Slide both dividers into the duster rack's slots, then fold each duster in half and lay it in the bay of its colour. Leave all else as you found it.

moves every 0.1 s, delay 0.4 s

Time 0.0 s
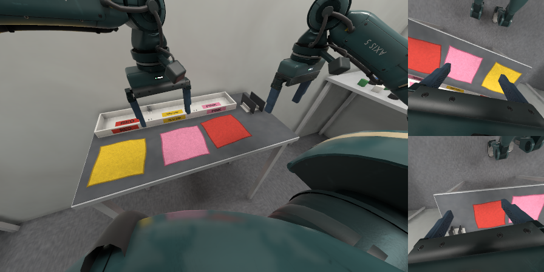C545 R561557339500600500411500455110e615535299 L475555322500600500411500454110e423495268

hold
B500499500
B500497499
B501494499
B502490498
B502486498
B502483497
B503480496
B504477496
B504475496
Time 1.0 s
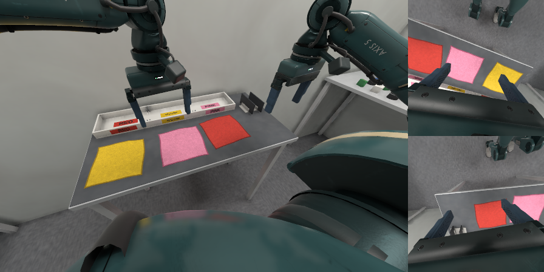C545 R561557339500600500411500455110e615535299 L475555322500600500411500454110e423495268

B504472495
B504470494
B504467494
B505466494
B505464493
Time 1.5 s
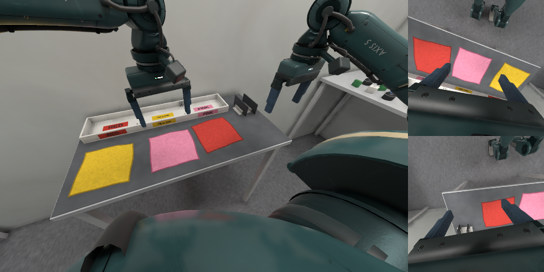C545 R561557339500600500411500455110e615535299 L475555322500600500411500454110e423495268

B505462493
B505461493
B506460493
B506460493
B506459493
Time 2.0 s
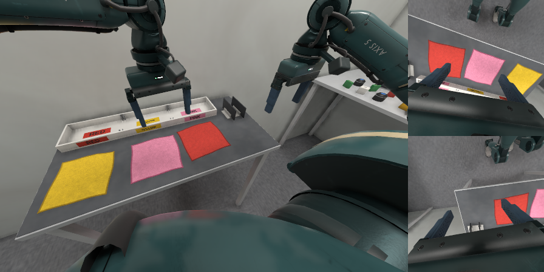C545 R561557339500600500411500455110e617535300 L475555322500600500411500454110e425495269

B506459492
B506460492
B506460493
B505461493
B505462493
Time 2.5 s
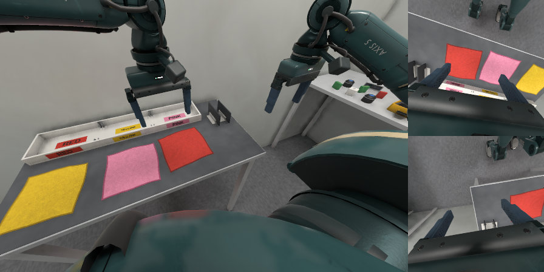C545 R561557339500600500411500455110e615535299 L475555322500600500411500454110e423495268

B505463493
B505465494
B505467494
B505469494
B504471495
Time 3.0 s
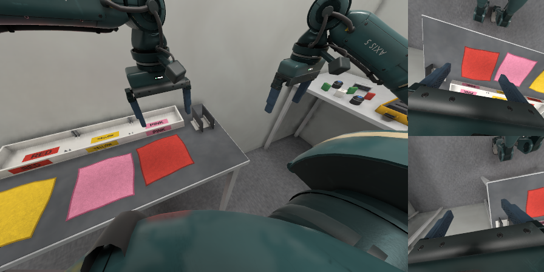C545 R561557339500600500411499455110e615535299 L475555322500600500411500454110e423495268

B503474495
B503476496
B503479496
B503482497
B502486497
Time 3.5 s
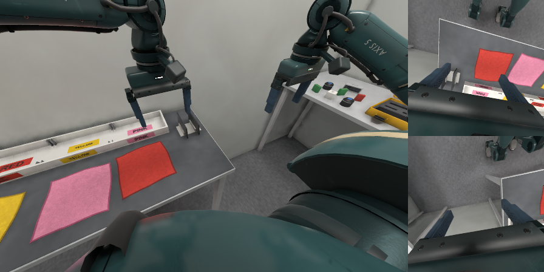C545 R561557339500600500411499455110e615535299 L475555322500600500411500454110e423495268

B502489498
B501492498
B501495499
hold
hold
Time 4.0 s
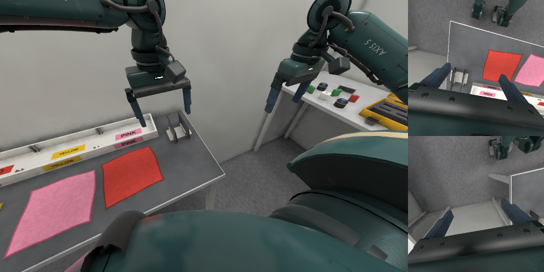C545 R561557339500600500411499455110e615535299 L475555322500600500411500454110e423495268

hold
hold
hold
R499501502501507501500 L499501502501493500500
R498502503502515501497 L498502503502485501497
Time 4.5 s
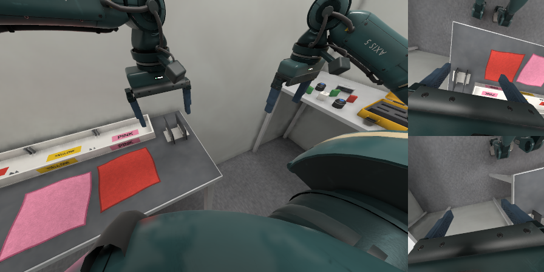C545 R561557339500600500411500455110e615535299 L475555322500600500411500454110e423495268

R497502504502518501507 L498504504503482501500
R496503505503518502507 L499505505503482501500
R495504506503518502500 L498505507503482501500
R495504507502518502500 L497505507503482501496
R494504507502517503500 L497505507503482500500
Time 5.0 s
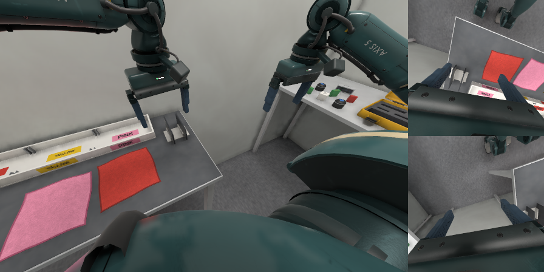C545 R560558340499600502405499467107e615535298 L474555323499600502418500443107e423494268

R494504507502517503495 L497506508503483500497
R494504507502518503500 L497506508504483500500e506496499
R494504508502518503497 L496507509504482500496e507496499
R493505509502518503500 L497508509504482500500
R493506509502517503496 L497509510504483499497
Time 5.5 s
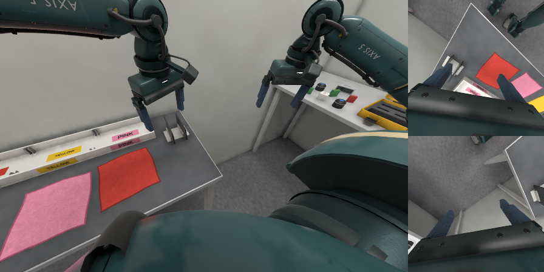C545 R557559343496600507400496499100e615536299 L473558326497600506441503419100e425493267

R493506510502517504500 L496509511504483499500
R493506511502518504497 L495510511504482499496
R493506511501518504500 L495510511504482499500
R492507511501517504496 L496509511504483499496
R492507511501517504500 L496509511504483499500
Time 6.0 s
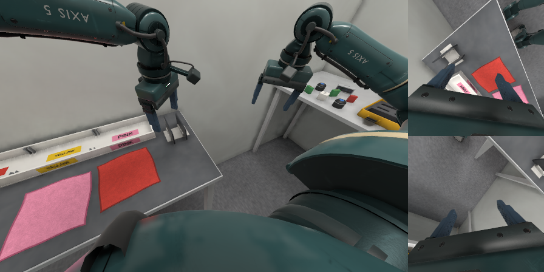C545 R554562348494599512405490531092e613537301 L471562331495599512469510405093e428492268

R492507511502518504495 L496510512504483498496
R492506512502518504500 L496510512504482498500
R491506513501517504497 L496510512504482498496
R491507513501517505500 L495510512505483498500
R491507513501517505495 L495510512505483498496e500508505
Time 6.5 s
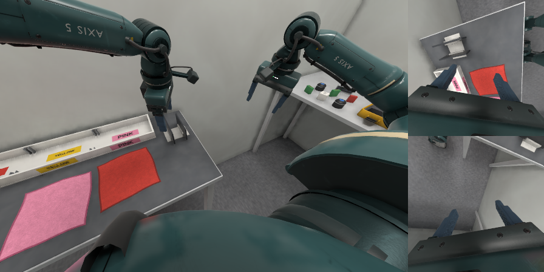C545 R550565354491598516421483559081e611540304 L469567337492598517501517401081e431493269

R492507512501517505500 L495508511505483498500e497511507
R491507512501517505496 L496509512505483498496e497513507
R491507511501517506500 L495510512505483497500e499511507
R490506511501517506496 L495511512505483497496e499511506
R491506511501517506500 L495511513505483497500e499513507
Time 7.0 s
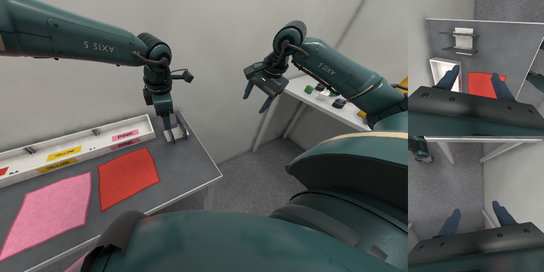C545 R545569361489597521445476580072e608544308 L467573343490597521533524409073e433496272

R491507512500517506496 L496511513505483497496e499515507
R492507512500517506500 L497511512505483497500e501513506
R491506511500517506496 L497511512505483496496e501513506
R491506510500517506500 L496510511505483496500e499514506
R492507511500517507496 L495510511506483496496e496515505
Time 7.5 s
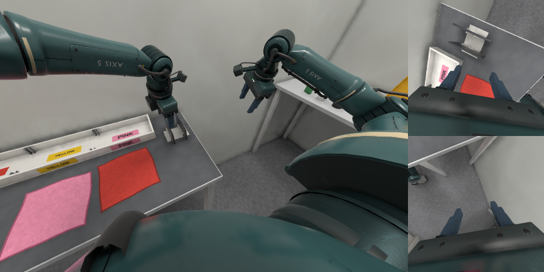C545 R541573367486595527476471592061e605548311 L464578350487596526561528426061e432503275

R492507512500517507500 L496510512506484496500
R492506513501516507497 L496509512506484496497
R492505512500516507500 L496508511505484496500e503510504
R494505511500517507497 L496508511506483496497e500513504
R493506511500517507500 L496509511506483495500
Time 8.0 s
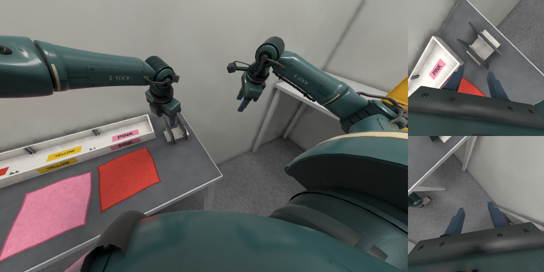C545 R537576373484594530509471595052e601551313 L462584356485594531582529451053e432510279

R492506510500516507497 L495509510506484495496
R492505509500516508500 L496508509506484495500e501510503
R493504508500516508497 L497507508506484495500e499513503
R495503508499516508500 L497507508506484495500
R495503507499516508500 L496506508506484495496
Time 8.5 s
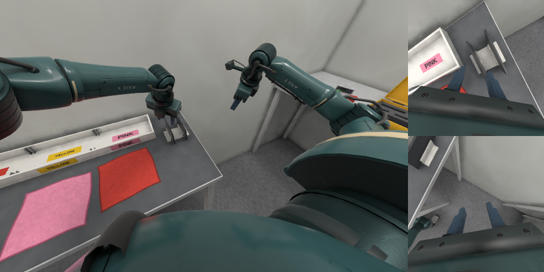C545 R533579379483592536541474588043e598555316 L460589362483592535595525481043e432517281

R495504507499516509500 L497506507507484495500
R496504507499516509496 L497505506507484494500
R496503506499516509500 L498505505506484494500e500507501
R496502505499515508500 L498505505506485494497e499509502
R496502504499515508500 L499504505507485494507e498508501
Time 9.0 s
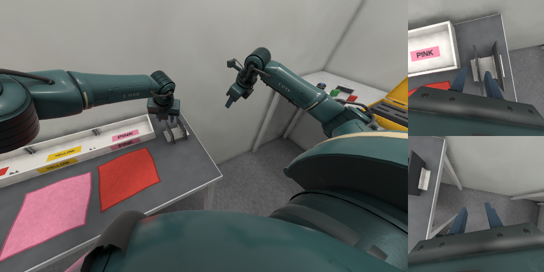C545 R529581383480590540568483572040e595558317 L458592366480590539598517512039e433522282

R497501504499515508500 L498502504507486494500e496507501
R498501502500509506500 L499501502504491496500
R500500501500503502503
L500500500500499500500
R500500500500500500497 L500500500
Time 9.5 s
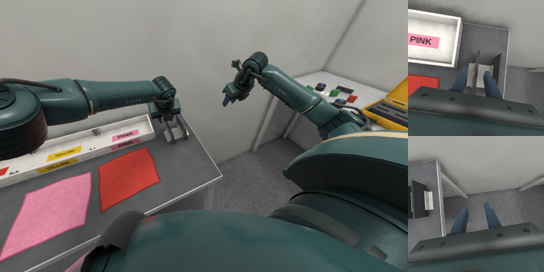C545 R528583386479587544585495552036e594561317 L457594369478587544592504538036e433525283

hold
hold
hold
L501504500
L502508500
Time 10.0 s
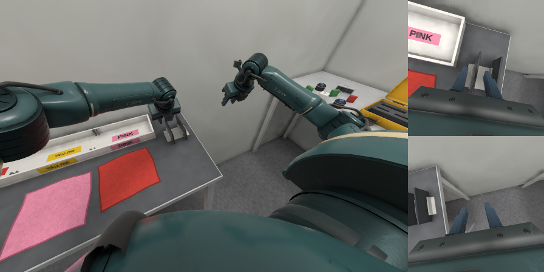C545 R527583386478586545589500545036e594561317 L457595369477586545589500546036e433526283

L502512499500501500500
L502513499
L501513500
L502512500500500500503
L501511500
L501510500500500500490
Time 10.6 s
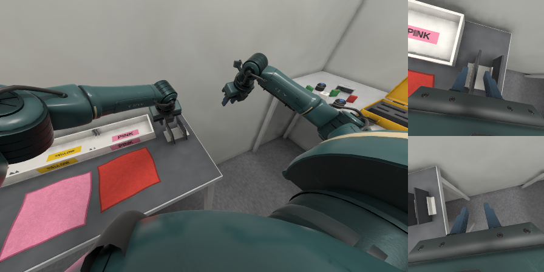C545 R527583386478586545589500545036e594561317 L458597369478587545589500545036e433528283

L501509500
L501509500500500500487
L500508500e498510500
L499506500e499506500
L499504500e499502499
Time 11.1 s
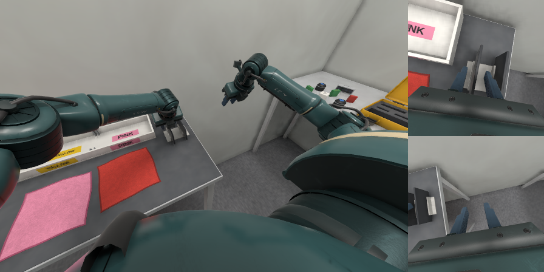C545 R527583386478586545589500545036e594561317 L458603369478587545589500545039e434532284

hold
hold
L500500500500500500474
hold
hold
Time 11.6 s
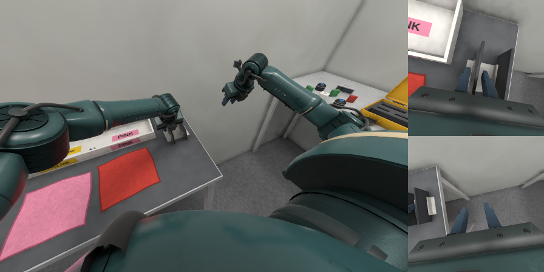C545 R527583386478586545589500545036e594561317 L458607369478587545589500545026e434535284

hold
hold
hold
hold
hold
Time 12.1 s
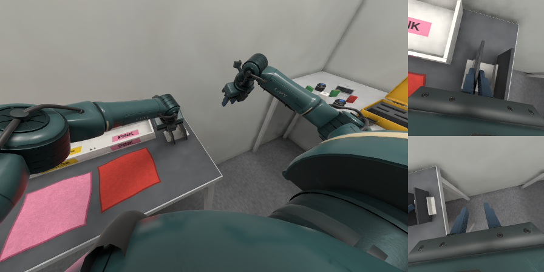C545 R527583386478586545589500545036e594562316 L458608369478587545589500545006e434535284

L500497500
L500495500
L500492500
L500491500
L500489501
L500488501
R500501499 L501487501
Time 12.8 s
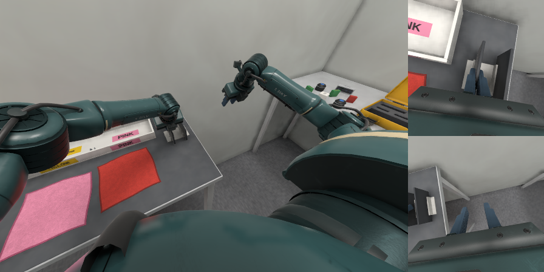C545 R527583386478586545589500545036e594561316 L458606369478587545589500545005e434534284

R499501500 L500487500
R499501500 L498486499
L495484498
R497501500 L493483498
R494501499 L491484498
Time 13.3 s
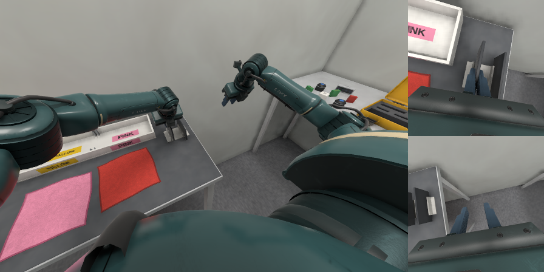C545 R527583386478586545589500545036e594562316 L458601370478586545589500545005e433531283

R489502498 L490487497
R485503497 L488491496
R481503496 L486495495
R478504495 L483498495
R473505495 L480498494
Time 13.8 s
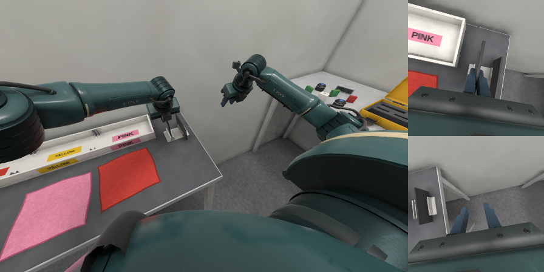C545 R526584386478586545589500545036e593562317 L456593369478586545589500545005e430526282

R469507495 L476498493
R465506495 L472498491
R464506495 L469499490
R464507494 L467499490
R465508493 L466499490
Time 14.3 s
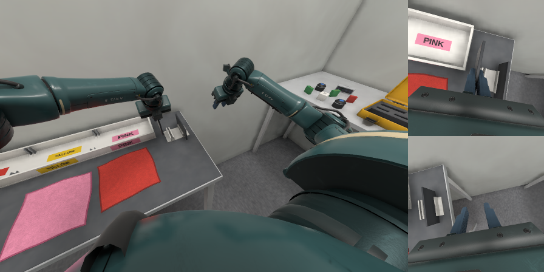C545 R515586384478586545589500545036e586565320 L448590366478587545589500545005e422523280

R465507492 L465498490
R464505492 L464499490
R465506493 L465500491
R468506494 L466501492
R472507494 L468501492e484498487
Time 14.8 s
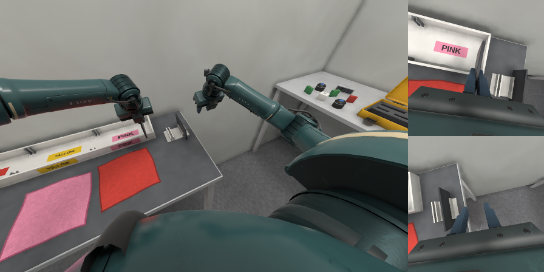C545 R499589381478587545589500545036e572570325 L433589362478586545589500545005e409520273

R474506495 L471501492
R478504496 L475500493
R483504497 L478500494
R489503498 L482500496
R493502499 L487500497
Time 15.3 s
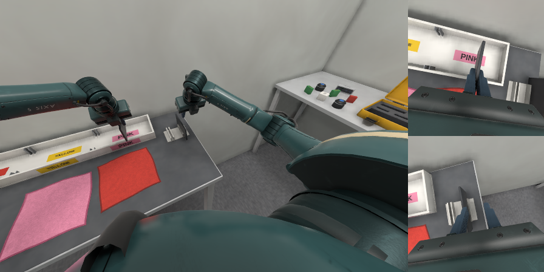C545 R480593377478587545589500545036e557572327 L413589357478587545589500545005e398520266

L493499499
hold
hold
hold
R500505500
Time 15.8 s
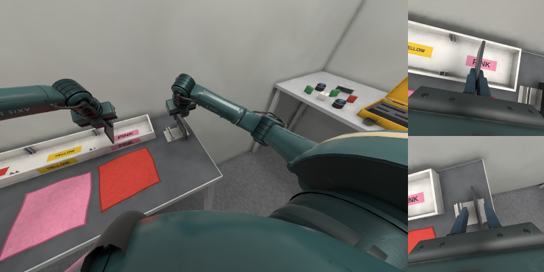C545 R472594376478587545589500545036e550573328 L403589354478587545589500545005e393520261

R501509499
R501513499
R500514500
R500514501
R500513501500500500503
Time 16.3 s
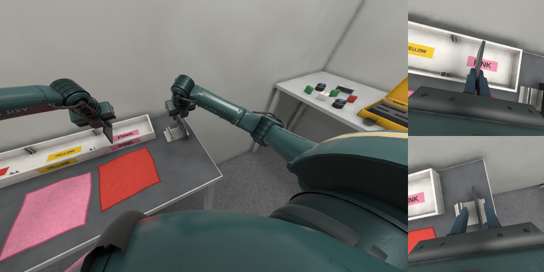C545 R471596376478586545589500545036e550573328 L402589354478587545589500545005e393520261

R500512500
R500511499500500500490
R500509499
R500509500500500500487
R500508501
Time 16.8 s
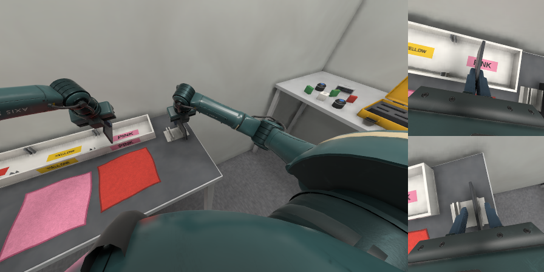C545 R471603376478587545589500545039e551575326 L402589354478587545589500545005e393520261

R500506500
R500503500
hold
hold
R500500500500500500474
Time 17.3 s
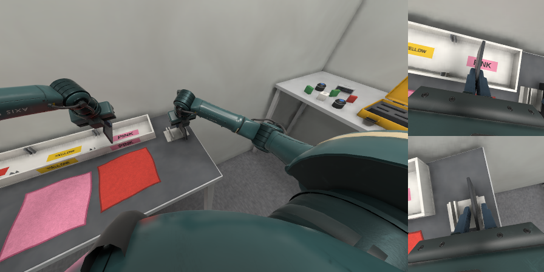C545 R471607376478587545589500545025e552577325 L402589354478587545589500545005e393520261

hold
hold
hold
hold
hold
hold
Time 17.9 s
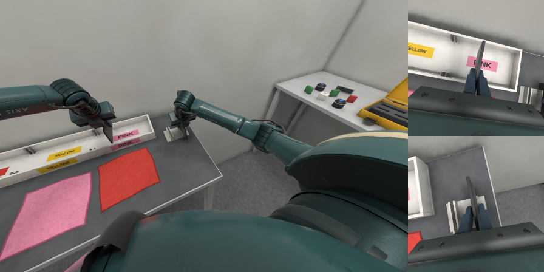C545 R471608376478587545589500545010e552578325 L402589354478587545589500545005e393520261

hold
R500497499
R500494499
R500491499
R499489500
R499487500
R499486501
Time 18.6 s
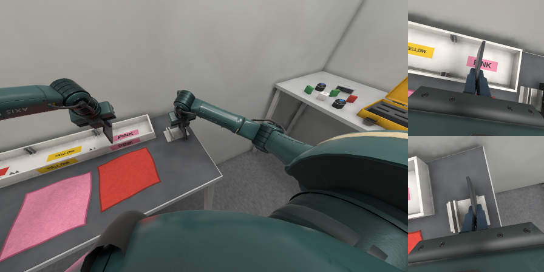C545 R471607376478587545589500545005e552577325 L402589354478587545589500545005e393520261

R500486500
R501487499
R498489500
R495489502
R489489504
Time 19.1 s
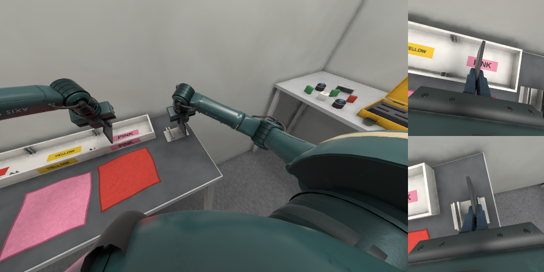C545 R471601376478587545589500545005e551575326 L402589354478587545589500545005e393520261

R485489506
R482489506
R481490506
R481491506
R482492506
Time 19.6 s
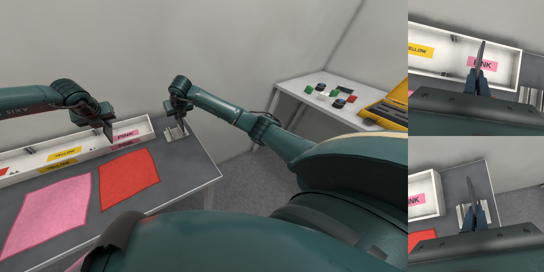C545 R469596377478587545589500545005e548572328 L402589354478587545589500545005e393520261

R486493505
R490494504
R495496502
hold
hold
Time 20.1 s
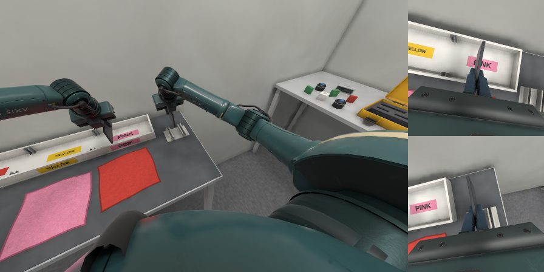C545 R459590380478587545589500545005e538568329 L402589354478587545589500545005e393520261

hold
B500501500
B500504500
B501507500
B501511500
B502515500
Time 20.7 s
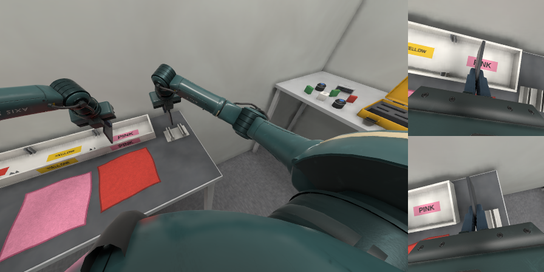C545 R457589381478587545589500545005e535566330 L402589354478587545589500545005e393520261

B502519500
B502522500
B502525500
B503528500
B503531500
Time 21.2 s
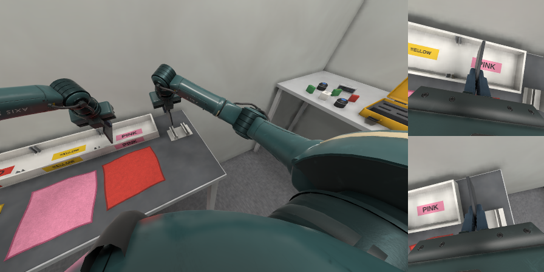C545 R457589381478587545589500545005e536566330 L402589354478587545589500545005e393520261

B503533500
B504535500
B504537500
B504538500
B504539500
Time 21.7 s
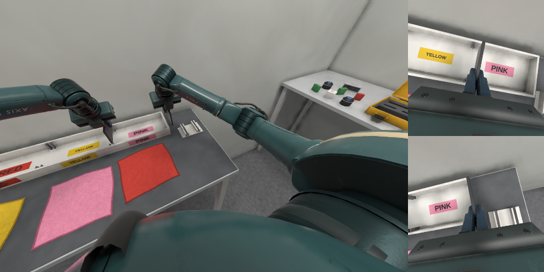C545 R457589381478587545589500545005e537566330 L402589354478587545589500545005e394520261

B504540500
B504540500
B504540500
R500500500 B504539500
B504538500
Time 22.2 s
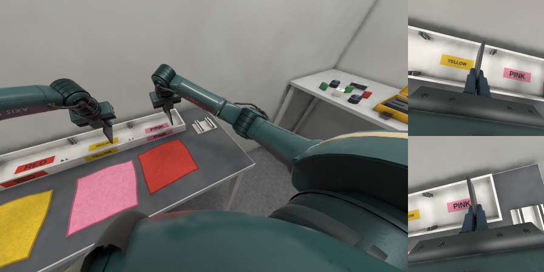C545 R457589381478587545589500545005e537566330 L402589354478587545589500545005e395520262

B504537500
B504536500
B503534500
B503531500
B503529500
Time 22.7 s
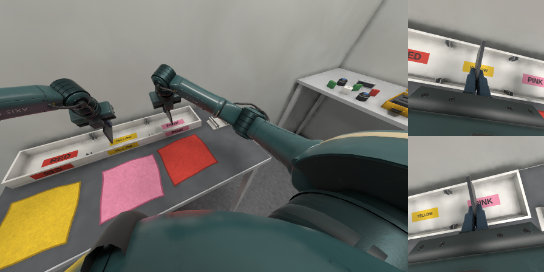C545 R457589381478587545589500545005e537566330 L402589354478587545589500545005e395520262

L501500500 B503526500
B502523500
B502519500
B501516500
B501512500
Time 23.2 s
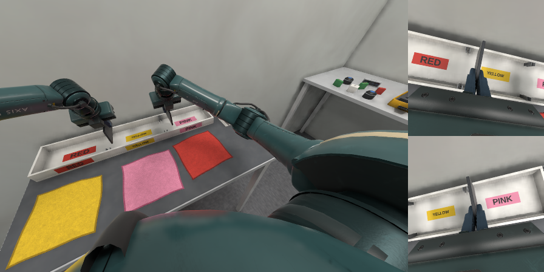C545 R457589381478587545589500545005e535566330 L402589354478587545589500545005e393520261

B501508500
B501504500
hold
hold
hold
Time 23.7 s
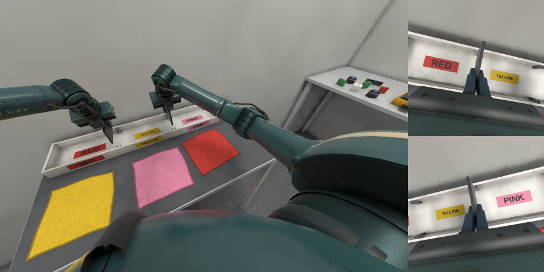C545 R457589381478587545589499545005e535566330 L402589354478587545589500545005e393520261

hold
R500502501 L500502501
R500504503 L501504502
R500507505 L501507504
R501509505 L501508505
R501510505 L501509506
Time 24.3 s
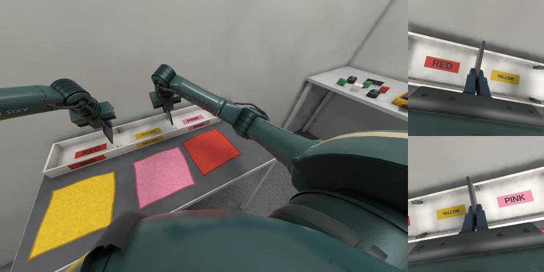C545 R457589381478587545589500545005e535566329 L402589354478587545589500545005e393520261

R501510506 L502509506
R500510506 L501510505
R500510506 L501509504
R500508505 L501507504
R500506504 L501506503
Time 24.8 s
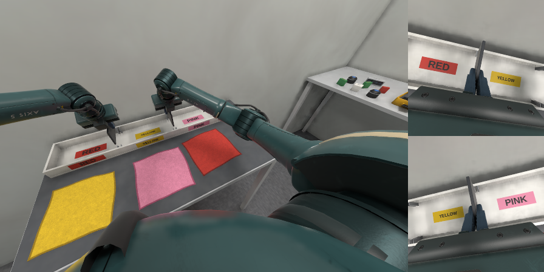C545 R457593383478587545589500545005e535567329 L403593356478587545589500545005e394522263

hold
hold
hold
R501500500
hold
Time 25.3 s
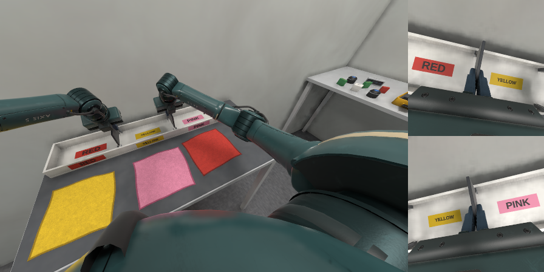C545 R457598386478587545589500545005e534568329 L403597358478587545589500545005e396526265

R500500500
L500500500
R500501500 L499500501
R500502500 L499501501
L499502501
R500502500 L499502500
R500503500 L499502500
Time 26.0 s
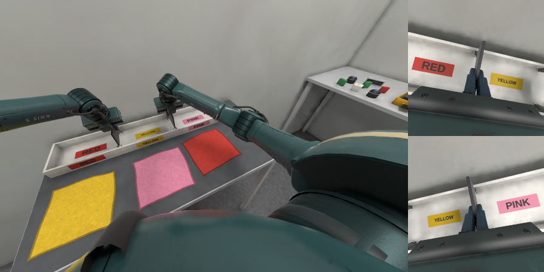C545 R457598386478587545589500545005e535568329 L403597358478587545589500545005e396526265

R501504500 L500503500
R501504500 L500505500
R501505500 L500505499
R500504500 L499506499
R500505500 L499507500
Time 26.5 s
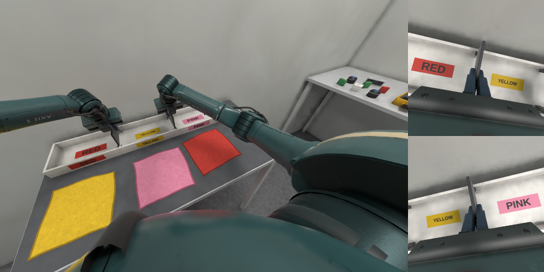C545 R457599386478587545589500545005e535569328 L403598359478587545589500545005e396526266

R500505500 L499506500
R499504500 L499504500
R499504501 L499504500
R500503501
hold
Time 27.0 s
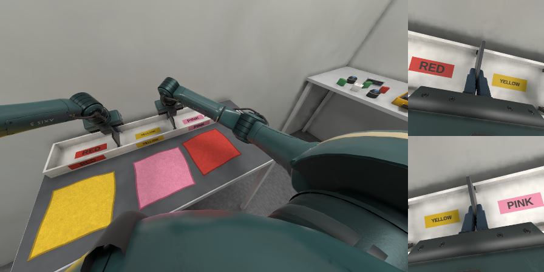C545 R457601386478587545589500545005e535570328 L403601359478587545589500545005e396528266

hold
R500502500 L500502500
R500503500 L499504500
R500504500 L499505500
R500504500 L500504500
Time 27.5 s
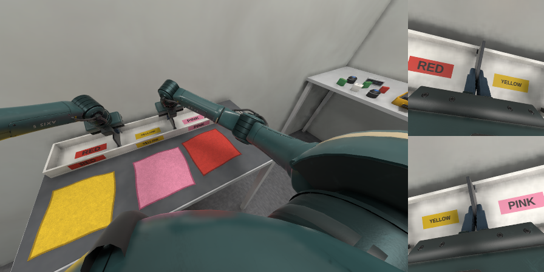C545 R457603386478587545589500545005e535570328 L402603359478587545589499545005e396529266

R500505500 L500504500
R500505500 L500505500
R500504500 L500504500
R500504500 L500504501
R500504500 L500504501
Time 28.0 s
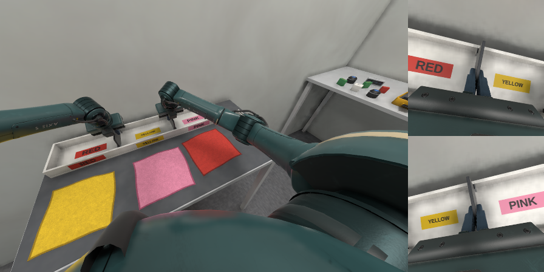C545 R457605386478587545589500545005e535571328 L402604359478587545589499545005e396530266

R501504500 L500504501
R500504500 L500503500
R500504500 L500503500
R500504500
hold
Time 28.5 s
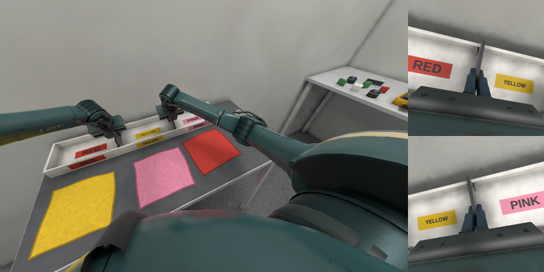C545 R457607386478587545589500545005e535572327 L402606359478587545589500545005e397531267

hold
R500505500 L500503500
R501506500 L500505501
R500507500 L500506500
R500508500 L499507500
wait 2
R500507501 L499506500
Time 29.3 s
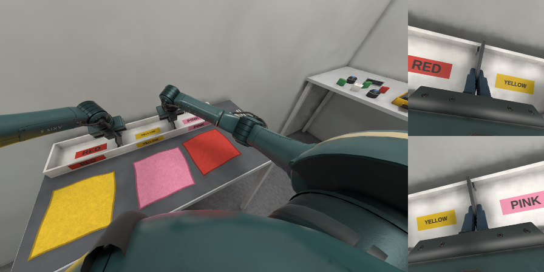C545 R457608387478587545589500545005e535572327 L402607359478587545589500545005e397532267

R500505501 L500505500
R500503501 L500503500
R500501501 L500500500
R500500501 L500499501
R500498500 L500497501
hold
R500498500
hold
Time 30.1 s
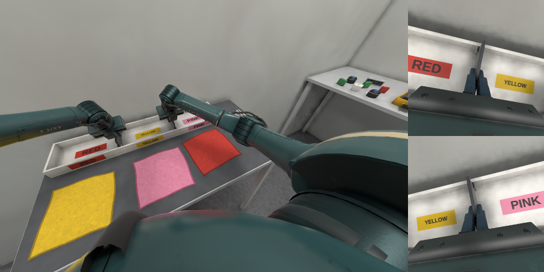C545 R457608386478587545589500545005e535572327 L402607359478587545589500545005e397531267

hold
R500501500 L499501500
R500503500500500500523 L499503500500500500523
hold
R500502500 L501503500500500500500
L501501500
hold
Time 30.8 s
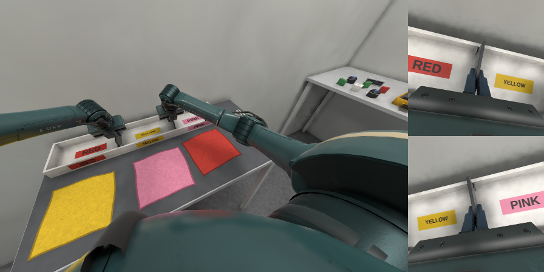C545 R457607386478587545589500545005e535572327 L403606359478587545589500545005e397531267

hold
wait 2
R501495498 L501495499
R502490497 L501490497
R502484496 L502485496
R503482495 L504483495
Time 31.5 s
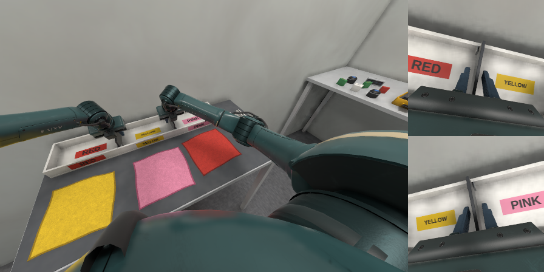C545 R457608386478587545589500545028e535572327 L402607359478587545589500545028e397532267

R503481493 L505482494
R504482493500500500505 L504482492500500500505e496484493
R503486492 L504486491
R504490492 L505490492
R504494492499501500497 L505495492500499499497
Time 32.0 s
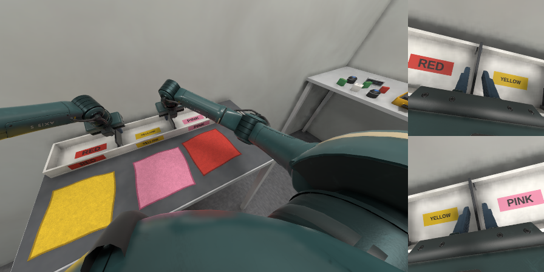C545 R458602385478587545589500545028e537570328 L404602357478587545589500545028e395528265

R505497491498502501500 L505497491500497498500
R506499488497505501500 L505499488499495497500
R507500486496507502500 L506499487499494496500
R507499485495509503500 L508499486499491495500
R507498485494511503503 L509498485499489493503
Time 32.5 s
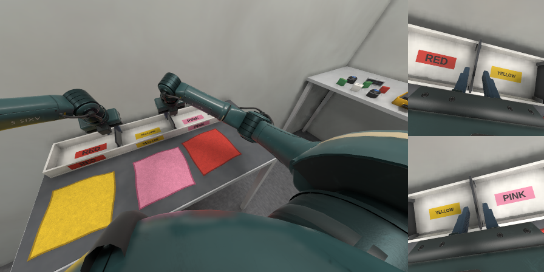C545 R460595380478587545590500544030e539569329 L406595352478587545589499546030e393522262

R507499483494512503500 L511499484499487492500
R507500481493514504500e505500500 L510500483499486492503
R507500480492515504500e508495503 L511500482499485492500
R508499480492516504500e508494504 L512500482498484491500
R508499479491517504500e507493504 L513500481498483491500
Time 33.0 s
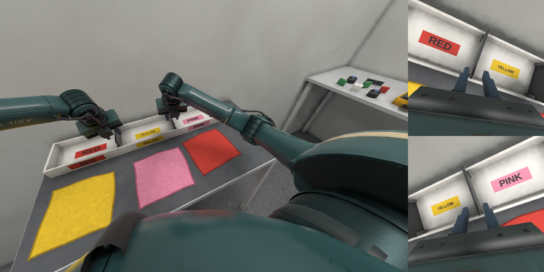C545 R464594373480589541595508529033e542572328 L410594345480589541580491559033e391520259

R508498480491518504506e506494503 L512499481498482491500
R507499480491518503500e505493503 L512499482498482491505
R506500481492518503500e503495502 L512500483497482491503
R507500482492518502500e504496502 L513500484497483492500
R508501482492517502500e505494503 L512500484497483493500
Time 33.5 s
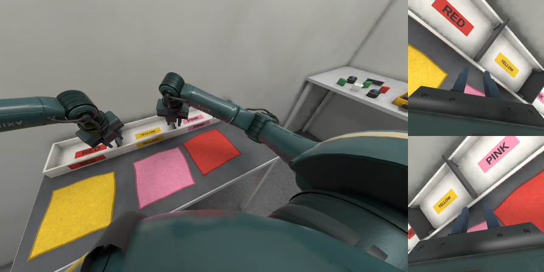C545 R468594362484593533598517499033e545570329 L416594335483593533558482580034e389519257

R508501482492516501500e505494503 L511501485497484493500
R507501483493516501500e505495502 L510501486497484494500
R506501483493516501500e504493503 L511502487496485494500
R505501482493516500504e503492503 L512502488496485494504
R504503481493517500500e502489504 L513503487496484495500
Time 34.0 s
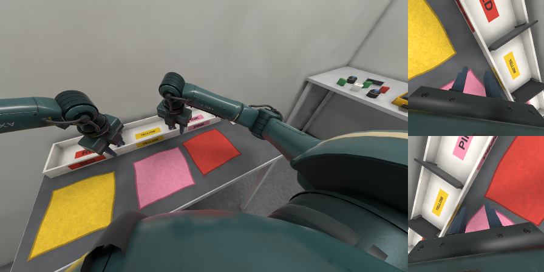C545 R471594353488596525593520468039e548568330 L422594327488596525530480593037e388518255

R503505481493518500500e502488504 L514503486495483495503
R503506481493518499500e502488504 L515505486495483495500
R502506482493518499500e499493502 L515506487495483495500
R502507483493517499500e498501500 L514508487495483495500
R502509483493516498504 L514509488495484496500
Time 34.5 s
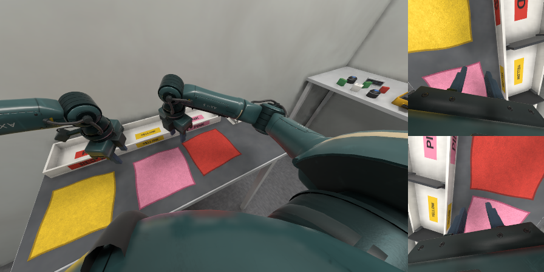C545 R475595342493599514577514438043e550564332 L429595320492599515496485599042e389517255

R502510485494514498500 L514510490495487497500
R501509486496512498500 L513509492496489498505e506501507
R501510488497509499497 L510509493497492498500
R500509490498505499500 L508509494498495499500
R499510493 L507511496499497499497
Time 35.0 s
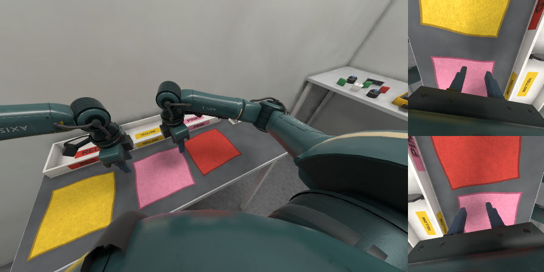C545 R476599333499600504554504416047e550562332 L436599313498600504466495594042e390519257

R499511494500501500500 L507512498
R500513494 L506514499
R500514494 L505514499
R499514495 L504514499
R499512496 L503513500
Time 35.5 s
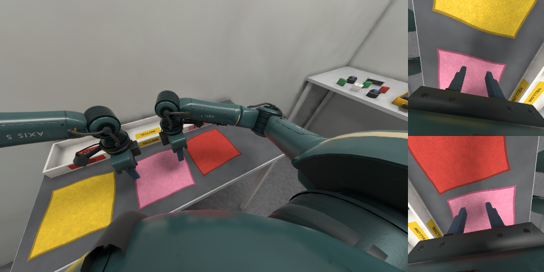C545 R476604328501600500544499410044e549565331 L441604310500600500456500590044e392520260

R500510497 L503511500
R500508498 L502508499
R500505499 L501504499
hold
hold
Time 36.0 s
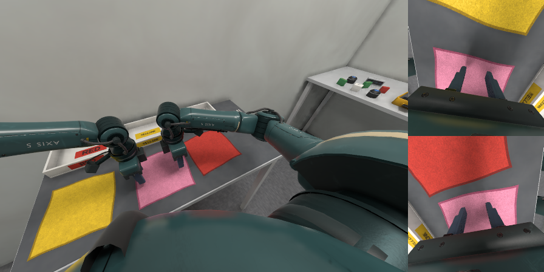C545 R476611325500600500544500410044e549569330 L443611310500600500456500590044e394524263

hold
R500501500 L500501500
R500503500 L501503500
R500506500 L501505499
R500507499 L501506499
R500507499 L501506499
R500506499 L501506499
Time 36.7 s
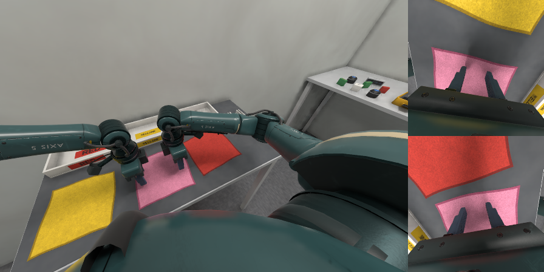C545 R476613325500600500544500410044e549570329 L444613309500600500456500590044e394526263

R501505499 L500505499
R501504499 L500504499
hold
hold
R501502500499500500497 L500502500500500500497
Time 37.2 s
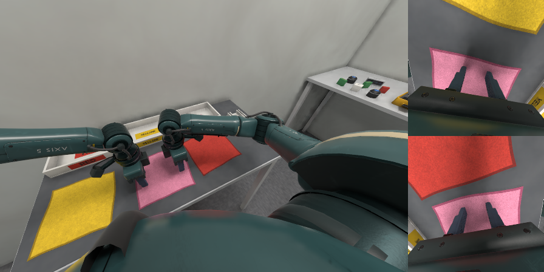C545 R476616324500600500544500410044e550571328 L444616309500600500456500590044e394527264

hold
R501502499500500499496 L501502500
L500502500500500500497
hold
hold
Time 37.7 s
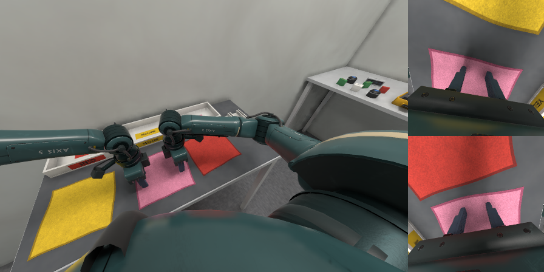C545 R476616324500600500544500410044e550572328 L444616309500600500456500590044e394528264

R500502500500500500495 L500502501500500500497
hold
hold
R500502500500500500496 L500502500500500500495
hold
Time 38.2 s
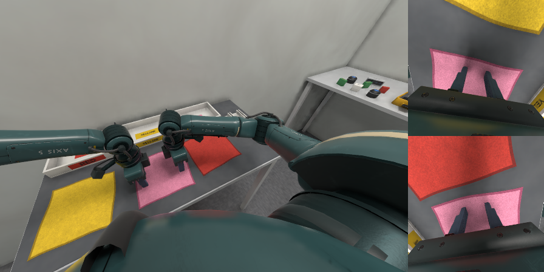C545 R476616324500600500544500410040e550572328 L444616309500600500456500590039e394528264

R500502500500500500497
hold
R500502501500500500497 L500502500500500500495
hold
R500502501500500500495 L500502501500500500495
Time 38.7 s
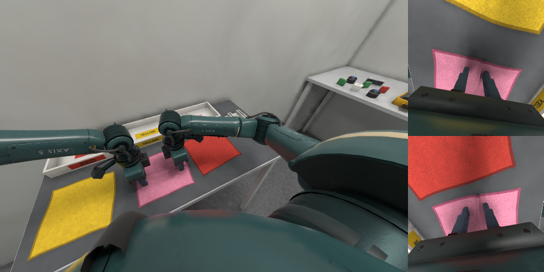C545 R476616324500600500544500410030e550572328 L444616309500600500456500590032e394528264

hold
R500502501500500500495 L499502501500500500495
hold
hold
R500502500500500500495 L500502500500500500495
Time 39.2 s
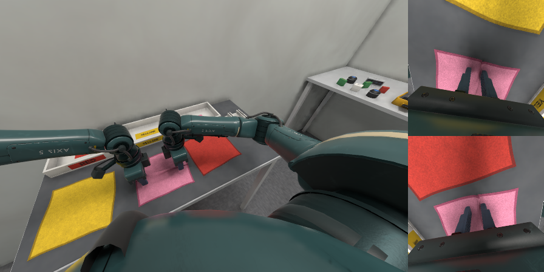C545 R476616324500600500544500410023e550572328 L444616309500600500456500590023e394528264

hold
R500502500500500500496 L500502500500500500496
hold
R500502501500500500497 L499502500500500500497
hold
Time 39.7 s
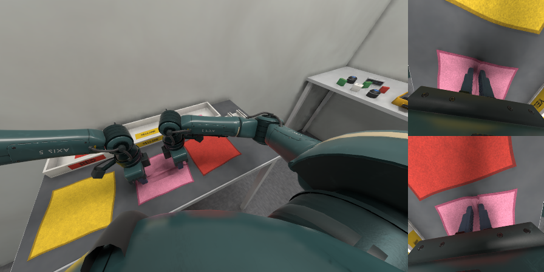C545 R476616324500600500544500410014e550572328 L444616309500600500456500590014e394528264

R501502501500500499505 L499502500500500500505
R501502501500500499497 L499502500500500500495
R500502501500500500497 L500502500500500500497
hold
R501502500500500500504 L500502500499500500504
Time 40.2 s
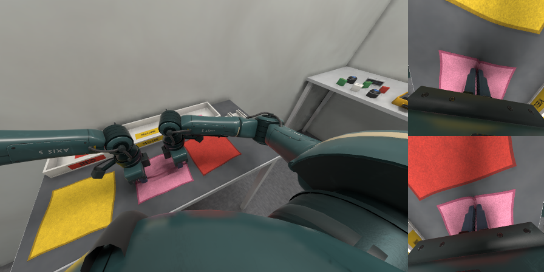C545 R476616324500600500544500410005e550572328 L444616309500600500456500590005e394528264

hold
R500502500500500499495 L500502500500500500495
hold
hold
hold
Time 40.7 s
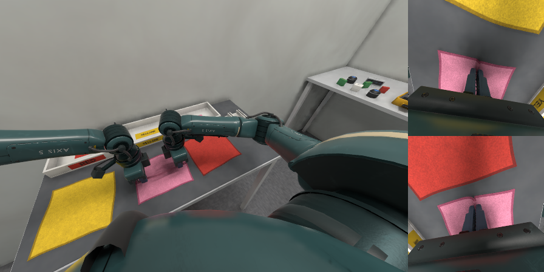C545 R476616324500600500544500410003e550572328 L444616309500600500456500590004e394528264

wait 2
R500500500 L499500500
R500497500 L499497500
R500493500 L499494500
R501490500 L500491500
R501489500 L500489499
R500489500 L500488499
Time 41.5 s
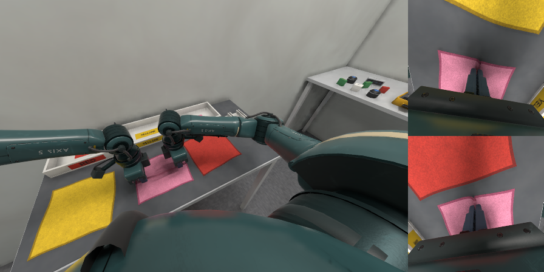C545 R476616324501600500544500410002e550572328 L444616309500600500456500590002e394528264

R500488500 L500487499
R500487500 L500486499
R500486500 L500485500
R500486500 L501486501
R500486500 L500486501
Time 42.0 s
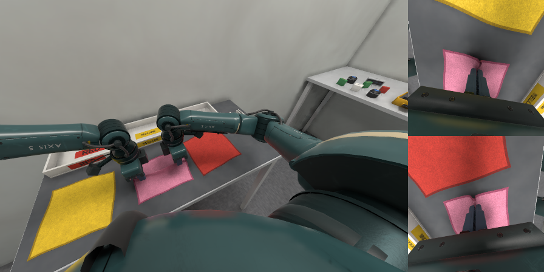C545 R476611324501600500544500410002e549570329 L444611309500600500456500590002e394525263

R500486500 L499486501
R500486500e499490504 L499486501e501489498
R500486501e500487505 L500486500
R500487502e500486505 L500486501
R499487502e499486505 L500486501
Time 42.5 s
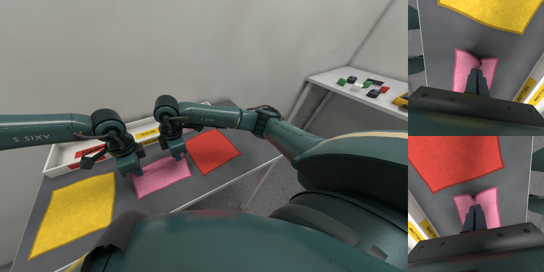C545 R476604324501600500544500410002e548567330 L444603309500600500456500590002e393521262

R498486503e499481506 L499486503
R497484504e499479506 L498485503
R497484505e500476506 L497484504
R498485504499499500500e500477505 L497484505500499500500
R498486504 L497485505
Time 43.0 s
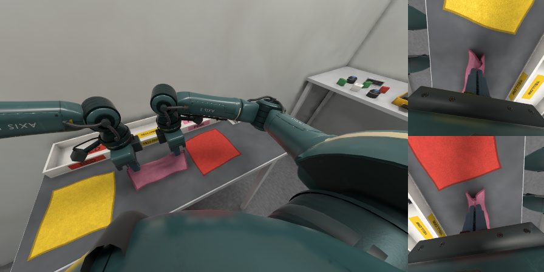C545 R475596325501600500544500410002e547561333 L444596309500600500456500590002e393517260

R498488504 L497487504
R498490503 L497491503
R498492502e498491501 L498493503
R499495501e499492501
Re502495501
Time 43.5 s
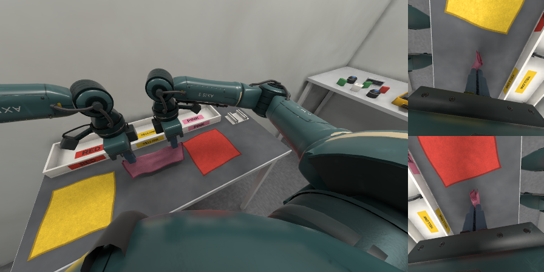C545 R474589327501600499545499410002e547550335 L443588312500600500455500589002e393513259

hold
hold
hold
hold
hold
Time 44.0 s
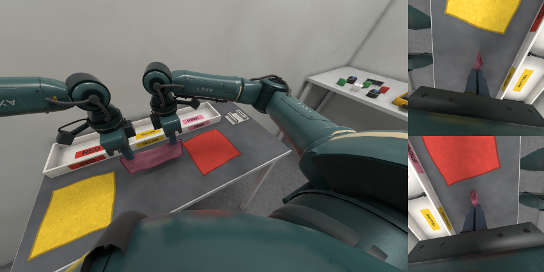C545 R474586328501600499545499411002e546546336 L442586312500600500455500589002e393512258

hold
hold
B500499500
B500496500
B500492500
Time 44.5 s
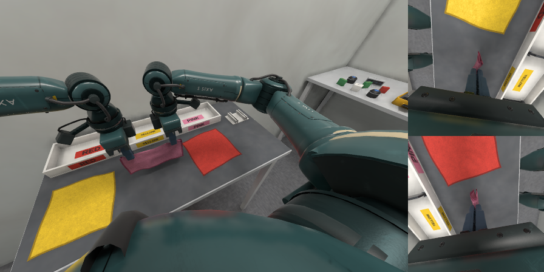C545 R474586328501600499545499411002e546546336 L442586312500600500455500589002e393512258

B500486500
B500481500
B500477500
B500473500
B500469500
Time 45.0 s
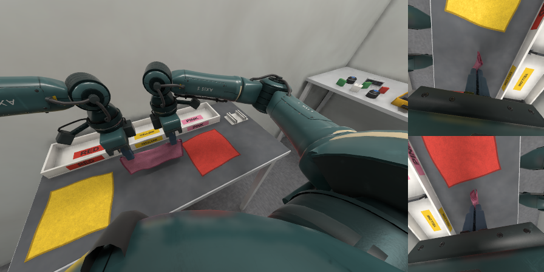C545 R474586328501600499545499411002e546546336 L442586312500600500455500589002e393512258

B500466500
B500464500
B500463501
B499462501
B499462500
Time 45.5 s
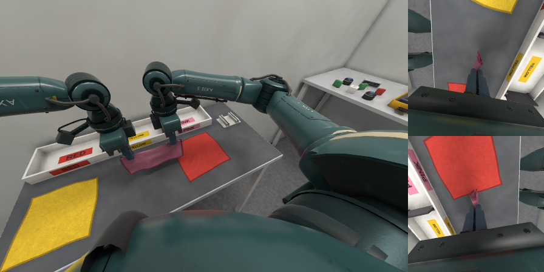C545 R474586328501600499545499411002e545546335 L442586312500600500455500589002e392512258

B500462500
B500463500
B500465500
R500500500 B500468500
B500472500
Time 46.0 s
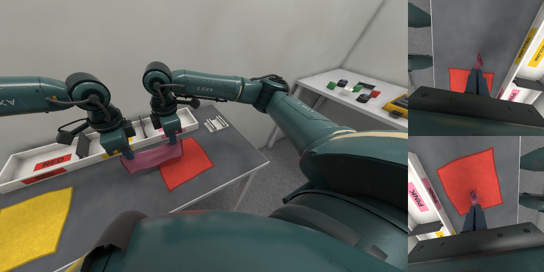C545 R474586328501600499545499411002e544546335 L442586312500600500455500589002e391512257

L499500500 B500475500
B500479500
B500484500
B500489500
B500494500
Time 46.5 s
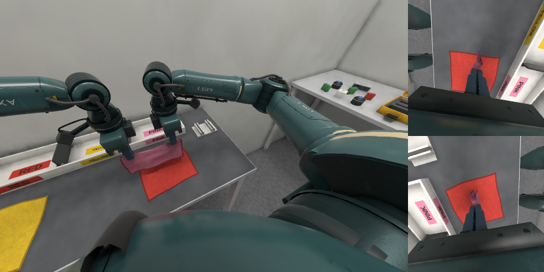C545 R474586328501600499545499411002e545546335 L442586312500600500455500589002e392512258

hold
hold
hold
hold
hold
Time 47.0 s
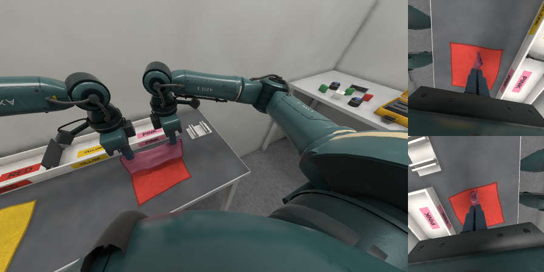C545 R474586328501600499545499411002e546546336 L442586312500600500455500589002e393512258

hold
R498499503 L499499503
R497499507501500501500 L497499507501500501500
R494498513503500501500 L494498512502500501500
R492497517503500502500 L492497516503500502500
R490496520504500502500 L490497520504500502500
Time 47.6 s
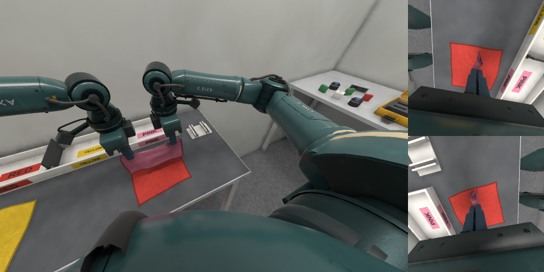C545 R474586328501600499545499411002e546546336 L442585313500600500455500589002e393512258

R490496523505500502500 L488497523505500502500
R489496525505500502500 L488496526505500502500
R488496527505500503500 L488495527506500503500
R486496529506500503500 L487496528506500503500
R485496530506500503500 L486497529506500503500
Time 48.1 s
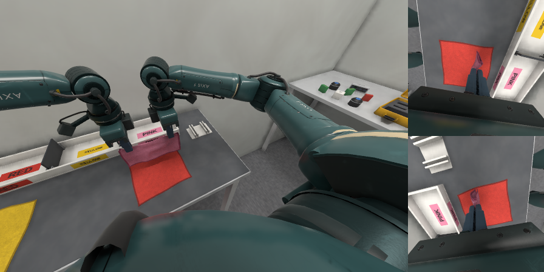C545 R470584336498600504545505411002e545545336 L438584320498600505455495589002e395512260

R485497531506500503500 L485497529506500503500
R486498531506500503500 L486496528506500503500
R488498529506500503500 L488497527505500503500
R489498526506500502500 L488498526505499503500
R488498525505500502500 L489499525505500503500
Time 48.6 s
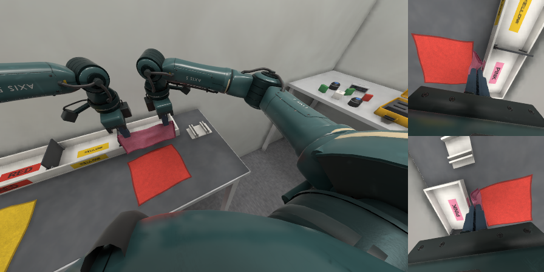C545 R463582351493599513544515411002e540543336 L432582335493599514456484588002e398514263

R487499524505500503500 L488499524505500503500
R486500524505500503500 L488501525505500502500
R486501524506500503500 L488502526506500502500
R486501525506500503500 L487502526506500503500
R487501525506500503500 L486502526506500503500
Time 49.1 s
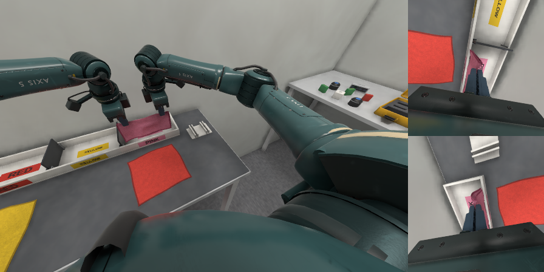C545 R456581365489597522543525413002e534541335 L425581349488597523457474586002e402516267

R488501525505500503500 L487502525505500503500
R488501523505500502500 L488501523505500502500
R489501520504500502500 L489501520504500502500
R491501517504500502500 L490501518504500502500
R493502515 L492502514
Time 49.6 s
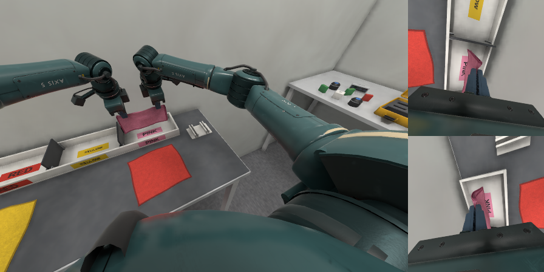C545 R450582377485594530542534416002e528540334 L419582361485594531458465584002e407521272

R495503511502500501500 L494501511502500501500
R497504507 L497503508
R499507505 L498505506
R499509504 L499507505
R499511503 L498509504
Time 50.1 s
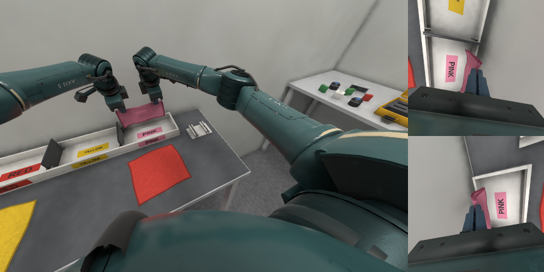C545 R444583387482591536541540418002e520540331 L413583372482591537459459581002e413526277

R499511503 L498511503
R498511503 L499511502
R498510503 L500511502
R498509502 L499509502
R499507501 L499507502
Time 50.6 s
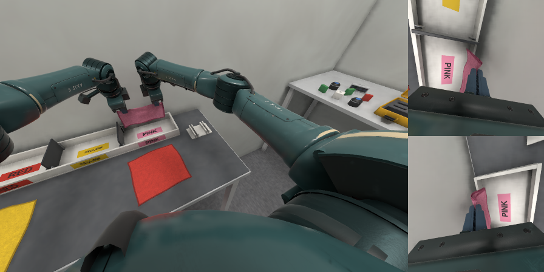C545 R444587390482591537541541419002e518542330 L412586374482591538459458581002e417530279

R499505500 L499505501
hold
hold
hold
hold
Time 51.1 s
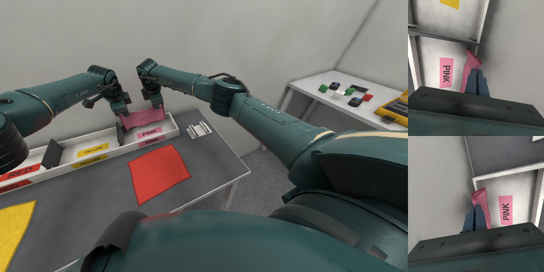C545 R443592391482591537541541419002e515544329 L412591375481591538459458581002e419533280

hold
hold
hold
hold
hold
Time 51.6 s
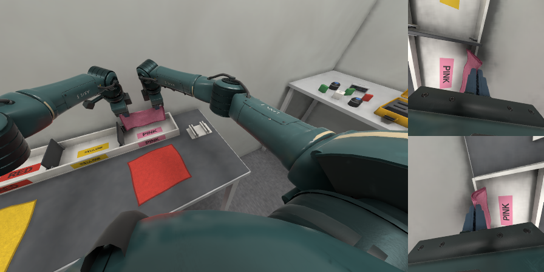C545 R443592391482591537541541419002e515544329 L412591375482591538459458581002e419534280

R501502501 L501502501
R502505500 L502504501
R502507500 L502506501
R501506500 L501506501
R502505499 L501505499
R503504497 L502505496
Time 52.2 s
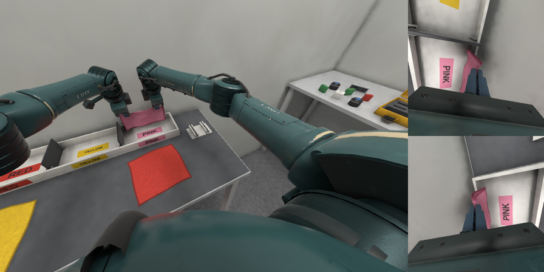C545 R443592391482591537541541419002e515544329 L412592375481591538459458581002e420534280

R503503495 L502504494
R503503493 L503504493
R503504492 L504503493
R503504493499500500500 L505504493
R503505492 L504505493499500499500
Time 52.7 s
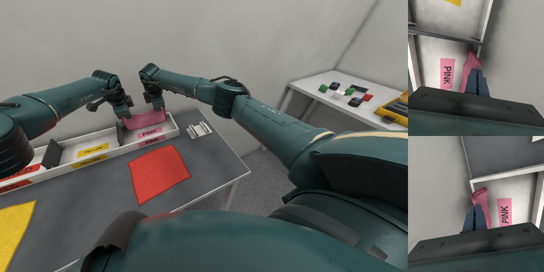C545 R444595390482591537541541419002e517546330 L413594375481591538459458581002e419535280

R504506492499500499500 L503506492498500499500
R505507492499500499500 L504507492
R504507492 L504508492499500500500
R504509492499500500500 L503509492
R504510492499500499500 L503509492499500499500
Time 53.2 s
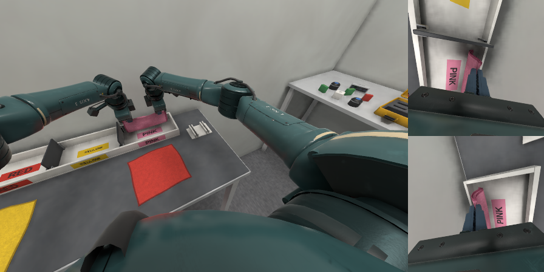C545 R445597387482591537541541418002e522547331 L415597371482591538459458581002e414533278

R504509493 L503509492
R504508494499500500500 L504508492
R503505496 L503505495
hold
hold
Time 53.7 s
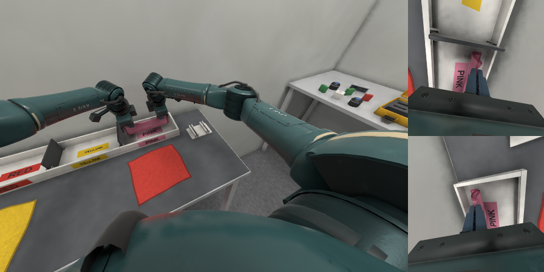C545 R448601382483592535541539418002e525550332 L417601367483592536459460582002e411533276

hold
R501501498 L501502498
R502503496 L502503497
R503506495 L503505495
R503506494500500499500 L504506494499500500500e499496498
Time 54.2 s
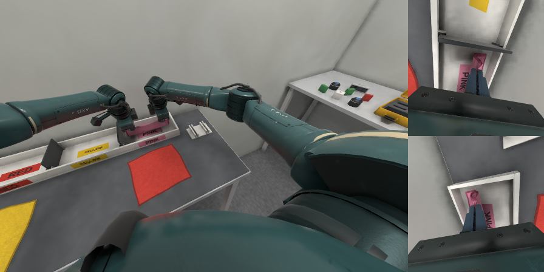C545 R449604380483592534541538417002e527551332 L418603365483592535458461582002e409533275

R504507493499500499500 L504507492
R504507492 L504507492
R504507493 L503507493499500500500
R503507493 L504506494499500499500
R504507495499500500500 L504506495499500499500
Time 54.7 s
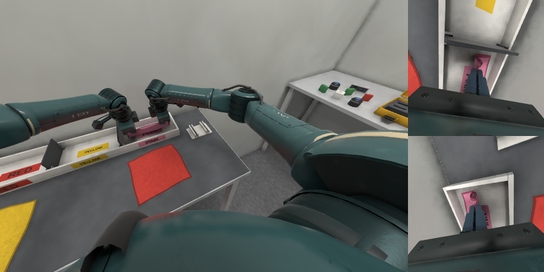C545 R450605378483593534541538417002e529552332 L419605363483592535458461582002e409532275

R504506495 L503506495
R503505495499500499500 L502506495499500500500
R502506494499500499500 L501506495499500500500
R501506494498500499500 L501506496498500499500
R502506496 L501506496
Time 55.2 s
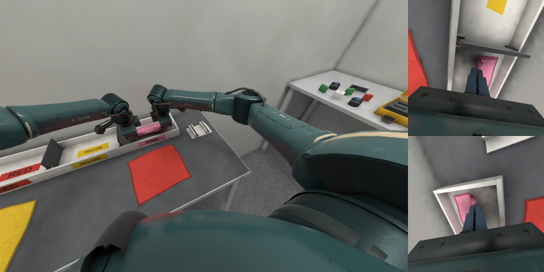C545 R452609375484593533542536417002e532554333 L421609359484593533458463583002e407532274

R501505498 L502505497
R501505499499500500500 L501504497
L501502498499500500500
L500501499
hold
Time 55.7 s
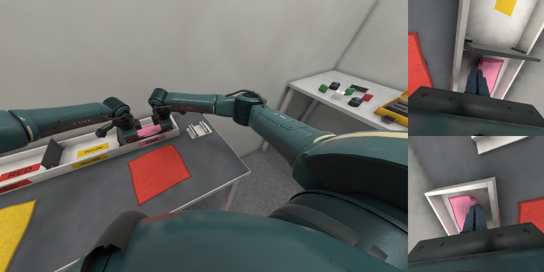C545 R453612372485594531542534416002e533555333 L422612357485594531458465584002e407533274

hold
R500500500500500500515 L500500500500500500514
R500500500500500500512 L500500500500500500511
hold
hold
hold
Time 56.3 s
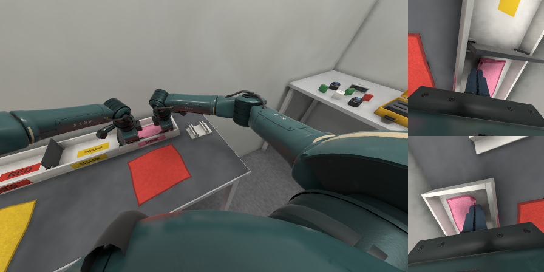C545 R453613372485594530542533416002e533556332 L422613356485594530458466584002e407534274

hold
R500497499 L500497499
R500493498 L501493498
R501489498 L501490497
R502488497 L501488497
R503486496 L501485496
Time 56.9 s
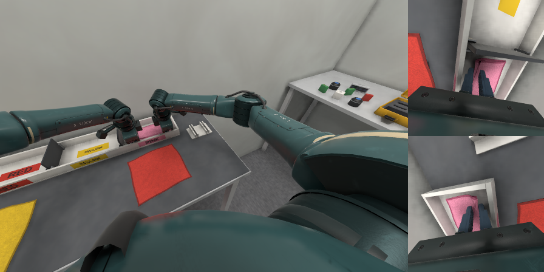C545 R453613372485594530542533416014e533556332 L422613356485594530458466584013e407534274

R503484495 L502484495
R503484494499500499500 L503484494499500499500
R503486493499500499504 L504486493499500499505
R504489492498500499500 L504488491498500499500
R505491490498500499505 L505491489498500499503
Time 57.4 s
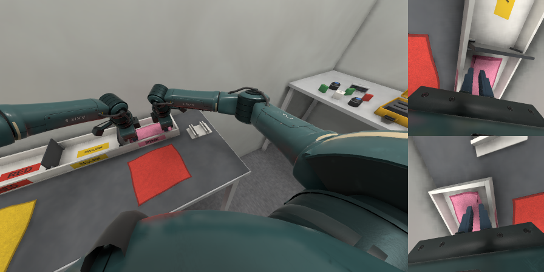C545 R454607370485594530542533416014e534554333 L423606354485594531458466584013e405530272

R506493487498500499500 L505493486498500499500
R506494485498500499505 L506494484498500499505
R508495483497500498500 L506494483497500499500
R508496482497500498503 L507495484496500498503
R507498482497500498500e506496501 L507497483496500498500
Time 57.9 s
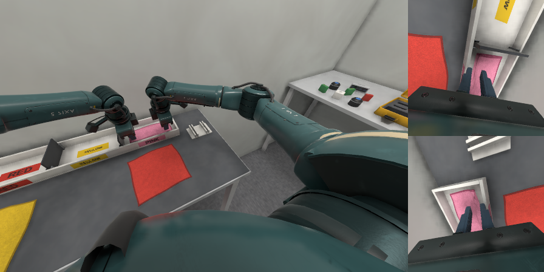C545 R456601366486595527543531415019e536551334 L425600350486595528457469585020e402525270

R506500482496500498504 L507499482497500498504
R507501482496500498500 L508501481497499498500
R508503481496499498504 L509503481496499498504
R508503480495499497500 L509504478495499498500
R508503478494498497503 L509505476494499497503
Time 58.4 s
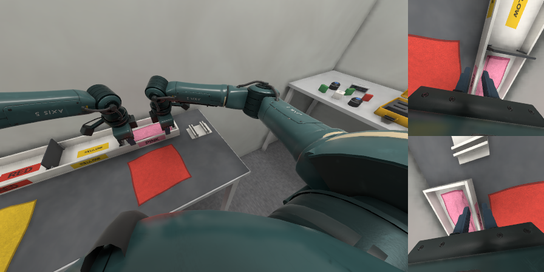C545 R460599357489597523543525414031e540550335 L428598341489597523457474586031e399522267

R507504478494498497500 L509507475494498496500
R508506478494497497503 L509508475494497496503
R508508478494497497500 L509508476494497497500
R508509479495497496500 L508508478494497497500e498500498
R506509481495498497500 L508507480495498497500
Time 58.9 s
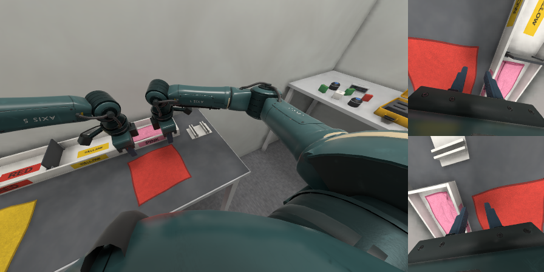C545 R464600346493599514546516413038e542551335 L433600330493599515454483587039e396520264

R505508482495498498503 L508506482496498498503
R505508486496498498500 L506507485496498498500
R505508489497498498500 L505509488
R504509492 L504510490498499499500
R503510494 L503510492498499499500
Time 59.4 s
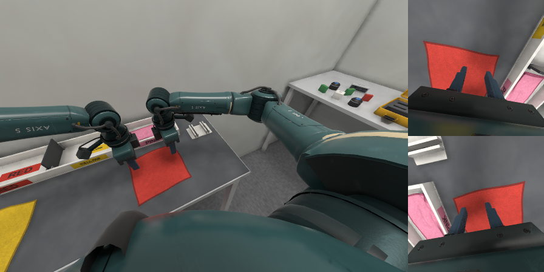C545 R467604335498600504551505414044e543554334 L437603318498600505449494586045e394521262

R502511496499500499500 L502511495
R501512497499499499500 L502511497
R500510497 L501510497
R500508497 L501508497
R500504498 L501505498
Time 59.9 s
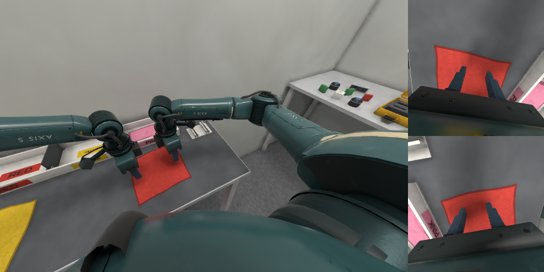C545 R470609330500600501553501415044e544556334 L439608312500600501447499585045e393523262

L501502499499499500500
L500500500
L500500500500500500500
L500500500
hold
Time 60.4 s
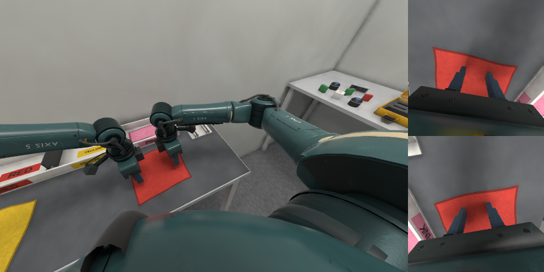C545 R470613329501600500553500415044e544559333 L440612311500600501447499585045e393525262

R500502500 L499501501
R501503501 L499503501
R501505501 L500506500
R501505501 L500507499
R500506500 L500507499
R500506500 L501507499
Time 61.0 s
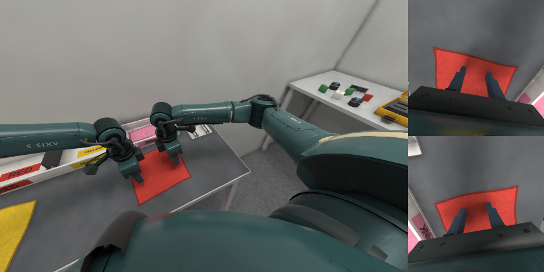C545 R470613329501600500553500415044e544559333 L440612311500600500446500584045e393525262

R500506500 L502506500
R500505500 L501504501
L500502501
hold
hold
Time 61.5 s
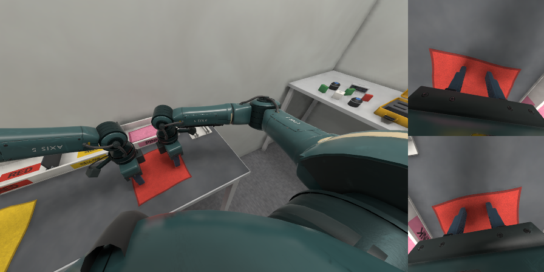C545 R470616329501600500553500415044e545560333 L440616311500600500447500584045e393527263

R500502500499500500496 L500502501500500500496
hold
R501502500
hold
R501502500500500500495 L500502501500500499495
hold
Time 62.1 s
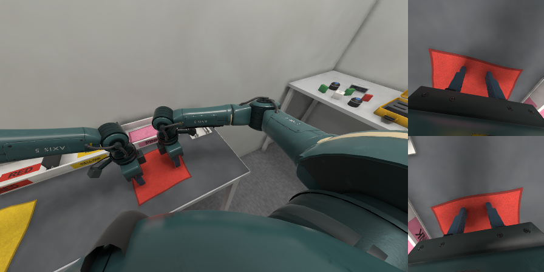C545 R470617330500600500553499415041e545560333 L440617311500600500447500585044e393528264

L500502500500500500497
hold
L500502500500500500500
R500502500500500499495 L500502500500500500497
hold
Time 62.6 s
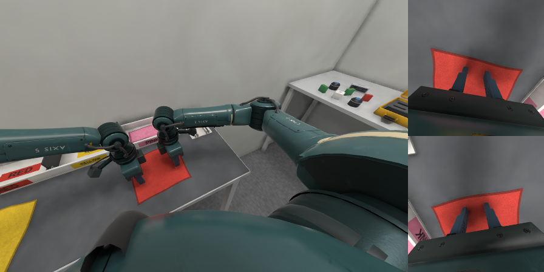C545 R470617330500600500553500415036e545560333 L440617311500600500447500585036e393528263

hold
hold
R501502500500500500496 L500502500500500500496
hold
R501502500500500500497
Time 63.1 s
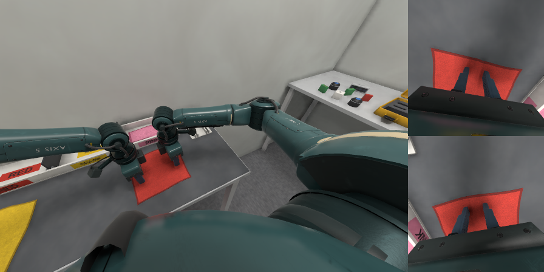C545 R470617330501600500553499415031e545560333 L440617311500600500447500585031e393528264

hold
R500502500499500500497 L500502500500500500495
hold
L500502500500500500497
hold
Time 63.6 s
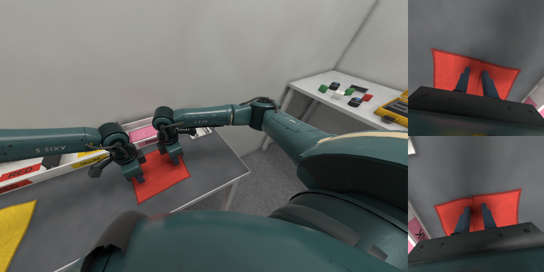C545 R470617330500600500553500415025e545560333 L440617311500600500447500585028e393528264

R500502500500500499496 L499502500500499500497
hold
R501502500500500500497
hold
R501502500500500500497 L499502501500500500495
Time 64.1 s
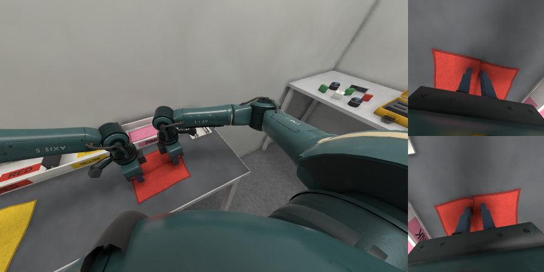C545 R470617330500600499553499415022e545560333 L440617311500600500447500585021e393528264

hold
hold
hold
R500502500500500499496 L500502500500500500496
hold
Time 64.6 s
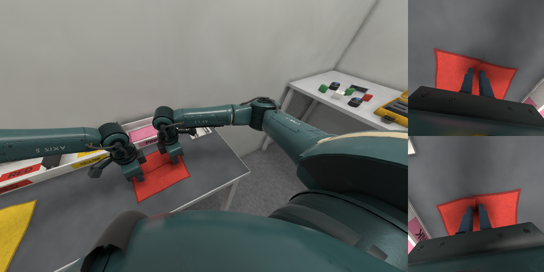C545 R470617330500600500553500415013e545560333 L440617311500600500446500584014e393528264

hold
hold
R500502500499500500497 L500502500500500500497
hold
R501502499 L499502500500500500503
R501502499500500500500
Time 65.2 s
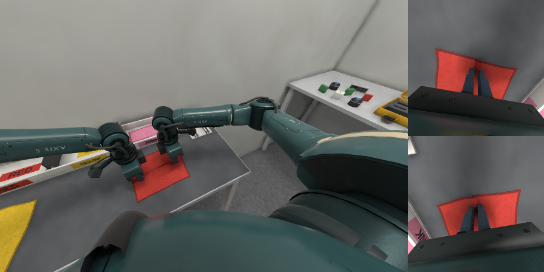C545 R470617330501600500553500415009e545560333 L440617311500600500446500584009e393528264

R501502499500500500495 L499502500500500500495
hold
hold
hold
hold
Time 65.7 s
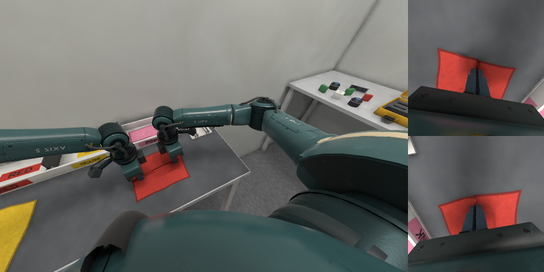C545 R470617330500600500553500415003e545560333 L440617311500600500446500584004e393528264

hold
R501500499
R500498499500500499514
R501497498500500499507
R501497497500500500512
R502498497
R501499497500500500511
R501500496
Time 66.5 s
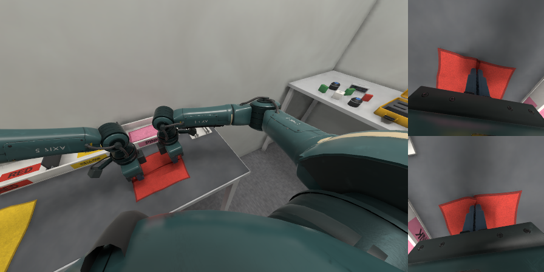C545 R470616330500600500553500415002e545560333 L440617311500600500446500584002e393527263

R501501496
hold
R501502499
R500503500
R500504500
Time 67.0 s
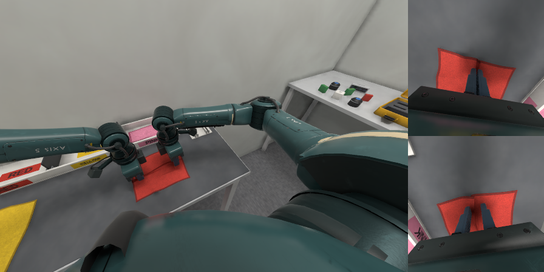C545 R471615328501600500553500415023e545560333 L440617311500600500446500584002e393528263

R500504500
R500503500
R500503500
hold
hold
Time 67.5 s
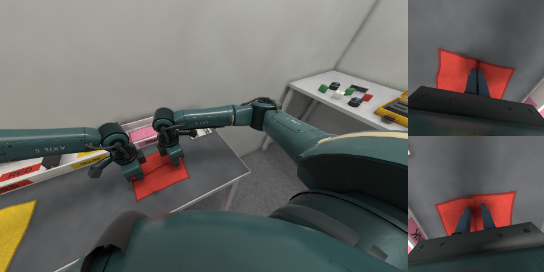C545 R471616327501600500553500415023e545561333 L440617311500600500446500584002e393528263

R500503501499500500497
R500503501499500500493
R500503502
R500503502500500500496
hold
R500503501500500499497
R500503502
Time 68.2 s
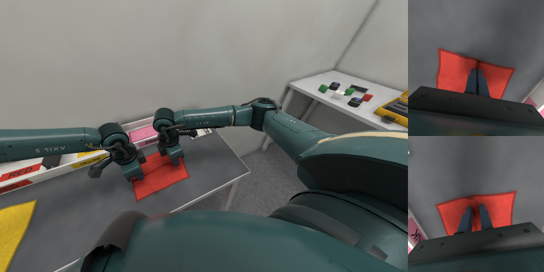C545 R471617327500600500553499415017e546561333 L440617311500600500446500584002e393528264

R500503502500500500497
R500503502
R500503502500500500497
hold
R500503503
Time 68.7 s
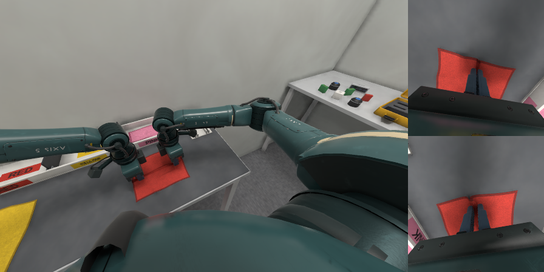C545 R471617328501600500553499415010e545561333 L440617311500600500446500584002e393528264

hold
R499503503
hold
hold
hold
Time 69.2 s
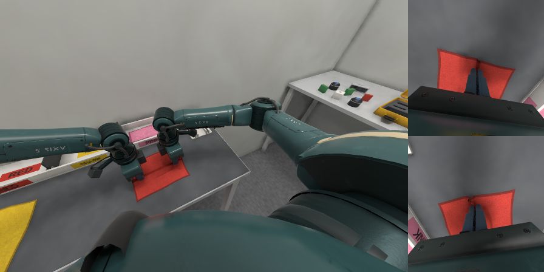C545 R470617329500600499553499415002e545561333 L440617311500600500446500584002e393528264

R500500502 L499500500
R500498502 L499498500
R500495501 L499494500
R501491500 L500491500
R501489501 L499489500
R500487501 L499488500
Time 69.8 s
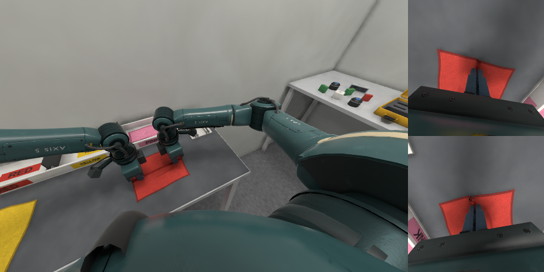C545 R470617329500600499553499415002e545561333 L440616311500600500446500584002e393527264

R499486501 L498486499
R499485501 L499486498
R500485501 L500485499
R500485500 L500485500
R500485500 L500486500
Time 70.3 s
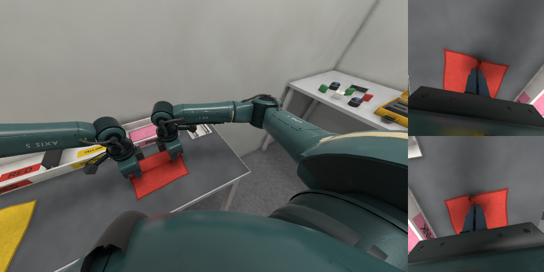C545 R470611329500600500553500415002e545559333 L440611311500600500446500584002e393525262

R500486499 L499487500
R500487500 L499487500
R500487500 L499487500
R500487501e498490502 L499486500500501500500e501489497
R500487501500501499500 L498485501e501490497
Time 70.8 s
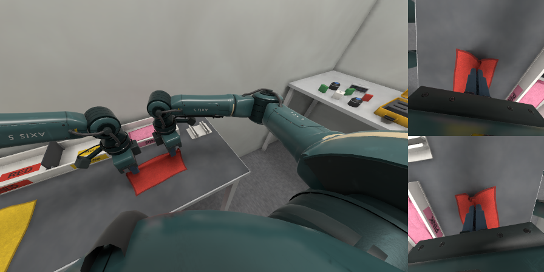C545 R470604329500600500553500415002e545555334 L440604311500600500446500584002e392521260

R499485500500502499500 L497484502500502500500
R498484499500503500500 L496484502500503500500
R497484500500503500500 L495484503500503500500
R497485501500504500500 L496485504500503500500
R497487501500504500500 L495486505500504500500
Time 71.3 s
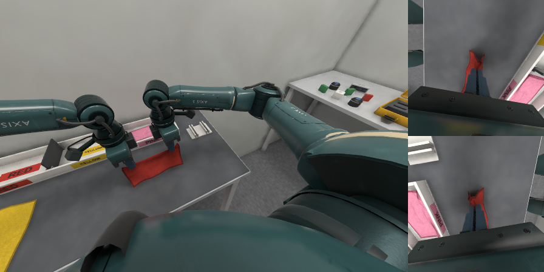C545 R470597329500600500553500415002e544551335 L440597311500600501447500585002e392516259

R497488501500503500500 L495488504500504500500
R498490501500502500500 L496491503
R498493500500502500500 L497493502500502500500
R499497500
R499499500
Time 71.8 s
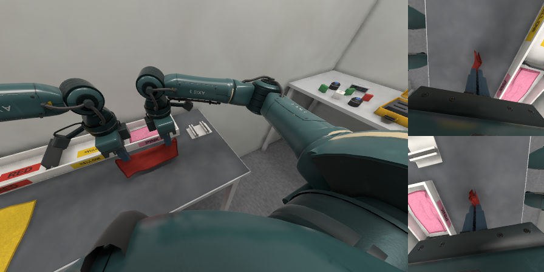C545 R468588329500600500547499412002e542547335 L437588313500600501453500588002e391514257

hold
hold
hold
hold
hold
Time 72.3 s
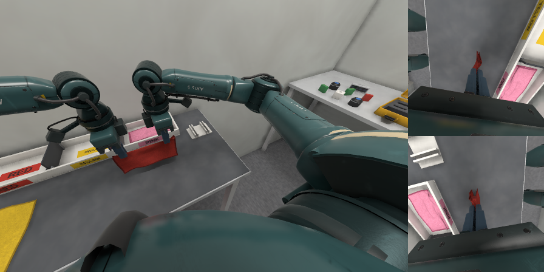C545 R467586329500600499545499411002e541546336 L436585314501600501455500589002e391513256

hold
hold
hold
hold
hold
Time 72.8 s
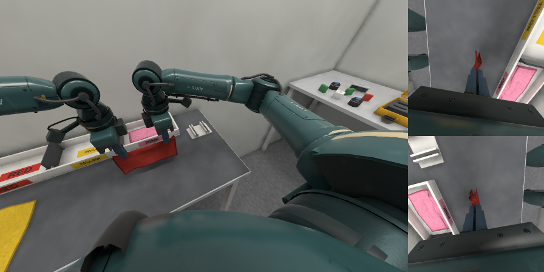C545 R467586329500600500545499411002e541546336 L436585314501600501455500589002e391513256

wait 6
B500503500
B500506500
B500509500
B500512500
B500515500
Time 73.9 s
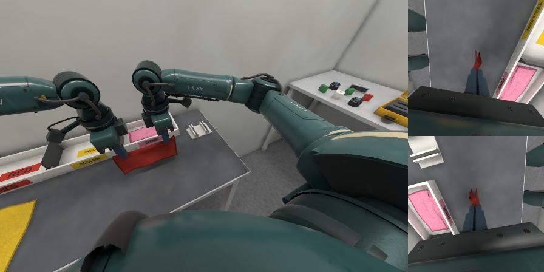C545 R467586329500600500545499411002e541546336 L436585314501600501455500589002e391513256

B500518500
B500521500
B500524499
B500526499
B500528500
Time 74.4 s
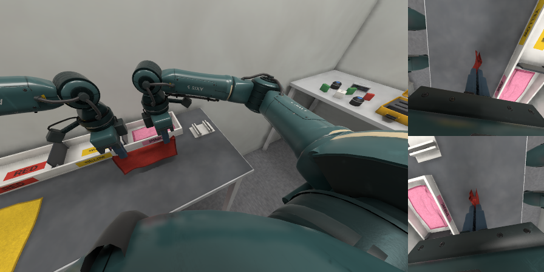C545 R467586329500600499545499411002e540546336 L436585314501600501455500589002e391513256

B500530500
B500532500
B501534499
B501536500
B500537500
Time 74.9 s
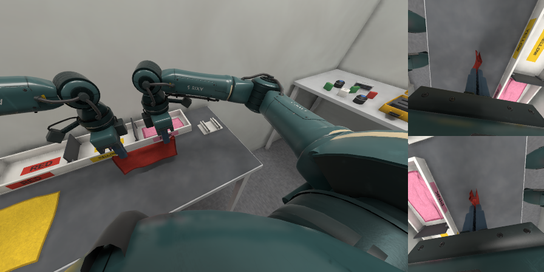C545 R467586329500600499545499411002e539546335 L436585314501600501455500589002e389513255

B500538500
B500539499
B500540499
L499500500 B500541499
B500541500
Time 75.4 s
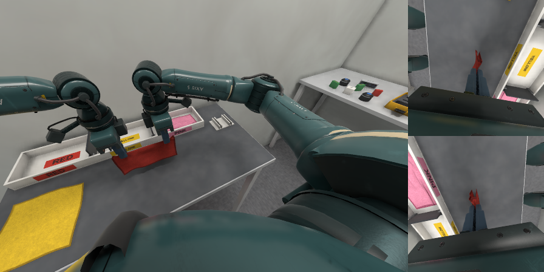C545 R467586329500600499545499411002e541546335 L436585314501600501455500589002e391513256

B500541500
B500541500
B500541499
B500540499
B500539500
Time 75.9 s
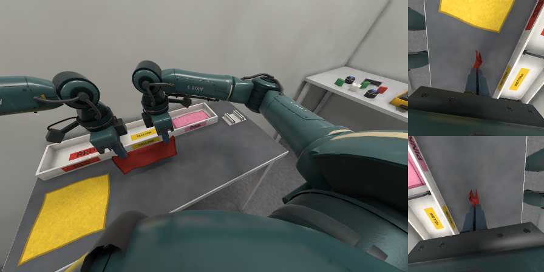C545 R467586329500600500545500411002e541546336 L436585314501600501455500589002e391513256

B501538500
B501537500
B500535499
B500534500
B500532500
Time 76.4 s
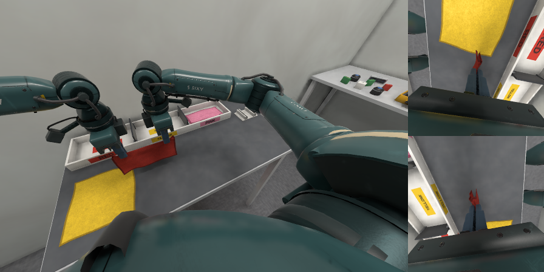C545 R467586329500600500545499411002e541546336 L436585314501600501455500589002e391513256

B500530500
B500527499
B500525499
B500523500
B500520500
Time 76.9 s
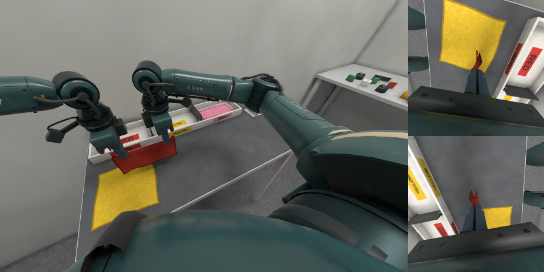C545 R467586329500600500545500411002e541546336 L436585314501600501455500589002e391513256

B500517500
B500514500
L501500500499500501500 B500511500
L500500500 B500508500
B500506500
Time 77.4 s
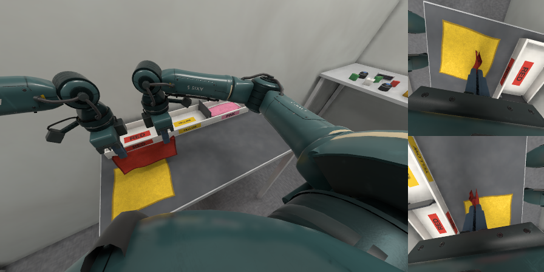C545 R467586329500600500545499411002e541546336 L436585314501600501455500589002e391513256

hold
hold
hold
hold
hold
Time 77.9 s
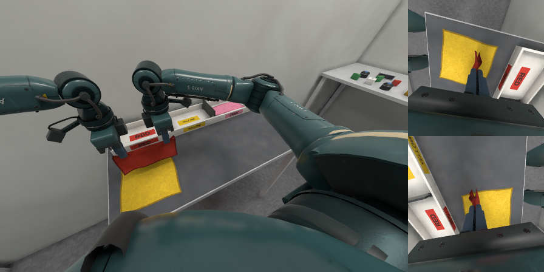C545 R467586329500600500545499411002e541546336 L436585314500600500455500589002e391513256

R498499503501500500500 L498500503
R496498506 L496499506501500501500
R493497510502500501500 L493498510502500501500
R491497514503500502500 L491496513503500502500
R490496518504500502500 L490496517504500502500
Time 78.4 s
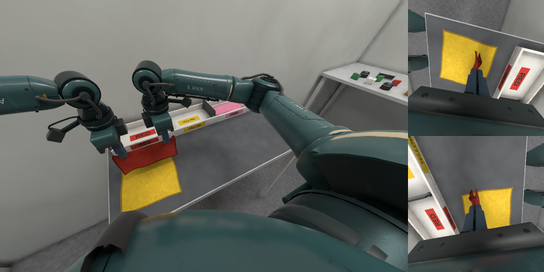C545 R467586329500600499545499411002e541546336 L436585314500600500455500589002e391513256

R489495521505500502500 L488496520505500502500
R487495523505500503500 L487497523505500502500
R485496523505500503500 L486496525505499503500
R484496524506500503500 L486496526506499503500
R484495525506500503500 L485497525506500503500
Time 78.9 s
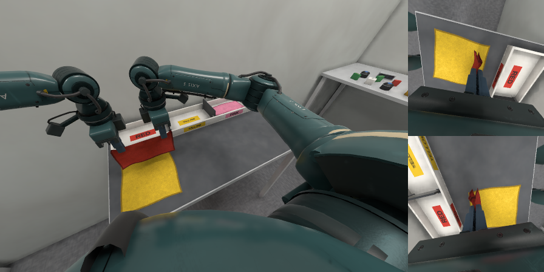C545 R464584334498600503545503411002e538544336 L433584319498600503455496589002e392513257

R484496527506500503500 L484497525506500503500
R484497527506500503500 L485497525506500503500
R487498526506500503500 L486497525505500503500
R489499524505500503500 L488499523505500503500
R489500522505500503500 L489500522505500503500
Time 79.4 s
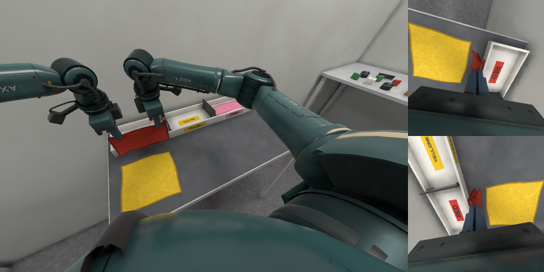C545 R456582348493599513545514412002e533542335 L425582332493599513455485588002e394514260

R488500522505500503500 L488501521505500503500
R487500522505500502500 L486501522505500502500
R487500523505500502500 L486501524506500502500
R487501523506500503500 L486500525506500503500
R487501523506500503500 L487500525505500503500
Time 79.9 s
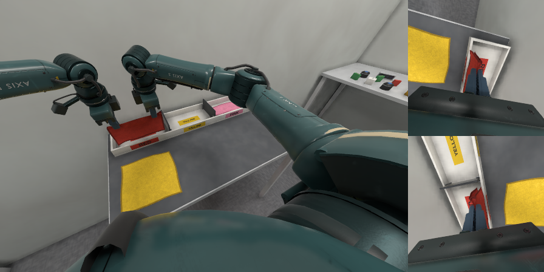C545 R449581361489597522544525414002e528540334 L418581345488597522456475586002e397516264

R488501523505500503500 L488501523505500503500
R488501522505500503500 L488502521505500503500
R489502519504500502500 L489503519505500502500
R490502517504500502500 L491503517504500502500
R492502514 L492502514
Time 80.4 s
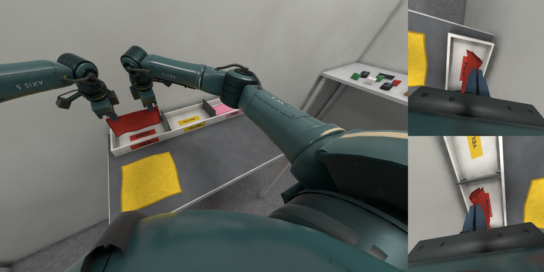C545 R443582373485594530543534416002e521539332 L411582357484594530457466584002e402520268

R495503511502500501500 L495502510502500501500
R497505507 L497503507
R498507504 L498504504
R498508503 L498507504
R498510504 L498508504
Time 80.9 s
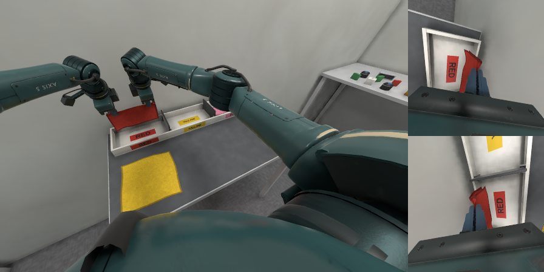C545 R437583382481591536542541419002e514539329 L406583367481591537458459581002e407525273

R498511503 L498510503
R498511502 L498511503
R499510502 L499511502
R499509503 L500510502
R500507502 L500507501
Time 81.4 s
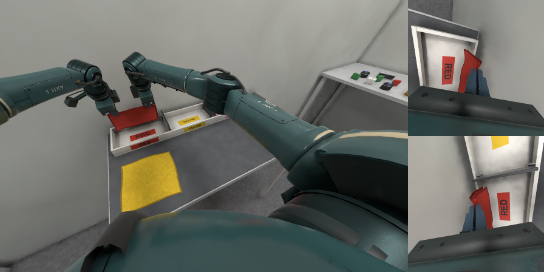C545 R436586385481591537541542419002e511540327 L405586370481591538458458581002e409528275

R500505501 L500505500
R500503500 L500502500
hold
hold
hold
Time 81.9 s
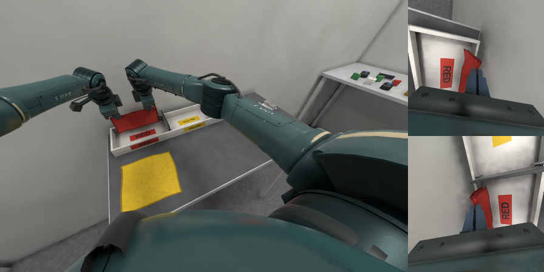C545 R435591386481591537541542419002e509543325 L404591371481591538458458581002e410531276

hold
hold
hold
hold
hold
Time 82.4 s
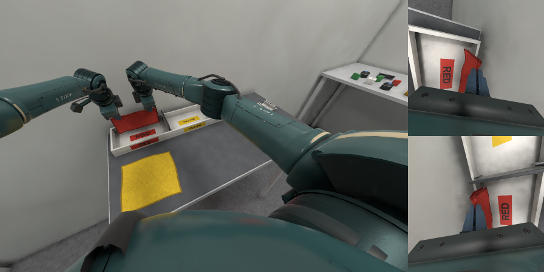C545 R435592386481591537542542419002e509543326 L404592371481591538458458580002e410531276

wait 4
R499501501 L499502502
R499503502 L498504503
R499504502 L498505503
R500505502 L498505503
R500505499 L500505500
R501505497 L502504497
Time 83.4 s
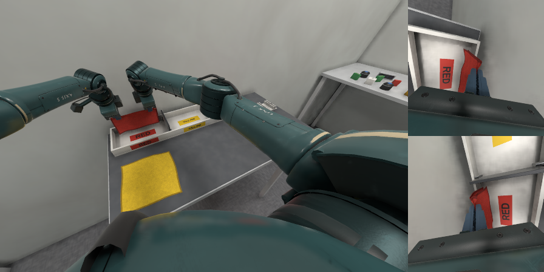C545 R435592387481591537542542419002e509543325 L404592371481591538458458580002e411532276

R503503495 L503503494
R504503493 L504503493
R504504492 L504504492
R505505492 L504504492499500500500
R505505492499500499500 L504504492499500499500
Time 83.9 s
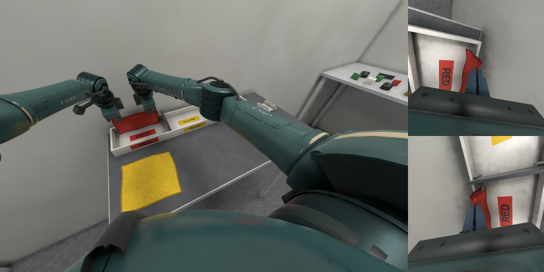C545 R435595386481591537541542419002e508544325 L404594371481591538458458580002e411533276

R505506492498500499500 L504506492498500499500
R504507491 L504507491
R504508490499500500500 L505509490
R504509491499500500500 L504508491499500500500
R504510492 L504509491e496497497
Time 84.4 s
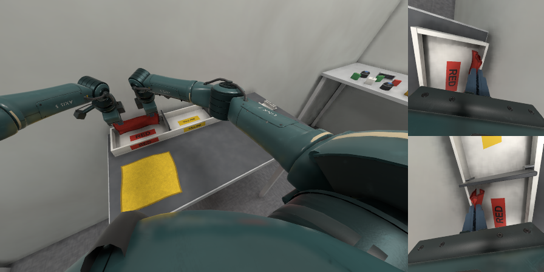C545 R437597382482591536542541419002e514546328 L406596367481591537458459581002e407532274

R504510492 L505509492499500499500
R504508494499500499500 L505508492
R503504497 L503505495
R501502498500500500500
R500500500
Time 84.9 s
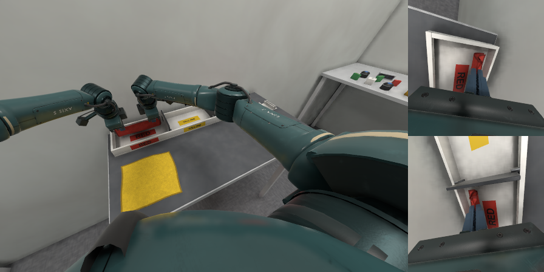C545 R439601378482592535542539418002e519549330 L408601363482592535458461582002e404531272

hold
hold
hold
R501502498 L501502499
R502504495 L502504497
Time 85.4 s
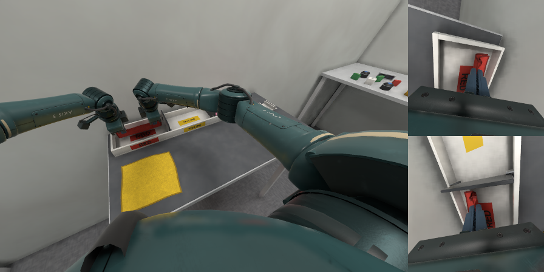C545 R441603376482592534542539418002e520550330 L410603360482592535458461582002e403531271

R503505494 L502506494
R503505493499500500500 L503506492
R504507493 L504507492499500500500
R504508493499500499500 L504507494
R504508493 L503507494
R503507493 L503506494499500499500
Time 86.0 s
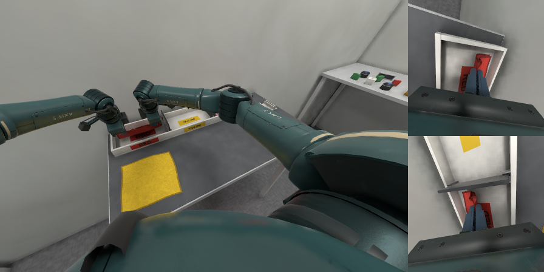C545 R441604375482592534542539418002e521551330 L410604359482592535458461582002e402531271

R503507494499500500500 L503506495
R502507495 L503506495
R502506495499500499500 L503508495499500500500
R502506495499500499500 L502508495
R502506496 L502507495498500499500
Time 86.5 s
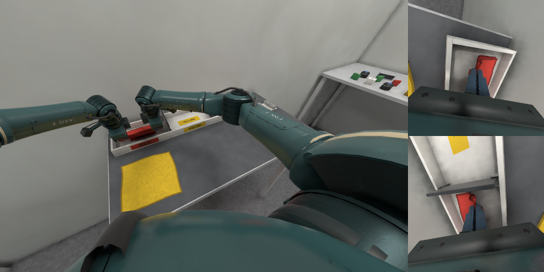C545 R443608371483593533542537417002e524553331 L412608356483593533457462582002e401531270

R502506497499500500500 L502506496
R502505498499500499500 L502505497
R501504498499500499500 L501504498
R501502498
L500501499499500500500
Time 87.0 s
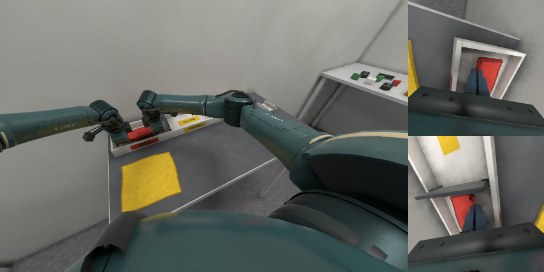C545 R444612368484594531543535417002e525555331 L413612353484594531457465583002e400533270

hold
L501500500
hold
hold
hold
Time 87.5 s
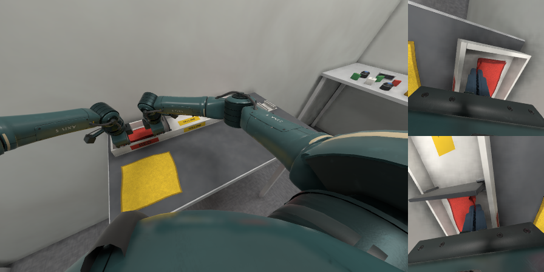C545 R445613367485594530543534416002e525555331 L414613352484594530457466583002e400533270

R500500500500500500515 L500500500500500500515
R500500500500500500511 L500500500500500500511
hold
hold
hold
hold
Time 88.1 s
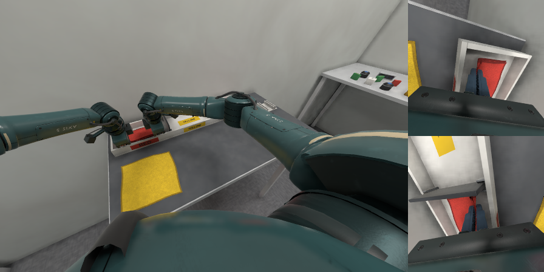C545 R445613367485594530543534416009e525555331 L414613352484594530457466584002e400533270

hold
hold
hold
hold
R500497499 L500496499
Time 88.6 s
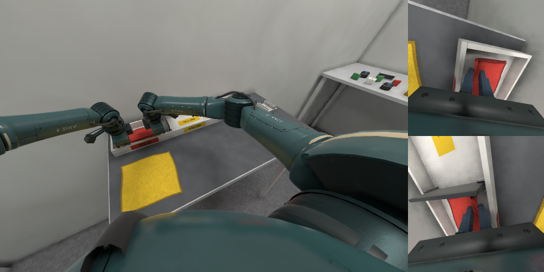C545 R445613367485594530543534416013e525555331 L414613352484594530457466584013e400533270

R501493497 L500492498
R503490497 L501489497
R504489497 L501488497
R503487497499500500500 L502486496
R502484495 L503485495500500499500
R503484494499500500500 L503485494499500499500
R504486493499500499505 L504487493499500499505
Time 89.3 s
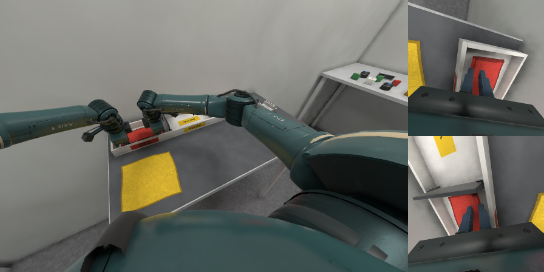C545 R446610366485594530543534416013e526554331 L414610351484594530457466583013e399531269

R505488492498500499500 L505489491498500499500
R505490489498500499505 L505491489498500499506
R505492486498500499500 L505493487498500499500
R505494485497500498505 L506494485497500499505e496489493
R506495484497500498500 L507495482497500499500
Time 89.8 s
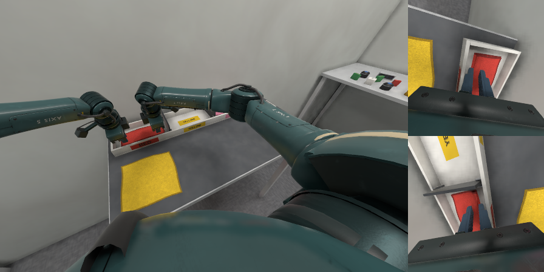C545 R447603364485595529543533416014e529551333 L416603348485594529457467584013e397527267

R507495482497500498504 L507495481497500498504
R508496481497500498500 L507497481497500498500
R508497482496500499503 L507498482496500498503
R508500481496500499500 L508500482496500498500
R508502480496501498503 L509500482496500498503
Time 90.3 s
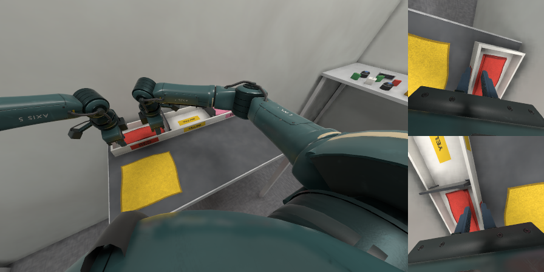C545 R450599357487596525544528415024e531550334 L419599341487596525456471585024e395521263

R508503478496501497500 L508502481496501498500
R509503477495501498503 L507504479495501498503
R511505476495501498500 L508505478495501498500
R511506475495501497504 L510505477495501498503
R511506475495501497500e504502500 L510506477495502498500
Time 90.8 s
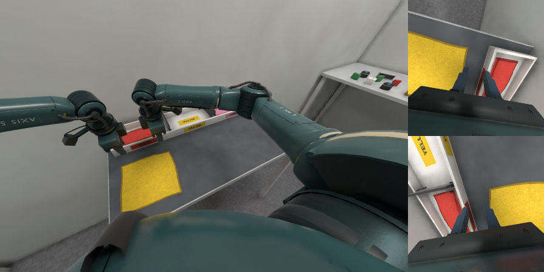C545 R454598347490598519544522413034e534550334 L423598331490598519455478587034e392519260

R510506475495501498500 L510507477495502498500
R509506477495502498500 L510507479495502497500
R508508477495502497503 L509508480495501497504
R508508480496502498500 L508508482496501498500
R508508481496501498500 L507508483496501499500
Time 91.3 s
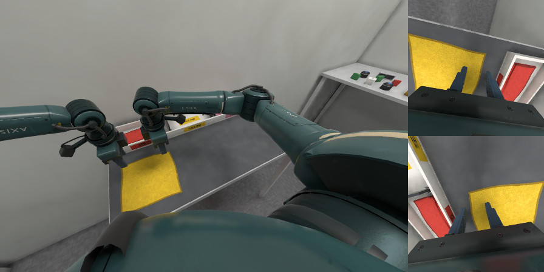C545 R460601333495599510543511410041e537553334 L428601319494599511457488589040e389519257

R508508485497501498500 L505507486497501499500
R505508489497501499500 L503508488497501498500
R503509492 L502509491
R502509494499500499500 L502511494
R502511495499500499500 L502511496499501500500
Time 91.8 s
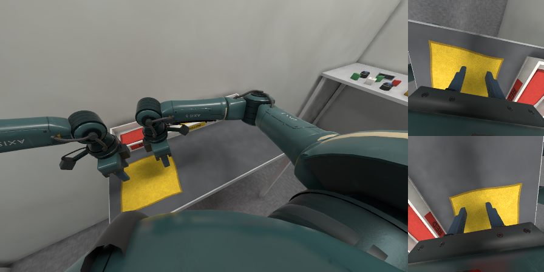C545 R464605322499600503541503409044e539556334 L432605309498600503459496591044e387521255

R501511495 L501511496e502503503
R500511497 L501510497e501503502
R500508498 L501507499e500503501
L500504499e501500501
Le500501500
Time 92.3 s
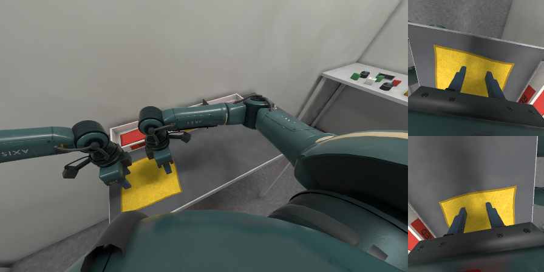C545 R466609318500600500540500408044e539559333 L433610305500600501460499591044e387524255

R501500500 L500500500
hold
R500501500
R500502500 L500501500
R499504500 L500503499
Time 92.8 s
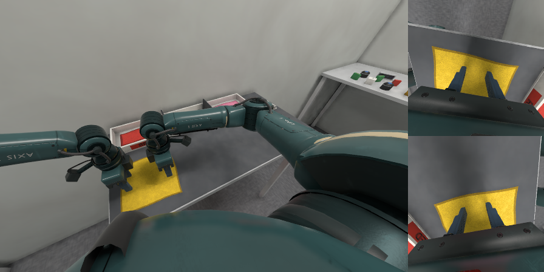C545 R466612317500600500540500408044e539560332 L433613304500600500460500592044e387524256

R499506500499499500500 L500505498
R499507500 L500506498
R500507500500499500500 L500507499
R500506500 L500507499
R500505500500499500500 L500505499
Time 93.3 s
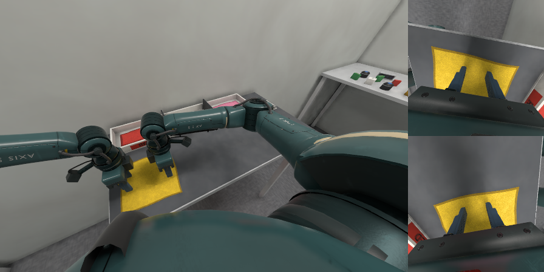C545 R466613317500600500540500408044e539561332 L433613304500600500460499592044e387525256

R499504501500499500500 L500503500
L500503500
L500503500499500499500
hold
hold
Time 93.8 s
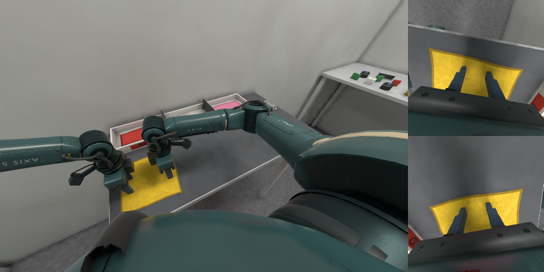C545 R466616317500600499542499409044e539562332 L433616304499600500460499592044e387526256

R499503501500499500497 L500503500500500500496
R500504500
R500504500500500500497
hold
R500504501500500500496 L500503500500500500495
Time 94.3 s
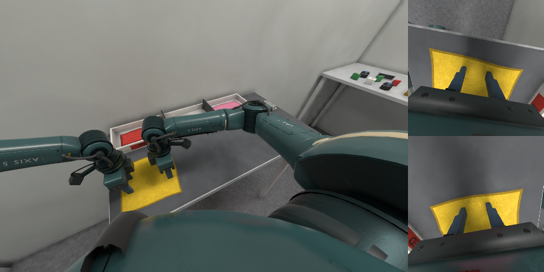C545 R465616318500600499542499409044e539562332 L433616304500600500460500592044e387527256

hold
hold
hold
R500504501500500500495 L499503500500500500495
hold
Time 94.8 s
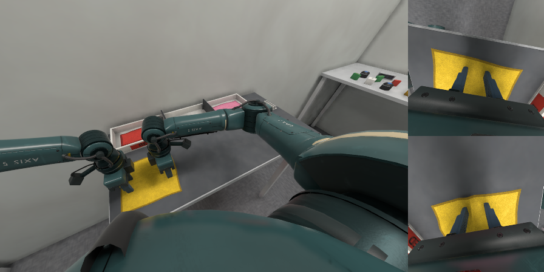C545 R465616318500600500542500409036e539562332 L433616304500600500460500592036e387527256

R500504501500500500495 L499503500500500500495
hold
R501504501500500500494 L499503501500500500495
hold
L499503500500500500497
hold
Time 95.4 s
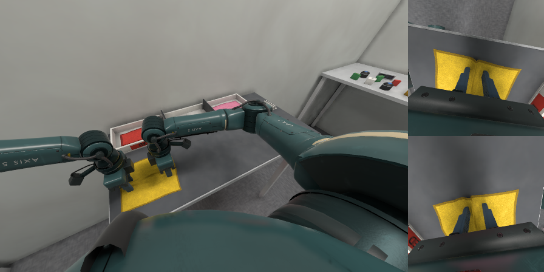C545 R465616318500600500542500409028e539562332 L433616304500600500460500592028e386527256

R500504501500500499495 L499503500500500500497
hold
R501504501500500500495 L499503501500500500495
hold
R501504500 L499503501500500500497
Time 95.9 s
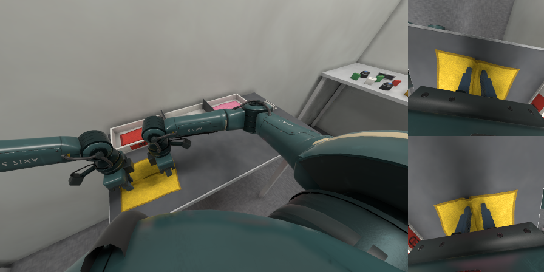C545 R465616317500600499542500409023e539562332 L433616304500600500460500592021e386527256

R501504500500500499497
R501504500500500499495 L499503500500500500497
R500504501
R500504501500500500497 L500503500499500500497
hold
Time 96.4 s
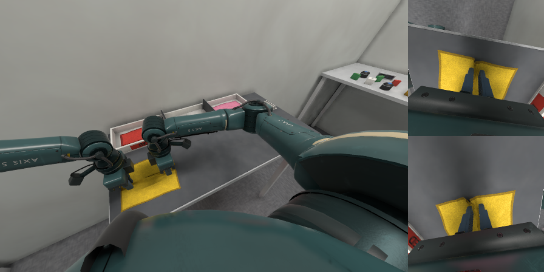C545 R465616318499600500542500409014e539562332 L433616304500600500460500592012e386527256

L500503500500500500503
hold
L500503500500500500495
hold
hold
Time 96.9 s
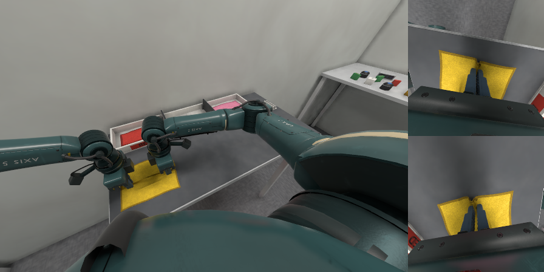C545 R465616318500600500542500409007e539562332 L433616304500600500460501592004e387527256

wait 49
R501503500 L500502500
R501502500 L499501499
R500500500 L500499500
R500497500 L500497500
R500494500 L500495500
R500493500 L500493500
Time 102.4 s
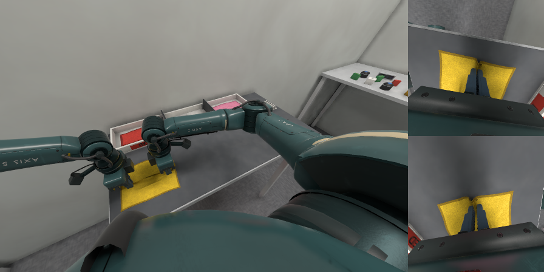C545 R465616317500600500542500409007e539562332 L433616304500600500460500592002e387527256

R500490501500500500495 L500491500
R500488501 L499489499
R500487500 L499487499e501489498
R501487499 L499486500e501489498
R501486499 L500486500
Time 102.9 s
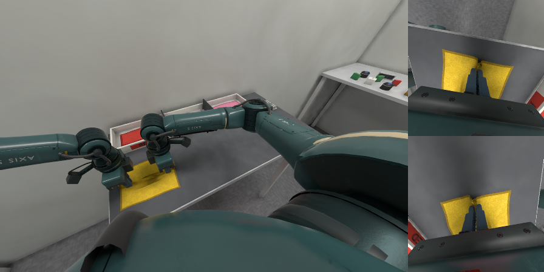C545 R465614317500600500542500409004e539561332 L433614304500600500460500592002e386526255

R501485499500499500500 L500486500
R501485500 L501485500
R501485501 L501484501
R501486501 L500485501
R501487500500499499500 L500486500
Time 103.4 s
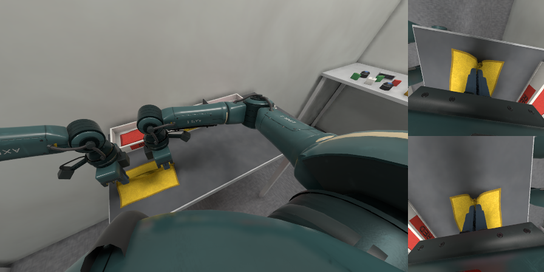C545 R466607317500600500542500409002e539558333 L433607303500600500460500592002e386521254

R500487502 L500486500
R499486504 L499485502500499501500
R499487507 L499486505
R500487509500499500500 L499486507500498500500
R500486511 L500486508500498500500
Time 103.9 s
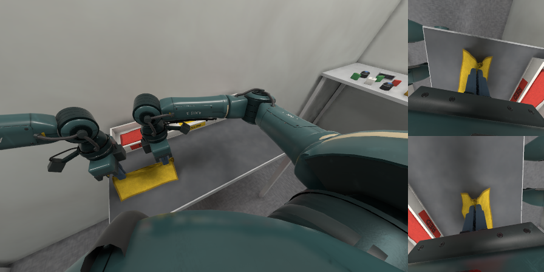C545 R466599317500600499544499410002e539555334 L434599304500600500460500592002e386518252

R499485511 L500487508500497500500
R499486511 L500488509
R499488511 L500488508500498500500
R500490509500499500500 L500489507500498500500
R500491507 L500491505
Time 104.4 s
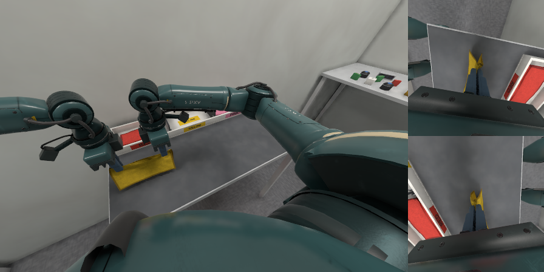C545 R465592321500600499545499411002e538551335 L433591307500600500457500590002e387514252

R500495504 L499495502
R500498502 L499498501
hold
hold
hold
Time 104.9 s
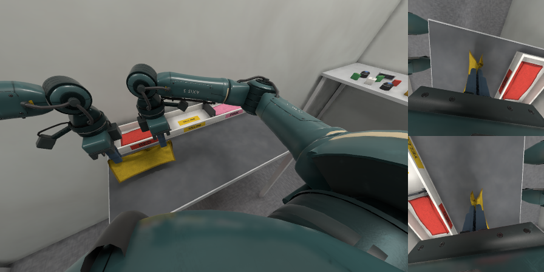C545 R465586326500600499546499411002e538547335 L434586310501600500454500589002e388512253

hold
hold
hold
hold
hold
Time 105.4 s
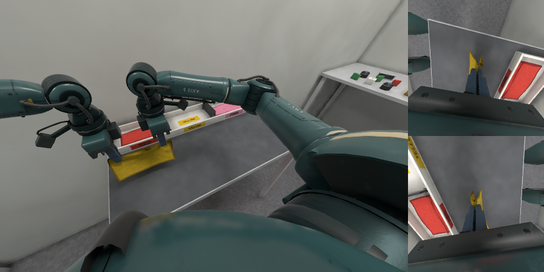C545 R465586326500600499546499411002e538547335 L433586310501600500454500589002e388512253

hold
hold
hold
hold
hold
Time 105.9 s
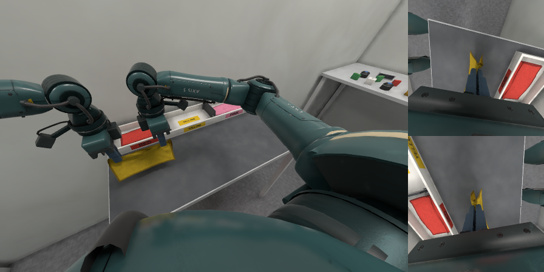C545 R465586326500600499546499411002e538547335 L433586310501600500454500589002e388512253

hold
hold
hold
hold
B500499500
B500495500
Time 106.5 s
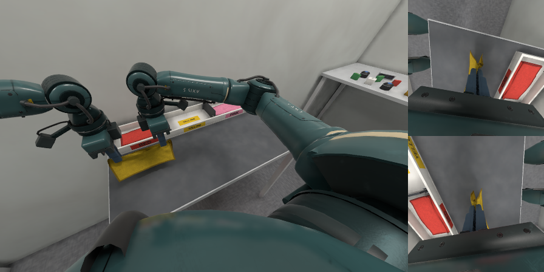C545 R465586326500600499546499411002e538547335 L433586310501600500454500589002e388512253

B500490500
B500485500
B500480500
B500475500
B501472500
B501469500
B500466500
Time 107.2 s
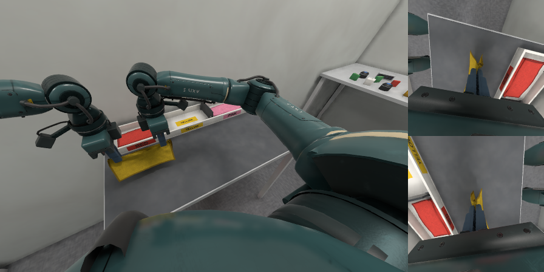C545 R465586326500600499546499411002e537547335 L433586310501600500454500589002e388512252

B500463500
L500500499500499501500 B500462500
B501462500
B501462500
B500463500
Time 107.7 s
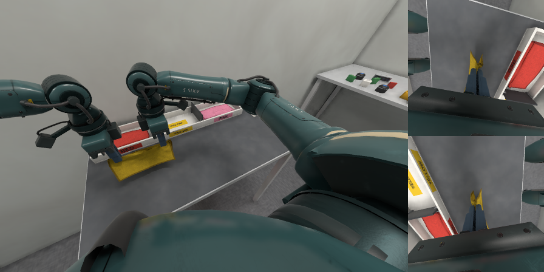C545 R465586326500600499546499411002e536547334 L434586310501600500454500589002e387512252

B500464499
B500466499
L499500500 B501469500
B500472500
B500476500
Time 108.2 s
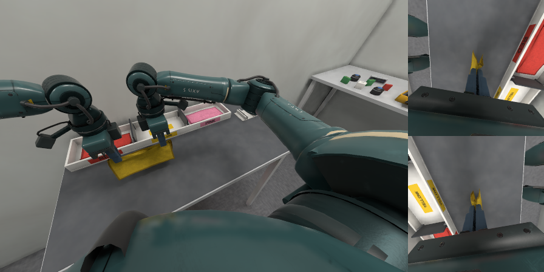C545 R465586326500600499546499411002e536547334 L433586310500600500454500589002e387512252

B500480500
B501485500
B500490500
hold
hold
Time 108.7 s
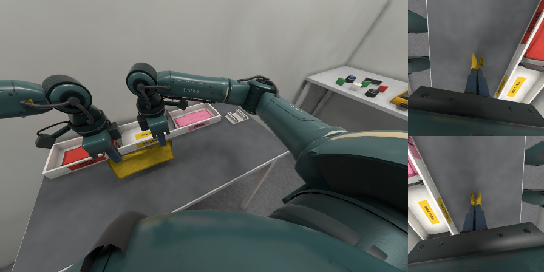C545 R465586326500600499546499411002e537547335 L433586310500600500454500589002e387512252

hold
hold
L500500500
hold
hold
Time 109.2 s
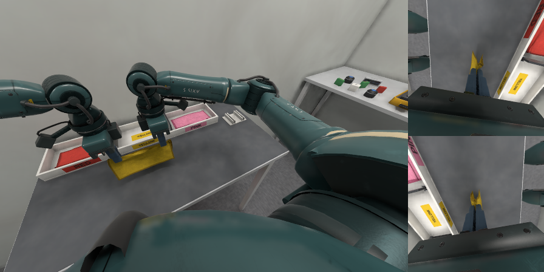C545 R465586326500600499546499411002e538547335 L433586310500600500454500589002e389512253

R500500500 L500500500
hold
hold
hold
hold
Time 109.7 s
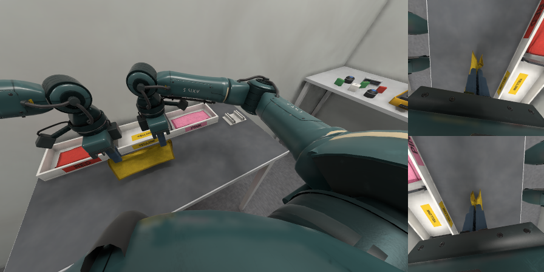C545 R465586326500600499546499411002e538547335 L433586310500600500454500589002e389512253

hold
R499499503 L498500503501500500500
R497498507501500501500 L497499507
R496498511503500501500 L495498512502500501500
R495498515504500502500 L495498515503500502500
R493497519504500502500 L493497518504500503500
R491496522505500502500 L491496521505500503500
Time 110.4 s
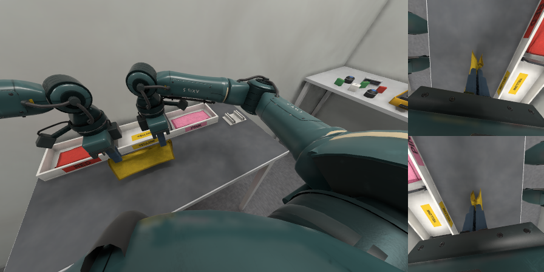C545 R465586326500600499546499411002e538547335 L434586310500600500454500589002e389512253

R490496525505500503500 L489496524506500503500
R489497527506500503500 L488496526506500503500
R488497528506500503500 L488496528506500503500
R488497528506500503500 L488496529506500503500
R489496528506500503500 L488497528506500503500
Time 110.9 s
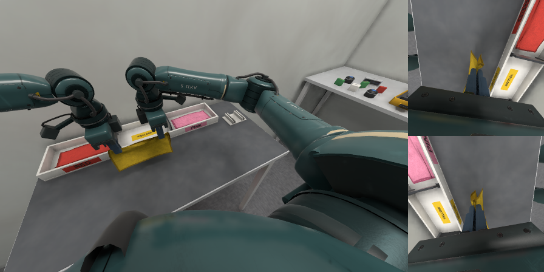C545 R462584335497600505545506411002e537545335 L430584319497600506454493589002e390512255

R489496528507500503500 L489497527506500504500
R490497526506500503500 L489497526506500503500
R491499524506500503500 L490498525506500503500
R489501523506500503500 L490499523505500503500
R488502522505500503500 L490500522505500503500
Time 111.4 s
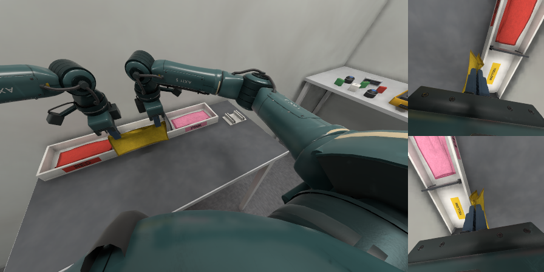C545 R456583349492599515545517412002e534543335 L424582333492598516455482587002e394514259

R489502523505500503500 L489501523506500503500
R491502524506500503500 L489502523506500503500
R491502524506500503500 L489501523505500503500
R491502523506500502500 L489501522505500503500
R491502522505501502500 L489501521506500503500
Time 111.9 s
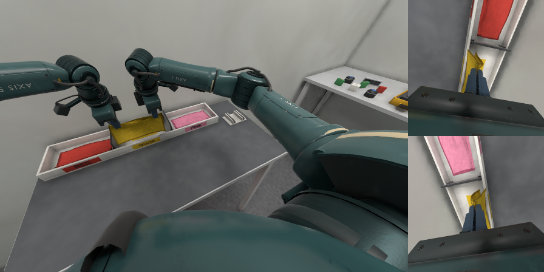C545 R450582362487596524544528414002e530542334 L419582346487596525456472585002e398516264

R490502521505501503500 L489502520505500503500
R491502520505500503500 L490502519504500502500
R491503518504500502500 L491503517504500502500
R493503515503500501500 L493504514504500502500
R495503511503500501500 L494505511503500502500
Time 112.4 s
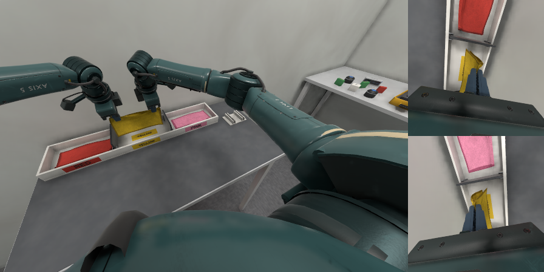C545 R445583374483593533542538417002e525542333 L413582358483592534458461582002e401519268

R497504508 L496505509
R497507506502500501500 L497506507501500501500
R497509505 L497508505
R497510504 L497509503
R498510504 L498509503501500500500
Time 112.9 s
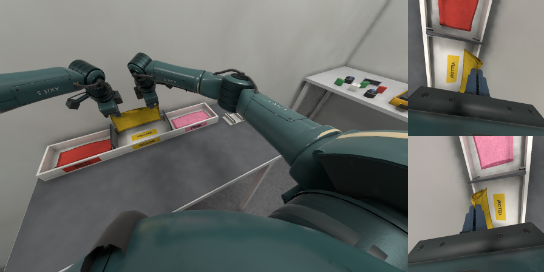C545 R441585382480590539541544420002e521542331 L409584366480589540459455579002e405524272

R498509504501501500500 L498508503
R498507505 L498507504
R498506504 L497507505
R498506504 L497506505
R498505504 L498505505
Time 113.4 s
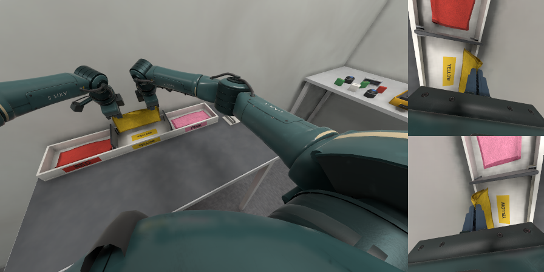C545 R439589385479589540541546421002e518544330 L408588369479589541459454579002e407527273

R498504504 L498503504
L498503503
R499501501
hold
hold
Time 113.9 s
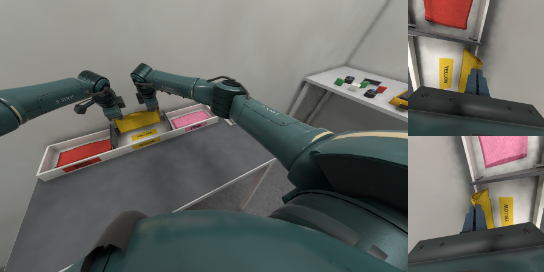C545 R438593387479589541540546421002e515545329 L407592371479589542459454579002e409530275

hold
hold
hold
hold
hold
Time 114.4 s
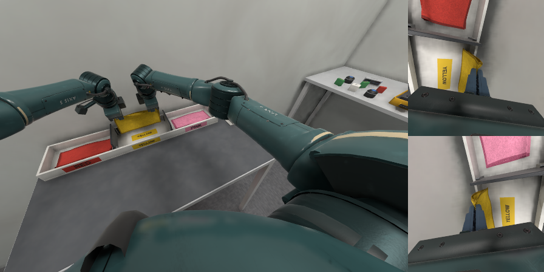C545 R438593388479589541540546421002e514545328 L406593372479589542459454579002e410531276

R500502501 L500502502
R500503502 L499504503
R500504502 L500505502501500501500
R499504501 L500504501
R500503499 L500503498500499500500
R502502497500499500500 L501503496
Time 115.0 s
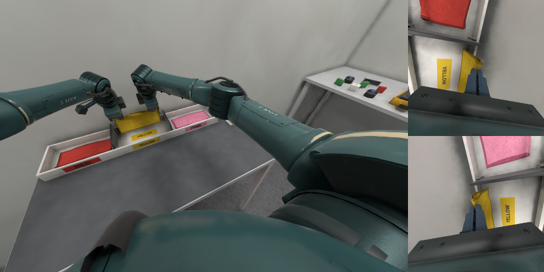C545 R438594388479589541540546421002e514546328 L406593373479589542459454579002e410532276

R503502495499499500500 L503503494499500499500
R504503493 L504503493
R503504491499500499500 L503504492498500500500
R504505491498500499500 L504504493498500499500
R505506491498500499500 L505505493498500499500
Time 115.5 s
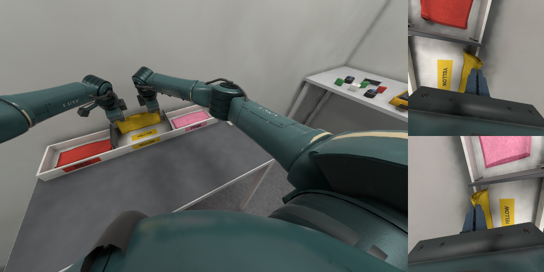C545 R438595388479589541541546421002e515546328 L407595372479588542459453578002e410533276

R505507491498500499500 L505506492498500499500
R504508491498500499500 L505507490
R504508492 L505508490499500499500
R505509492499500499500 L505509490498500499500e496496496
R505509492498500499500 L505509490
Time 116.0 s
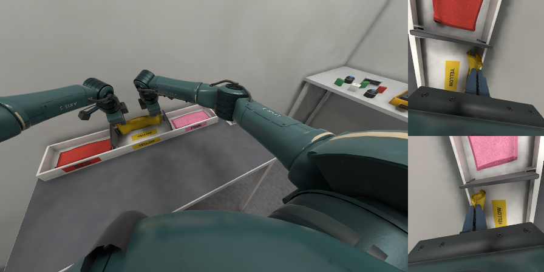C545 R440598383480590538541543420002e519548330 L409597368480590539459456580002e408532274

R505509492 L504508492499500499500
R505508492 L503508493499500499500
R503505495
hold
R500500500
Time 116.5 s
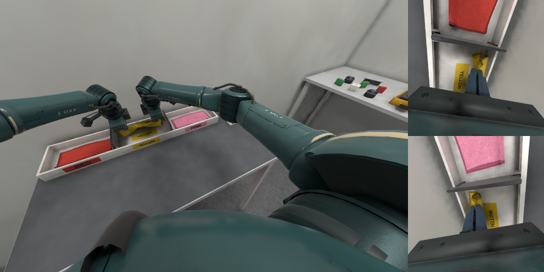C545 R442602379481591536542540419002e522550331 L411601363481591537458459581002e405530273

hold
L500501499
R501501498 L501502498
R501503496499500499500 L502504497
R503505495 L503505495499500500500
R504505494 L503506493
R505506493499500500500 L503506492
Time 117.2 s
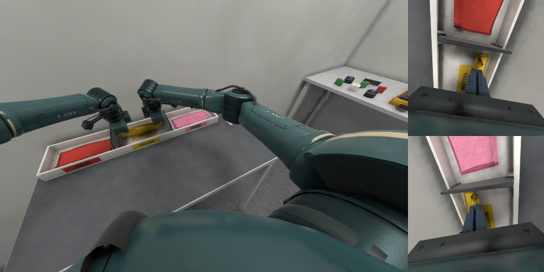C545 R444604377481592535542540418002e524552331 L412603361482592536458460581002e404531272

R505506492 L503506493499500499500
R503506493499500499500 L503506493
R502506494499500499500 L503507493
R502507494 L502507494499500500500
R503507495499500500500 L501507495
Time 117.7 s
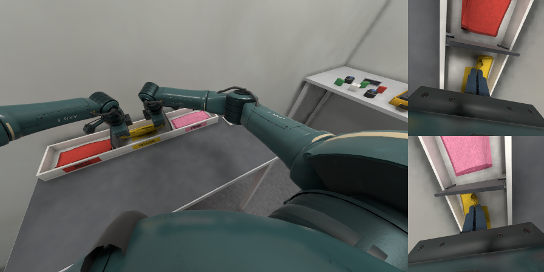C545 R445606374482592534542538418002e526553331 L414606358482592535458461582002e403531271

R503507496499500499500 L502507496498500500500
R502506496499500499500 L502507496498500499500
R502506496499500499500 L501506496
R502505496 L501506496499500499500
R501504497499500500500 L501505497
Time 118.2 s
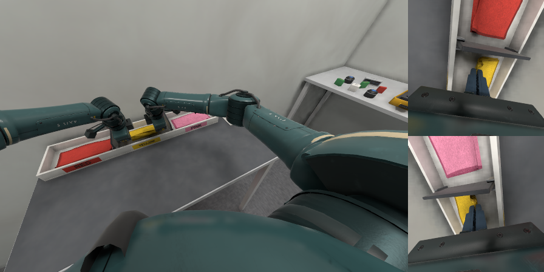C545 R446610371483593532542537417002e528555332 L415609355483593533457463582002e402532271

R501503498 L500503498499500500500
R501502499 L500501498
L500501499
hold
R500500500
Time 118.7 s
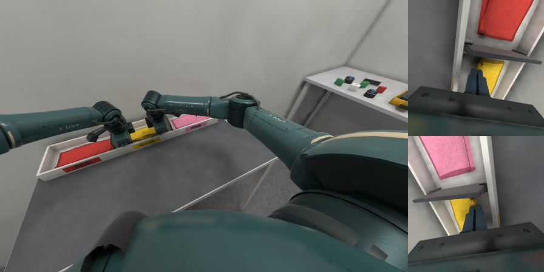C545 R447613369484594531543535417002e528556331 L416613353485594531457465583002e401533270

R500500500500500499515 L500500500500500500514
R500500500500500499511 L500500500500500500511
hold
hold
hold
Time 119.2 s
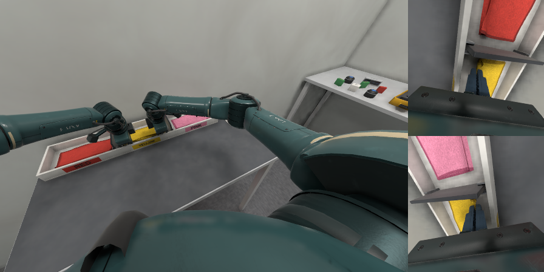C545 R448613368484594530543534416004e529557331 L416613353485594531457466583003e401533270

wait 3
R500497499 L501496499
R501494498 L501493498
R502491497 L502490497
R502489496 L503488496
R502487497 L503486495
R502486497 L503484494
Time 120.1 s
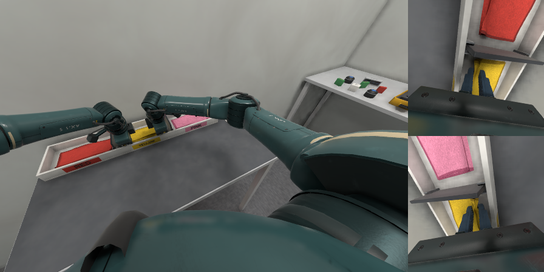C545 R448613368485594530543534416013e528556331 L416613353485594531457466583013e401533270

R503485495 L504484494
R503484493500500500506 L504484494500500500506
R505484491 L505483492
R506484490499500500517 L506482490500500500518
R507483487 L508482487
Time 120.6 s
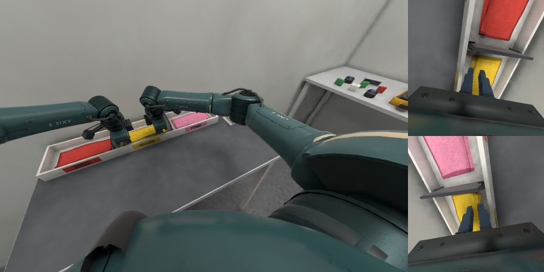C545 R449607367484594530543534416013e530554332 L417606351485594531457466583013e399528268

R508481486500500500517 L508483485500500500517
R508483485 L509485484
R508485484500500500516 L508487483499500500515e496485491
R511487484 L506488480
R515487484499500499516 L504488477499500500516
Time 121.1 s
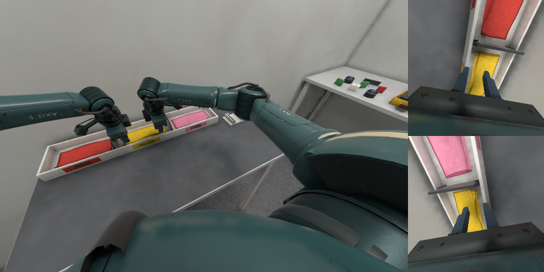C545 R451598362484594530543534416032e534551334 L420597346484594531457465583033e397521265

R520488483e518492503 L502487474499500499500
R524488483498500499517 L499486471498500499518
R529487484497500499500 L496486468497500499500
R531486484497500499516 L494488466497500499516
R533488484497500498500 L492490466497500498500
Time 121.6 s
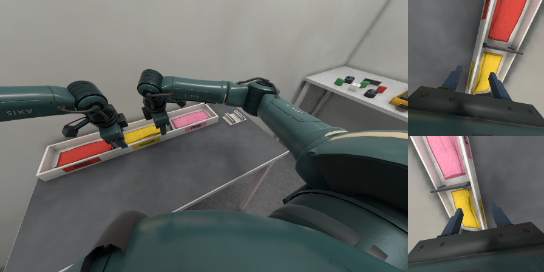C545 R457590353484594530543534416065e540548335 L424590336484594530457466584065e393514259

R534491486497500498513 L492491466497500498512
R531492488497500498500 L493492469e488493474
R528493489498500498507 L494492472498500499507
R521494491498500499500 L495494477497500499500
R516496493 L496495483
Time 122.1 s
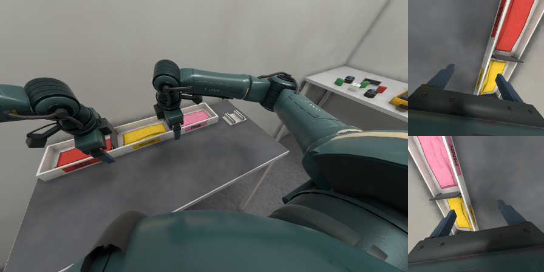C545 R472583344486595526544530415095e553545336 L421583319486595527456470585095e385509247

R509498497 L497497491
R503499499
hold
hold
hold
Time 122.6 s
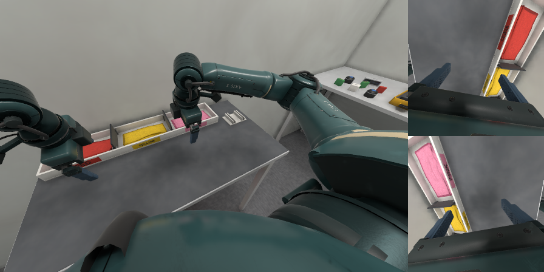C545 R485580339488597523544526414110e564544335 L419579306488596524456474586110e380507235

hold
hold
hold
hold
hold
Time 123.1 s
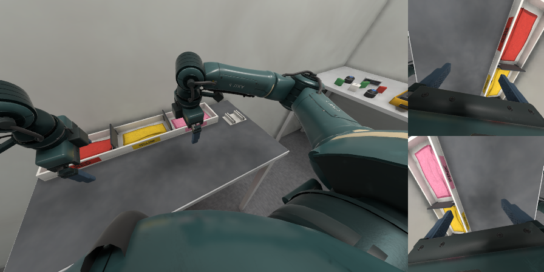C545 R486579339488597523544526414110e565543334 L418579305488597523456474586110e380507235

hold
hold
hold
hold
hold
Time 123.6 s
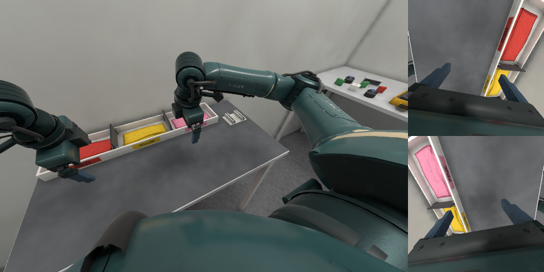C545 R485579339488597523544526414110e565543334 L418579305488597523456474586110e380507235

done
